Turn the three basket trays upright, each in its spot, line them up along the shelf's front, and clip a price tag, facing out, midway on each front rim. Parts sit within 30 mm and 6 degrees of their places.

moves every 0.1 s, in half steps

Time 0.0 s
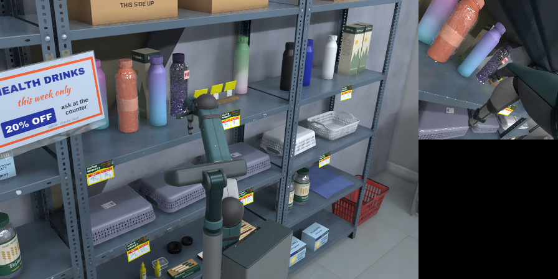C524 R482646630485588546480452586096t515488623i521606624m504606625e517675520

hold
B497500500
B487500498
B474500496
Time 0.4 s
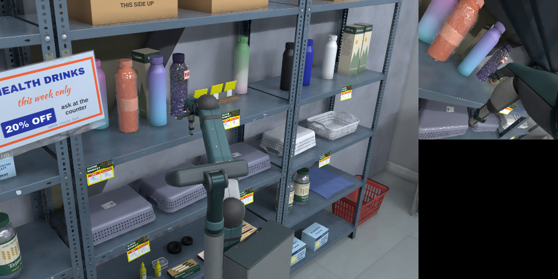C524 R485646629485588545480452586096t515488623i521606624m504606625e518675519

B462500495
B452500494
B443500492
B437501491
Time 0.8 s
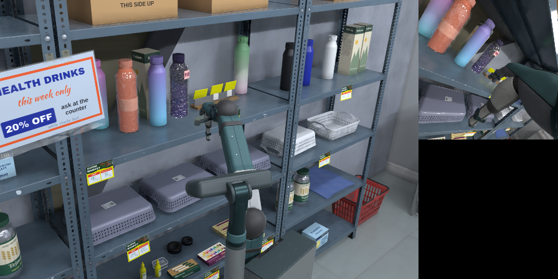C524 R502646615486588546482452586096t515488623i521606624m504606625e532675506

B433501490
B433501491
B436500492
B441500493
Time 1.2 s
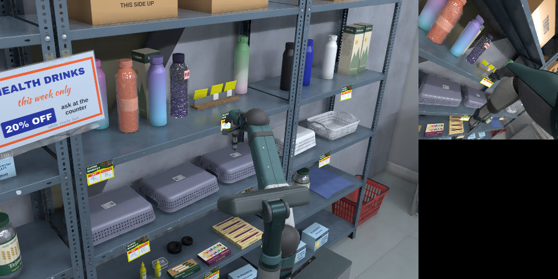C524 R525646597487588546484452586096t515488623i521606624m504606625e551675487

B448500493
B457500493
B468500495
B481500497
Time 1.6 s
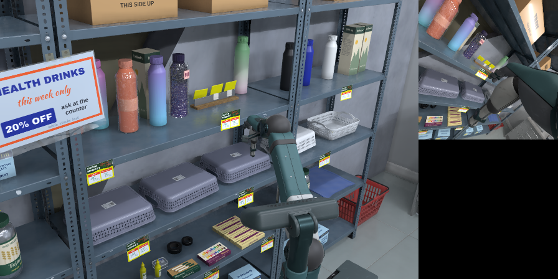C524 R538646585488588547486452587096t515488623i521606624m504606625e564675474

B493500500
B500500506
B501500513
B500500521
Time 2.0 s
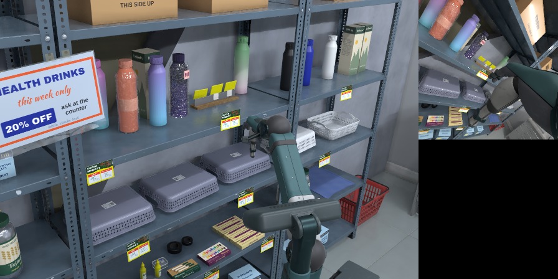C524 R536646584487588546484452586096t515488623i521606624m504606625e566675473

B500500528
B500500534
R498500501 B500500541
B500500547
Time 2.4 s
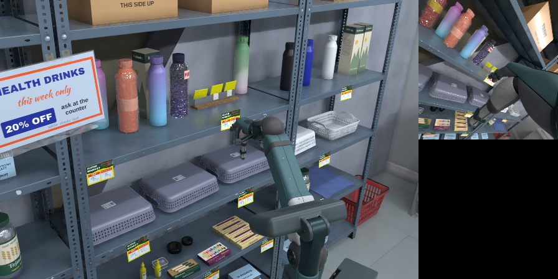C524 R525646580482588545475452584096t515488623i521606624m504606625e566675472

B500500554
B499500559
R499500498 B499500565
B499500569
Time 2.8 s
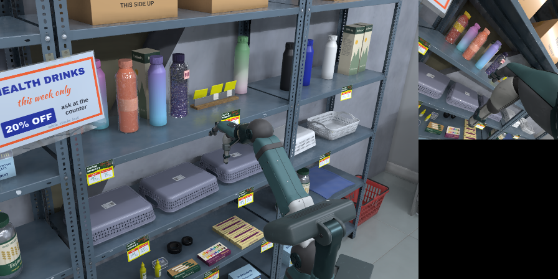C524 R509646570474588541460452578096t515488623i521606624m504606625e568675471

B500500574
R500500500500500500500 B500500578
B499500581
B499500584
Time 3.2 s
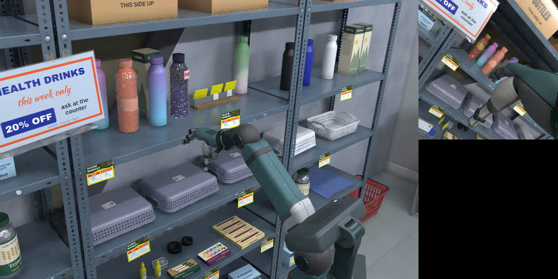C524 R492646555467588535446452569096t515488623i521606624m504606625e570675470

B499500585
B499500587
B499500588
B499500589
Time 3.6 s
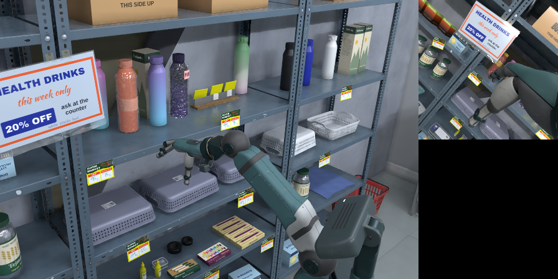C524 R474646529458588524429452551096t515488623i521606624m504606625e572675469

R497500499 B500500588
B500500586
B499500586
B499500583
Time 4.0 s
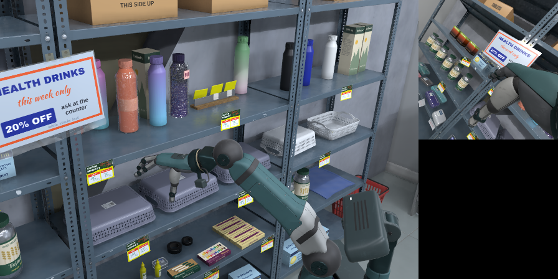C524 R465646506454588514419452534096t515488623i521606624m504606625e575675470

B499500580
B499500576
R500500500 B499500572
B500500568
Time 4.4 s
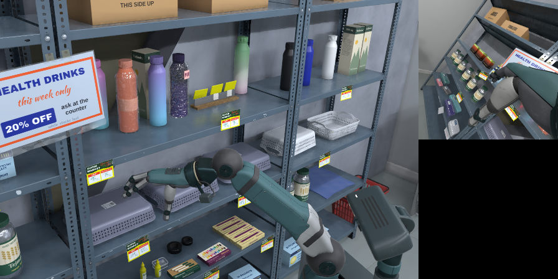C524 R463646482452588504414452515096t515488623i521606624m504606625e577675470

B500500562
B500500557
R501500502 B499500551
B499500545
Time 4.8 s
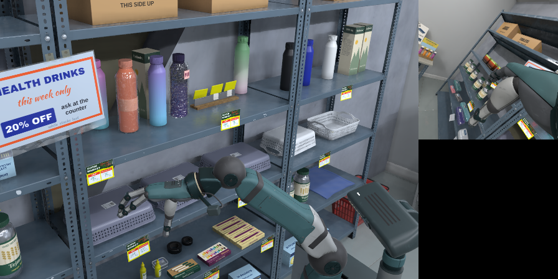C524 R464646463452588496412452501096t515488623i521606624m504606625e579675471

B500500538
B500500531
B500500524
B500500517
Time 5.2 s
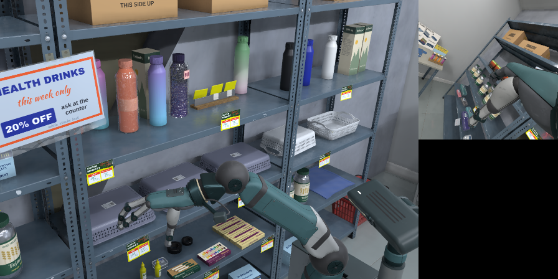C524 R466646452453588491413452492096t515488623i521606624m504606625e580675471

R499500503 B500500509
R498500501
hold
hold
hold
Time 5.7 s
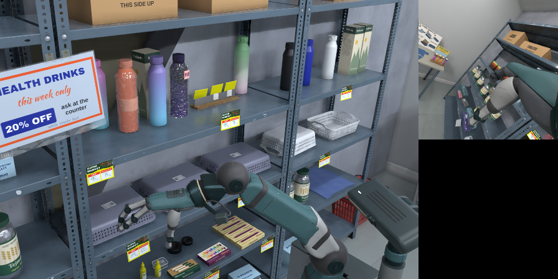C524 R466646451453588491413452491096t515488623i521606624m504606625e580675472

R500498500
R500490500e500490500
R500476500e500476500
R500462500e500462500
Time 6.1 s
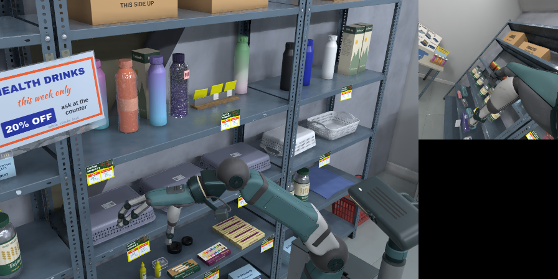C524 R466643451453588491413452491096t515488623i521606624m504606625e579673471

R500454500e497456499
R498448501e493454499
R498448501e493454499
R500452500e497456499
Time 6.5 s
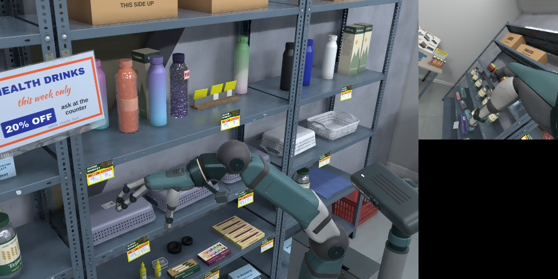C524 R466632451453588491413452491096t515488623i521606624m504606625e578663471

R502458499e500458500
R502460499e503460501
R500460500e502458499
R498458501e502456499
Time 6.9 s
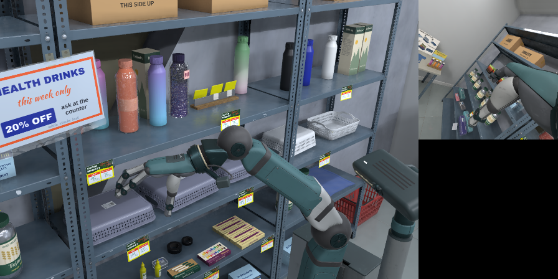C524 R466623451453588491413452491096t515488623i521606624m504606625e578655471

R498456501e500456500
R500456500e500456500
R500456500e500456500
R500456500e500456500
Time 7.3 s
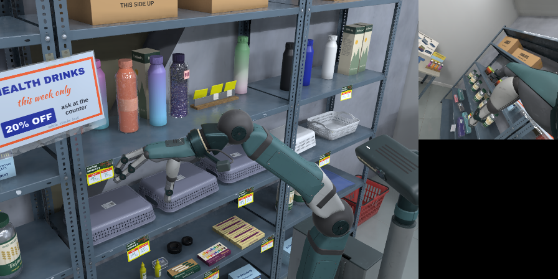C524 R466615451453588491413452491096t515488623i521606624m504606625e578645471

R500458500e502458499
R500464500e507458501
R500476500e512464502
hold
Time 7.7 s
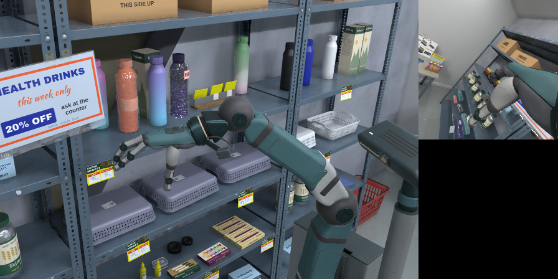C524 R466607451453588491413452491096t515488623i521606624m504606625e579637471

hold
hold
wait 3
Rt500497499i500504498m500502499
Rt500489495i500513494m500509496
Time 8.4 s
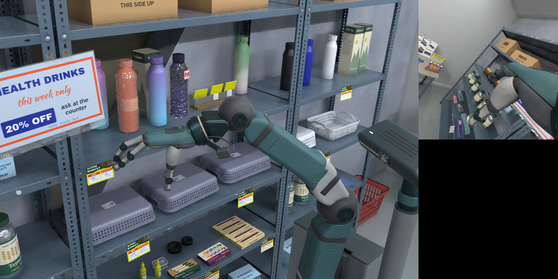C524 R466607451453588491413452491096t515488623i521606624m504607625e580636472

Rt500482490i500519488m500516491
Rt499480486i500520485m500516488
Rt500485487i500514488m500515487
Rt503492492i500508492m500511491
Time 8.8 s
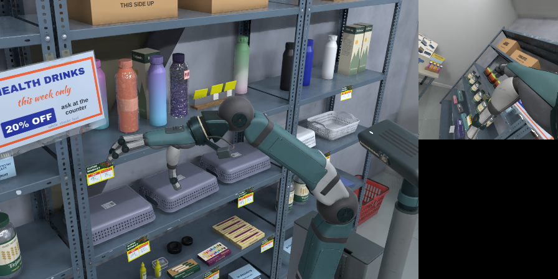C524 R466607451453588491413452491096t515469612i521624613m504622615e580636472

Rt500497496m500507495
hold
R499500503502500499500t499499499
R496510511507500497500
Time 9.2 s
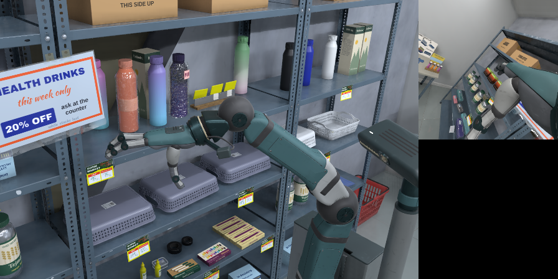C524 R466607451453588491413452491096t515464606i521630607m504630609e580636471

R490522522515500494500
R482542540524498490500
R478558560536498487500
R472574577543494484500
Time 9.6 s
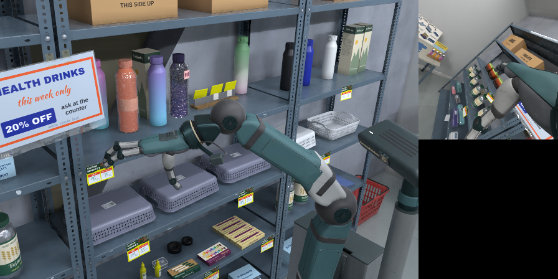C524 R464614457458591502410459484096t516464606i521630607m504631608e578636470

R469586590549492483500
R468596599552490484500
R473598603552488484500
R479598607552486484500
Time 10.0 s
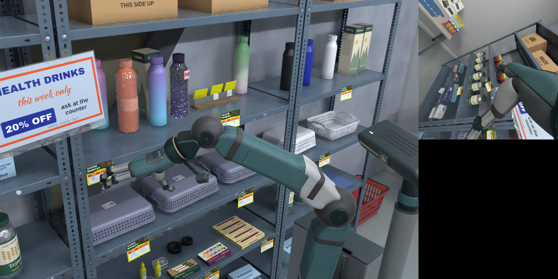C524 R457635479468588535408480465096t516463606i521630607m504631608e577636468

R481596608552484484500
R481596608550482485500
R480598609549482483500
R479598607549480481500
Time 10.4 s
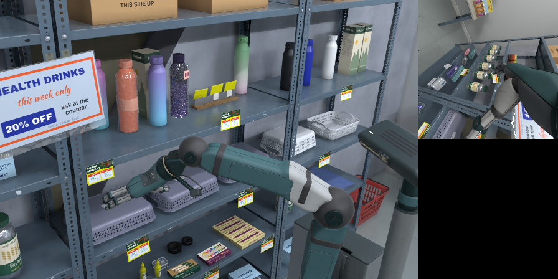C524 R453654501471574560413506451096t516463606i521630607m504631608e575635466

R479596607547478482500
R481598606546476480500
R481600606545476478500
R481600606544474477500
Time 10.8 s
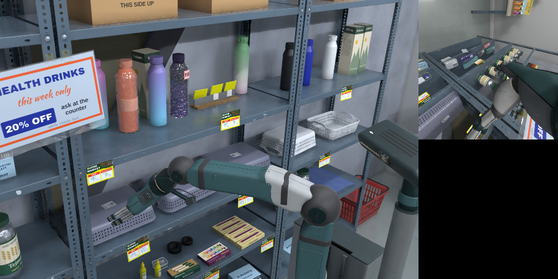C524 R448674523469556577425536444096t516463606i521630607m504631608e566635468

R483598607544474477500
R483598607542474477500
R482598606542472477500
R482598606542470475500
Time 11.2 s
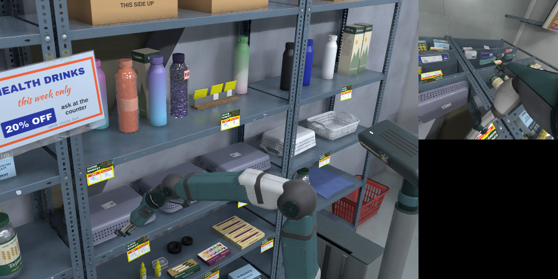C524 R444694545461537584445564446096t516463606i521630607m504631608e553635474

R487598606542470475500
R488600608542470475500
R488600608541470474500
R487600606541470474500
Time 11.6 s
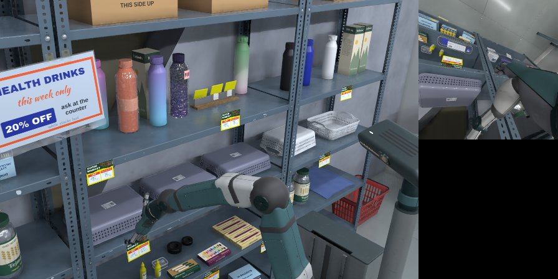C524 R441712563450523584466584457096t516463606i521630607m504631608e539640486

R490598602542470475500
R490588594539474479500
R491576580533478481500
R493556560525484487500
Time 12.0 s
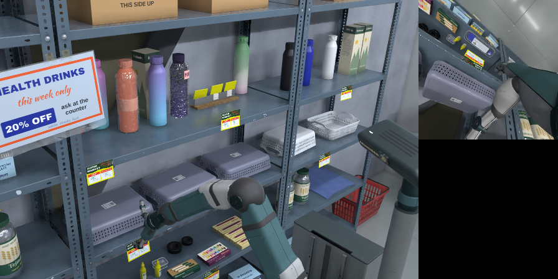C524 R438730583437510577489597478096t516463606i521630607m504631608e526649500

R497538538518490490500
R500518520509494496500
hold
hold
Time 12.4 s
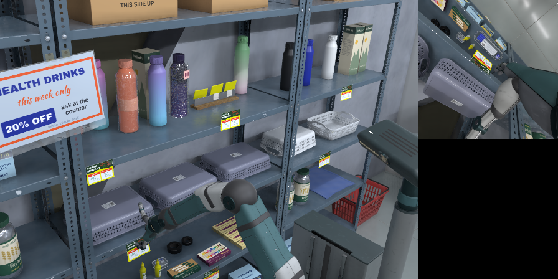C524 R437737590432506573496599488096t516463606i521630607m504631608e524653505

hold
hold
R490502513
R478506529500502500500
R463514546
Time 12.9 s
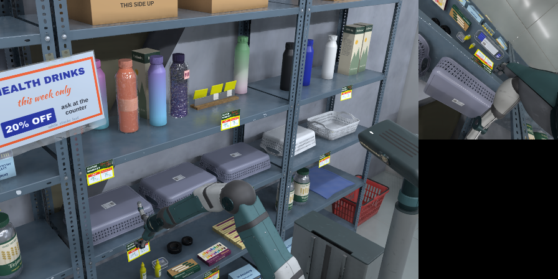C524 R435737593433506574495599488096t516463606i521630607m504631608e522655506

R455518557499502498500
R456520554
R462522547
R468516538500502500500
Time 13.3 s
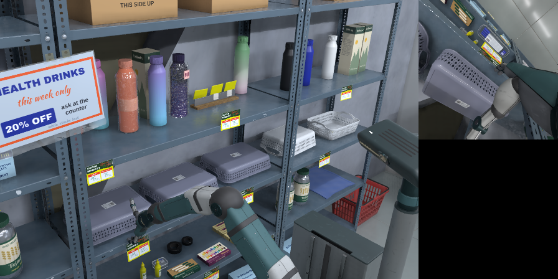C524 R426742604433507574496599488096t516463606i521630607m504631608e515665514

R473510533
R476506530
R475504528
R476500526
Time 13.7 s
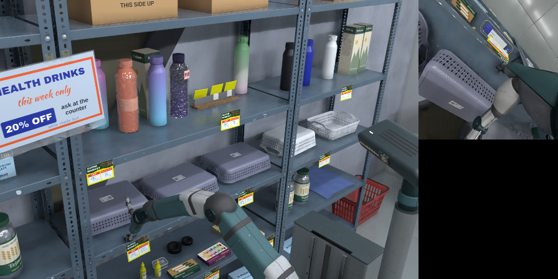C524 R420743610434507575496599488096t516463606i521630607m504630609e511673518

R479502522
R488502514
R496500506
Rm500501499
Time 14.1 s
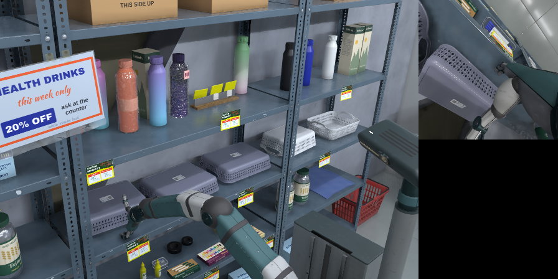C524 R417743613434507575496599488096t516463606i521630607m504630609e509677520

hold
R499500503
R490500513m501501499
R482500525500502500500
R478500536
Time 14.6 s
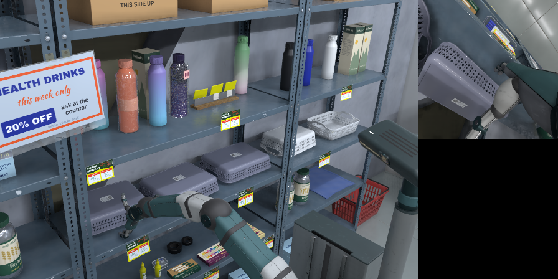C524 R415743616434507575496599487096t516463606i521630607m504630608e508680521

R477500538
R478500536
R480500530501502502500
R488500518
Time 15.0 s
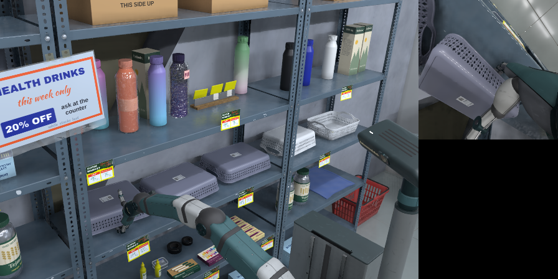C524 R411743623435507576496599487096t516463606i521630607m504630608e505691525

hold
hold
Ri502494506m500495507
Ri501494506
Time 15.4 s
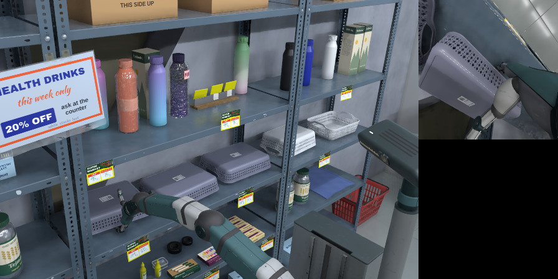C524 R410743624435507576496599487096t516463606i522628609m505629611e505692525

Ri501487508
Ri501483508
Ri504489507
Ri507493505
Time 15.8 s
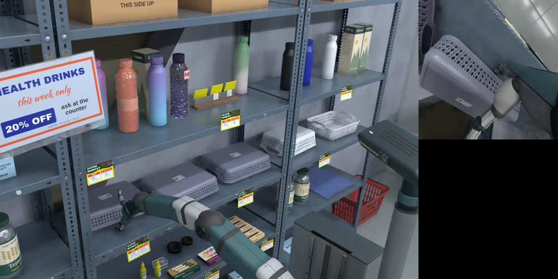C524 R410743624435507576495599487096t516463606i524613618m505625615e505692525

Ri503493505
Ri499488505
Ri497487504
Ri497485504
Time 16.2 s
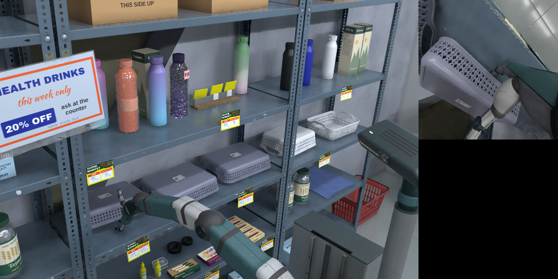C524 R410743624435507576495599488096t516463606i525601624m505625615e505692525

Ri497485503
Ri497486502
Ri498486502
Ri499488501
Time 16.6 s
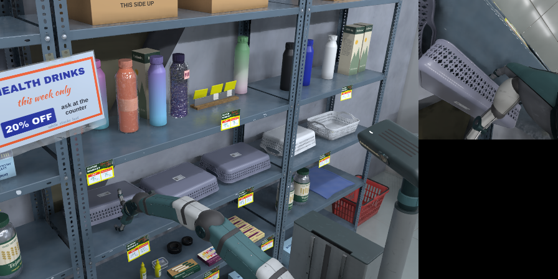C524 R410743624435506576495599488096t516463606i522585627m505625615e505692525

R500498500504500505500i500491501
R500498500512500512500
R498498501522500521500
R498498501531500530500i500497500
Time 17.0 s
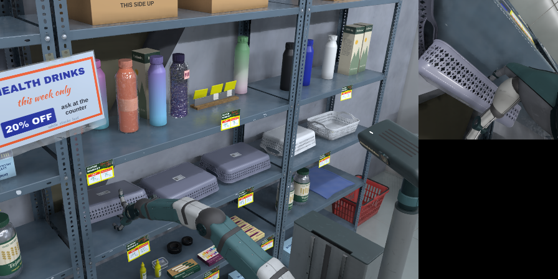C524 R410742624435491576484599498096t515463606i523579627m505625615e505690525

R496496502536500537500i500495500
R496492500538500538500i499493500
R496490500538500538500i499493500
R496488502538500538500i499493500
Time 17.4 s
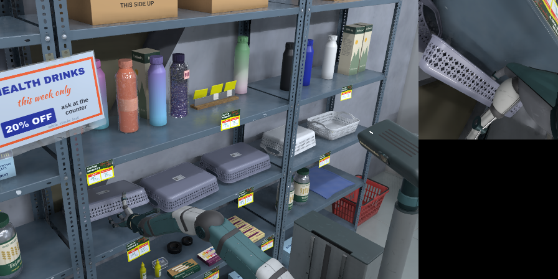C524 R409739624442455568459588523096t515463606i522572627m505625615e505693525

R494486502539500540500i500494499
R495484504539500540500i500494499
R496486502531500532500i500494499
R499488503524500525500i499494499
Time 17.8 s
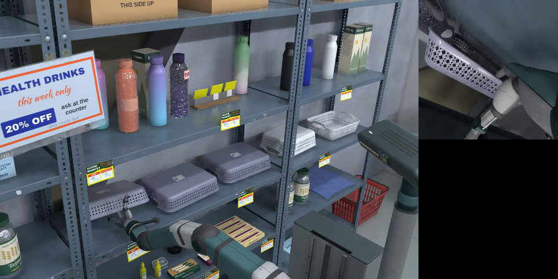C524 R409735625457428554439567542096t516463606i522565627m505625615e502708528

R500492500515500515500i499494499
R500496500
Ri500497500
hold
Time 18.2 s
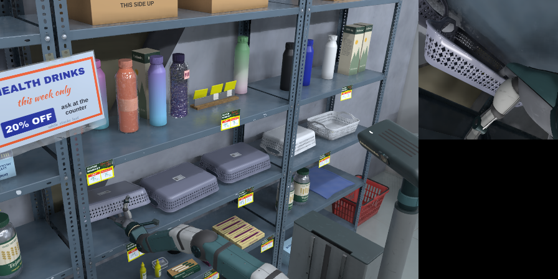C524 R409734625461423551436562545096t516463606i521562626m505625615e502713528

R500500500
Rt495502502m500495506
Rt487511509m499488507
Rt486520513m499482506
Rt487518510m499482505
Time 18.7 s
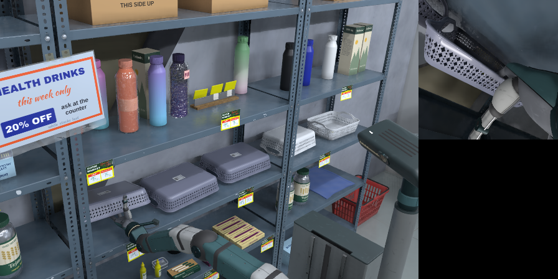C524 R409734625461423551436563545096t505473615i521561626m504614621e502714528

Rt495524508m499485504
Rt501536508m499488504
Rt504534507m500487503
Rt504526504m500487503
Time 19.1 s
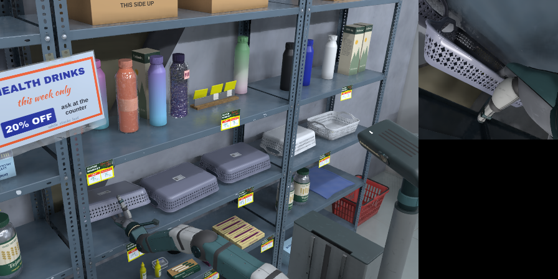C524 R409734625461423551436563545056t501508625i521561626m503597626e502714528

Rt504519500m500486502
Rt503514499m500486501
Rt502510498m500486500
Rt502508498m501486499
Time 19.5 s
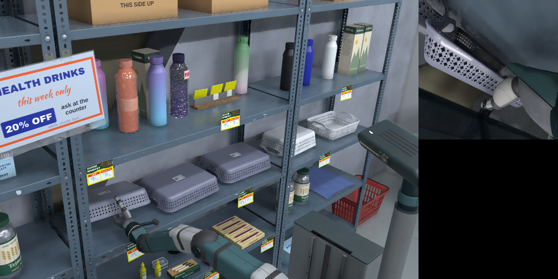C524 R409734625461423551436563545028t505528625i521561626m503580628e502714528

Rm501486499
Rt509506500i500493499m501492498
Rt509505500i500492499m500491498
Rt507505500i500492499m500491498
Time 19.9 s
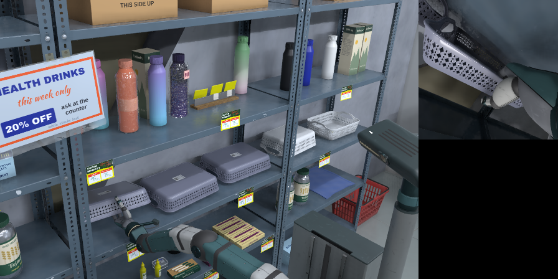C524 R409734625461423551436563545015t510533624i521558626m504568626e502714528

Rt503505500i500499499m500493499
Rm500495500
Rt501503500m500495500
Rt500504500m500495500
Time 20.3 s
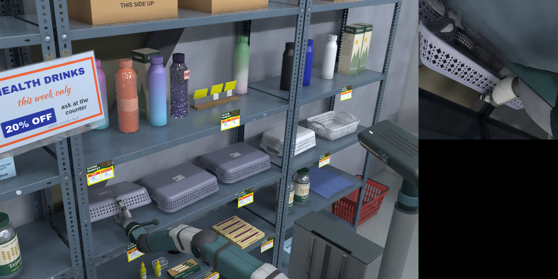C524 R409734625461423551436563545004t515539624i521556625m504559626e502714528

Rt500505500m500494500
Rt501506498i499497499m500498499
Rt502515494i499491497m501495497
Rt503523489i499486494m501492495
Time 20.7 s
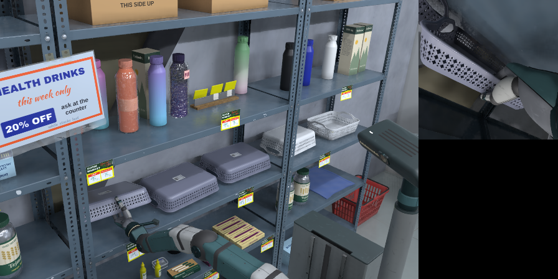C524 R409734625460423551437563545000t515541624i521553624m504558626e502714528

Rt503521490
R500498500t503521491i499487495m500490496
R501486497504500505500t503521491
R503472497510500513500
R508452494513498525500
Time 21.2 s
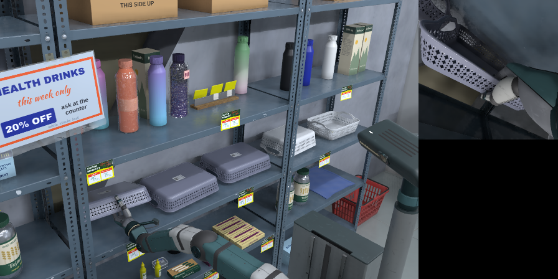C524 R410731624463420548434559547000t515541624i521552625m504557625e502714528

R516436491518496538500
R535420480522494545500
R556416469522492545500t503524489i499490495m501494497
R570416461522498530500
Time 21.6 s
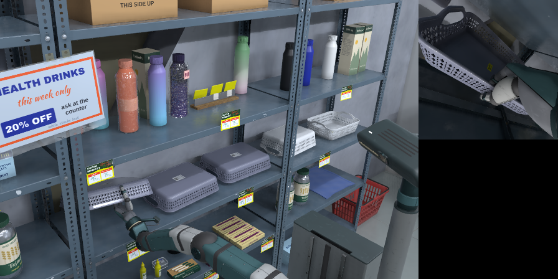C524 R417716620486408536419532550000t515539625i521551624m504555624e502714529

R575426457517508510500
R577434452509512496500
R579438446501510487500
R582442438494510481500
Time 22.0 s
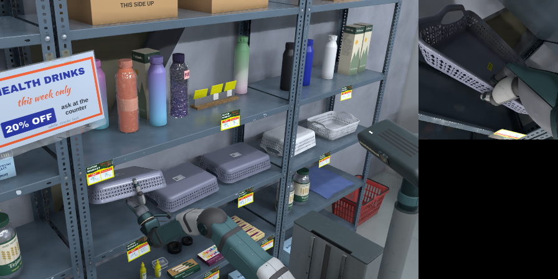C524 R432703610487406531422529556000t515540624i521552624m505556624e508687525

R584446431488508477500
R583454425479506472500
R582466423471504467500
R577488426459502461500
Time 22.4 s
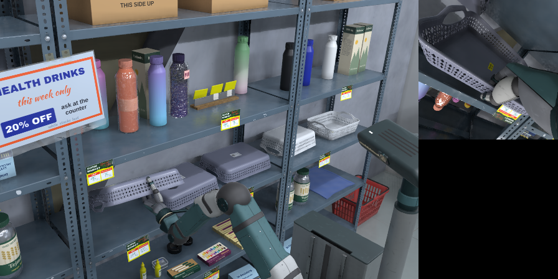C524 R448694595469416545433553552000t515540624i520552624m505556624e523657511

R567512432449500457500
R552532443439498454500
R540544452435500456500
R535548459432502459500
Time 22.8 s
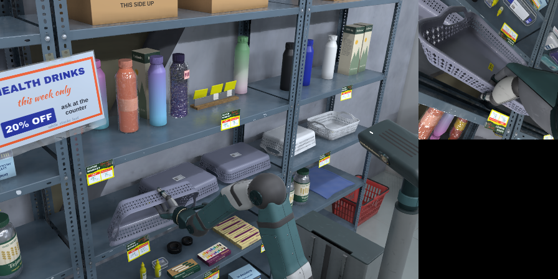C524 R459701584448454572455586523000t515541624i520552624m505556624e542640491

R531548461431504462500
R529546461428510465500
R529542461426518469500
R529536461424530480500
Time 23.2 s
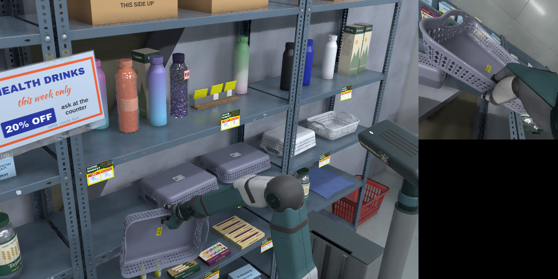C524 R465713577449509585478595477000t515542624i520553624m505556625e550637482

R526530460426546490500t504522491i499488495
R522526464434558503500
R517520469442568507500
R512516473449574513500t505520491i500486494
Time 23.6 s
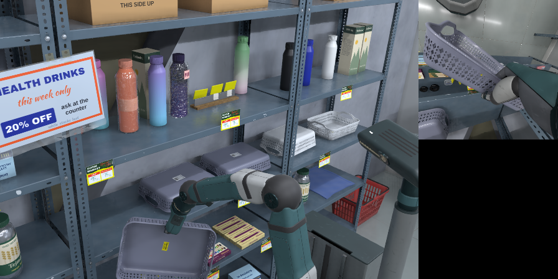C524 R472720569482551584463576447000t514543623i519554625m505558626e548637484

R511514476455580517500
R508514479463582520500
R507510482469582524500
R505506482473582529500m499490495
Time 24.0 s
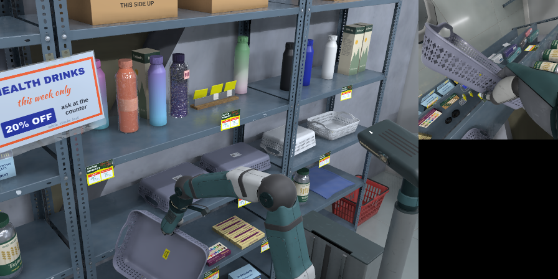C524 R475723565514571569430557457000t514543623i520554625m505558626e546638486

R503502486477582534500
R500500489482578540500
R499498492488576547500
R499494494490574552500t506519491m501491496
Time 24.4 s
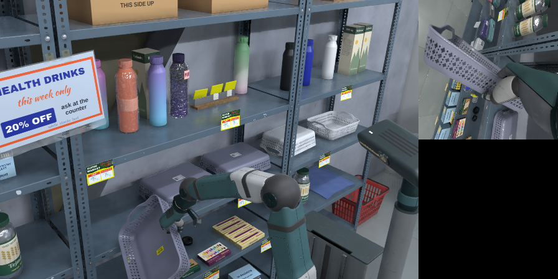C524 R477725562528585544405531499000t514543623i520554625m503558626e548637483

R500492496490570557500
R500492496489568561500
R500492496486564563500
R502490495485558561500
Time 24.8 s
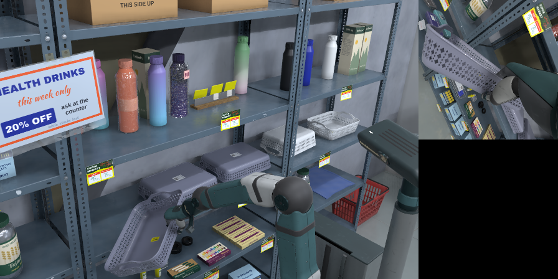C524 R476724560504597525415490552000t514543623i520553625m503558625e555635478

R504490498485550556500
R504494498487538545500
R504496498490526533500
R502498499495514519500
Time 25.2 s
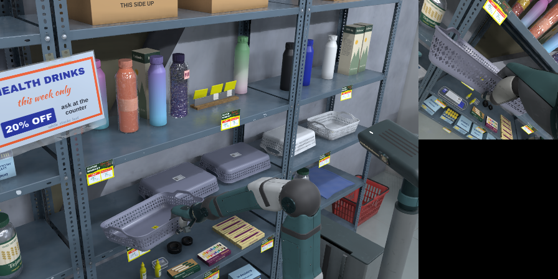C524 R476723560479596518440473575000t514542623i520553625m504556625e558635475

Rm501494497
hold
hold
R490502511
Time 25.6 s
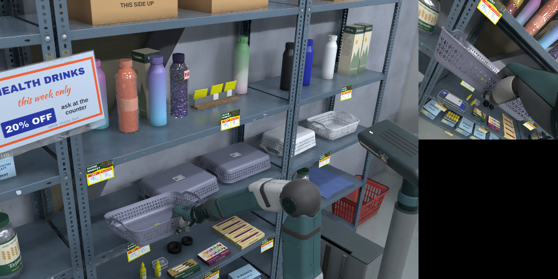C524 R476722560476595517443472577000t515542623i520554625m504555625e558635474

R476504526t504519492m500496498
R459510542
R448512555t504518493i500487494
R435518567t504517493
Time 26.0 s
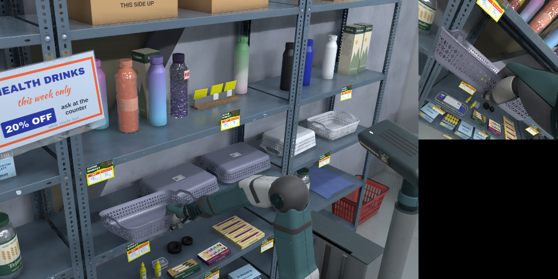C524 R468724567476596517442472577000t515542624i520554625m504555625e551637483

R426522576
R420524578503498501500
R419524579
R417526581
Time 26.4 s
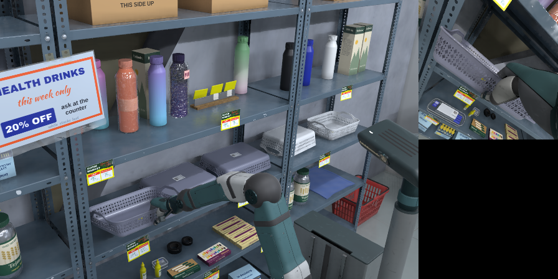C524 R454729581477596517441472576000t515542624i520553625m504555625e536644498

R416528582
R415530580503498503500
R417532575
R428536570
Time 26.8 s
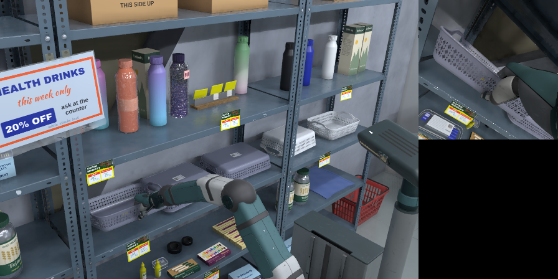C524 R435736600476596516441472576000t515542624i520553625m504555625e522659513

R443540564
R463544551502502504500
R481548537
R493548520
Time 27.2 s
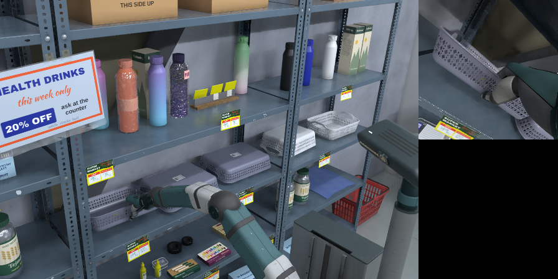C524 R426746611476596516441472576000t515542624i520553625m504556625e514673522

R499548507
R501550497
R501550493
R502546490
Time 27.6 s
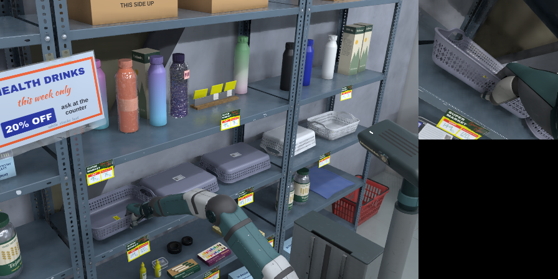C524 R426756611475595517442471576000t515542624i520553625m504555625e513678524

R502536490
R502520495
Rm500497499
R500500500t503516493
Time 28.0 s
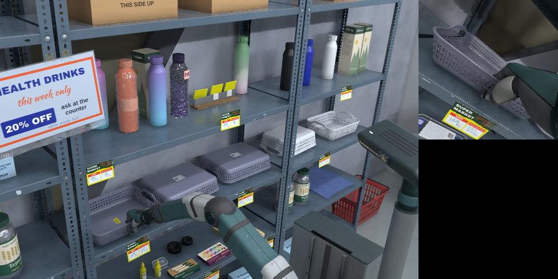C524 R426761610475595517442471576000t515542624i520553625m504555625e512679524

R499498498499500498500
hold
hold
Rt502512495i500491496m500498499
R502494499t501504499i500497499m500499500
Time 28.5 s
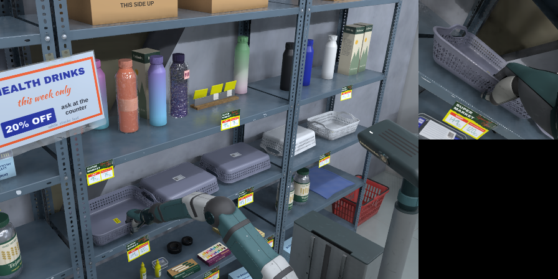C524 R426761610476595517441472576000t515542624i520553625m504555625e512679524

R503480497t500499500i500501500m500501500
R507462491t500497500i499503500m500503500
R511440484t500495500i500505500m500506500
R512426482502498499500t500481500i500517500m500516500
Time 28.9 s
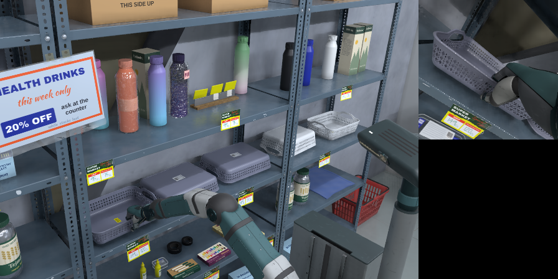C524 R427754608476595517441472576004t515538624i520556625m504558625e514674522

R512426482505494496500t500466499i500524501m500520501
R512438482510488489500t500474500i500523501
R511456484525474476500t500486500i501514500m500513500
R511474484539460464500t500498500
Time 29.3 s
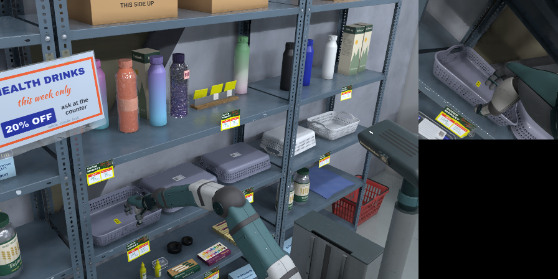C524 R430741605481595524432470567055t515509624i520581626m504578626e518665517

R512486482551448452500t500501500
R514494481559440444500
R514500481563436438500
R513502484564434436500
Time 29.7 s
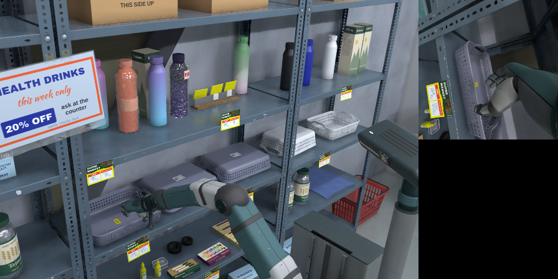C524 R433739603499582557404484521057t515510624i521583625m504583625e519661513

R515504485563434434500
R517504484561434434500
R520506485560434433500
R519506488558434433500
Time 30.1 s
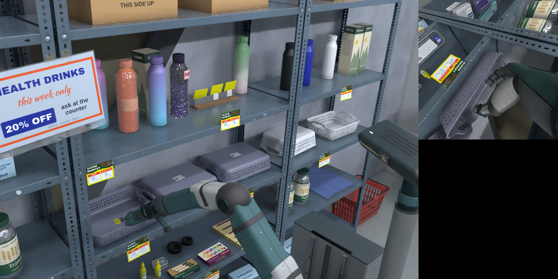C524 R436738600495549587408532478057t515510624i521583625m504583625e520658510

R521506489558434433500
R521506489558434433500
R522504490559434435500
R523504492557436436500
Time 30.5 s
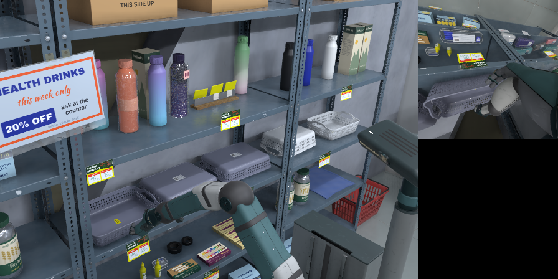C524 R439738598467518593450580467057t515510624i521583625m504583625e522656508

R521504493550442444500
R515500495543452453500
R512498497531464467500
R508500499521476478500
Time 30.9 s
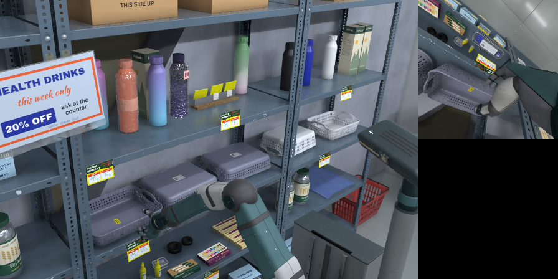C524 R441738596441507580487598482057t515510624i521583625m504583625e524654507

R504500498510488489500
R502500499
hold
hold
R501500502
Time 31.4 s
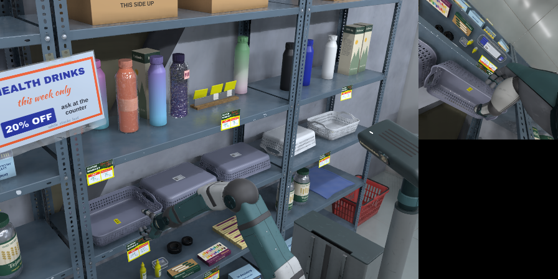C524 R442738596435506576495599488057t515510624i521583625m504583625e525654507

B494500501
B485500501
B473500500
B463500500
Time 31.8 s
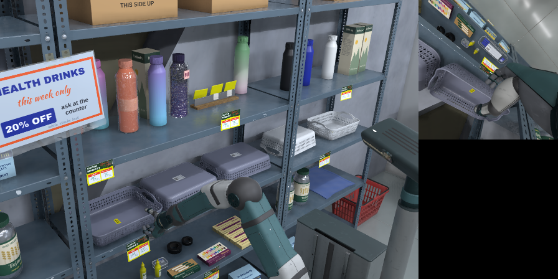C524 R446738599435506576495599489057t515510624i521583625m504583625e529654511

B453500500
B446500500
B439500500
B434500500
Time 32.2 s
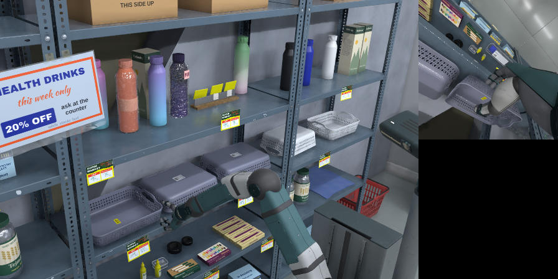C524 R460738611435506576495599488057t515510624i521583625m504583625e545654525

B430500500
B430500500
B432500500
B434500500
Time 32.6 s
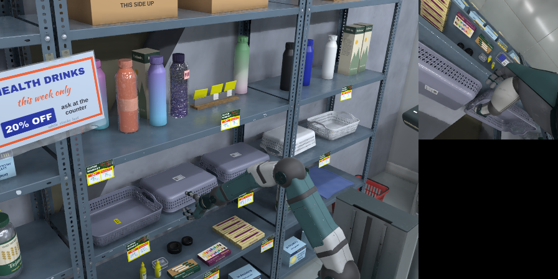C524 R484738632435506576495599488057t515510624i521583625m504583625e567654544

B439500500
B445500500
B453500500
B462500500
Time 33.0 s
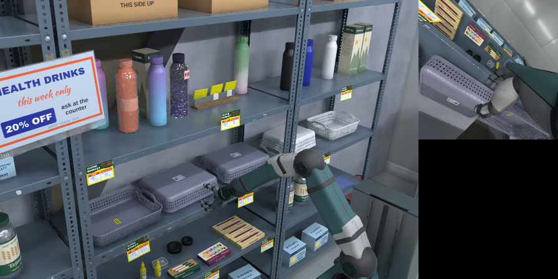C524 R502738648435506576495599488057t515510624i521583625m504583625e585654559

R500500500 B473500500
B485500500
hold
hold
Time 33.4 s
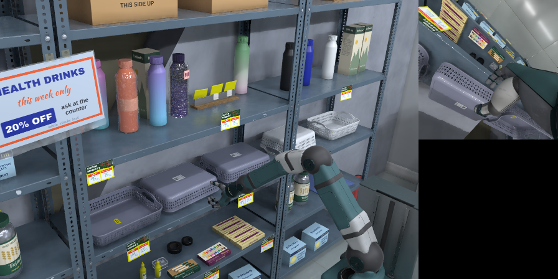C524 R508738653435506576495599488057t515510624i521583625m504583625e591654564

hold
hold
R490502513t500497500i500503500m500503500
R476504526t500485500i500515500m500515500
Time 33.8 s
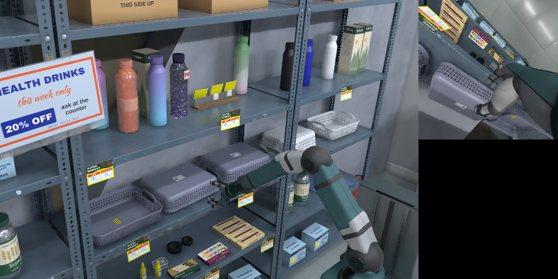C524 R507738653435506576495599489058t515510624i521583625m504583625e590654564

R462512543t500476498i500523498m500525499
R455514552497502499500t500470493i500530491m500531493
R455518552t501470487i500530484m500531485
R461518545t501475485
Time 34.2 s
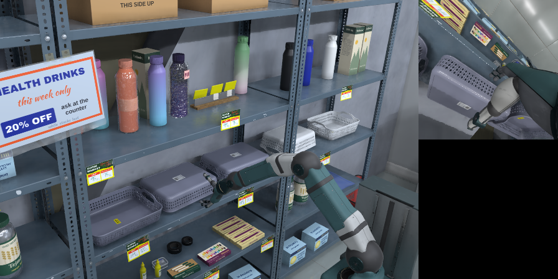C524 R498741663436507577496599487096t515479619i521614618m504616619e584663571

R468512536t499485489i500515489
R472506532t498493492m500507494
R475502528t499498496
R475502528t499499498
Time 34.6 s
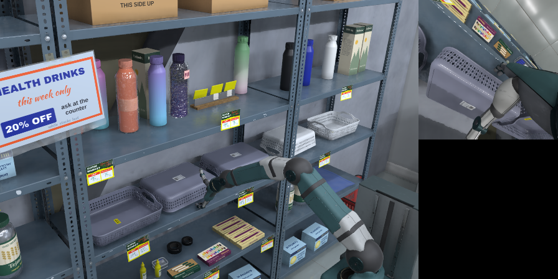C524 R492743670436507577496599487096t514464607i521629608m504629609e580671575

R477500527t501500499
R480500524
R487500514
R494500507501500502500
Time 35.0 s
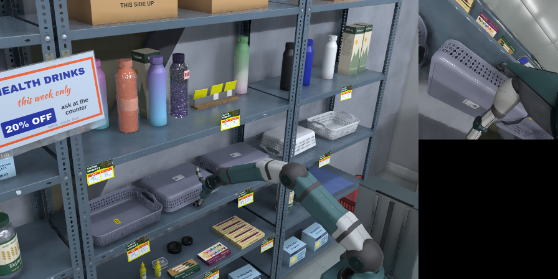C524 R488743675436507577496599487096t515464606i521630607m504630608e577677578

R500500500
hold
Ri502497504m501497504
Ri501497503m500497504
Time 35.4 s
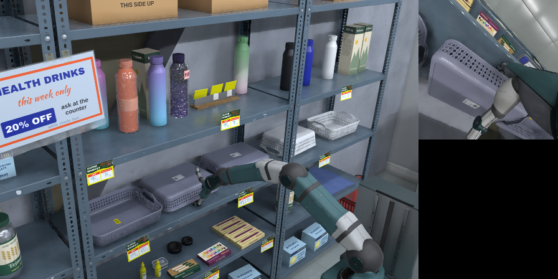C524 R488743675436507577495599488096t515464606i522630608m504630608e577677578

Ri501492505m500494504
Ri501491505m499493504
Ri505496504m498496504
Ri506496503m498497504
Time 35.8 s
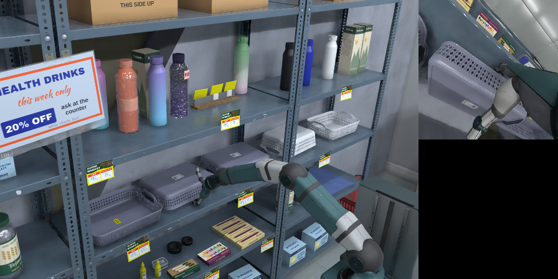C524 R488743675436507577495599488096t515464606i524622613m503623614e577677578

Ri506496503m499496504
Ri504496503m500494504
Ri499496503m500494503
Ri497494503m500493503
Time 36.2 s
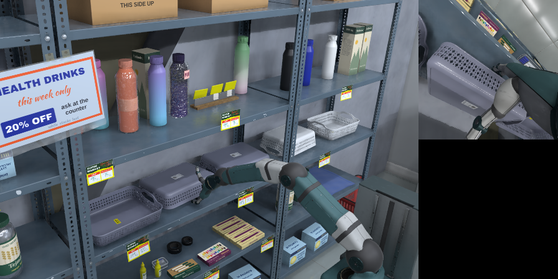C524 R488743675436507577495599488096t515464606i530618617m502617619e577677578

Ri496492504m500493503
Ri498493503m500493503
Ri499494503m500493503
Ri499493503m500493503
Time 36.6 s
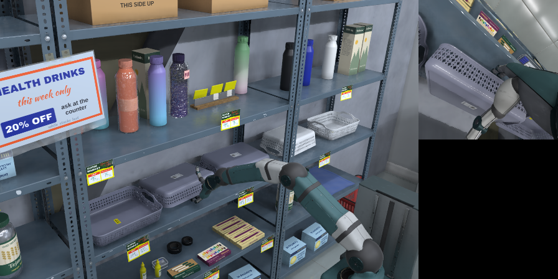C524 R488743675436507577495599488096t515464606i526610620m502609622e577677578

Ri499493502m500493502
R498498501507500506500i499493502m500493502
R497498503514500513500i499493502m500492502
R499498503523500523500i499495502m501493502
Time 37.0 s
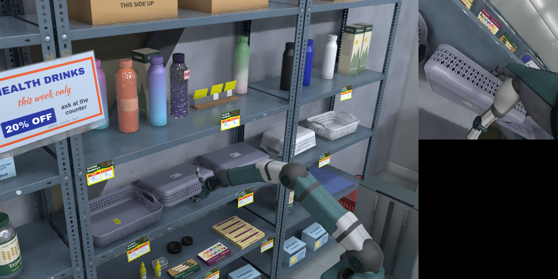C524 R487743676436500577491599492096t515464606i525603623m502600625e577677578

R501496502531500530500m501493501
R500494500537500536500i500497501m501492501
R500492500538500538500i500497501m500492501
R498490501538500538500i500497501m500493501
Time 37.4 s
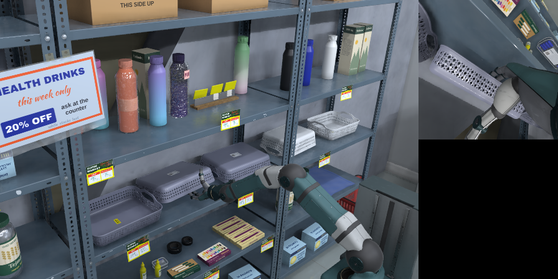C524 R488740676440467573468593516096t515464606i525599624m503591627e576679579

R497486503540500537500i499497501m500493501
R497484503541500539500m500493501
R496484502538500538500i499497501m500493501
R497486499531500532500i500497501m500492500
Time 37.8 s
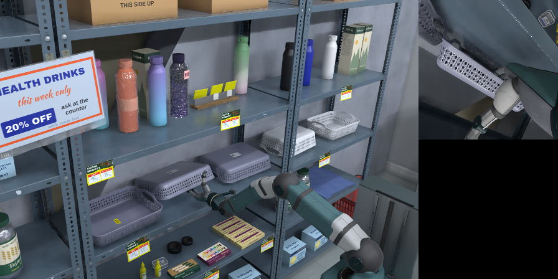C524 R488736676452438562447577536096t515464606i524597625m503584628e572691583

R497488499526500524500i500497501m500492500
R500494500514500513500i500497501m500491499
R500498500m501491499
Ri500497500m501491498
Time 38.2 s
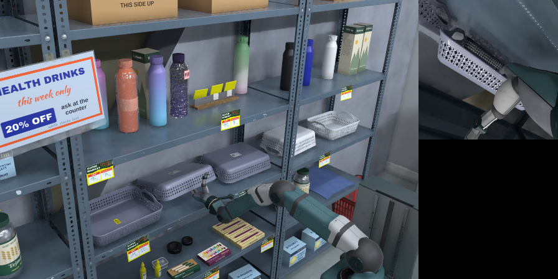C524 R488734676462423551437562547096t515464606i524593626m503575628e571698585

Rm501492498
Ri500499500m500492499
Rt494502503i497494500m500498498
Rt494508507i498490500m500502499
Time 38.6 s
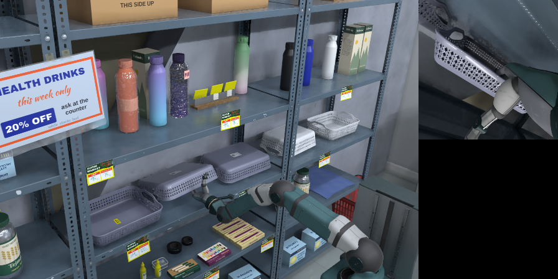C524 R488734676462423551437562547096t514464607i523590626m504566626e571698585

Rt494515510i500492501m500505499
Rt491510506i501495501
Rt489515506i501495501
Rt495518507i500493501
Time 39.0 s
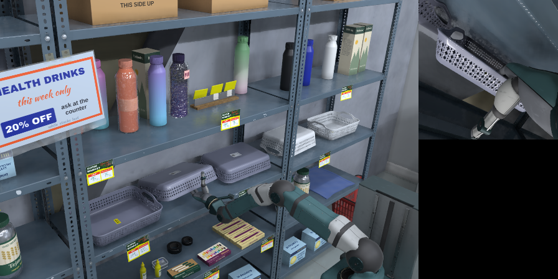C524 R488734676462423551437563547083t503478616i523581627m504571625e571698585

Ri500493500m500495501
Rt499518505i499492500
Rt500521504i499491499
Rt501522503i499492499
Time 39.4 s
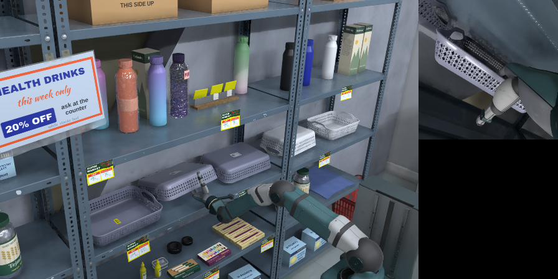C524 R488734676462423551437563546059t501497623i522573628m504568626e571698585

Rt503520502i499492499
Rt503515500i500493499
Rt502511500i500493499
Rt502508499i500493499
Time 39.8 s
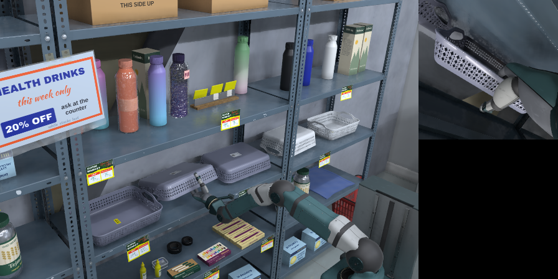C524 R488734676462423551437563547030t504520626i522564627m504566626e571698585

Rt502508499i499494499m500499500
Rm500498500
Rt502507498
Rt510510500m500494500
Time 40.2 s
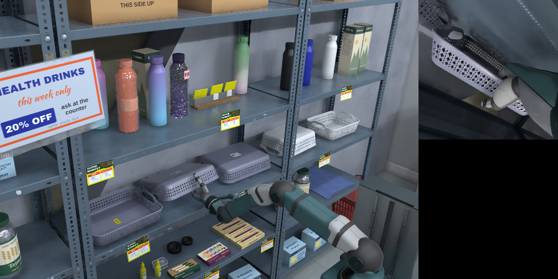C524 R488734676462423551437563546017t506529624i521558626m504565626e571698585

hold
Rm500494499
Rt502506500m500493499
Rt500506500
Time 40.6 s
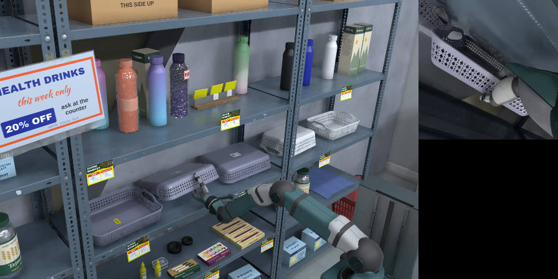C524 R488734676462423551437563547005t515538625i521557626m504559625e571698585

Rm500495500
R500492500503500503500t500502499i500499499m500499499
R503478501508500509500t501510496i500494498m500497498
R511458504516502517500t502519492i499489496m500493496
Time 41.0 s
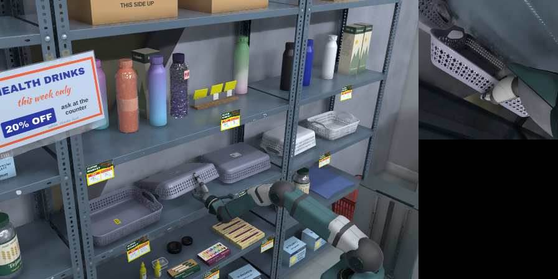C524 R488732676464421549436560548001t515541625i521556625m504557626e571699585

R524438505526504524500t503524489i499486494m501491495
R541426500528504529500t503523490
R558422493527502532500m501493497
R560424472515498529500
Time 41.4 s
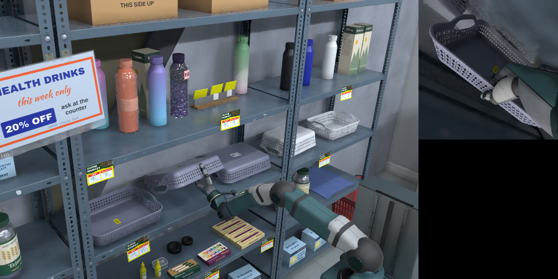C524 R494720675478410537429541557000t515542624i521554624m505555624e572699586

R553430442499488522500
R550436420487486510500
R559442409484492494500
R573452407483502475500
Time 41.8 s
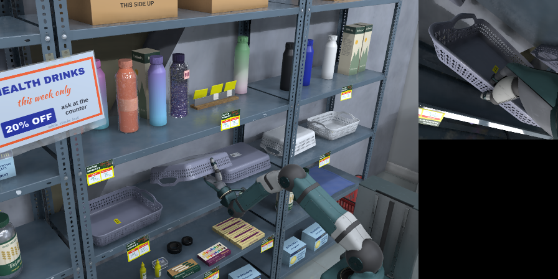C524 R507705661484410540422537551000t515542624i521554624m505555624e578676579

R583458405479506461500
R588468406473506453500
R587482408465504450500
R576504419456500449500
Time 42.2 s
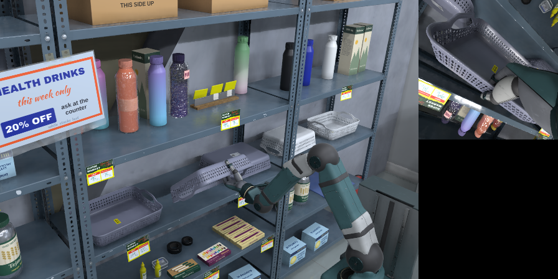C524 R522700644462425554438564545000t515542624i521554624m505555624e598647558

R559522435447500453500
R541534449439500459500
R530538459436502462500
R524538464433506466500
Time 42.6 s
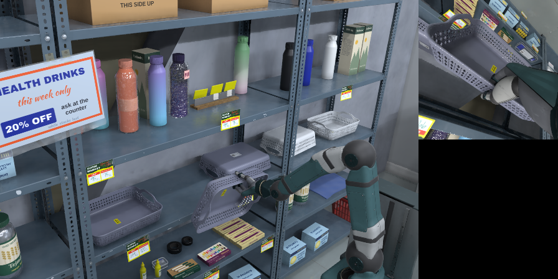C524 R533708631443473578466594508000t515542624i521554624m505556624e617636538

R521538469428514470500
R520536470424524476500
R518530471424536485500
R512524473428550494500
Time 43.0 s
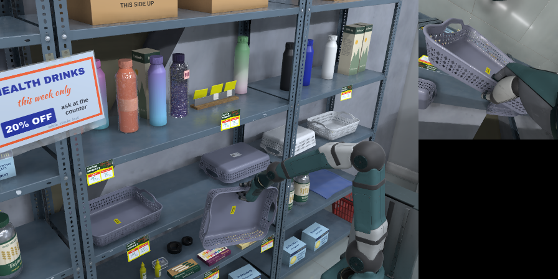C524 R537716626452519586480593468000t514543624i521554624m505557625e620636535

R507518475436562504500
R502514480444570511500
R500510480452576514500t505521491m500490496
R499508483458578518500
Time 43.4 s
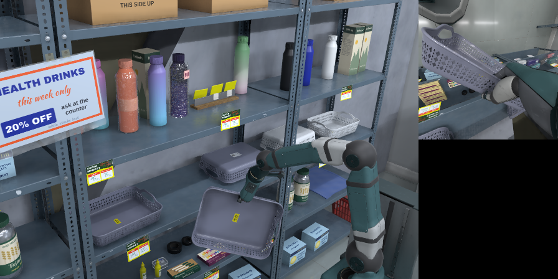C524 R541721621490556582456571445000t514543624i521554624m505558626e615637539

R499508483464580522500
R498506486470582526500m500488495
R497502488474580531500
R494500492478580536500
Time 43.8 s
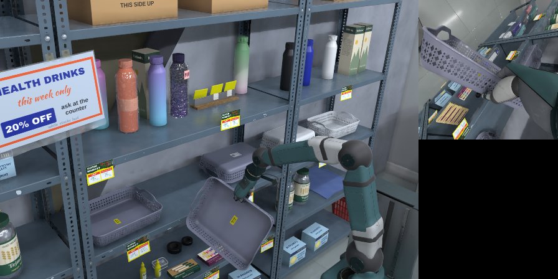C524 R542724618521576561419549467000t514544624i521554624m504559626e613637541

R494498492483578542500
R495498493486576548500
R495494493488572553500
R496494495488570558500t506520491m500488494
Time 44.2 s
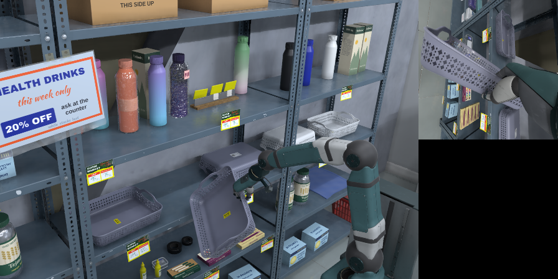C524 R541724616522591535403515520000t513544624i521554624m504558627e617636538

R496494495487566560500
R498496496487560560500
R498494496489552559500
R501494497489540550500
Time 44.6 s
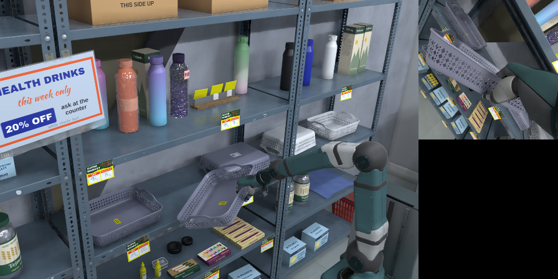C524 R540724615498597523419485556000t514543624i521554624m503557626e622635533

R501494497492528538500
R502496499497516523500
hold
hold
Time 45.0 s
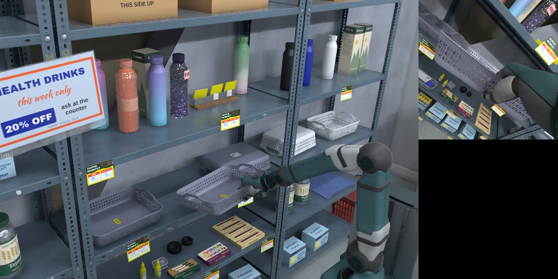C524 R539723615479596520436471571000t515543624i521555624m503555625e624635531

R500498500501500502500t505521491m501492496
hold
hold
R490504513t505519492
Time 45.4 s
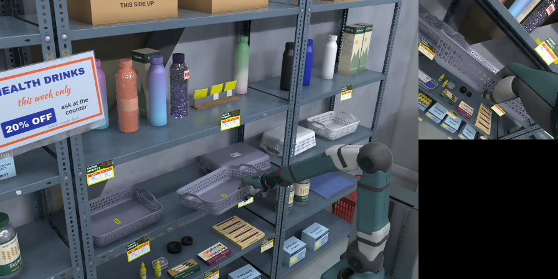C524 R539723615478596520436471571000t515543624i521555624m504555625e624635531

R477508527
R461514545t505518492i500488495
R448514557
R438518573503500501500t504518493m501493496
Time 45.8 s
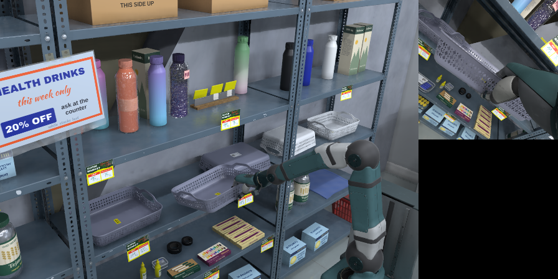C524 R532725623479596520436471571000t516543624i522555624m504555625e616637540

R428520586t504518493
R423522590
R421524591
R422526588502502504500
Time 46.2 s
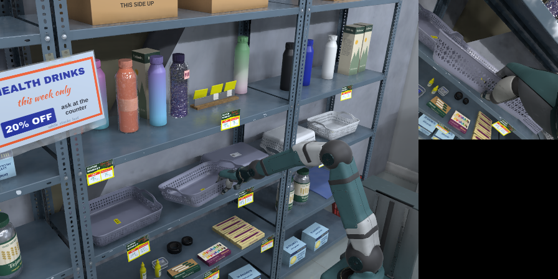C524 R518729638479596520436471571000t516543624i522555624m504556625e601645556

R422528588
R422530588
R425530584
R436532573
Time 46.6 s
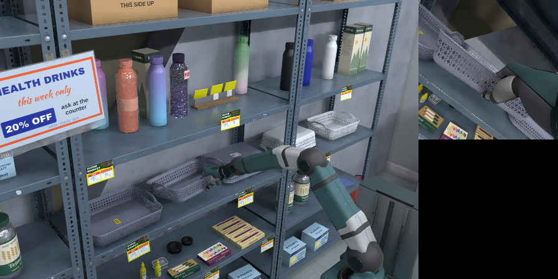C524 R502736657479596520437472572000t516543624i522555624m504555625e587660571

R448532557
R466538538
R480544524
R491548510
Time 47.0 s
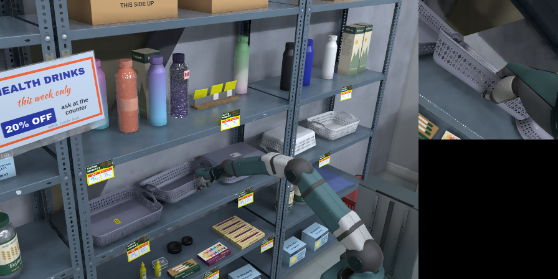C524 R492745668479596520437471572000t516542624i522555624m504555625e581673578

R499548503
R503548497t503517493
R504550494
R506546493
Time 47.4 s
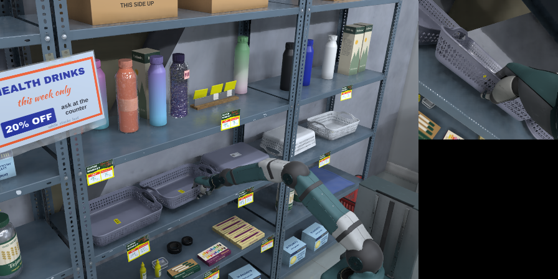C524 R492754668478595521437470572000t516543624i522555624m504555625e579677580

R507536495
R507520497
R504506498
R502500499499500498500
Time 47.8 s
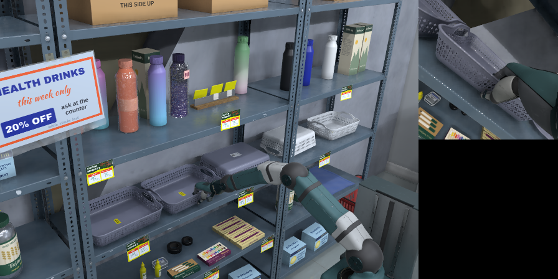C524 R493761667478595521437470572000t516543624i522554624m504555625e578678580

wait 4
R501498502
hold
R503498501
hold
hold
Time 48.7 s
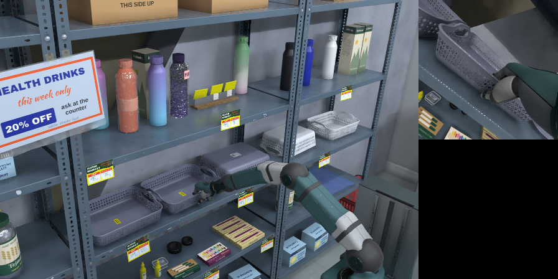C524 R493760667479596521437471572000t516543624i522554624m504555625e578678580

hold
R496498495
R491496493500498500500
R491496495
hold
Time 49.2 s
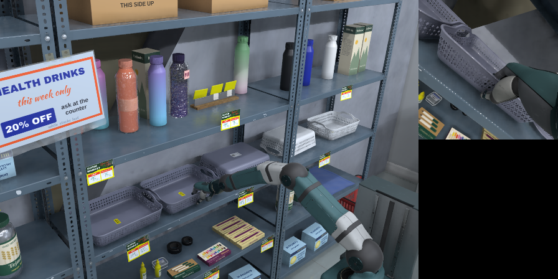C524 R492760666479596520436471571000t516543624i522554624m504555625e578678580

Rt501517493
R502500499
hold
Rt501513495i498491497m500495497
R500496500t500504499i499497499m500498499
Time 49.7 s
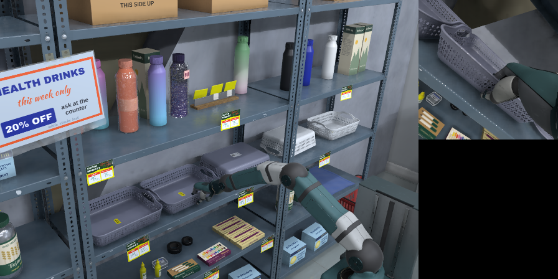C524 R492760666479596520436471571000t516543624i522554624m504555625e578678580

R500492500t500499500i500501500m500501500
R503478497t500497500i501503500m500503500
R508460492t500496500i501505500m500505500
R513440486t500480499i501518500m500517500
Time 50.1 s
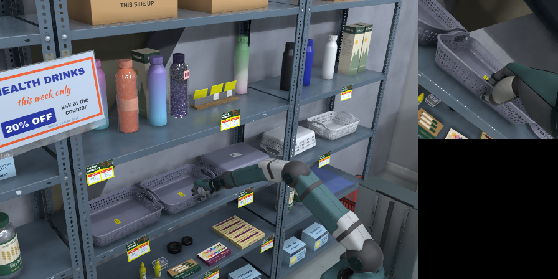C524 R493754665478595521436470571006t516538625i522559625m504559625e579675579

R516430482502498499500t500467498i500526500m500524500
R515430480505496496500t500474499i499521500
R514438483509490490500t499486500m500512500
R513456486521478478500
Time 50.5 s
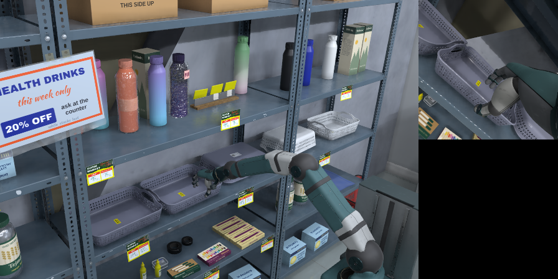C524 R496742662480595523433470568055t516511624i522581625m504581625e584665574

R514476487536464467500
R517490488547452453500m500501500
R519496488556442443500
R519500488561438439500i499501501
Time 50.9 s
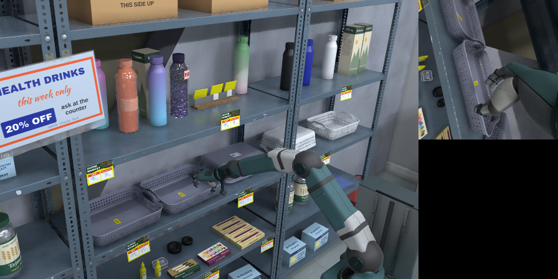C524 R500738660499584554405482526057t515511624i522582625m504583625e586661570

R519504489562436436500
R522506490559438435500
R527506491559438435500
R527506491558436433500
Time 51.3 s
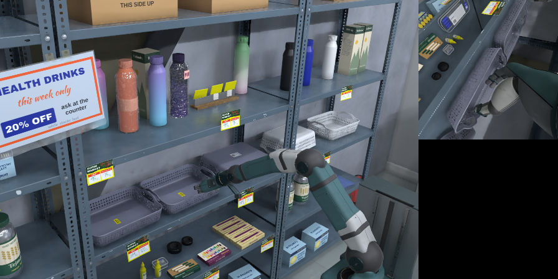C524 R505738659500557582403519487057t515511625i521583626m504583625e587658567

R527504493558436433500
R528506494558436433500
R530506498558436432500
R530506498556436432500
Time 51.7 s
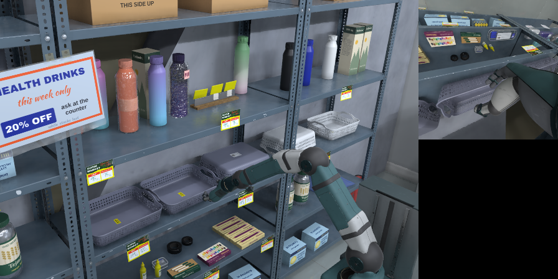C524 R510738658473520594443576468057t515511625i521583626m504583625e589655565

R528504499553438436500
R524502500548446444500
R520500500541454454500
R515500500530466468500
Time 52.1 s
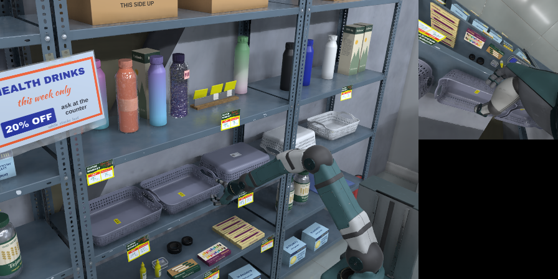C524 R513738657444506583486598483057t515511625i521583626m504583625e592654565

R511500500519478479500
R507500501510490489500
hold
hold
hold
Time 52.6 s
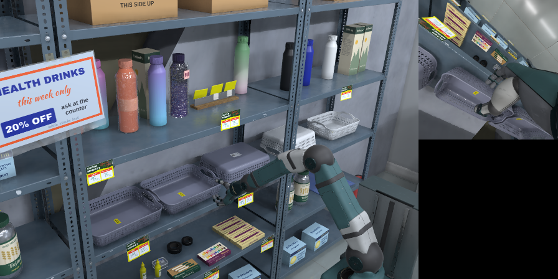C524 R514738657439505579494599489057t515511625i521583626m504583625e593653565

B497500500
B490500500
B479500500
B467500500
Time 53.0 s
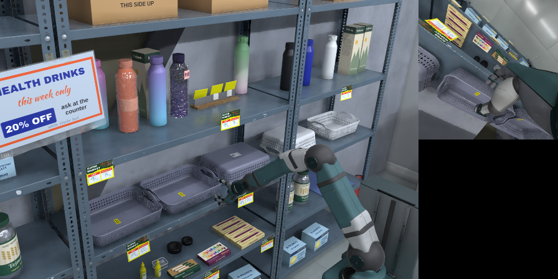C524 R515738658439505579494599489057t515511625i521583626m504583625e596653568

B457500499
B449500499
B441500499
B435500500
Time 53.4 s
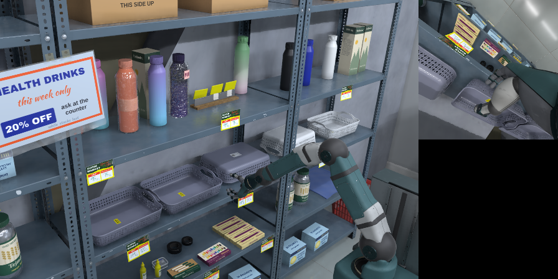C524 R533738673439505579494599489057t515511625i521583626m504583625e611653581

B432500500
B430500500
B431500499
B433500499
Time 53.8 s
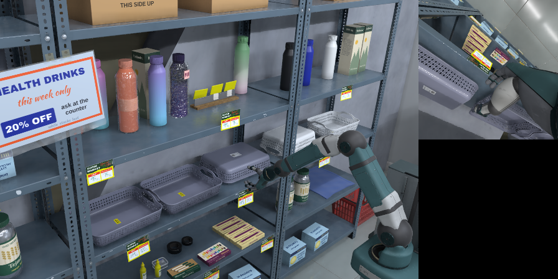C524 R552738689439505579494599489057t515511625i521583626m504583625e633653600

B437500499
B444500500
B451500500
B461500500
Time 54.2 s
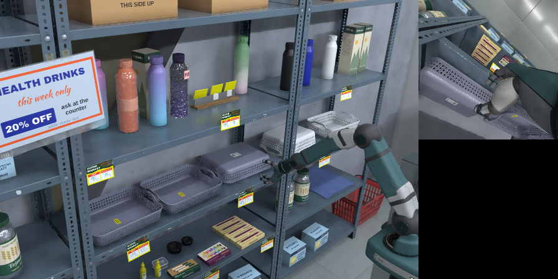C524 R571738706439505579494599489057t515511625i521583626m504583625e651653615

B471500499
B483500500
hold
hold
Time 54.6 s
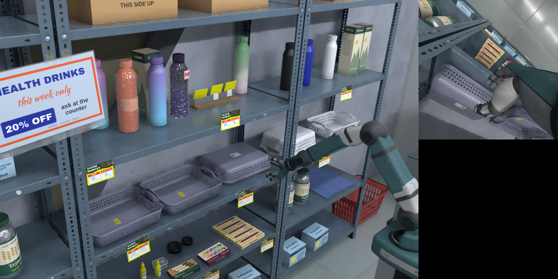C524 R579738713439505579494599489057t515511625i521583626m504583625e658653621

hold
hold
R489502516t500497500i500502500m500503500
R472504532t500485500i500514500m500515500
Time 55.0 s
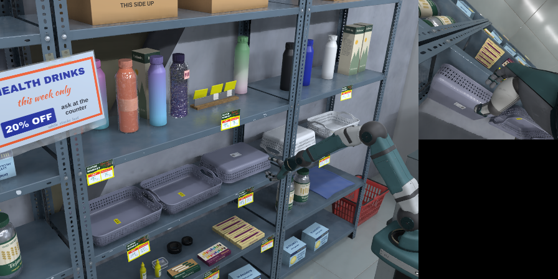C524 R578738714439505579494599489058t515510625i521583626m504583625e657654621

R457508551499500498500t500476498i500521499m500526499
R449512563t500471493i500529491m500534490
R451516558t501470487i500534481m500534483
R458518549t500475485
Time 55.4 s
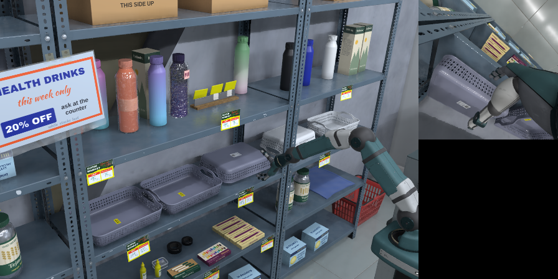C524 R568741726439506579495599488096t515480619i521614619m504618617e650664629

R465514539500500500500t499484488
R469508535t499493492
R472502532t500498496m500501499
R474500531
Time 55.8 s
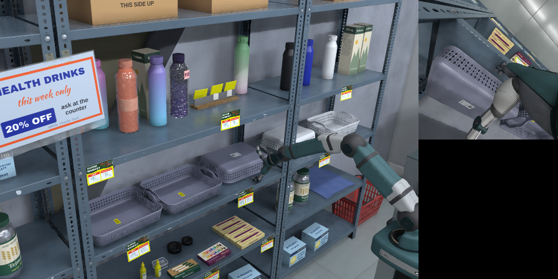C524 R562742733439506579495599488096t515464607i521630607m504630609e646672634

R475500528
R476500526
R486498517
hold
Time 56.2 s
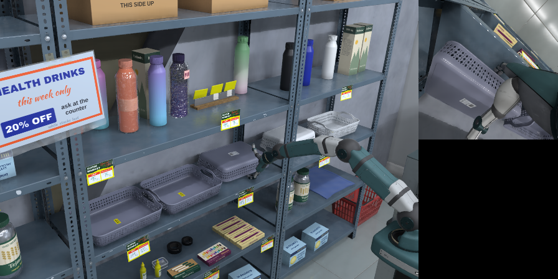C524 R557742739439507579495599488096t515464606i521630607m504631608e643679637

hold
hold
R500506500
R500508500
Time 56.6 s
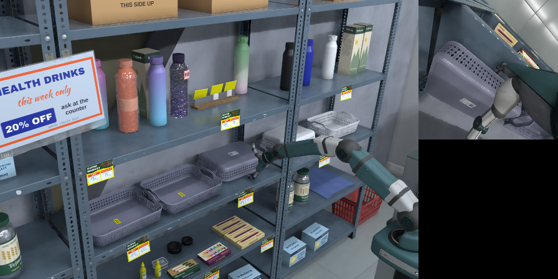C524 R557743739439506579495599489096t515464606i521630607m504631608e643679637

R498508501
R495504504
R489502509
R486502513
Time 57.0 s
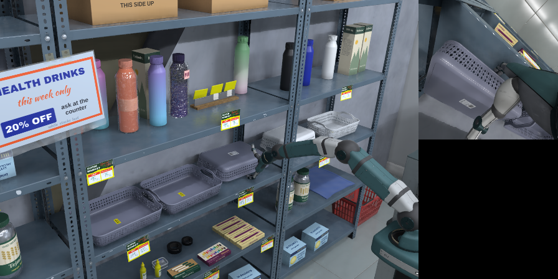C524 R556743739439507579495599488096t515464606i521630607m504629609e642681638

R486502513m501501499
R488500512m501502499
hold
Rm500502499
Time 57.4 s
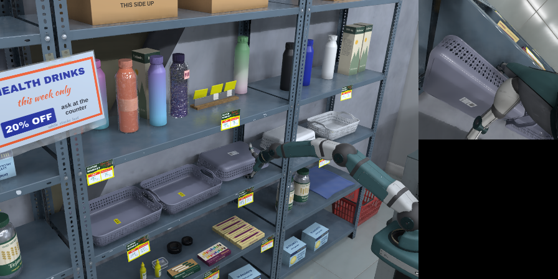C524 R554743741439507579495599488096t515464606i521630607m505630609e641685639

hold
hold
Ri502497504m499497504
hold
Ri502491506
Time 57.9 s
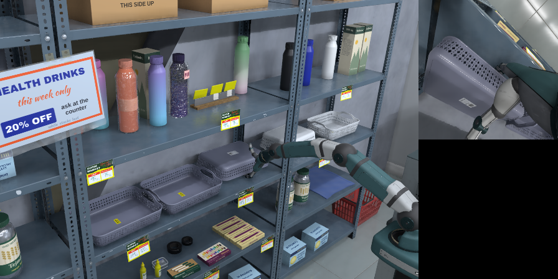C524 R554744741439507579495599488096t515464606i523628610m504627612e641685639

Ri503491506
Ri506492505
Ri506495504
Ri506495503
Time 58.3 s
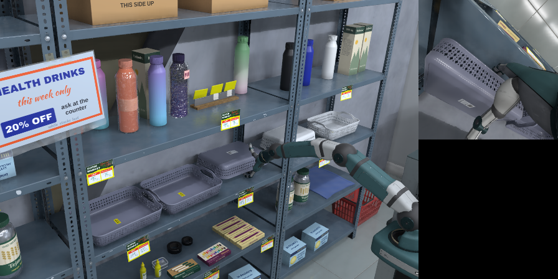C524 R554743741439506579495599488096t515464606i528619616m504627613e641685639

Ri501494503
Ri498493504
Ri496493503
Ri497493503
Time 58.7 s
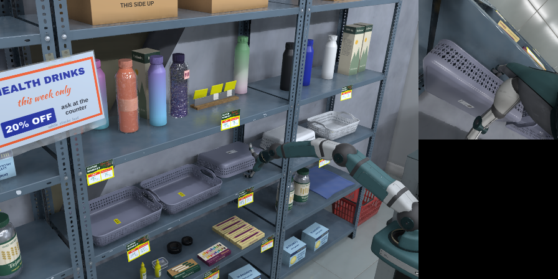C524 R554743741439506579495599488096t515464606i527611620m504627613e641685639

Ri498492503
hold
Ri499494502
R498500501i499494502
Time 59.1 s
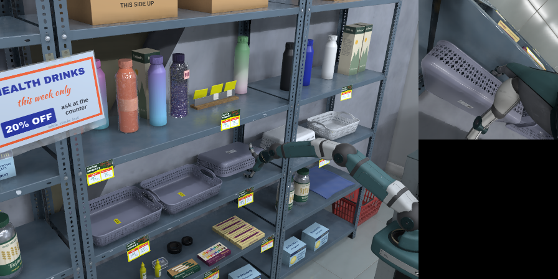C524 R554743741439506579495599488096t515464606i526604623m504627613e641685639

Ri499494502
hold
hold
hold
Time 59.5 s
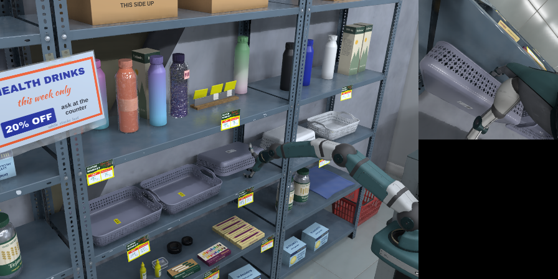C524 R553743742439506579495599488096t515464606i525600624m504627613e641685639

R499498498508500508500
R498496496515500515500
R497496499526500524500
R497496503533500531500
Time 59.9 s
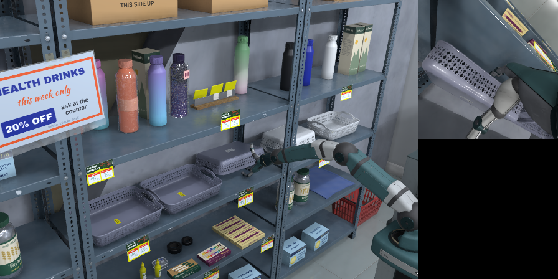C524 R553742741439492579485599499096t515464606i525600624m504627613e641683638

R498496505537500536500i499498501
R500492504538500538500i499497501
R500488504540500537500
R500484504542500536500i500497501
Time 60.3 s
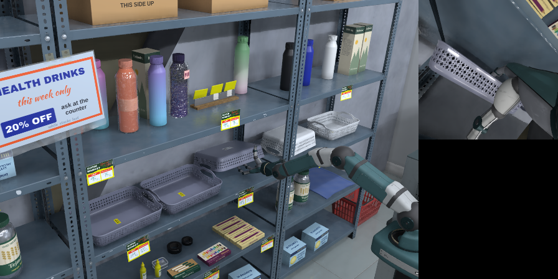C524 R553739742448452571458586528096t515464606i524598625m504627613e640688640

R498482505542500536500i500497501
R497484503539500535500i499497501
R496488502532500528500i499497501
R498490501522500521500i499497501
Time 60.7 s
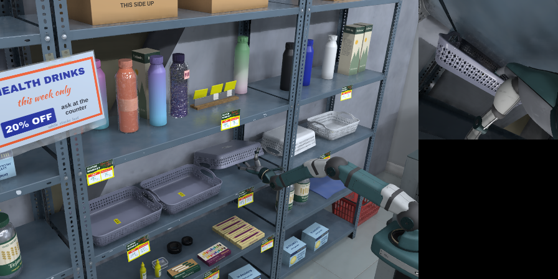C524 R553735743461426556441566546096t515464606i523595626m504627613e637702643

R498494501512500512500i500497501
R500498500i500497501
Ri500497501
hold
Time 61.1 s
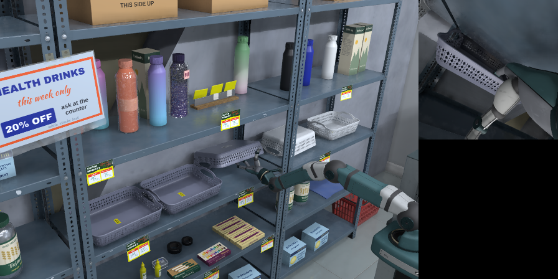C524 R553734743464423553439562548096t515464606i523592627m504627613e637707644

Ri499498500
Rt494504505i497502499m500497504
Rt495510509i498504499m500494504
Rt495516511i499504499m500490504
Rt495511507m499490504
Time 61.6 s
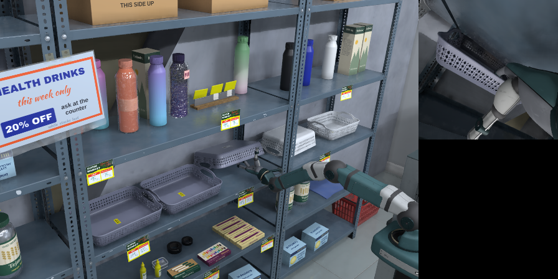C524 R553734743464423553439562548096t510470613i521594626m504623616e637707644

Rt496520508i500501499
Rt492517505i500500499m499495503
Rt492517504i500489501m499495503
Rt495517503i501489501m500494503
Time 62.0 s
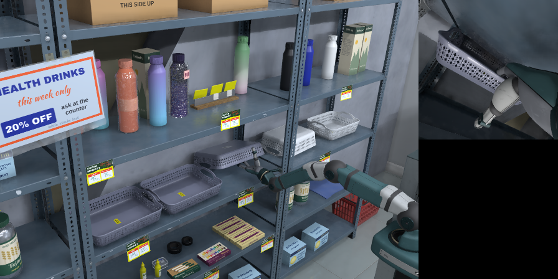C524 R553734743464423553439562548096t502493622i521594625m502613620e637706644

Rt499517503i504493501m500494503
Rt502517503i504495502m500493503
Rt504519502i504495501m500493502
Rt504516501i502495501m500492502
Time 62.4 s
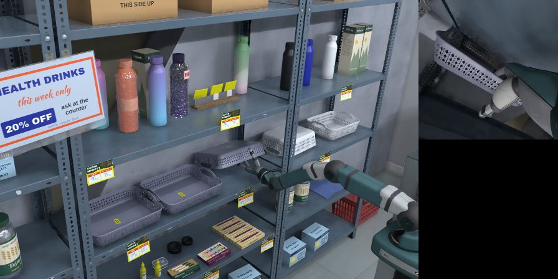C524 R553734743464423553439562548071t501510625i525586627m502606624e637707644

Rt503512500i499492500m500492502
Rt502507499m500493502
Rt501505499m500493501
Rt501505499m500493501
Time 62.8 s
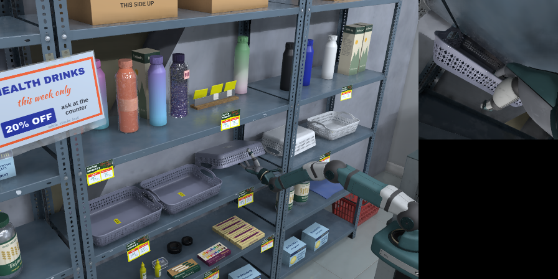C524 R553734743464423553439562548047t505525625i525578628m503596626e637707644

Rt501505499i497496499m502494499
Rt501505499i497490499m501490500
Rt501505499m500494501
Rm499495502
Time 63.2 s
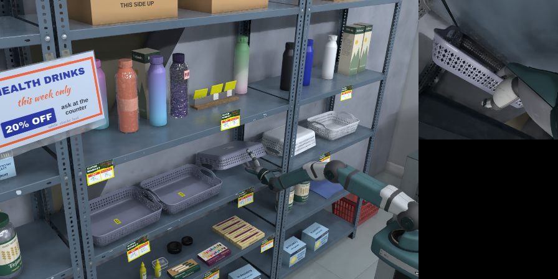C524 R553734743464423553439562548032t506531624i522570627m504586626e637707644

Rm500495501
Rm500493501
Rm500493500
Rm500493500
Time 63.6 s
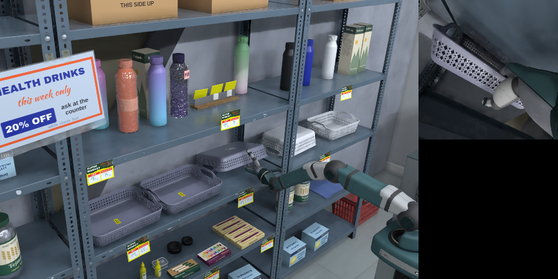C524 R553734743464423553439562548026t507533624i522568627m503580628e637707644

Rm500492500
Ri500498500m501493500
hold
hold
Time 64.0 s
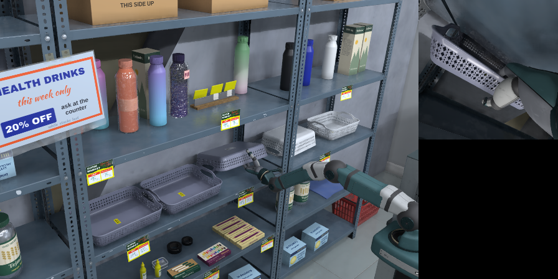C524 R553734743464423553439562548022t507533624i522567627m504573628e637706644

hold
Rt508504501i499490499m500489498
hold
Rt507505501m500490498
Rt503505500i500499499m500492499
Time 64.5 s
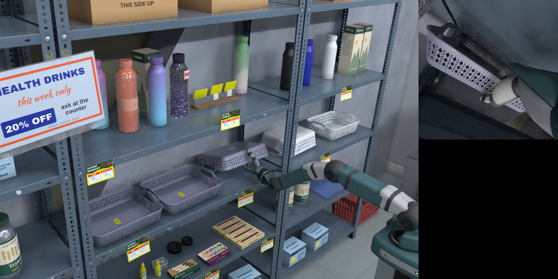C524 R553734743464423553439562548008t514537625i521557626m504562626e637706644

Rt501505499m500493499
Rt501505500m500494500
Rm500494500
Rt501503499i500497499m500498499
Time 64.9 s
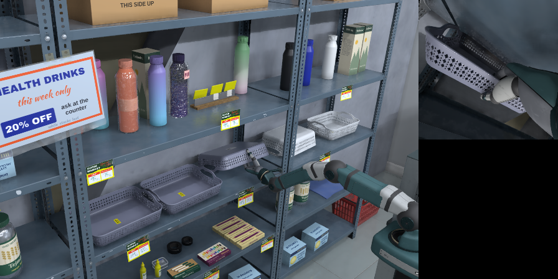C524 R553734743464423553439562548003t515540625i521559625m504558627e637706644

Rt502512495i499491497m500495497
Rt503520490i499486495m501493495
R499496498503500501500t503521490i499487495m501491495
R497484499507500506500t503521490
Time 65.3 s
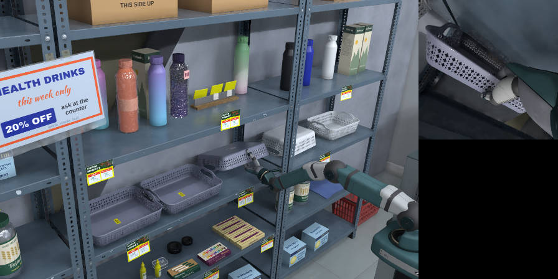C524 R553734742465422552438561549000t515542623i521554624m505557625e637707644

R497470499512500512500t502520491m500491496
R501448497521498524500
R505430491530496535500
R512424477537494545500
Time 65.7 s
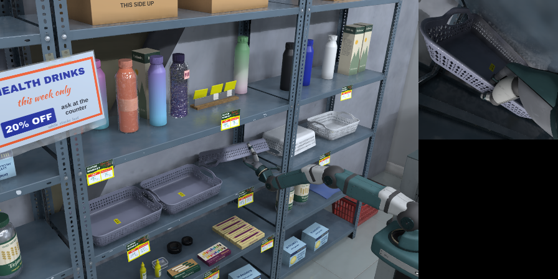C524 R554724741477412541430544556000t515541624i521553624m504556624e636713644

R518426462538492547500
R523440447530494535500t503523490m500494498
R524456440519496518500
R528468433509498505500
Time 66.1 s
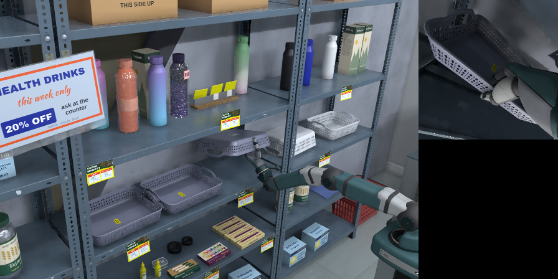C524 R559710729498402521420515558000t515541624i521553624m504555624e635715643

R533472431503500497500
R541474428496502491500
R549476422492500486500
R559478416488500483500
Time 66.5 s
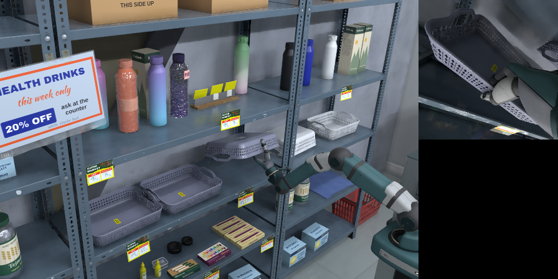C524 R566707716491404525421522558000t515541624i521553624m504555624e637689638

R569480412485500480500
R574484405481500476500
R577486401477498471500
R576490404469498463500
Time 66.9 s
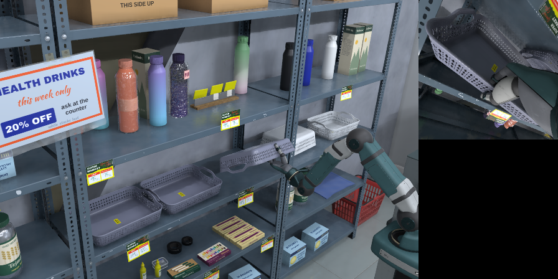C524 R582704695471414541429548551000t515542624i521553624m504555624e648663625

R574496414459498456500
R563508429453498453500
R549520446448498450500
R536528458445498454500
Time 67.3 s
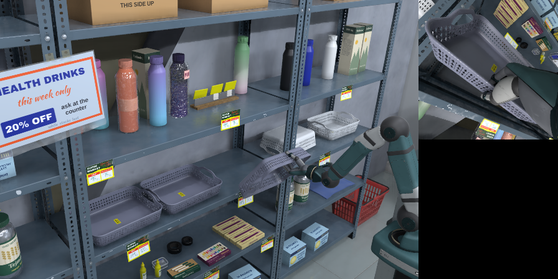C524 R592708683445447565451583527000t515542624i521554624m504556625e669641604

R531528465442500457500
R526528469440504463500
R522528471437508466500
R519526472432514468500t502522490
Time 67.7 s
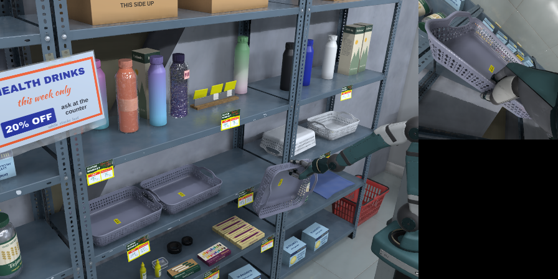C524 R598716677440495580475596488000t515542624i521554624m504556625e684636590

R519520472429524472500
R516512476427538483500
R510510478429552491500
R504506483436562497500
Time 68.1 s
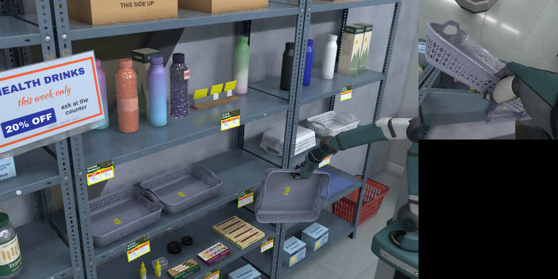C524 R602720672467543584475582448000t514544623i521554624m503558626e685635589

R499504487442570503500t503519491m501491496
R496504491450576506500
R495502493458580509500
R496500495465582515500
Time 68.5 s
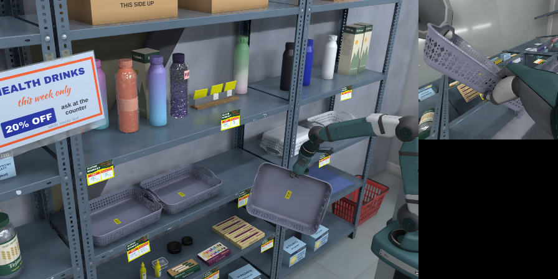C524 R603722670507570571441561447000t514544623i521554624m504558626e678637595

R496500495472582521500
R496500495477582527500
R495500498482582534500
R495498498484580539500
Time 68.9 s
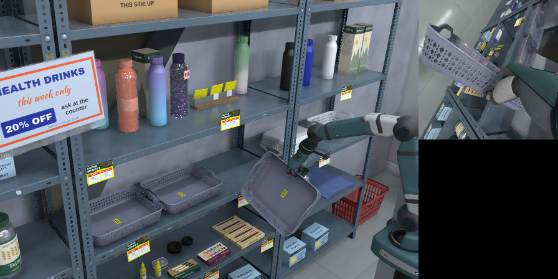C524 R604723669528583548409539484000t513544623i521554624m504558626e677638596

R497496497486578543500t504518492i499488495m501489495
R498496496486576548500
R499500498485574552500
R499500498487570556500
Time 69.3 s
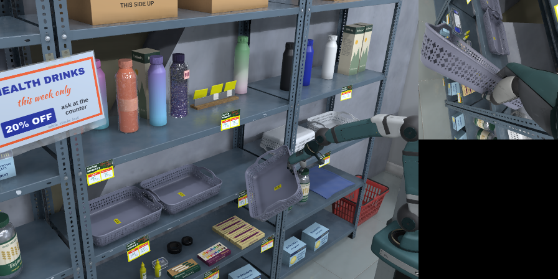C524 R603723668517595525406507534000t513544623i520554624m505558626e681636593

R500500500489566559500
R502500499491558560500
R504500498492548558500
R506498498496534545500
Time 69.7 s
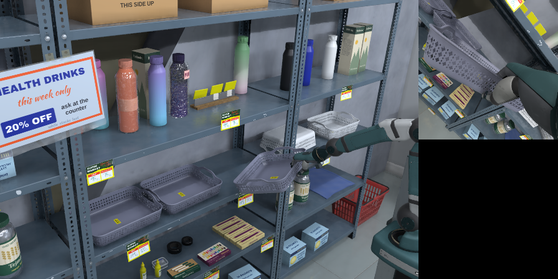C524 R602723668485597517430477568000t514543623i520554624m505557626e687635588

R506496498496522530500
R502498499498510516500
hold
R500498500
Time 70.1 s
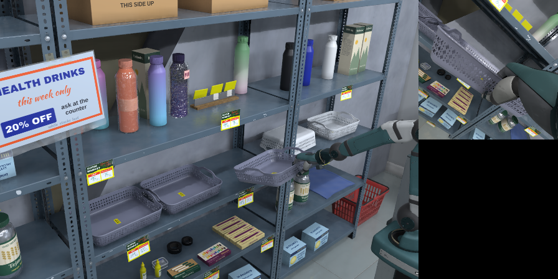C524 R602723668476596517437471572000t514543623i520554625m505556626e688635587

hold
R498498501
R490502511501500502500t504517493m500492496
R480506524501502502500
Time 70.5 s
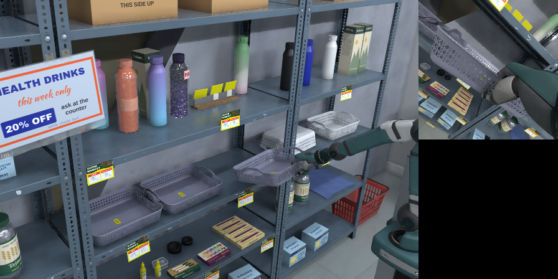C524 R601723669476596517437471573000t514543623i520554625m504556626e688635587

R471510543t504516493i500489495m500493496
R462512558501504502500
R449516574501504502500
R441520584501504502500t504516494
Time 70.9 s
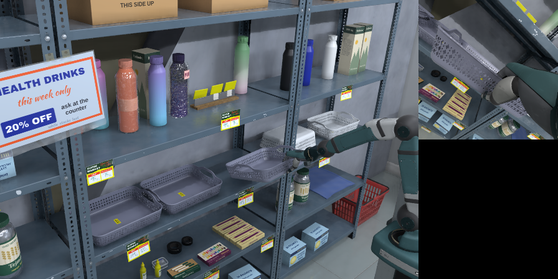C524 R592726682477596517439472574000t514543623i520554624m504556625e678637598

R438524588501504502500
R438524588502504504500
R436522589502504504500
R435522591502504504500
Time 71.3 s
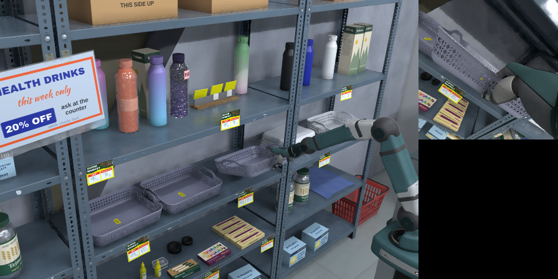C524 R578731700476596516441472576000t515543624i520554624m504556625e665646613

R436524589
R437526586502502504500
R445528578502502504500
R452528566502502504500
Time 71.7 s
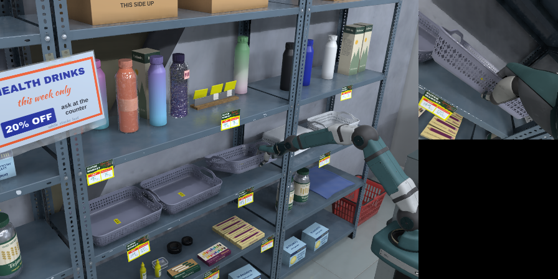C524 R566738717476596516443473577000t515542624i520554624m504556625e653660627

R466522547
R479514531
R491506515
R498500505
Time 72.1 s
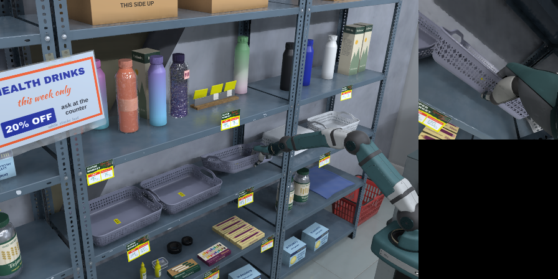C524 R562741723476596517443472578000t515542624i520554624m504556625e649668632

hold
hold
R496492506
R490490511
R488504514501500502500
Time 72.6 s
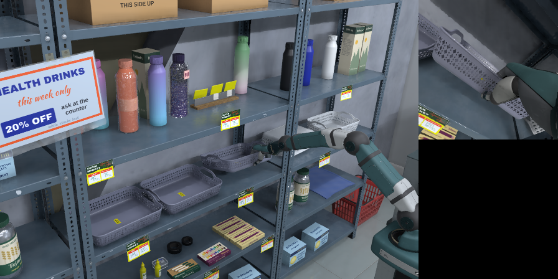C524 R561740724476596517443472578000t515542624i520554624m504556625e648669633

R490524511
R492538508
R495544504
R498546496
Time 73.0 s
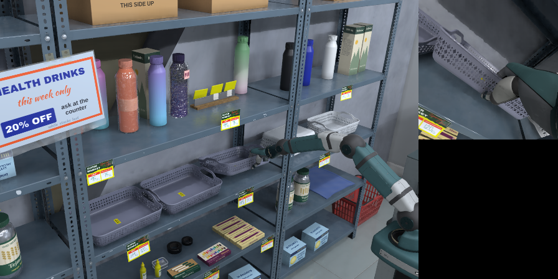C524 R559747726476596517444472578000t515543624i520554624m504556625e646674635

R501544491
R500546485
R500544485500498500500
R500540485t503516494m500495498
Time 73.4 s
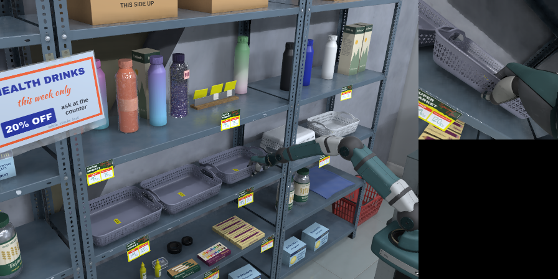C524 R559756724475595517443471577000t515543624i520554624m504555625e645676636

R502532488
R501518493
R500506496
hold
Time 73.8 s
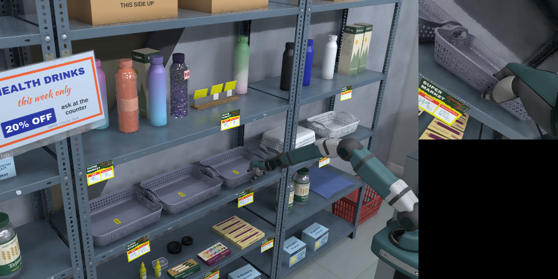C524 R559761722475595517443471577000t515543624i520554624m504555625e644677636

hold
Rt502512495i500492497m500496498
R501494497t501504499i500497499m500499500
R502478495t500499500i500501500m500501500
R505460491t500497500i500503500m500503500
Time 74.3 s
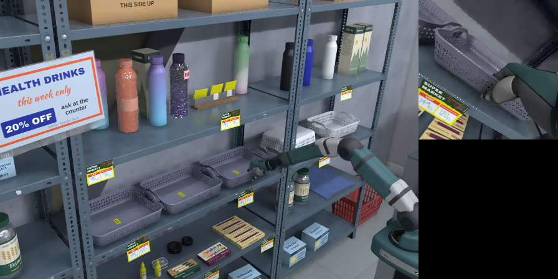C524 R559759722475595517443471577000t515541624i521555625m504556625e644676636

R512438486t500495500i500505500m500505500
R516426482t500480500i500518500m500517500
R520424470500496496500t501470499i500522500m500516500
R523436453501490487500t501478499i500517500m500516500
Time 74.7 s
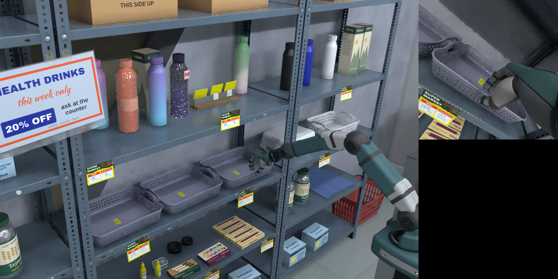C524 R562745718476595517442472576030t515525625i521570625m504570625e649666630

R527454421501480478500t500490499
R535470394502472469500t500500501
R540480376501464462500t500502501i500500501
R541482369500460461500
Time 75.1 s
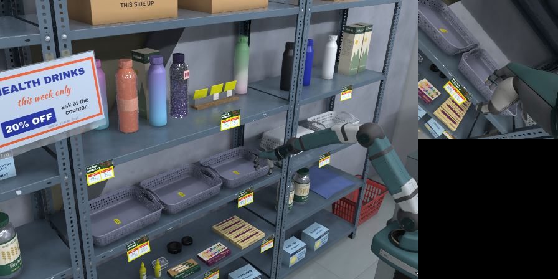C524 R570738698492598516424483563048t515515625i521578625m504578625e656653618

R542484364500456461500
R543482362501454462500
R545482361502450464500
R546482360502448464500
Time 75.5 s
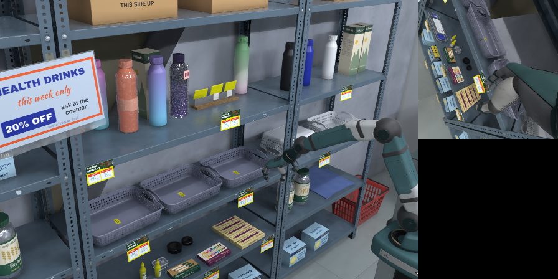C524 R580734670512597520407504535047t515516625i521578626m504578625e665643604

R546484360503446466500
R546488358504444468500
R546490360504440468500
R549490361504438468500
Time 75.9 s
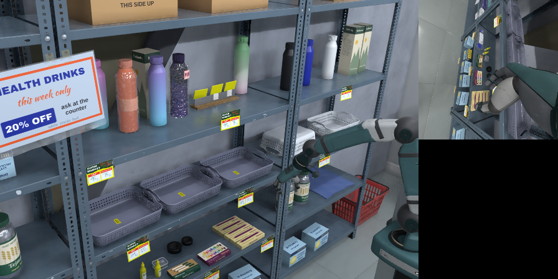C524 R591731643523592531403525497047t515516625i521578626m504578625e676637591

R551486360503436471500
R552482358503432472500
R554480357504426474500
R555482354504424474500
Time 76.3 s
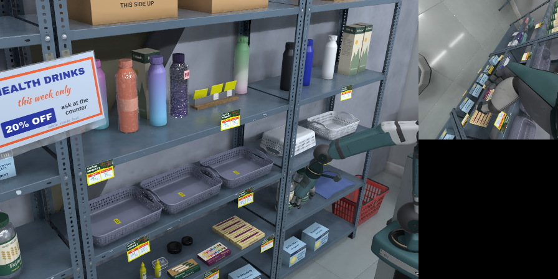C524 R603727616521586546422544454047t515516625i521578626m504578625e690635583

R555482354504420474500
R555482354504416474500
R553482360505414476500
R552482369506418478500
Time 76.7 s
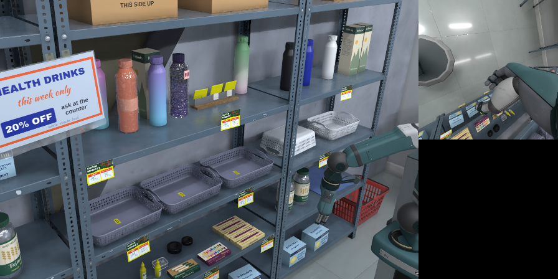C524 R614723588504582558469556423047t515516625i521578626m504578625e701635582

R545484387505428482500
R537488408504440485500
R527492432504456489500
R519494453501470493500
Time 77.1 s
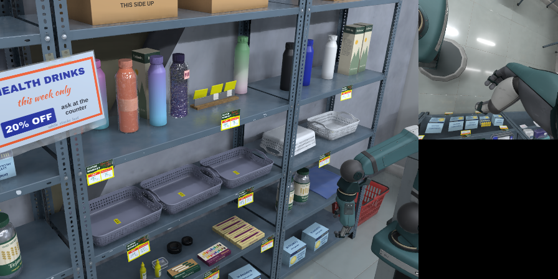C524 R621721570486580558510560420047t515516625i521578626m504578625e704635584

R511496476501486497500
hold
hold
hold
hold
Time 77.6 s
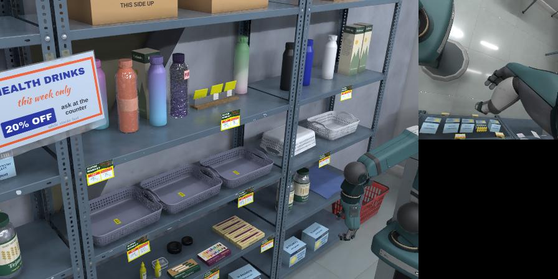C524 R622720567483580558515560421047t515516625i521578626m504578625e704635585

hold
B500500496
B500500489
B500500481
B500500473
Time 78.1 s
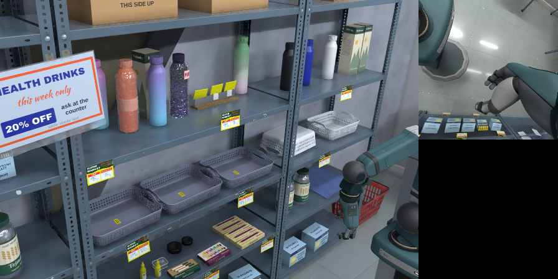C524 R622720568485580558514560421047t515516625i521578626m504578625e703635585

R498500501 B500500466
B501500458
B501500452
B501500445
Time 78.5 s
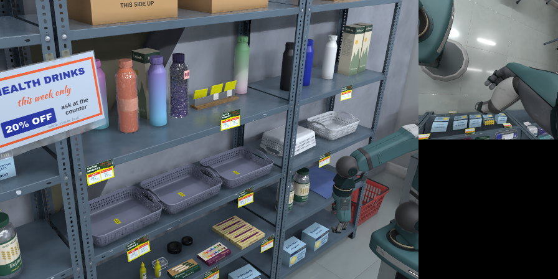C524 R619720579492580559504560420047t515516625i521578626m504578625e702635585

B500500439
R501500502 B500500433
B501500429
B501500424
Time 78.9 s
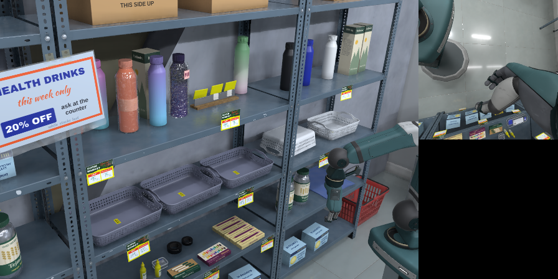C524 R618720595503580560489560421047t515516625i521578626m504578625e701635585

B501500420
B501500418
B501500416
B501500414
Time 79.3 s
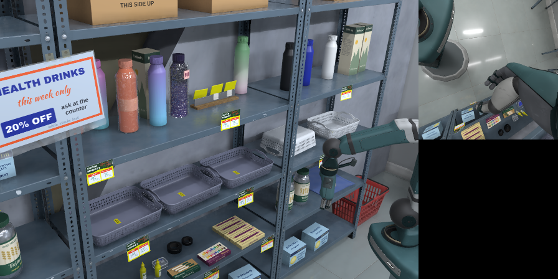C524 R621720615517580557471560425047t515516625i521578626m504578625e699635586

B501500413
B501500413
B501500413
B501500414
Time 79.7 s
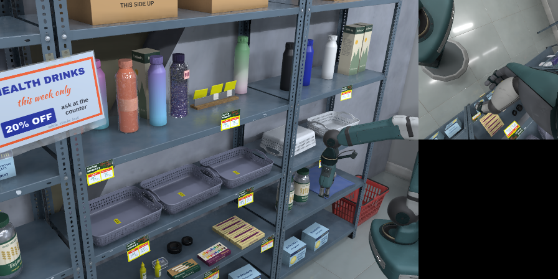C524 R629720635531580551453560435047t515516625i521578626m504578625e698635588

B501500416
B501500419
B501500422
B501500426
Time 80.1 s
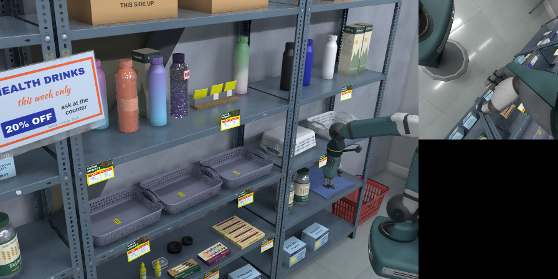C524 R642720651542580543439560448047t515516625i521578626m504578625e697635589

B500500432
B500500437
B501500443
B501500448
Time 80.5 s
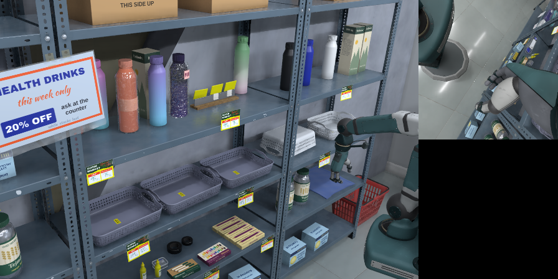C524 R653720661549580535431560459047t515516625i521578626m504578625e697635590

B501500455
B500500462
B500500470
B500500478
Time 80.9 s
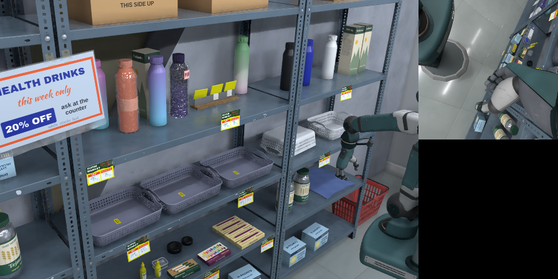C524 R662720667553580528426560469047t515516625i521578626m504578625e696635591

R499500498 B500500485
R497500499
B505500498
B515500501
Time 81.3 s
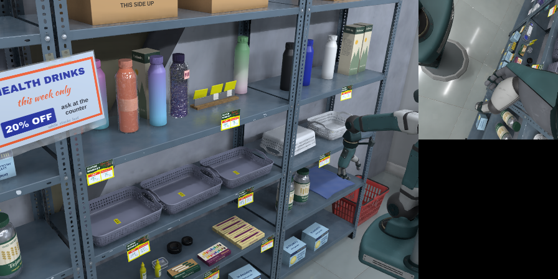C524 R664720668554580527425560471047t515516625i521578626m504578625e696635592

B527500502
B538500503
B548500504
B556500504
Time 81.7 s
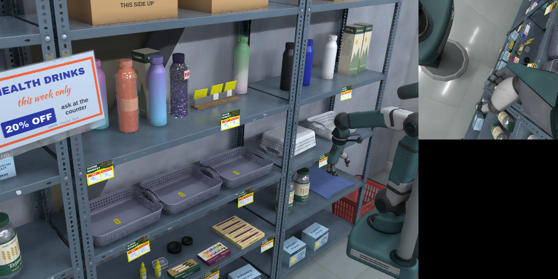C524 R652720677553580527426560470047t515516625i521578626m504578625e685635601

B562500504
B566500505
B569500505
B568500505
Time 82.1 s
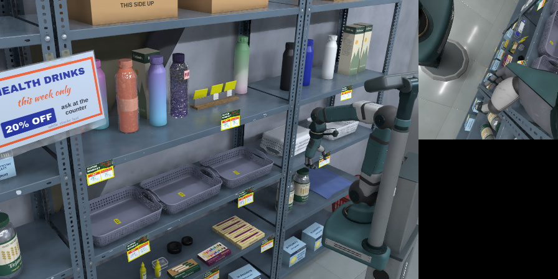C524 R630720694553580528426560469047t515516625i521578626m504578625e663635618

B565500505
B559500505
B552500504
B542500503
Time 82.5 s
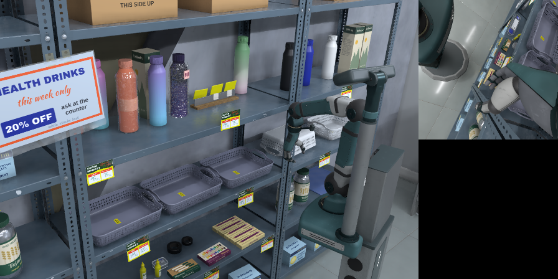C524 R609720709553580528426560468047t515516625i521578626m504578625e644635633

B532500502
B520500501
hold
hold
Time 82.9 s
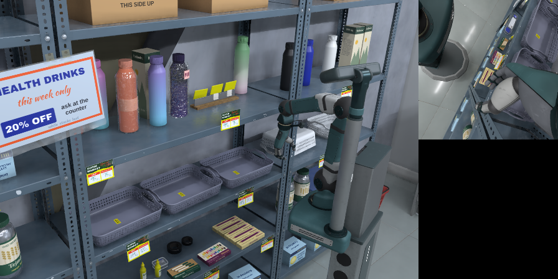C524 R601720714553580528427560468047t515516625i521578626m504578625e636635639

hold
hold
hold
R500498500
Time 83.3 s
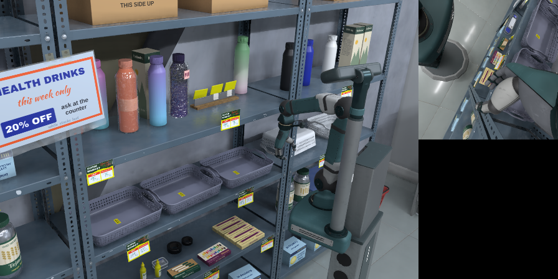C524 R601720714553580528426560468047t515516625i521578626m504578625e636635638

R500490500e500492500
R500482500e500480500
R500474500e500470500
R500466500e500464500
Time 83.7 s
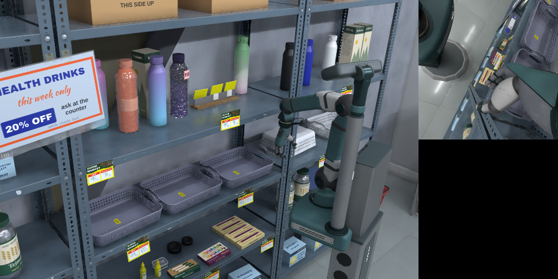C524 R601717714553580528426560468047t515516625i521578626m504578625e636632638

R500456500e500460500
R500448500e501458497
R500448500e501458497
R500454500e500458500
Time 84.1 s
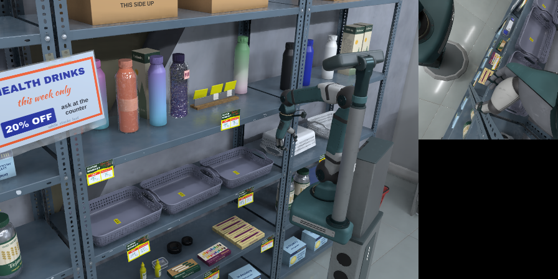C524 R601706714553580528426560468047t515516625i521578626m504578625e637623638

R500456500e500458500
R500456500e500458500
R500460500e500458500
R500460500e500458500
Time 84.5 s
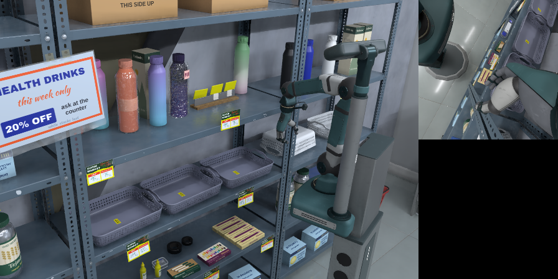C524 R601698714553580528426560468047t515516625i521578626m504578625e637615638

R500460500e500458500
R500460500e500458500
R500458500e500458500
R500456500e500458500
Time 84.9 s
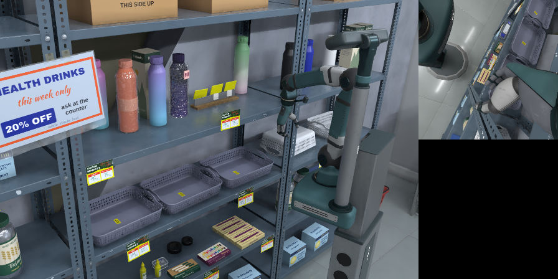C524 R601689714553580528426560468047t515516625i521578626m504578625e637606638

R500458500e500458500
R500458500e500458500
R500458500e500458500
R501460502e498458501
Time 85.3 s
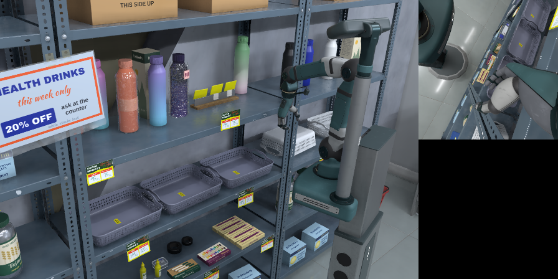C524 R601680714553580528426560468047t515516625i521578626m504578625e637597638

R501458502e500458500
R500460500e500458500
R500458500e500458500
R500458500e500458500
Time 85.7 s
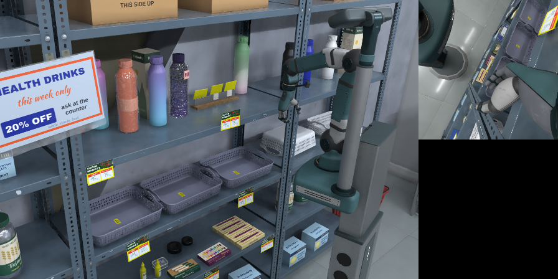C524 R601673714553580528426560468047t515516625i521578626m504578625e637588638

R500458500e500458500
R500458500e500458500
R500458500e500458500
R500460500e500458500
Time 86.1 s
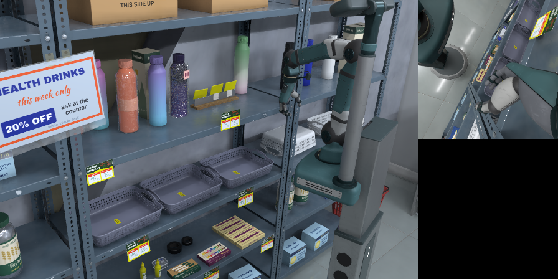C524 R601662714553580528426560468047t515516625i521578626m504578625e637579638

R500458500e500458500
R500458500e500458500
R500462500e498458501
R500470500e497458503
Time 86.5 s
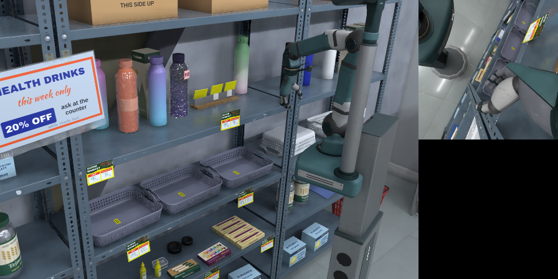C524 R601654714553580528426560468047t515516625i521578626m504578625e637571638

R500478500e497466503
R500488500e499480503
hold
hold
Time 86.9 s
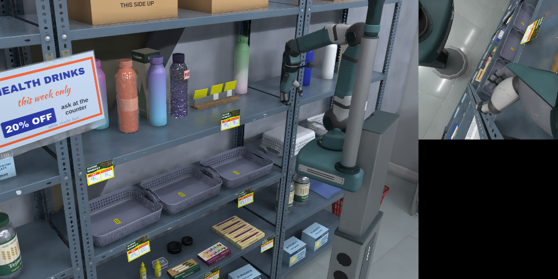C524 R601651714553580528426560468047t515516625i521578626m504578625e636566639

hold
hold
R488496503499490498500t500505500i500495500m500495500
R475492507497480497500t500505499i500496499m500498500
R454490514493466494500t501517497i500489498m501495499
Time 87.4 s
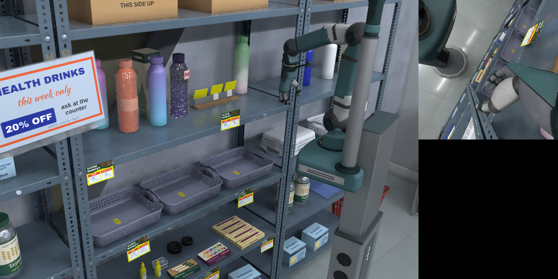C524 R600651714552580530428560464043t515518625i521575626m504576625e636566640

R435488521491452493500t500506499i500495499m500498500
R412484529488438492500t501513498i500491499m500495499
R396480536485426491500t499493501i500504501m500500501
R385478541483420492500
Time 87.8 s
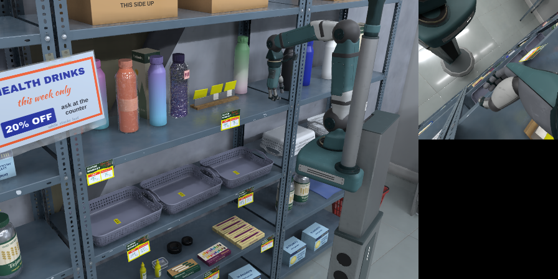C524 R584648719542580542450559437024t516530623i521567624m504572625e626566654

R379478543482418493500
R377478542482422495500
R375476543482424499500
R374476546483426501500
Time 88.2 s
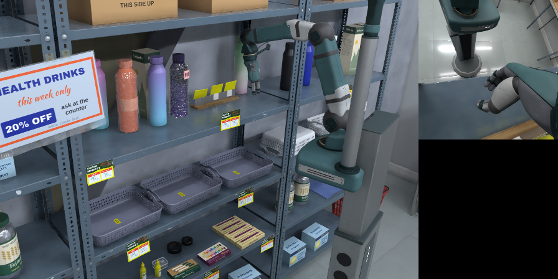C524 R554642729516586549503549413037t515521624i521572625m504573626e607572670

R374478546485428505500
R378480546488432507500
R384480544491438508500
R402484536494448511500
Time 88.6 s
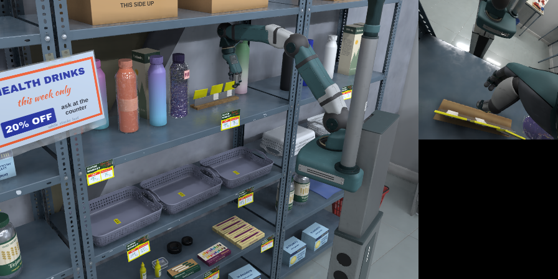C524 R528638738491591541544541420037t515521624i521573625m504573626e587587683

R422490527498458512500
R444492517500470511500
R462492512501478508500
R479496507
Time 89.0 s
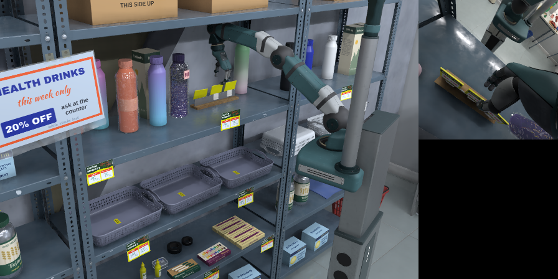C524 R515636742476590536560543432037t515521624i521573625m504573626e577599688

hold
R501498502501500502500
hold
R501500502
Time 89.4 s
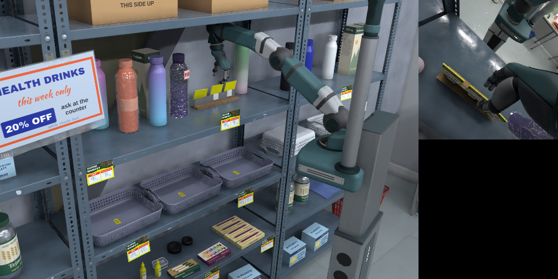C524 R514636742474590536560544433037t515521624i521573625m504573626e576600689

hold
hold
hold
R498500501
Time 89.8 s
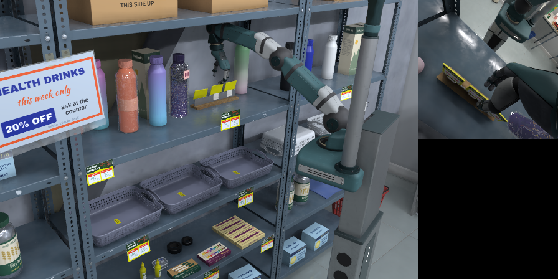C524 R514636743474590536560544433037t515521624i521573625m504573626e576600689

hold
hold
hold
hold
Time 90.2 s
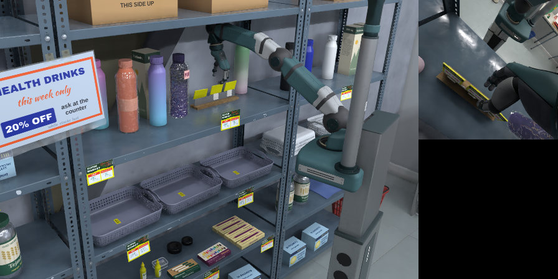C524 R513636743474590536560544433037t515521624i521573625m504573626e576601689

R501510502t500505500i500495500m500494499
R500526504
R499542507m500494500
R498550510t500503500i500497500m500497500
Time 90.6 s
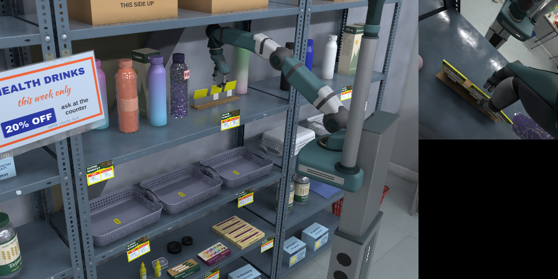C524 R513643744474590536560544433027t515525624i521568625m504567625e577600689

R497548508m500499500
R498536505t501513497i500491498m500496499
R499520503t500503500i500498500m500499500
Rt501511497i500492498m500495499
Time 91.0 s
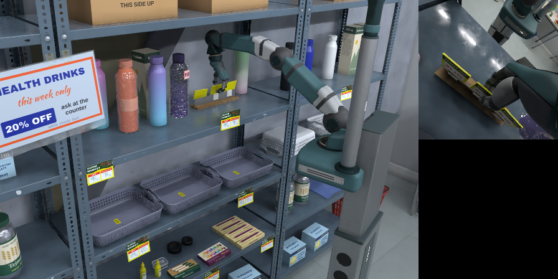C524 R513649745474590536560544433016t515532623i521562625m504565625e577600689

Rt500495502i500504501m500501501
hold
Rt499493502
hold
hold
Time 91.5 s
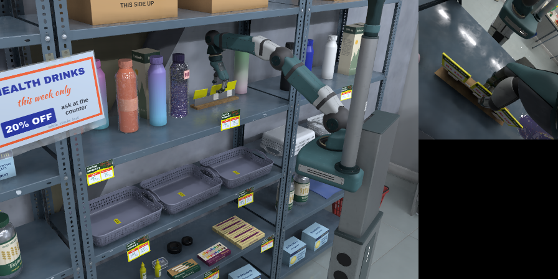C524 R513649745474590536560544433022t515528624i521566625m504565626e577600689

R500498500
hold
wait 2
Rt500506500i500496500m500494500
hold
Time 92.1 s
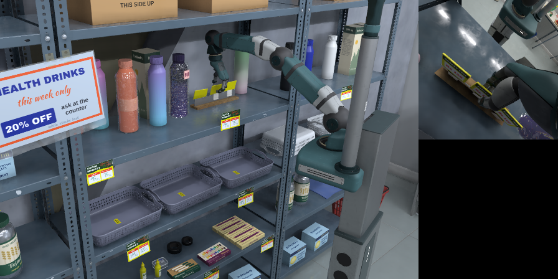C524 R513649745474590536560544433021t515529624i521565625m504565626e577600689

Ri500495500m500494500
Rt500505500i500495500m500494500
Rt500504500i500495500m500494500
Rt500504500i500495500m500494500
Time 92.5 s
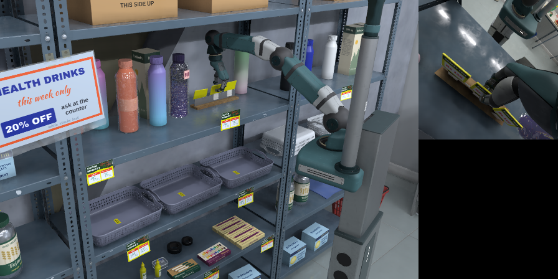C524 R513649745474590536560544433007t515535625i521559625m504556626e577600689

Rt500505500i500495500m500494499
Rt500505500i500495500m500498499
R500490500t500500499i500495500m500499499
R500472500t500504498i500498499m500497498
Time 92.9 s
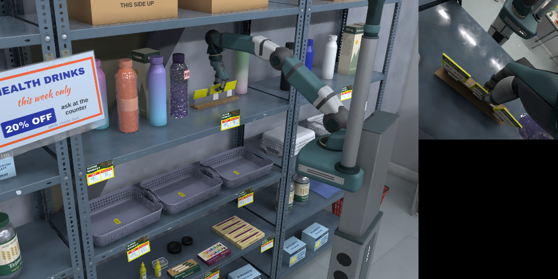C524 R513648745474590536560544433002t515537625i521555626m504554626e577600689

R501456497t501509497i500495498m500495498
R503448492t501515495i500494497m500494498
R510452478501504497500t501515495i499493497
R524466459501510497500
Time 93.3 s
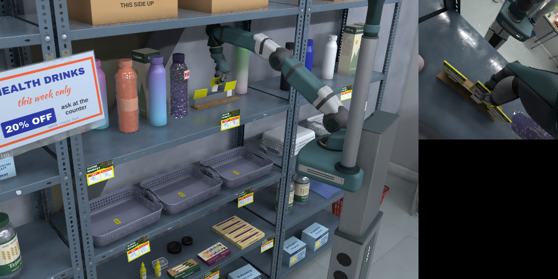C524 R513640744474590536560544433000t516539624i521554625m504553626e577599688

R540484441503518497500t501512496i499492497
R558500433506526498500
R575514431507534497500
R586524428510542498500
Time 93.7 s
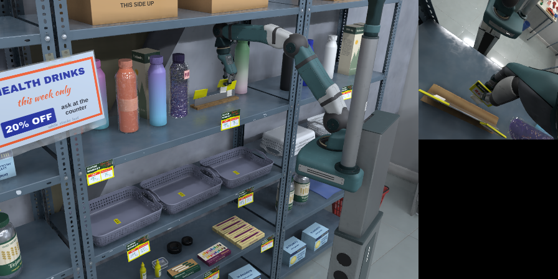C524 R525638730483588543547546425000t515539624i521554625m504553626e590582676

R596530424511550500500
R603528416512556502500
R607528415512558502500
R607530415508560499500
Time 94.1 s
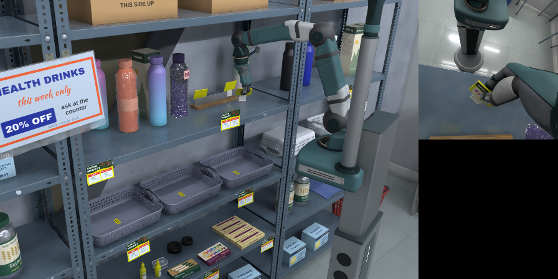C524 R546644713501584555515554417000t515539624i521554625m504553626e611569661

R599536422507562497500
R586546432508564499500
R567566449509566505500
R549592468512572512500
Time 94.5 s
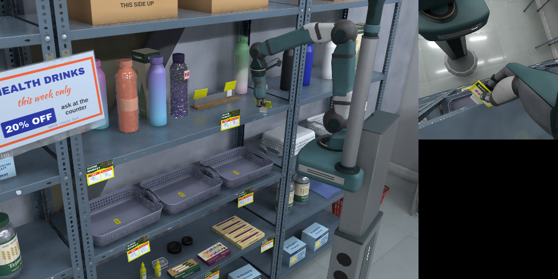C524 R563652700522581555482558421000t516540624i521554625m504553626e626565650

R534614488513578520500
R520626502515580529500
R509630511514582533500
R505628515511582535500
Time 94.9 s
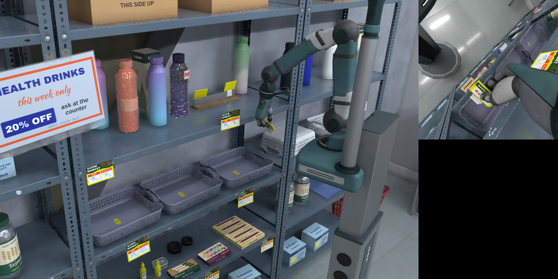C524 R570679698538582543430556456000t516540624i521554625m504553626e626566651

R499624522506582534500
R496620526502584534500
R493612534499584533500t500511496i499491496m501494497
R490602542498582536500
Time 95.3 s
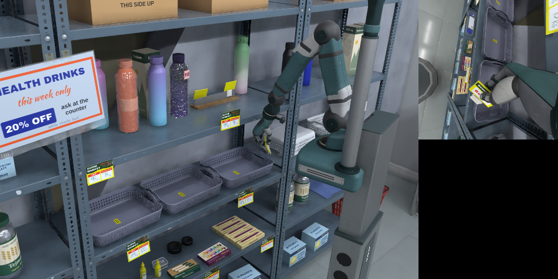C524 R570704702538590520408537508000t516539624i521554625m504553626e611569664

R484592548500578541500
R482582554503576547500
R482568554503568547500
R486556548504558544500
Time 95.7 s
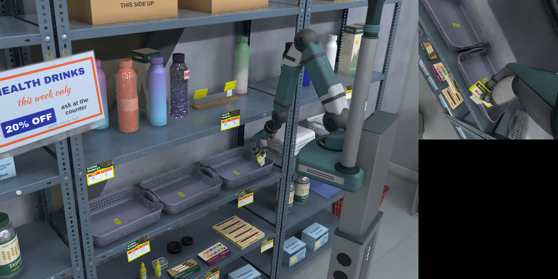C524 R566722712515599504419510557000t515539624i520553625m504552626e597580682

R491542539503544538500
R497530528504530529500
R499518518503518518500
hold
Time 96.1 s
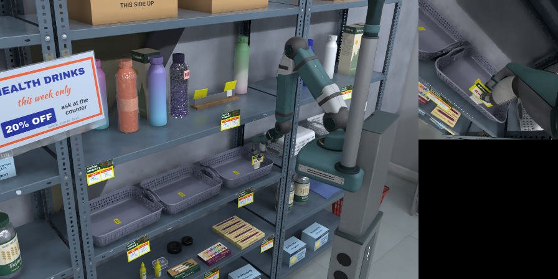C524 R564728718495600504435493575000t515539624i520553625m504552626e591590692

hold
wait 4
R501500502
hold
hold
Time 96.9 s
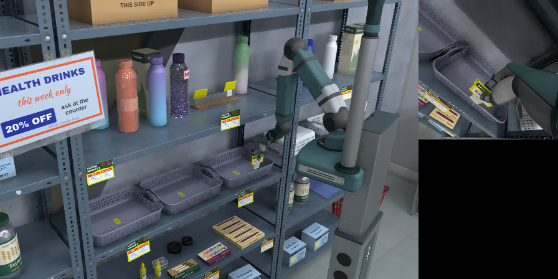C524 R564729718494600505435492576000t515539624i520553625m504552626e591590693

hold
R497504499500496496500
R497508497499492494500t499512496i500493497
R492514497501490491500
R490516498499490492500
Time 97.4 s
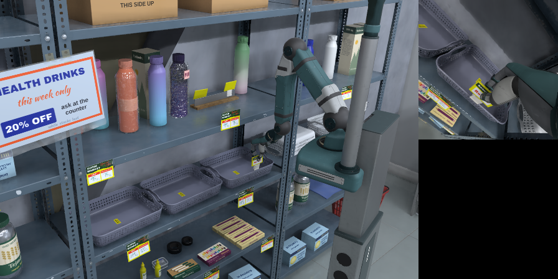C524 R563730718497600505432495573000t515539624i520553625m504552626e590591693

R491520499499492494500
R493524503
R493526505
R494526507
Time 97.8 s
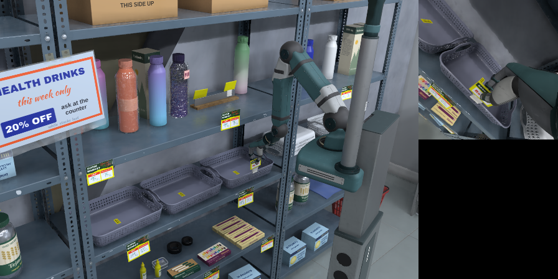C524 R562735718501600505429497570000t515539624i520553625m504552626e587595695

R496524506
R497520503
R499510503
hold
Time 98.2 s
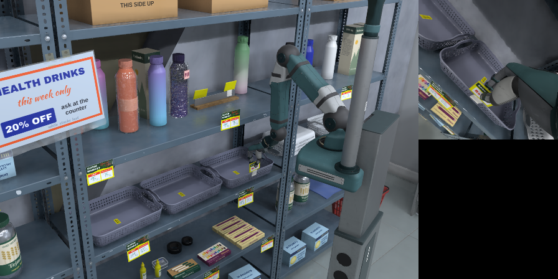C524 R561739719501600505429497570000t515539624i520553625m504552626e585599697

hold
R500500500
Rt500509497i500495498m500496498
Rt500503499i500498499m500499499
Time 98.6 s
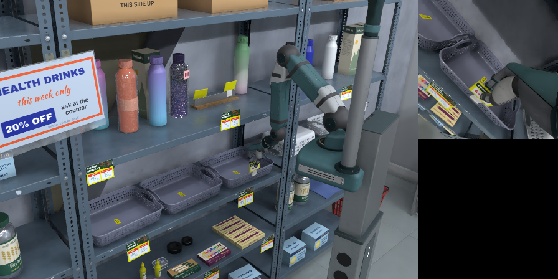C524 R561739719501600505429497570000t515539624i521553625m504552626e585599698

R500498500t500499500i500501500m500501500
R501496502t500497500i500503500m500503500
R501492502t500495500i500505500m500505500
R501480497t500483500i500517500m500516500
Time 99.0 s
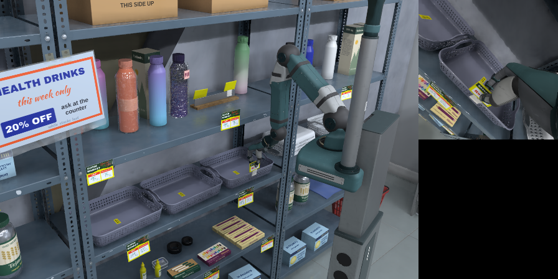C524 R561738719501600505429497570005t515536624i521556625m504555626e586598697

R504466494t500483500i500517500m500514499
R507450491499498498500t500488500m500514500
R509440485499494494500
R511440476499480483500m500504500
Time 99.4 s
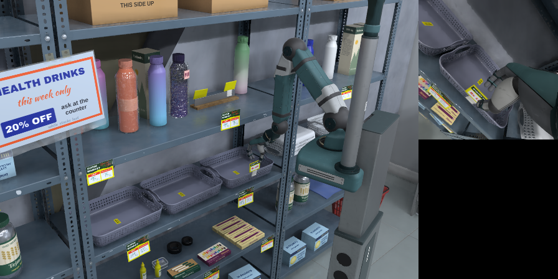C524 R562729718502600505427498569036t515521624i521573625m504571625e591589691

R514444468499466472500
R520442456498450460500
R525436448498436455500
R525430448500426454500
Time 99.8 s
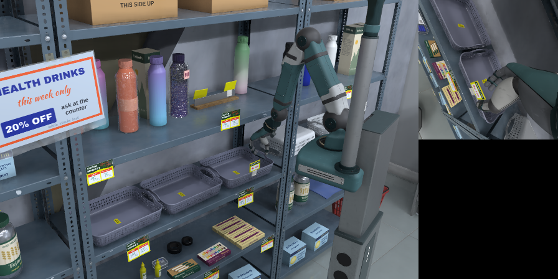C524 R567716709525596509411519541038t515521624i521573625m504573625e601576676

R521422454501422458500
R514408466505420465500
R508396477509418470500
R504384489510416474500
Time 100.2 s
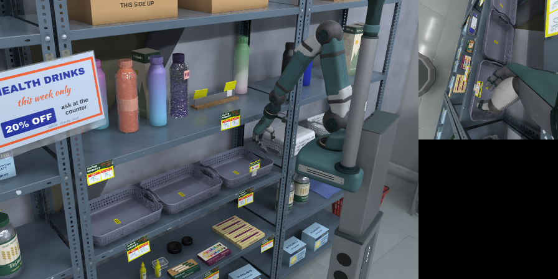C524 R571697703537587533410542490038t515521624i521573625m504573625e617567659

R501378497510416474500
R496380506506416473500
R493386514500418470500
R487392525495420469500
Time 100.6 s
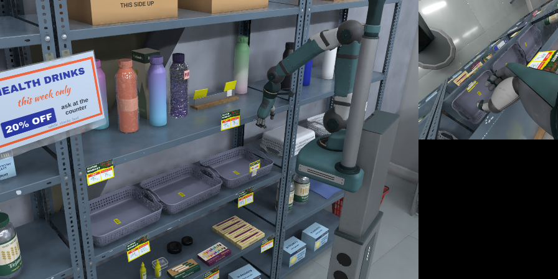C524 R570673704525579557440558446038t515521624i521573625m504573625e631565648

R480398539492424471500
R466412558492428475500
R451428578491432480500
R438440594491436484500
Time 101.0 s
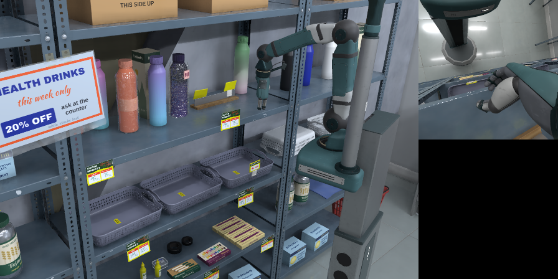C524 R565655712509578561480562424038t515521624i521573625m504573625e625566653

R427446603490438487500
R420452608486440488500
R418458607485444491500
R422464601486450493500
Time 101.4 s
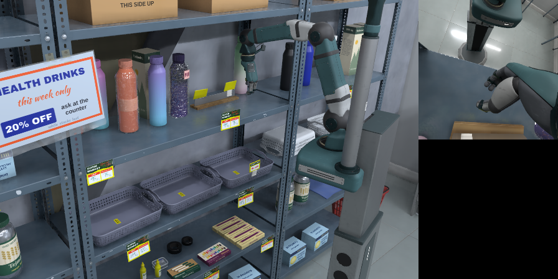C524 R549644733491584554521555419038t515521624i521573625m504573625e607572670

R431470593487456495500
R442476582488464497500
R451482569491470499500
R460490550494478501500
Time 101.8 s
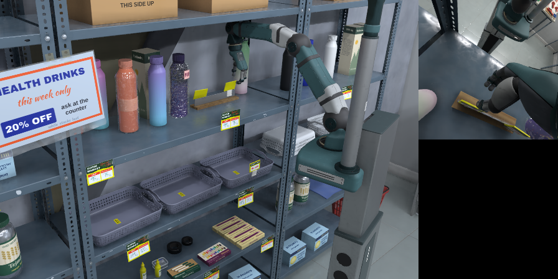C524 R535638752480589540549544425038t515521624i521573625m504573625e591587688

R471494534496484502500
R484498518
R492500508
hold
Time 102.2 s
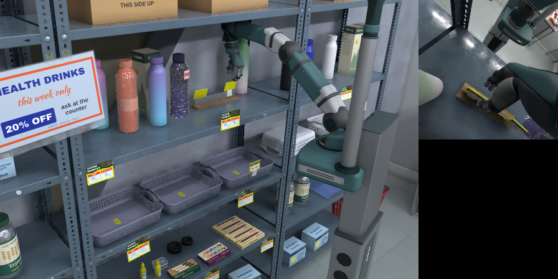C524 R531637756477590537554543428038t515521624i521573625m504573625e586594693

hold
hold
hold
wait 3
R496514502t500506500i500497501m500495500
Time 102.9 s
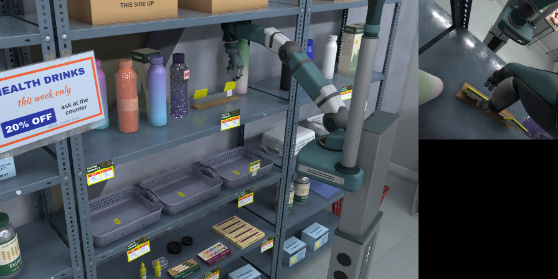C524 R531637756477590537554544428038t515521624i521573625m504573625e586594693

R493528505
R492544508i500496500m500495500
R491550510t500503500i500494500m500496500
R492546508t501507498i500494498m500498499
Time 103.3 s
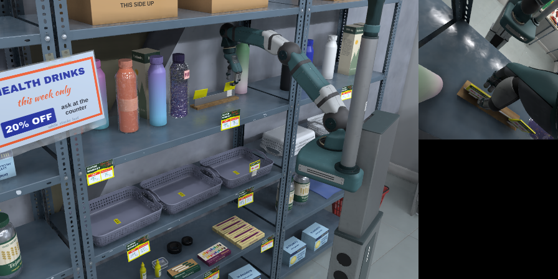C524 R529645758477590537554543428027t515526624i521569625m504567625e585596694

R496534506t500501500i500497500m500499500
R499518503t500508498i500496499m500497499
Rt499497501i500502501m500501501
R500500500t500506498i500496499m500498499
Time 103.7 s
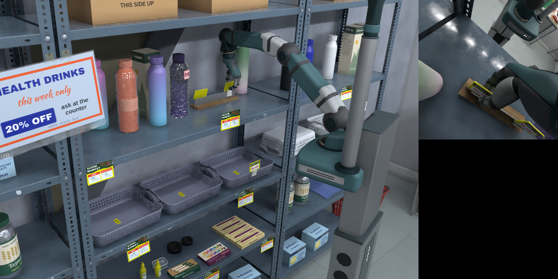C524 R529649759477590537554544428018t515532623i521564625m504565625e585596694

Rt500496501i500501501m500501501
Rt500502501i500496501m500496501
Rm500496501
Rt500503501i500494500m500495500
Rt500505500i500493499m500494499
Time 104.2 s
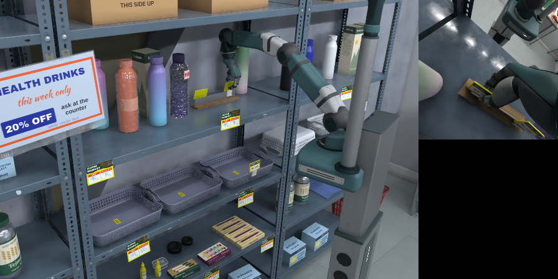C524 R529649759477590537554544428013t515533625i521560626m504561626e585596694

Rt500505500i500493500m500494500
Rt500505500i500494500m500495500
Rt500505500i500494500m500495500
Rt500505500m500494500
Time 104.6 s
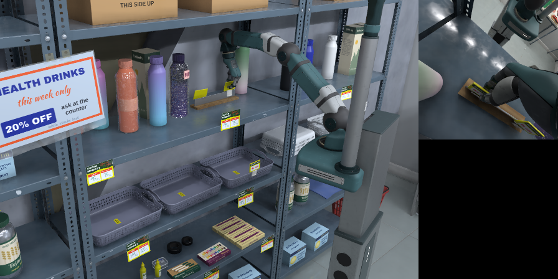C524 R529649759477590537554544428003t515537625i521554626m504555626e585596694

Rt500503498m500499499
Rt501509496i500494497m500498498
Rt501514494i500492496m500497497
hold
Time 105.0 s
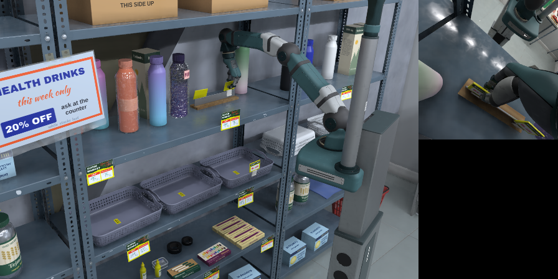C524 R529649759477590537554544428000t515538624i521553625m504554625e585596694

R500496500t501513496i499492497
R500480500i499491497
R502462499
R504452498500502500500i499491496m501496498
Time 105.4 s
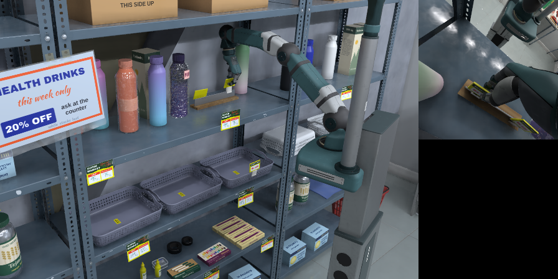C524 R529644758477590537554544428000t515539624i522553626m504555625e585597694

R511450495502506499500
R530466485504516498500
R553484471506526499500
R575500457509536501500
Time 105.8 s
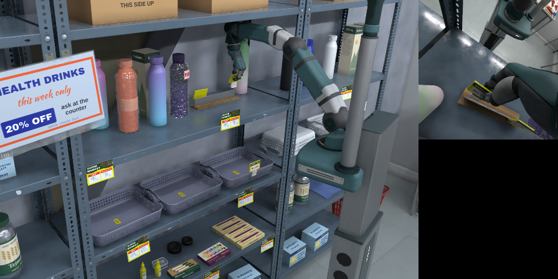C524 R537639755482589543543546423000t515539624i521553625m505555625e590589690

R591510448512544503500
R606520443515554504500
R615524439517562508500
R624528438517570510500
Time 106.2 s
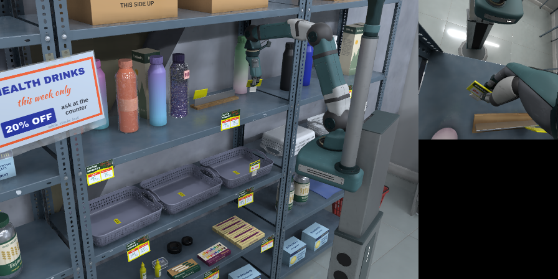C524 R556642745496583556513556418000t515539624i521553625m505555625e609572673

R626530439516574513500
R625530437517578514500
R622530439516582517500
R619540447515588520500
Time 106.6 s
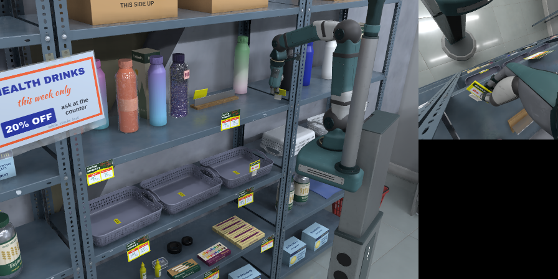C524 R586649731523575561456565437000t515539624i521553625m505555625e629565651

R616556461514592522500
R609576481511594521500
R606590498510596522500
R603598512508598523500
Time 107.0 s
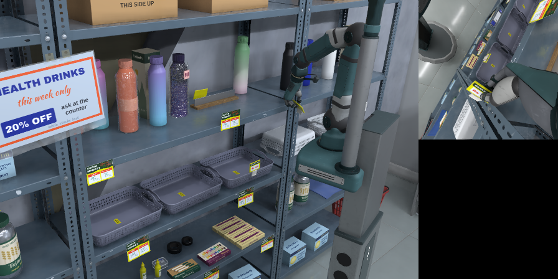C524 R610665727548577543419557488000t515539624i521553625m505555625e635566639

R603602521507598521500
R604602523505598522500
R605602520505598522500
R602596519505598522500
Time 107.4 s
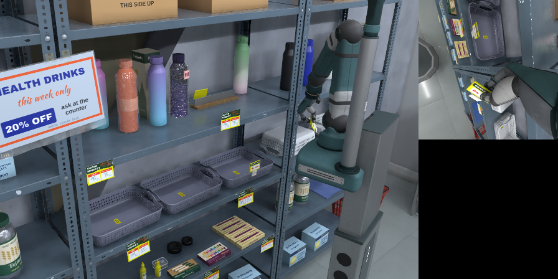C524 R630687730553584507424544549000t515539624i521553625m505555625e631565651

R600592520506598524500t502511496
R599588518510598524500
R600586516515596524500
R601584511517596523500
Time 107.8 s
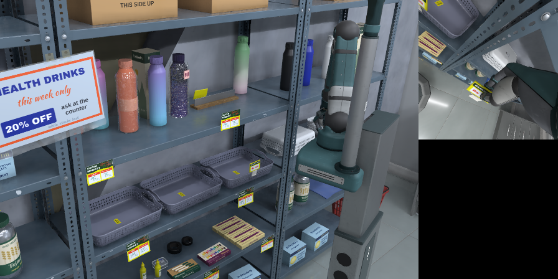C524 R646703732536592484462530588000t516539624i521553625m505554625e635569672

R599584507521594524500
R597582504526592524500
R591576500529588522500
R579564496528574519500
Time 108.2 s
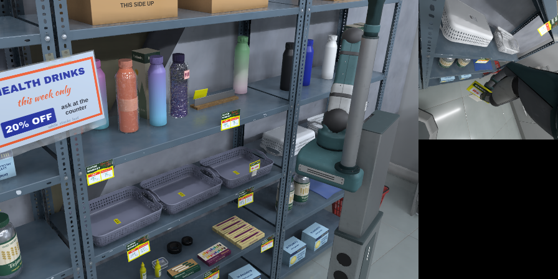C524 R665721733504599488529511595000t516539624i521553625m505554625e648579690

R564552496526560515500
R547538497519542509500
R533526497513528505500
R519516498507514501500
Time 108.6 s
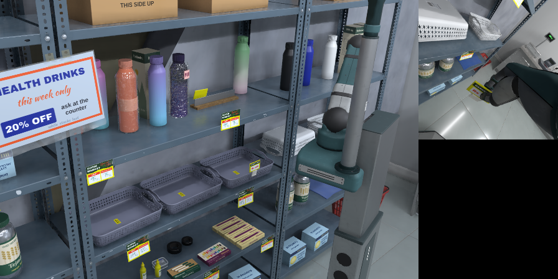C524 R673728733495600501554502584000t516539624i521553625m505554625e658587697

hold
hold
hold
R502500499 B500500502
B500500510
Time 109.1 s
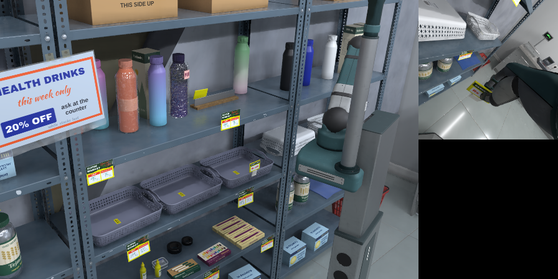C524 R674728733495600501554502584000t516539624i521553625m505554625e659588698

B499500525
R498500501500500500500 B497500542
B496500556
B496500565
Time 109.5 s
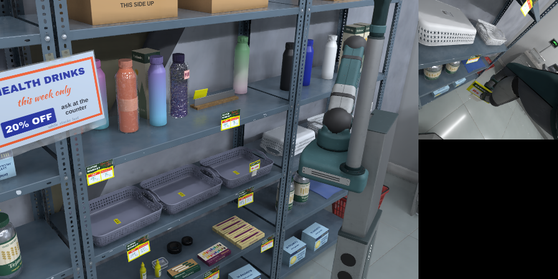C524 R664728736495600501545502589000t516539624i521553625m505554625e653588699

B496500570
R497500499t503511496 B495500569
B496500562
B497500551
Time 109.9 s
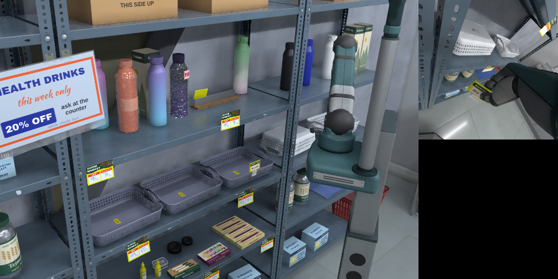C524 R646728737495600500526502596000t516539624i521553625m505554625e643588699

B498500536
R501500502 B498500519
B499500509
B500500512
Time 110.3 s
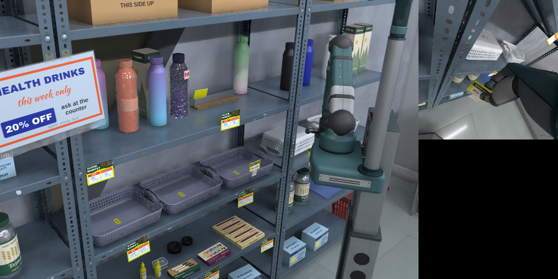C524 R640728736495600499519502598000t516539624i521553625m505554625e639588698

B501500523
B500500536
B500500548
B500500558
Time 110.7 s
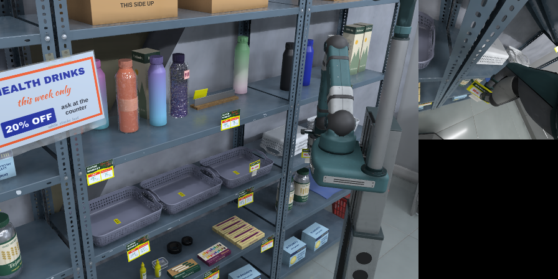C524 R630728735495600499510502599000t516539624i521553625m505554625e633588697

R499500498 B501500566
B501500572
B501500577
R500498500 B500500581
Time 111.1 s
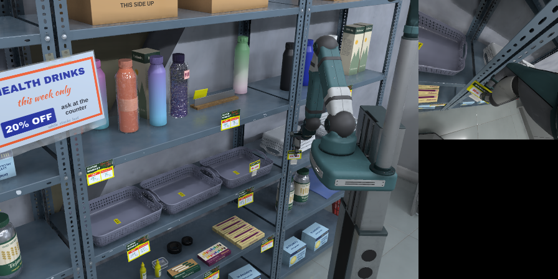C524 R610728730495600498490502599000t516539624i521553625m505554625e621588693

B500500582
R498500501 B501500581
B501500578
B500500574
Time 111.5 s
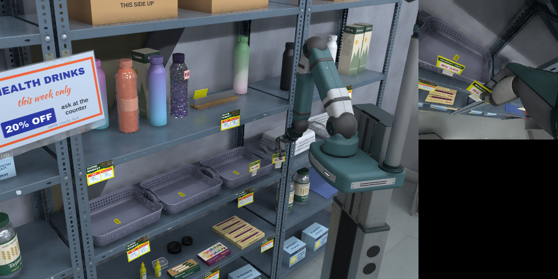C524 R592728721496600497469502595000t516539624i521553625m505554625e608588686

B500500566
B501500559
R500500500 B501500550
B500500540
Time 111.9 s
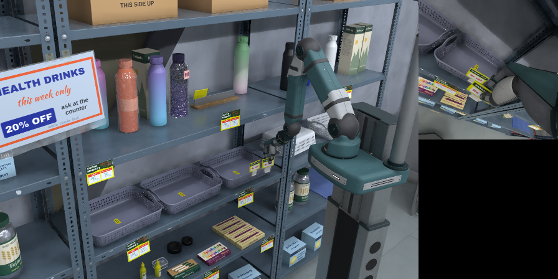C524 R575728708497600496451502587000t516539624i521553625m505554625e600588679

B500500528
R503498501 B500500515
B501500505
R500500500 B506500501
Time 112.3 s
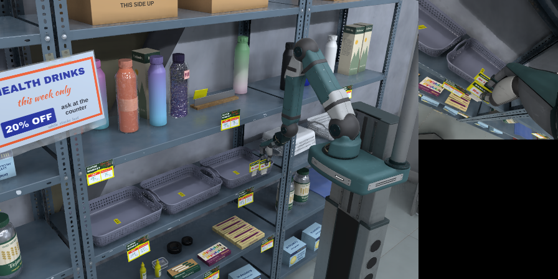C524 R572728704497600496446502584000t516539624i521553625m505554625e598588676

B513500502
B521500503
B528500505
B535500507
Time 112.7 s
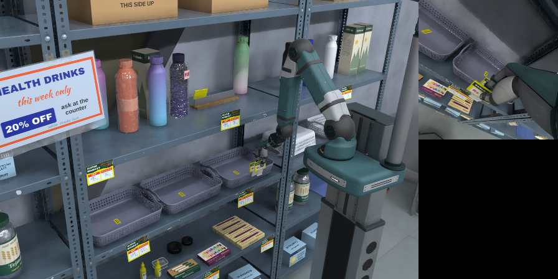C524 R564728700497600496445502584000t516539624i521553625m505554625e591588672

B542500508
B548500509
B554501511
B559501512
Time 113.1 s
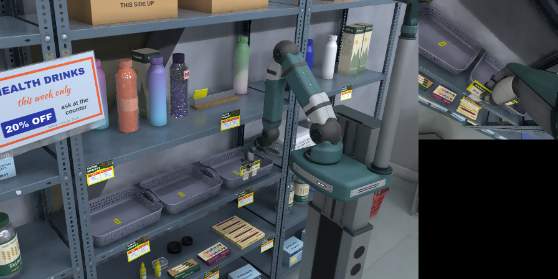C524 R549728690497600496444502583000t516539624i521553625m505554625e573588661

B563501511
B567501511
B570501513
B573501513
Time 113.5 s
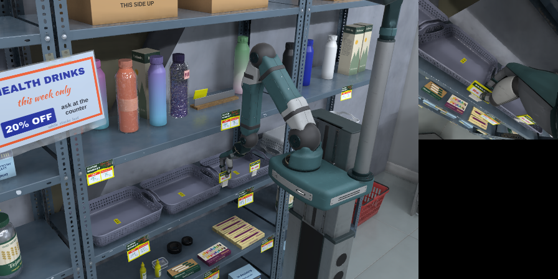C524 R520728671497600496440502580000t516539624i521553625m505554625e548588645

B574501514
B575501514
B575501514
B575501514
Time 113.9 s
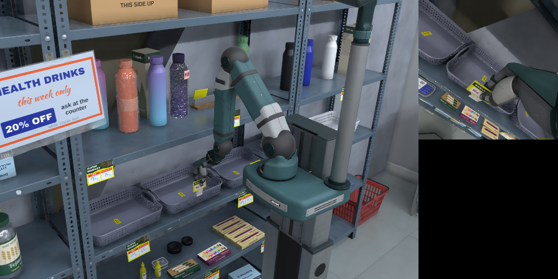C524 R495728653497600496437502578000t516539624i521553625m505554625e521588626

B573501514
B572501513
B568501513
B565501512
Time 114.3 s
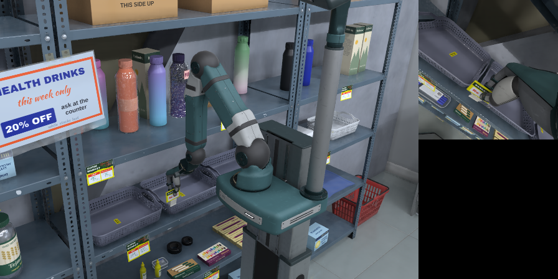C524 R465728630498600496434502575000t516539624i521553625m505554625e495588606

B560501511
B555501510
B550501509
B544500507
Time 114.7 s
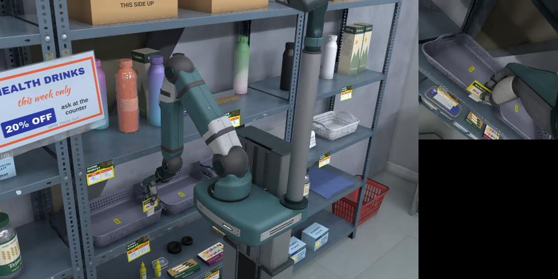C524 R447728614498600496432502573000t516539624i521553625m505554625e475588590

B537500505
B530500506
B523500506
B516500503
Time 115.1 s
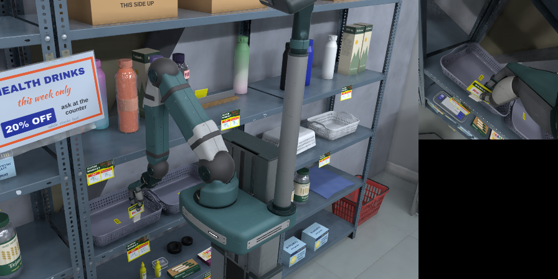C524 R433728603498600496430502572000t516539624i521553625m505554625e465588581

B508500501
hold
hold
hold
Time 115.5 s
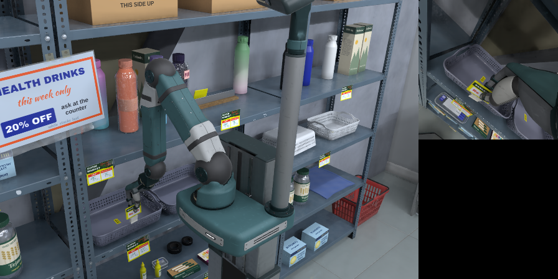C524 R432728602498600496430502572000t516539624i521553625m505554625e463588579

hold
R499506509500502500500
R500510520501506502500
R500514526502508504500
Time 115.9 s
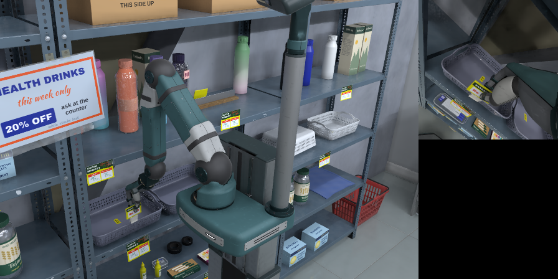C524 R432729603498600496431502572000t516539624i521553625m505554625e463589581

R502516525502508504500
R501520522501506502500
R499524513
R495528509
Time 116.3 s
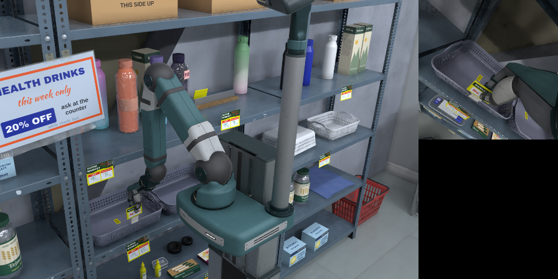C524 R432733608495600496435500576000t516539624i521553625m505554625e461593585

R494528507
R496528506
R496522506
R499514503
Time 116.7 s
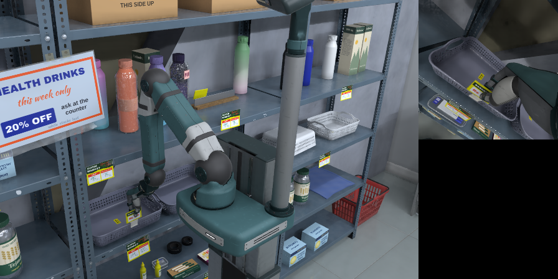C524 R430739609495600496435500576000t516539624i521553625m505554625e458599588

hold
hold
hold
hold
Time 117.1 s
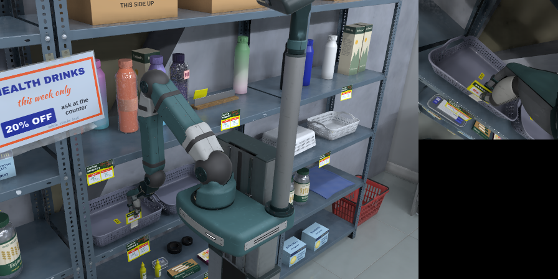C524 R431740609495600496435500576000t516539624i521553625m505554625e457599589

hold
R501498502
hold
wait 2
R497500499t501506498i500495498m500498499
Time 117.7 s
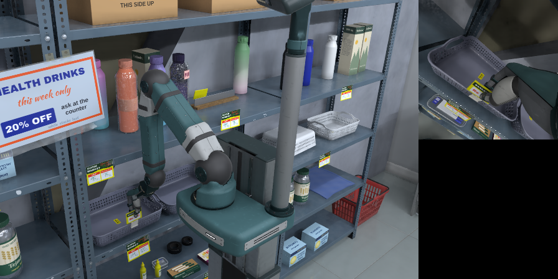C524 R431739609496600497435500576000t516539624i521553625m505554625e458599589

R497500497t500499500i500499500m500499500
R497498497t500498500i500502500m500502500
R499492498t500496500i500504500m500505500
R502480499t500490500i500515501m500510500
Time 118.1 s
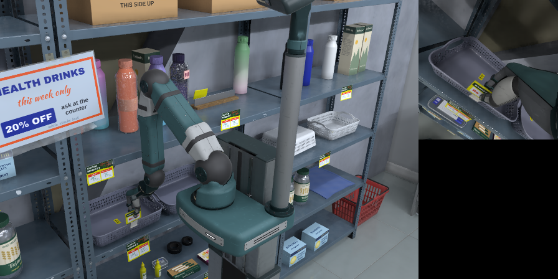C524 R430739609495600496435500576004t516536624i521554625m505556625e458599588

R505466496t500482500i500520500m500515500
R509448492501498497500t499486500i500516499m500514500
R513436484499494494500i500508499
R519436472498484486500
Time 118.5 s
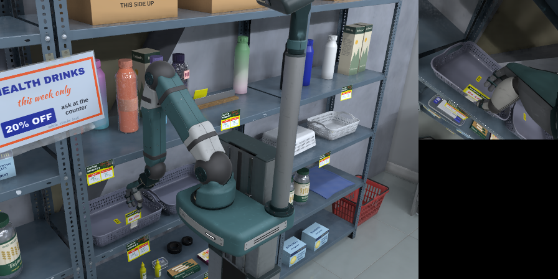C524 R432729607497600496433501574036t515521624i521573625m505571625e464589582

R522442464497476477500
R519456468497476477500
R514472477497480482500
R508488488
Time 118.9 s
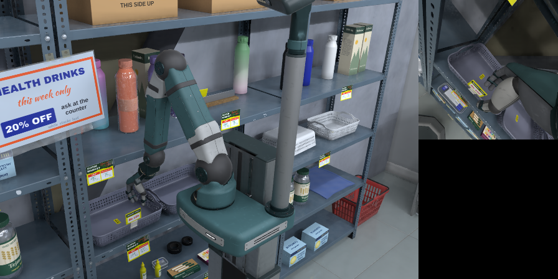C524 R437720601512599496423512563038t515520624i522573625m505573625e472579572

R503496497498496496500
hold
hold
hold
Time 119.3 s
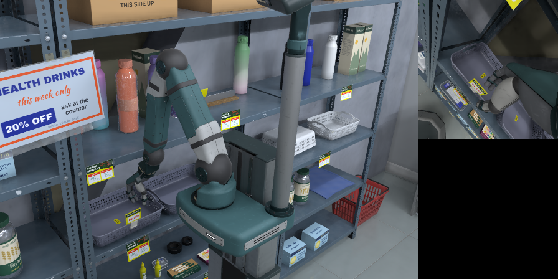C524 R437719601514599495422514561038t515520624i522573625m505573625e473578571

B495500499
B486500499
R501500502 B476500500
B466500501
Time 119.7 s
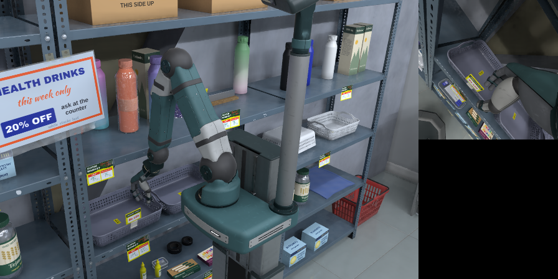C524 R442719605514599495422514562038t515520624i522573625m505573625e477578575

B456500500
B448500500
B442500500
B437500500
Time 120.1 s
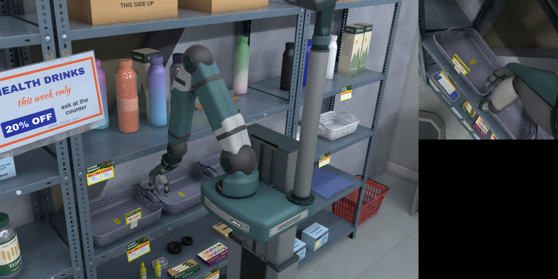C524 R459719619514599495422514562038t515520624i522573625m505573625e492578588

B432500500
B429500500
B428500500
B429500500
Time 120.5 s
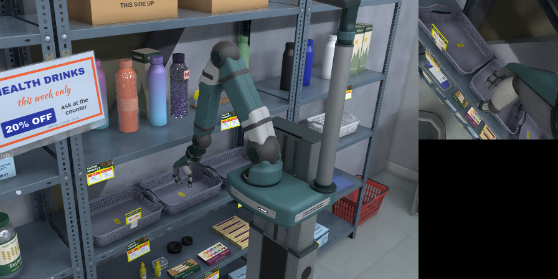C524 R482719638514599495422514562038t515520624i522573625m505573625e515578607

B432500500
B435500500
B441500500
B447500500
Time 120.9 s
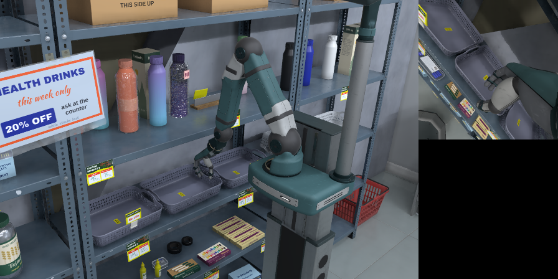C524 R502719655514599495422514562038t515520624i522573625m505573625e535578624

B455500499
B463500499
B473500500
B484500500
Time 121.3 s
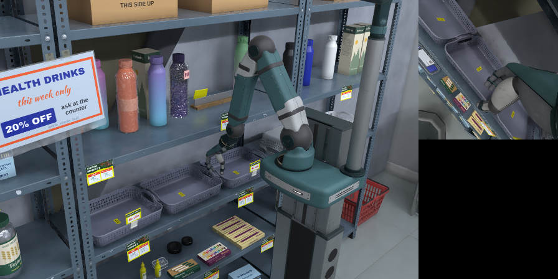C524 R513719664514599495422514562038t515520624i522573625m505573625e548578634

B494500500
hold
hold
hold
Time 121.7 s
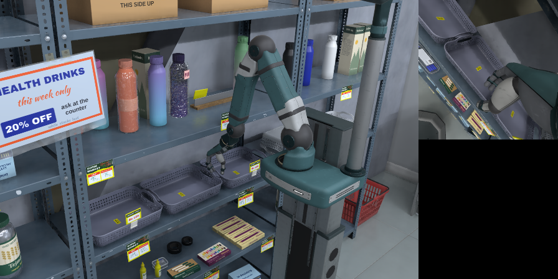C524 R513719664514599495422514562038t515520624i522573625m505573625e549578635

R503498501
R505492496499494494500
R509482490499484487500
R514466483500472480500
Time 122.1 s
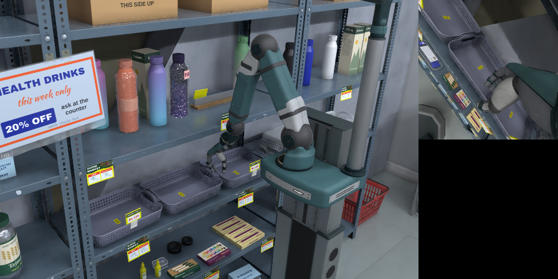C524 R515717663520598496419519555038t515520624i522573625m505573625e551577633

R523452477500458474500
R528440473502444469500
R528430473501432467500
R527420482503422466500
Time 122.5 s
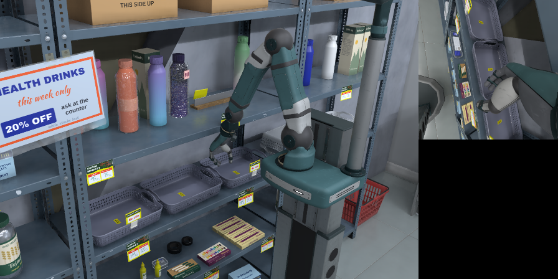C524 R521703658539591511409537519038t515520624i522573625m505573625e561570622

R525410493501418467500
R521400504500418470500
R515390515499418472500
R509380527495416474500
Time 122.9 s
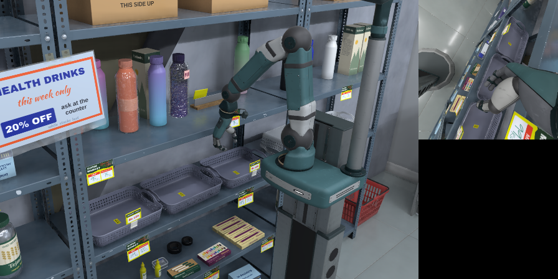C524 R525682661543582537423555468038t515520624i522573625m505573625e574566611

R509372535491416473500
R508368540486418473500
R508372540481422476500
R503382542479428481500
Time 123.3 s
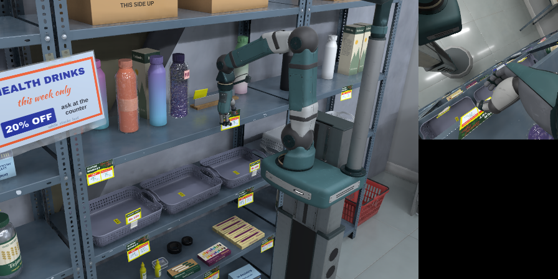C524 R526655669530580551465559428038t515520624i522573625m505573625e579565607

R495398548478436485500
R479426562483444490500
R462450578486450497500
R445472595489454500500
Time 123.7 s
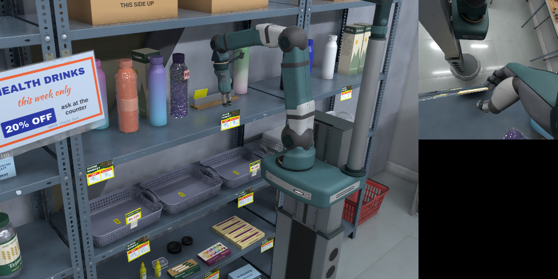C524 R521640683514585551499551414038t515520624i522573625m505573625e572567615

R436486608491454504500
R430494615491456504500
R428496616491458504500
R431498613491460504500
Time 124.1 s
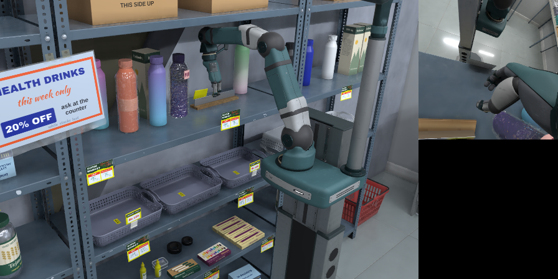C524 R507639706497589545525545414038t515520624i522573625m505573625e557575635

R438500603491464504500
R447502588495470504500
R456502574499476507500
R467502555501482508500
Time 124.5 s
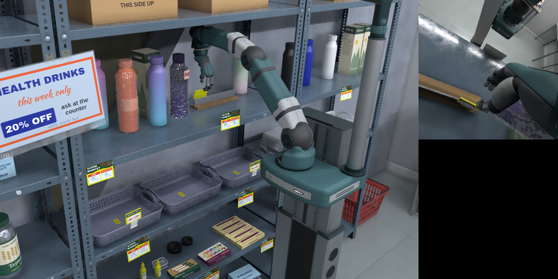C524 R498639722487591540540542418038t515520624i522573625m505573625e544592653

R478502540502486506500
R488502523
hold
hold
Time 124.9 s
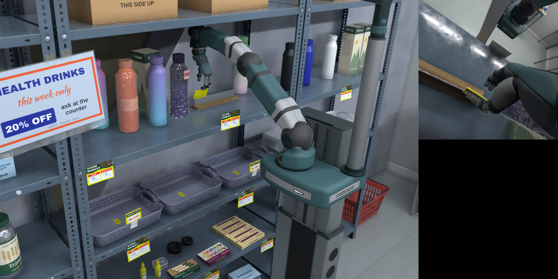C524 R494639727482590539544543421038t515520624i522573625m505573625e541599658

hold
hold
hold
R496512506t500505500i500496500m499496500
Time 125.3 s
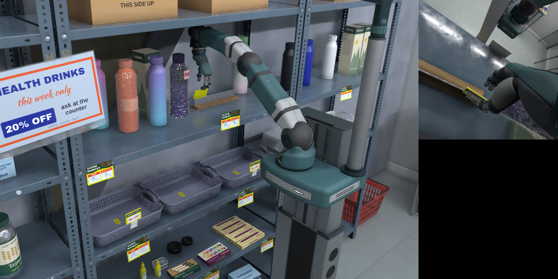C524 R494639727482590540544543421038t515520624i522573625m505573625e541599658

R495524509
R493540514t500505500i500496500
R494548516t500504500i500496500m500496500
R495546513t500499500i499500500m500501500
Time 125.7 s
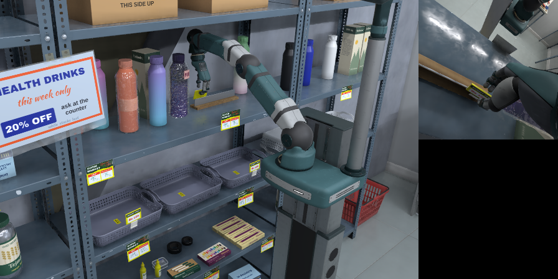C524 R493646730482590539544543421028t515526624i521569625m504568625e540602660

R495534509t501508498i499495499m500498500
R495518504t500502500i500498500
Rt501511498i500493499m500496500
R500500500t502520494i500487496m501493498
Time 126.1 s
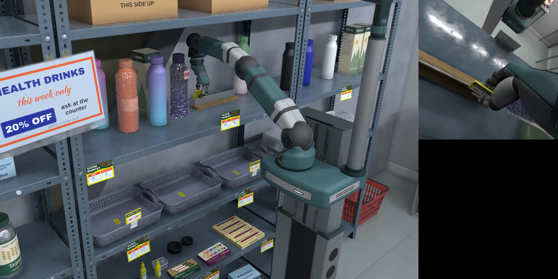C524 R492651731482590540544543421021t516530623i521565625m504566625e539603661

Rt500503500i500498500m500499500
Rt499497502i500500502m500497501
Rt498488504i500508503m500498502
R500498500t499492502
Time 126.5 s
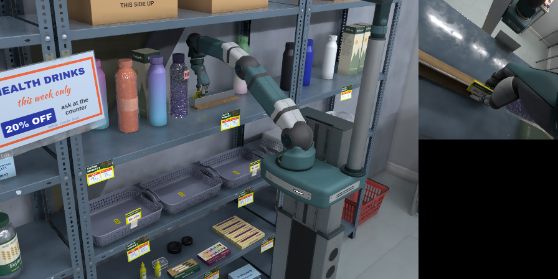C524 R492651731482590540544543421015t515532624i521563626m504562626e539603661

R500480500m500495500
R502462499m500494500
R504450494500502500500m500494500
R508450488499506498500m500494500
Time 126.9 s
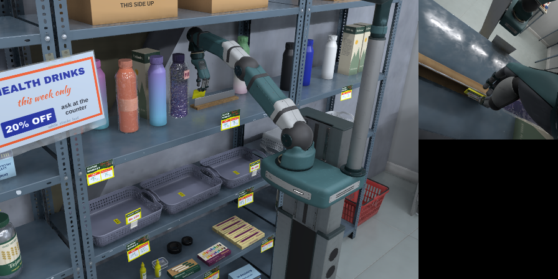C524 R493643730482590540543543421016t515530624i521566626m504556626e539604661

R515462470500514496500m500494500
R524478450499524494500t501505499i500495499m500499499
R535490430503532492500t500505500i500494499m500497499
R543498418508536494500t500505500i500494500
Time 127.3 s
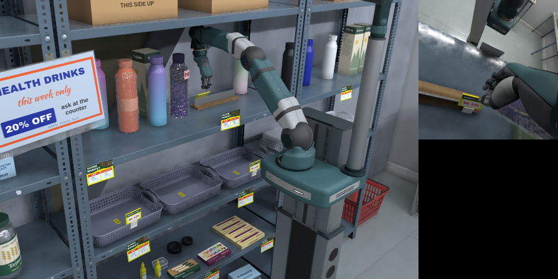C524 R499639720494590544530543415008t515533624i521561625m504552625e544592653

R551504411513540501500t500503500i500496500m500498500
R557506404519544505500t500504500i500496500
R559504394522548510500t500504500i500495500
R562498386524552516500t500504500i500495500
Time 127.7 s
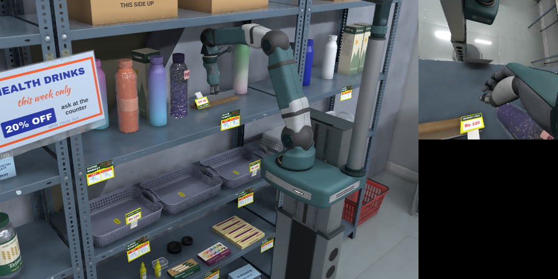C524 R510640700505582557499557418001t515537624i521556626m504550625e560573630

R566484380523558518500t500504500i500495500
R569474377517560519500t500504500i500495500
R563482384508560514500t500504500i500496500
R553500395499556507500t500503499i500497499m500499500
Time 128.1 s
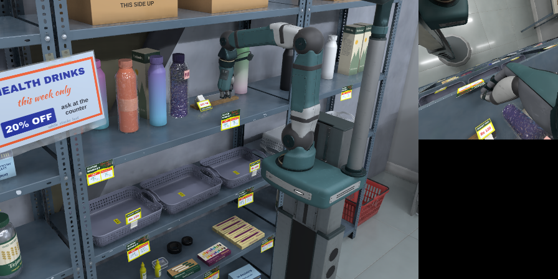C524 R523636678518577562463563432000t515540624i521552626m504550625e582565604

R534528413495552504500t501509497i500493497m500497499
R516556432493548505500t501514495i499490496m500496498
R500590445496548506500t501513495
R489614455498550510500
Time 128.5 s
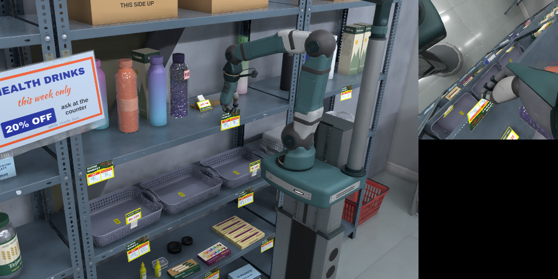C524 R529650662536580548435558451000t515543624i521551626m504549624e590566597

R480630463500550515500
R471634469502550519500t502511496
R467636473501550522500
R462636477500550524500
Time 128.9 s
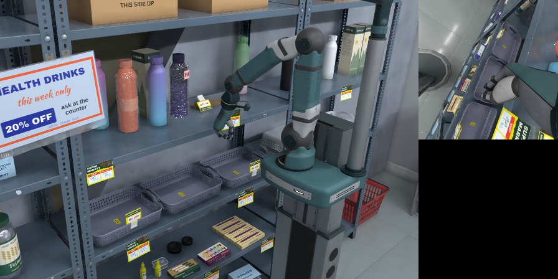C524 R524678656540585534415548479000t515543624i521551626m504549624e584565603

R457634481498554527500
R451630488496558530500
R442622503494566537500
R434614518494574546500
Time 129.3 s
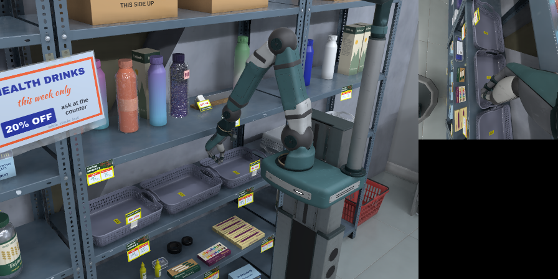C524 R513704655531594514406528519000t515543624i521551626m504549624e563568618

R432604529492574551500
R437596536491570554500
R444580533491558550500
R455566526490548543500
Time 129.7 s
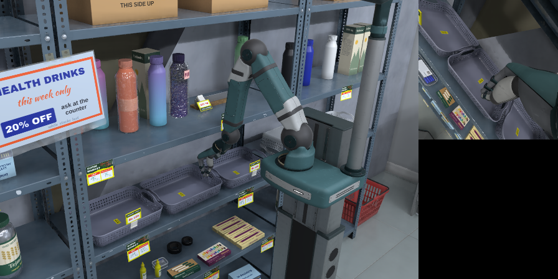C524 R500723661500600499420500560000t515543624i521551626m504549624e542582634

R469548520493534534500
R480532515497522523500
R489518509498510512500
R497508503500504504500
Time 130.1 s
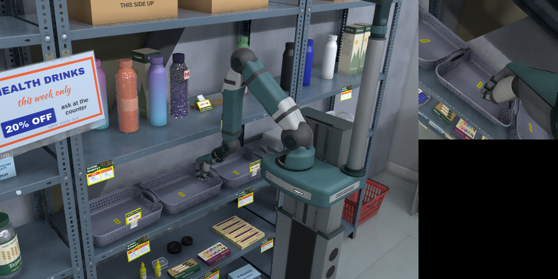C524 R496728663486599497430492571000t515543624i521551626m504549624e533591641

hold
R500500500
R499498498502498499500t502510496i499492497
R496490491503492497500t501497501i500505501m500510503
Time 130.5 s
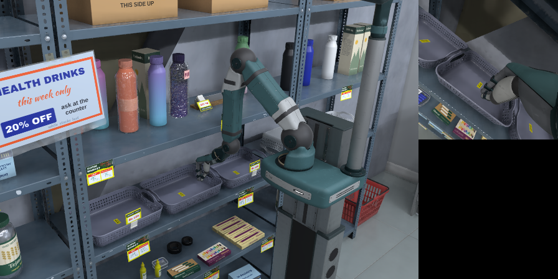C524 R496728663486599498430491570000t515543624i521551626m504549624e533591641

R493480479507482491500t500470503i501526503m499528504
R490464461512468486500t500454501i502546500m500547501
R484452444517454479500t500455499i500541499m500537499
R478434424523438477500i499527497m501522498
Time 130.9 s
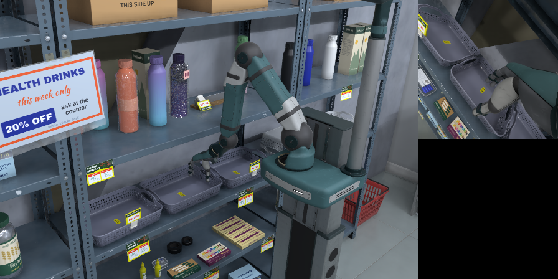C524 R494720655497600505413494549078t515500625i522594627m504592627e537584633

R476418410528424475500m501511498
R474404400535416474500
R472396399537412480500
R470386406538418488500
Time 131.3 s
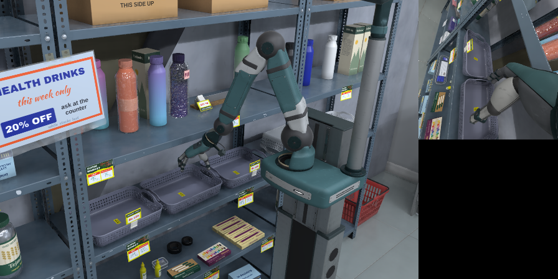C524 R489700637501595532401504491092t515493624i521600626m504600625e553571615

R468378416539426499500
R463376433537438510500
R458374448535448520500
R454374459533456525500
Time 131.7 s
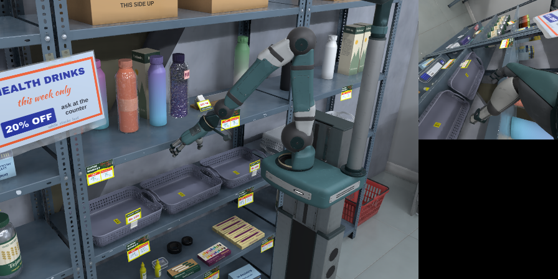C524 R482677626479584550411505455092t515493624i521600626m504600625e577565605

R454376465533462525500
R461386471530468524500
R468398477525476522500
R478422484518484516500
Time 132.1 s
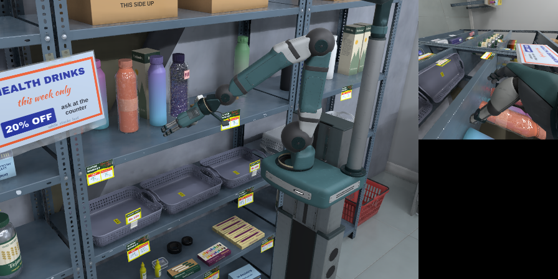C524 R472650620452565559424502435092t515493624i521600626m504600625e591566603

R484446489514488512500
R491474495
hold
hold
hold
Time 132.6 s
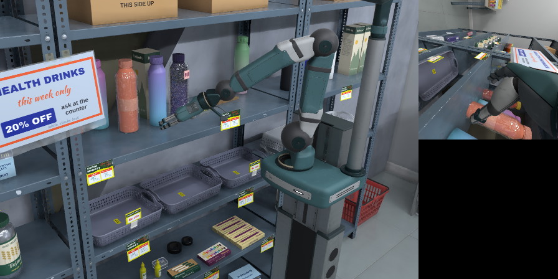C524 R470645620447561560426503432092t515493624i521600626m504600625e594566603

R500500500
hold
B496500500
B489500500
B480500500
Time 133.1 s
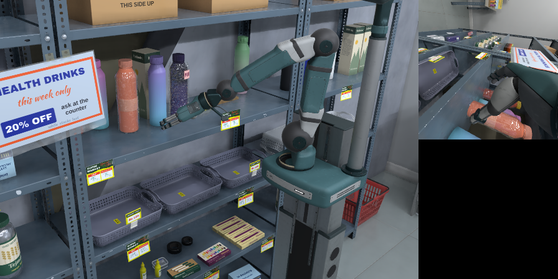C524 R472645621448561560426503432092t515493624i521600626m504600625e596566604

B473500500
B465500500
B458500500
B451500500
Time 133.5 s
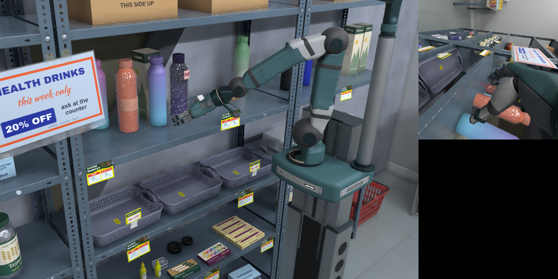C524 R484645631448561560426503432092t515493624i521600626m504600625e606566613

B445500500
B440500500
B436500500
B431500500
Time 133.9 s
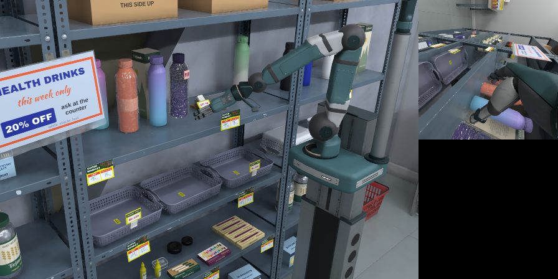C524 R504645647447561560426503432092t515493624i521600626m504600625e625566629

B428500500
B426500500
B425500500
B425500500
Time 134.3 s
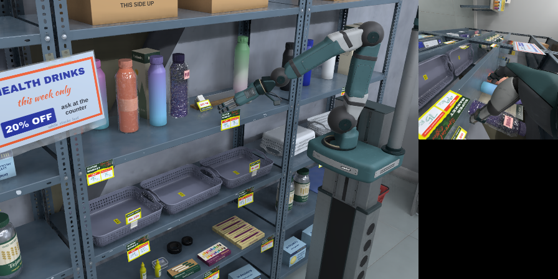C524 R525645665447561560426503432092t515493624i521600626m504600625e649566648

B427500500
B428500500
B430500500
B434500500
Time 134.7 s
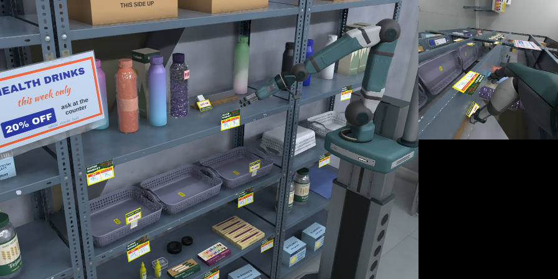C524 R551645686447561560426503432092t515493624i521600626m504600625e672566668

B438500500
B443500500
B448500500
B455500500
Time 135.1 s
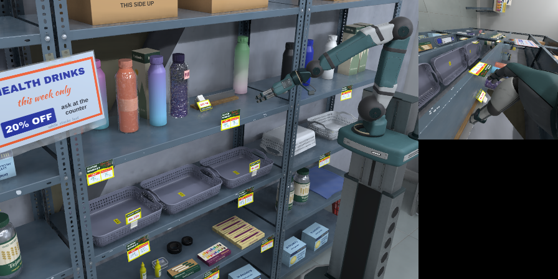C524 R567645699447561560426503432092t515493624i521600626m504600625e690566683

B462500500
B469500500
B477500500
B486500500
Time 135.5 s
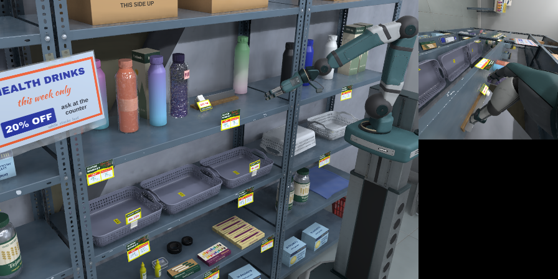C524 R577645708447561560426503432092t515493624i521600626m504600625e701566692

B494500500
hold
hold
R500500500
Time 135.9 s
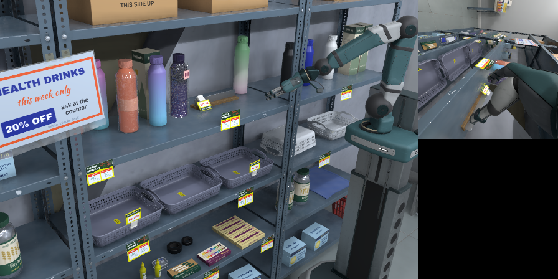C524 R578645709447561560426503432092t515493624i521600626m504600625e702566693

hold
hold
hold
R479502502
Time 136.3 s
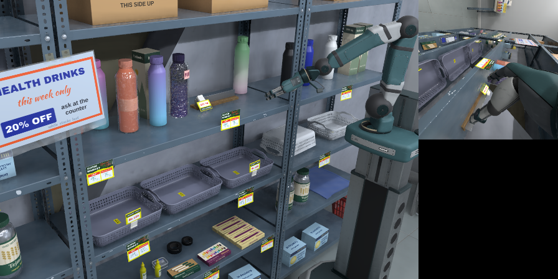C524 R578645709447561560426503432092t515493624i521600626m504600625e702566693

R457504506499500498500
R422510510
R392514512499502498500
R371516514
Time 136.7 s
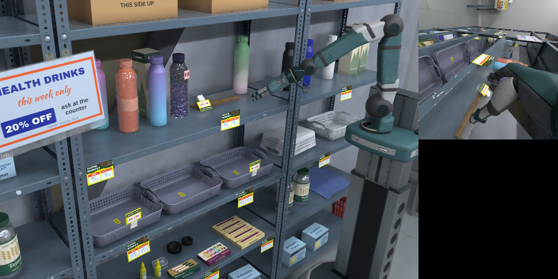C524 R560647711449562560426503433092t515493624i521600626m504600625e686565694

R360516515
R358518509
R358522505502498504500
R362528503502498506500
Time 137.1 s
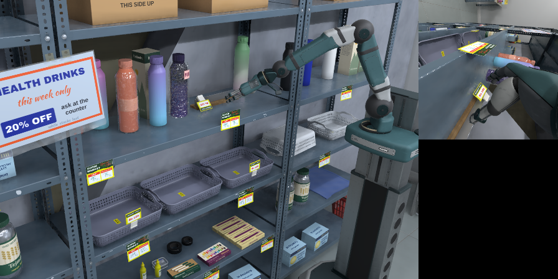C524 R534650713449562560426504433092t515493624i521600626m504600625e658572696

R370530506502498506500
R390524508502498506500
R412518508502500506500
R433512505501500506500
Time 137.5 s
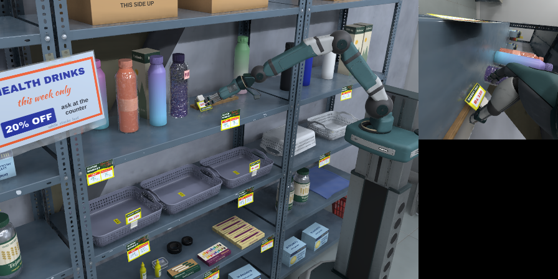C524 R509656716447560560426502433092t515493624i521600626m504600625e638583698

R450508504
R472504501
R491502499
hold
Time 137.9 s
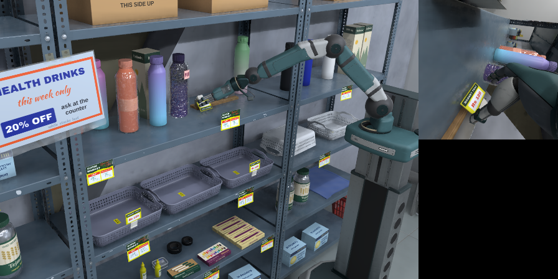C524 R504657716446559560426501433092t515493624i521600626m504600625e632588699

hold
hold
hold
hold
R499498498
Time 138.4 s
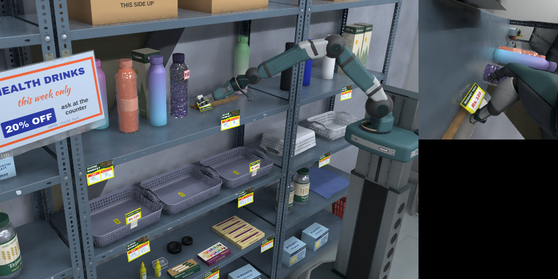C524 R504657716446559560426501433092t515493624i521600626m504600625e633588699

hold
hold
hold
R496506506501500502500
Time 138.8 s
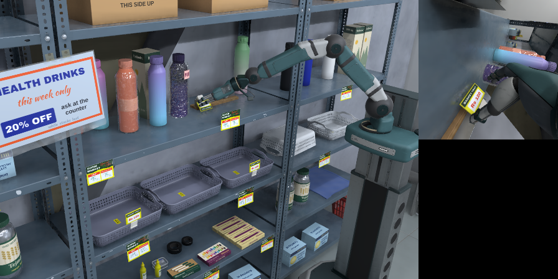C524 R504657716446559560426501433092t515493624i521600626m504600625e632588699

R490514513501502502500
R485520520501502502500
R482522523501502502500
R483518521501502502500
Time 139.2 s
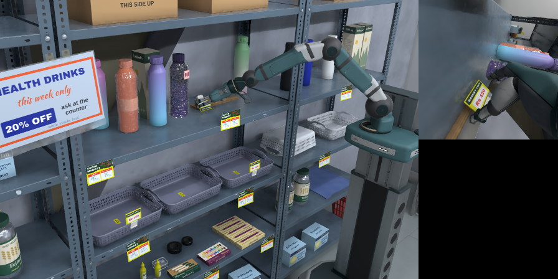C524 R501660720446558561425501434092t515493624i521600626m504600625e629591700

R486516517
R487512514500502500500
R490512513
R493506509
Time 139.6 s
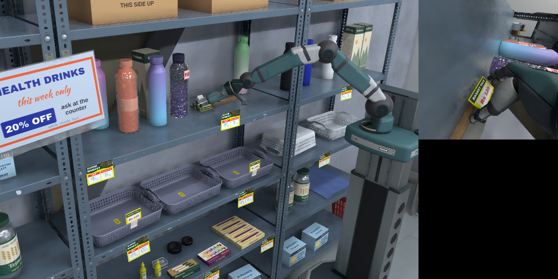C524 R498663723447558562424501435092t515493624i521600626m504600625e626594701

hold
hold
hold
Rt500507501i500496500m500495500
hold
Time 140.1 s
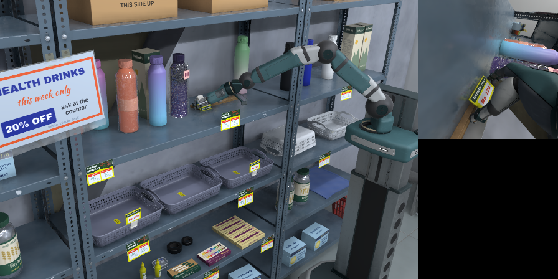C524 R498664723447557562424501435087t515496624i521598626m504598625e626594701

Ri500496500m500495500
Rt500504500i500497500m500495500
Rt500503500i500497500m500495500
Rt500503500i500497500m500495500
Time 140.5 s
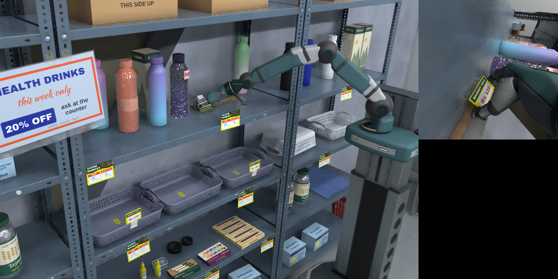C524 R498663723447557562424501435076t515501625i521594626m505592625e626594701

Rt500503500i500497500m500495500
Rt500503500i500497500m500495500
Rt500503500i500497500m500495500
Rt500498500i500497500m499500500
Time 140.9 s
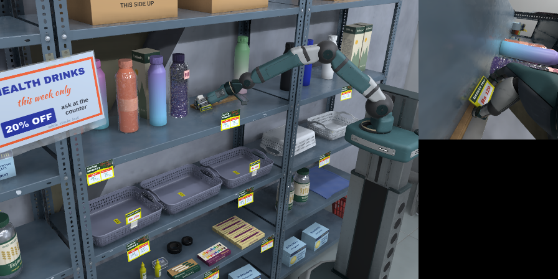C524 R498663723447557562424501435071t515503625i521590626m505587625e626594701

Ri500497500
Ri500497500m500501500
Rt500499500i500497500
Rt500499500i500497500
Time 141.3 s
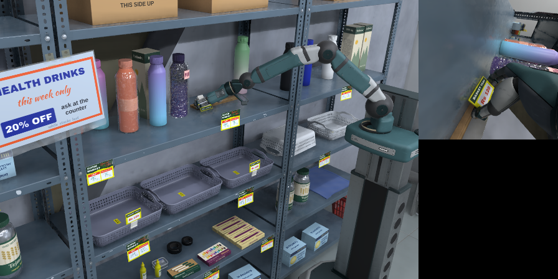C524 R498663723447557562424501435072t515501625i521587626m504588625e626594701

R505494496i500497500
R510484489500498500500t500499500i500496500
R518470481t500499500
R525460476500496500500i500501500
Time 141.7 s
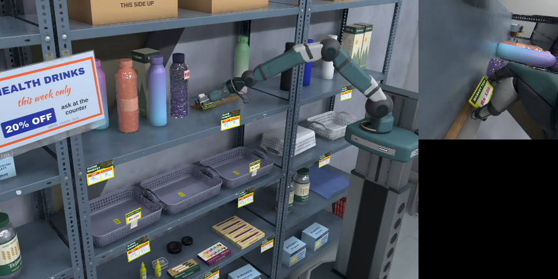C524 R500659721446557562425501434072t515499625i521584626m504588625e628592701

R526460476500496500500t500504501i500499500m500498500
R521466478t501508501i500497500m500497500
R513478486500498500500t501511501i500494500m500496500
R506490493t500509500
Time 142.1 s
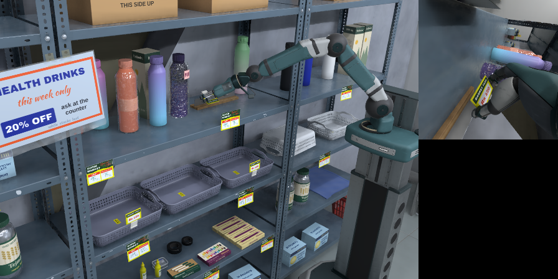C524 R504654717445557561426501433068t515502625i521584626m504586625e634586699

Ri500493499
Rm500497499
Rt500509500i500493499m500496499
R508498499497502499500t500510500
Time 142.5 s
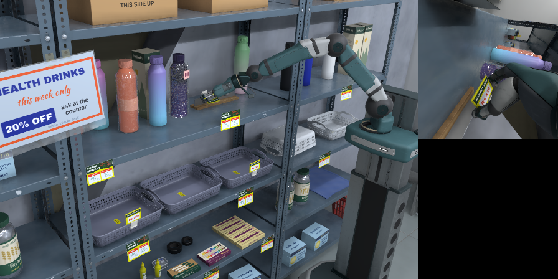C524 R504653717445557561426501433067t515502625i521582625m504585625e634586699

R524498494491504499500i500494500
R544496490482508499500
R562494486473514498500
R578492484463520496500
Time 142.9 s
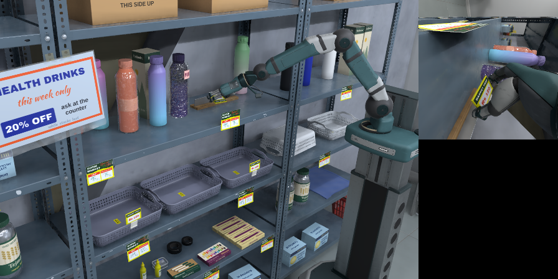C524 R514653714450566556421492439067t515502625i521582625m504585625e640581698

R596494480456524495500
R611494478450530495500
R617494478447532494500
R619496477445534493500
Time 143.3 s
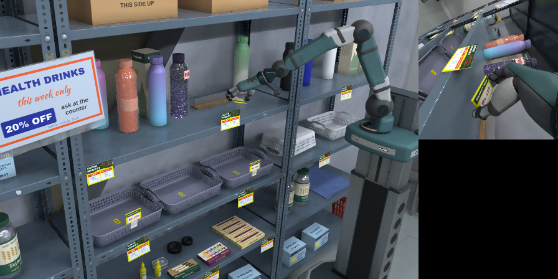C524 R538652709462584538410476462066t515502625i521582625m504585625e657572697

R617498473445536493500
R616502472444536491500
R614508471445538489500
R607524476444540487500
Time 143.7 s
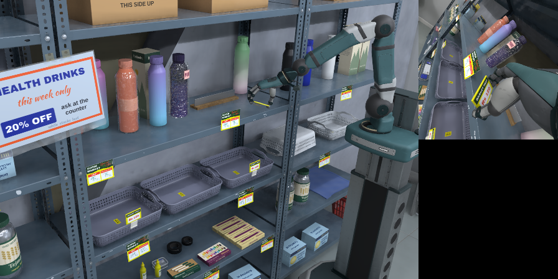C524 R562654702473596510404473498066t515502625i521582625m504585625e677566695

R598544484444546481500
R586564493444552476500
R578578503446556471500
R569586514451558471500
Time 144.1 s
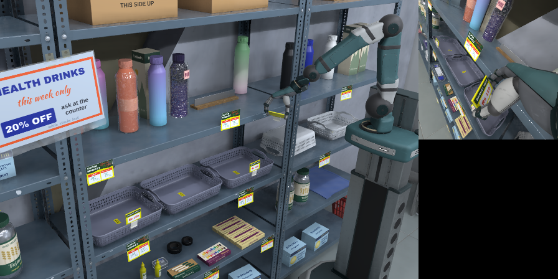C524 R580667700487597479409496541066t515502625i521582625m504585625e685565694

R559588525455562471500
R548588536459566472500
R539584544462568473500
R533580551466568476500
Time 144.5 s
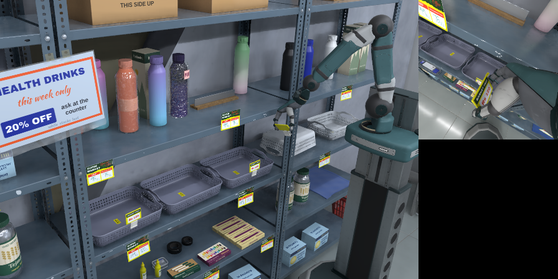C524 R590685705489589456439529574066t515502625i521582625m504585625e676566696

R530576555471568478500t501510501
R527570554474564481500
R526560545479556483500
R522546536486542487500
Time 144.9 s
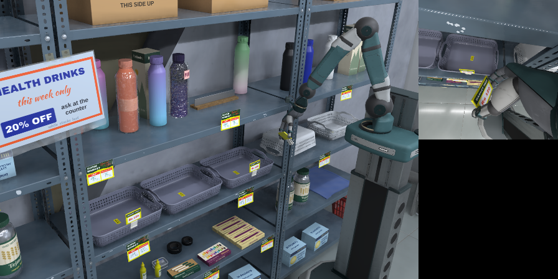C524 R594698713481583448476548585066t515502625i521582625m504585625e664570701

R516532526490530491500
R508518518496518495500
hold
hold
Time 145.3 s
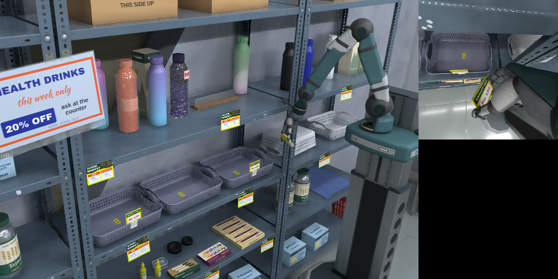C524 R596702717476581447491552585066t515502625i521582625m504585625e660571704

hold
R501500502
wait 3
R503500501
hold
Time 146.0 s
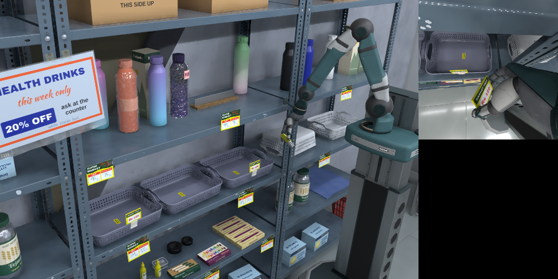C524 R596702717476581447491552585066t515502625i521582625m504585625e660571704

R500500500
hold
B501500501
B510500507
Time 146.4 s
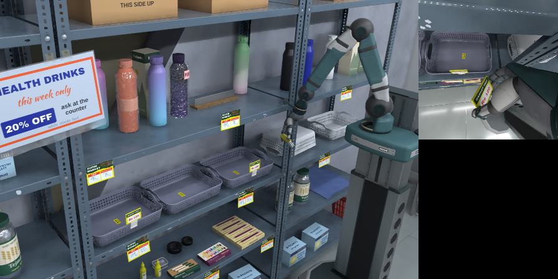C524 R596702717476581447490552585066t515502625i521582625m504585625e660571704

B524500516
B537501524
B539501526
B530501520
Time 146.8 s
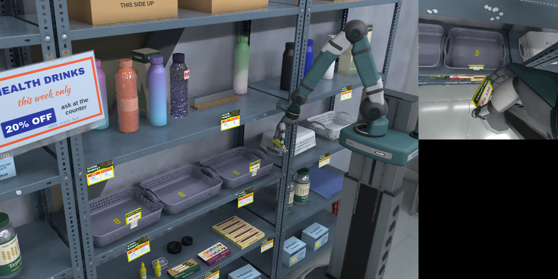C524 R584702700480582446485552584066t515502625i521582625m504585625e651571693

B514500509
B506500501
B507500499
R497502497500500500500 B513500499
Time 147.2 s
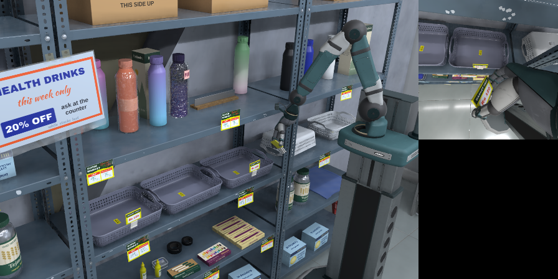C524 R582702697480581445484552584066t515502625i521582625m504585625e647571689

R495502493 B519500500
B525500500
B530500500
B535500500
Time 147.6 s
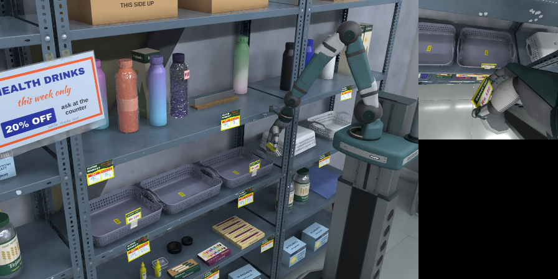C524 R576702691480581445484552584066t515502625i521582625m504585625e640571682

B541500500
B546500500
B550500500
B554500500
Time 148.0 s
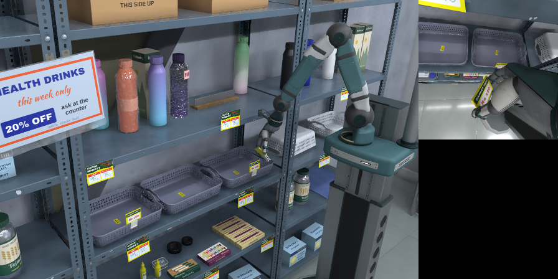C524 R560702676480581445484552584066t515502625i521582625m504585625e627571670

B558500501
B562500501
B565500500
B568500500
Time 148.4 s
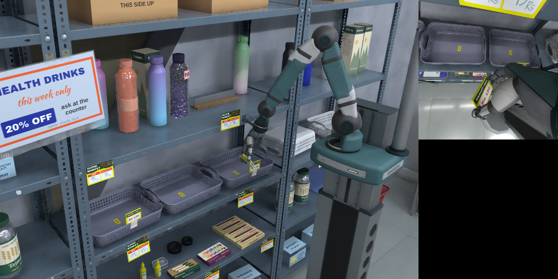C524 R541702657480581445484552584066t515502625i521582625m504585625e609571652

B570500500
B572500500
B575500500
B577500501
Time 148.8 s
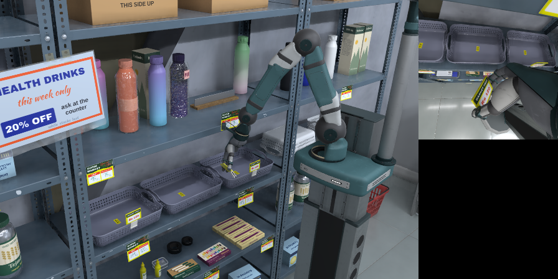C524 R522702639480581445484552584066t515502625i521582625m504585625e587571631

B577500501
B577500500
B577500500
B577500500
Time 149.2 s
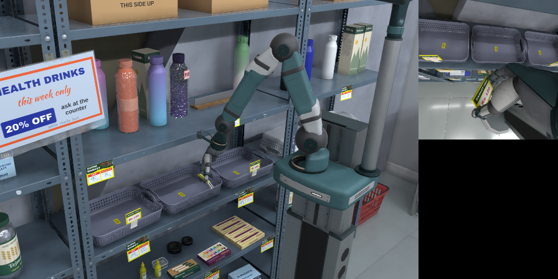C524 R496702614480581445484552584066t515502625i521582625m504585625e564571608

B577500501
B576500500
B574500500
B573500500
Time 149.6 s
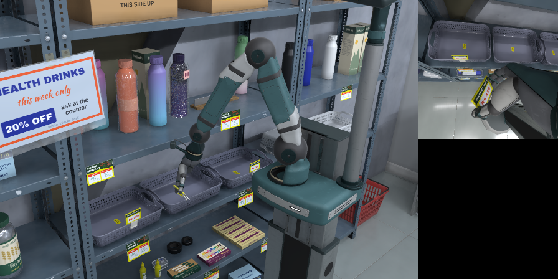C524 R474702592481581445484552584066t515502625i521582625m504585625e541571586

B570500501
B567500501
B564500500
B561500500
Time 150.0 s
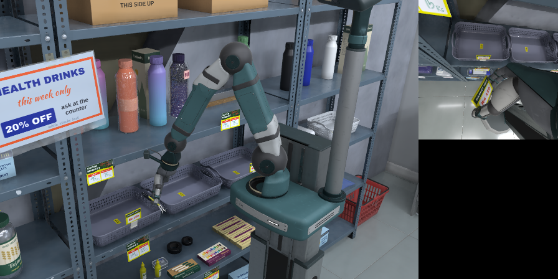C524 R454702572481582445484552584066t515502625i521582625m504585625e521571567

B558500500
B554500500
B549500500
B544500500
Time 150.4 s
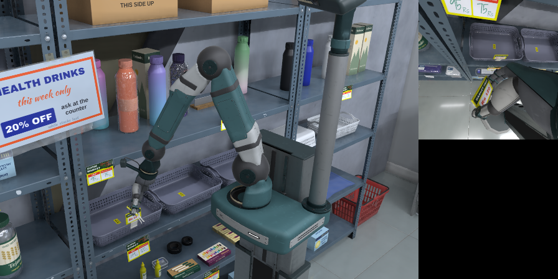C524 R438702557481582445484552584066t515502625i521582625m504585625e505571551

B539500500
B534500500
B529500500
B524500500
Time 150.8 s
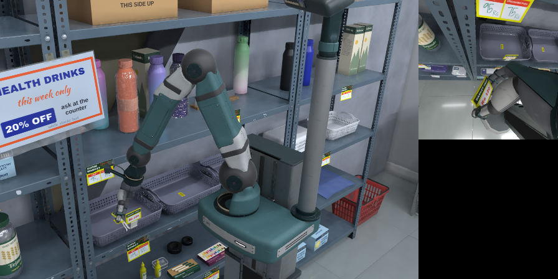C524 R429702548481582445484552584066t515502625i521582625m504585625e494571540

B519500500
B513500500
B507500500
B503500497
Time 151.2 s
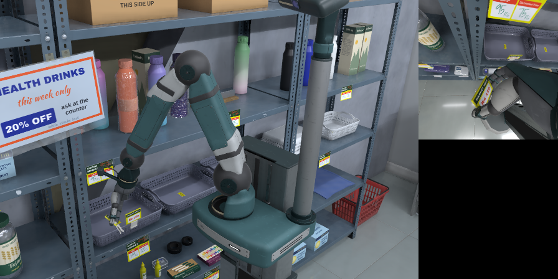C524 R425702544481582445484552584066t515502625i521582625m504585625e490571536

B501500487
B502500470
R498500501 B504500453
B506500441
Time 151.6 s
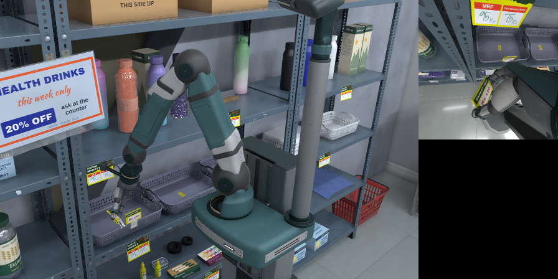C524 R425702553475581448492552585066t515502625i521582625m504585625e489571539

B507500432
R501500502 B507500428
B507500428
B507500434
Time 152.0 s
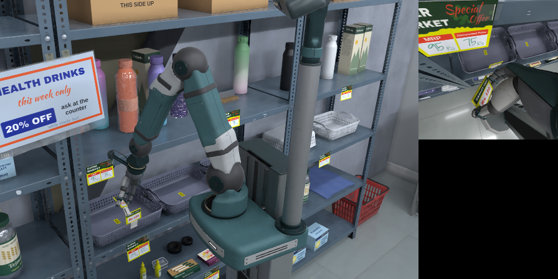C524 R427702571466582453507552585066t515502625i521582625m504585625e487571545

B506500443
B504500455
R500500500 B502500471
R502500499t500509500i499494500m501497500
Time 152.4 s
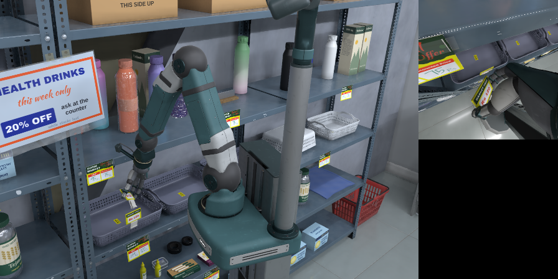C524 R431702584460581458519552583066t515502625i521582625m504585625e487571550

R499500498
hold
hold
hold
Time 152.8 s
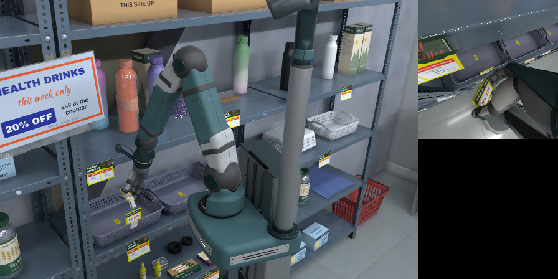C524 R431702583460581458519552583066t515502625i521582625m505585625e487571550

R501500502
R509506511501504502500
R522512525504510505500
R536518543508516508500
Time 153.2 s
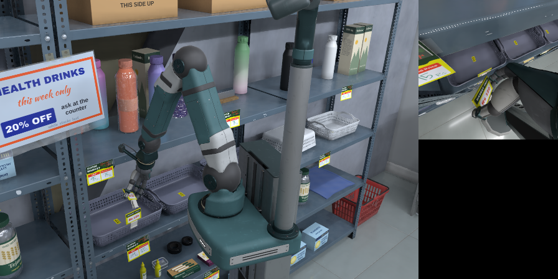C524 R434704587457581461522551583066t515502625i521582625m505585625e487572551

R549524557511520510500
R561530570514526513500
R569534575517530514500
R574534581519532514500
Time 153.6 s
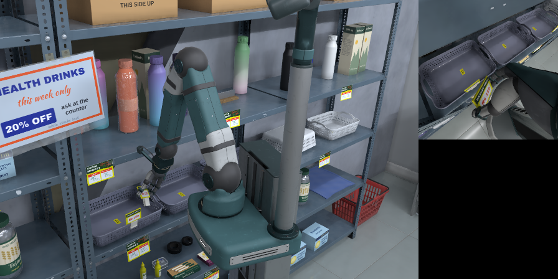C524 R445710601443580479533545583066t515502625i520582625m505585625e488574559

R576534585519530514500
R576534585520530511500
R578534584522528510500
R578534584524528509500
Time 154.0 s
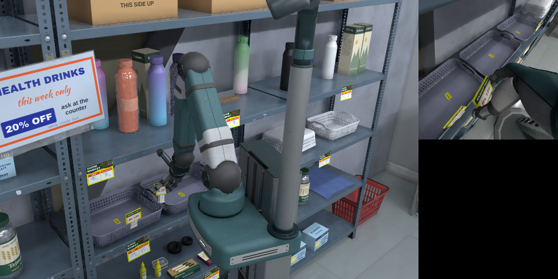C524 R459717619435576502546537581066t515502625i520582625m505585625e489581574

R580534585525528509500
R580532585527526508500
R580530583527526508500
R579528581529524507500
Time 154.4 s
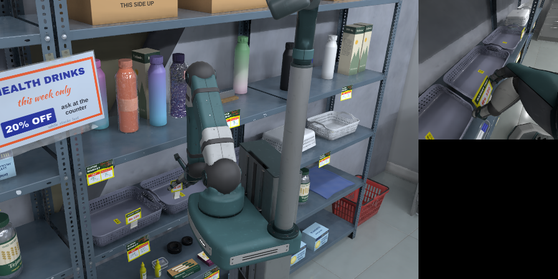C524 R473723637433569527558526577066t515502625i520582625m505585625e494592590

R581530581531524506500
R581532583535522505500
R579532581535520505500
R569532570532518504500
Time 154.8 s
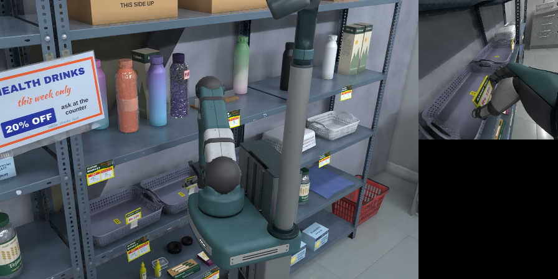C524 R488729654436557552568511572066t515502625i520582625m505585625e502608603

R562528558529516503500
R547522543522512501500
R532514530516508502500
R518508516509504501500
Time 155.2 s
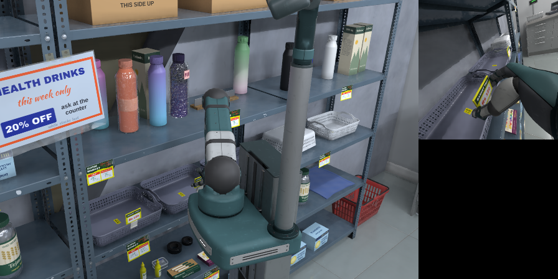C524 R497733663440548563573502568066t515502625i520582625m505585625e508621610

hold
R504500500
hold
hold
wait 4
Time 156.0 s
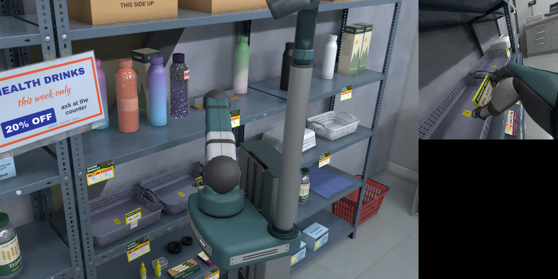C524 R497733663440548564573501568066t515502625i520582625m505585625e509622610

R501506502497500497500
R501512506491498495500
R499518507491498495500
R496520506494498496500
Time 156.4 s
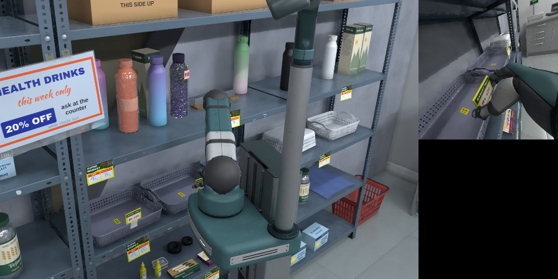C524 R497736664441553561573503569066t515502625i520582625m505585625e509622610

R497522503
R497524503
R498522505
R496522506i500495500m499497500
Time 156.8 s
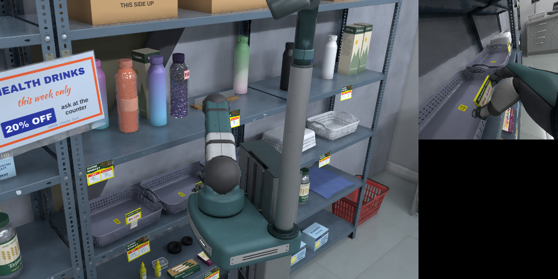C524 R497741665441553560572503569066t515502625i520581625m505585625e508626612

R496520506500500500500
R497518503
R498510501
hold
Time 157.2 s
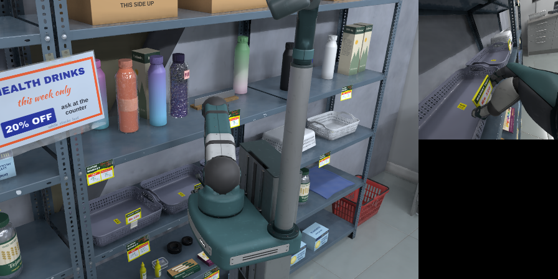C524 R496743666440553560572503569066t516502625i521581626m504585625e508629613

hold
R500500500500500500500
hold
hold
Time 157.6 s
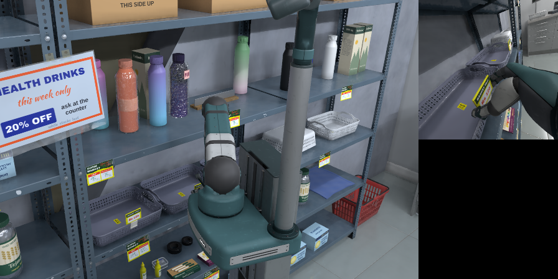C524 R496743666440553560572502569066t516502625i521581626m504585625e508629613

hold
R500500500
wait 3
Rt498509500
Rt499504500i500498500m500498500
Rt500499500i500501500m500501500
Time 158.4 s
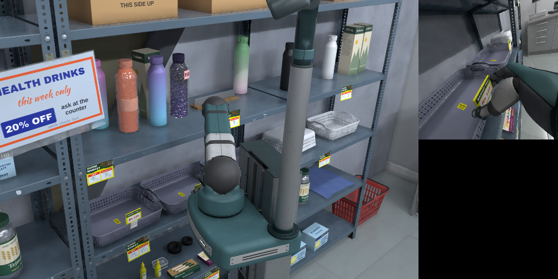C524 R496743666440553560572502569066t515502624i521581626m504586625e508629613

Rt501498500i500503500m500503500
Rt501496500i500505500m500505500
Rt500490500i500518500m500513500
Rt500488499i500516500m500515500
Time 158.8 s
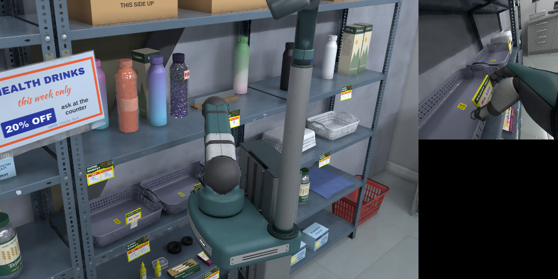C524 R496743666440553560572503569078t516497625i521589626m504591625e508629613

Rt499494500i500511500
Ri500505499
hold
hold
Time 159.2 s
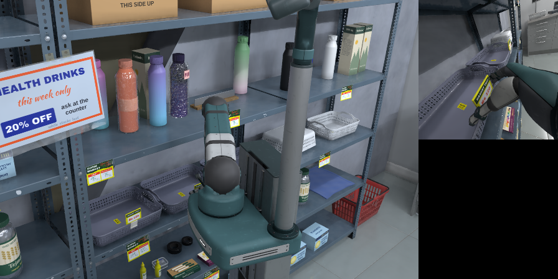C524 R496743666440553560572503569096t515490624i521601626m504603625e508629613

hold
hold
R503496497
R509488490500502500500
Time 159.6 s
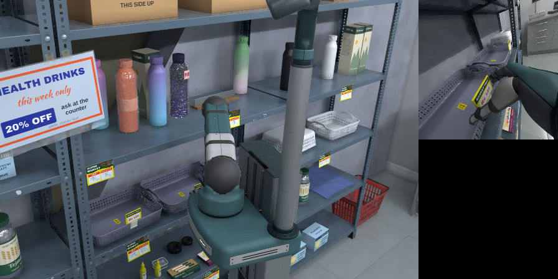C524 R496743665440553560572503569096t515492624i521602625m504603625e508629613

R515480478498504501500
R516474467494504501500
R514472457482502499500
R508470449469502498500
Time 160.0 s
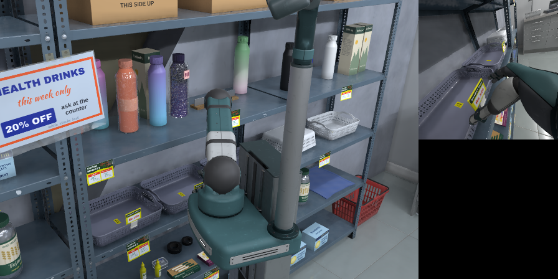C524 R500737658442558557574508567096t515491624i521602625m504603625e510621610

R503470442456500499500
R501468432449500498500
R500468435449500498500
R500472444454500498500
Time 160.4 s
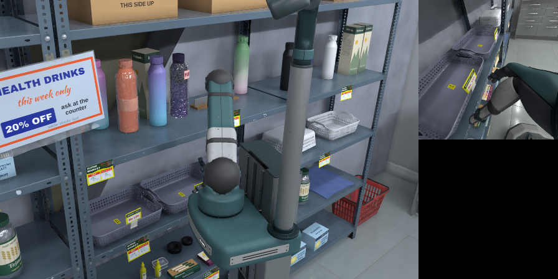C524 R500732645442573537574527561096t515491624i521602625m504603625e510601599

R501480456462500499500
R500486470473500498500
R501490482484500498500
hold
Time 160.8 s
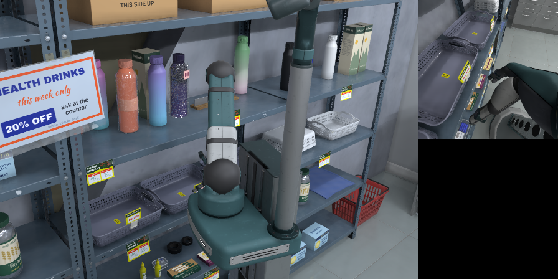C524 R500729638443579522574539555096t515491624i521602625m504603625e511592592

R499500498
hold
hold
R500500500500500500500
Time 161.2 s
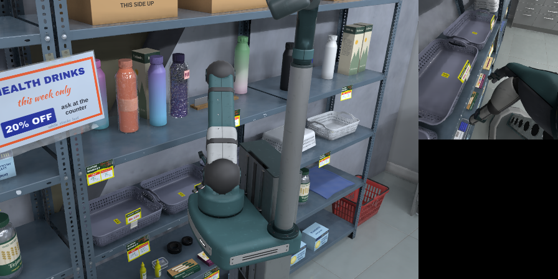C524 R500729638443579522574539555096t515491624i521602625m504603625e511592592

hold
hold
hold
hold
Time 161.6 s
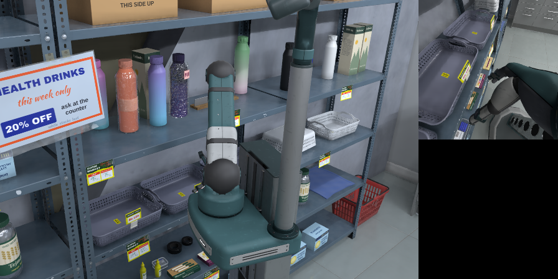C524 R500729638443579522574539555096t515491624i521602625m504603625e511592592

hold
hold
hold
hold
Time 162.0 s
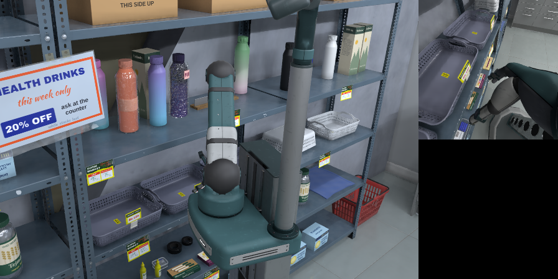C524 R500729638443579522574539555096t515491624i521602625m504603625e511592592

done
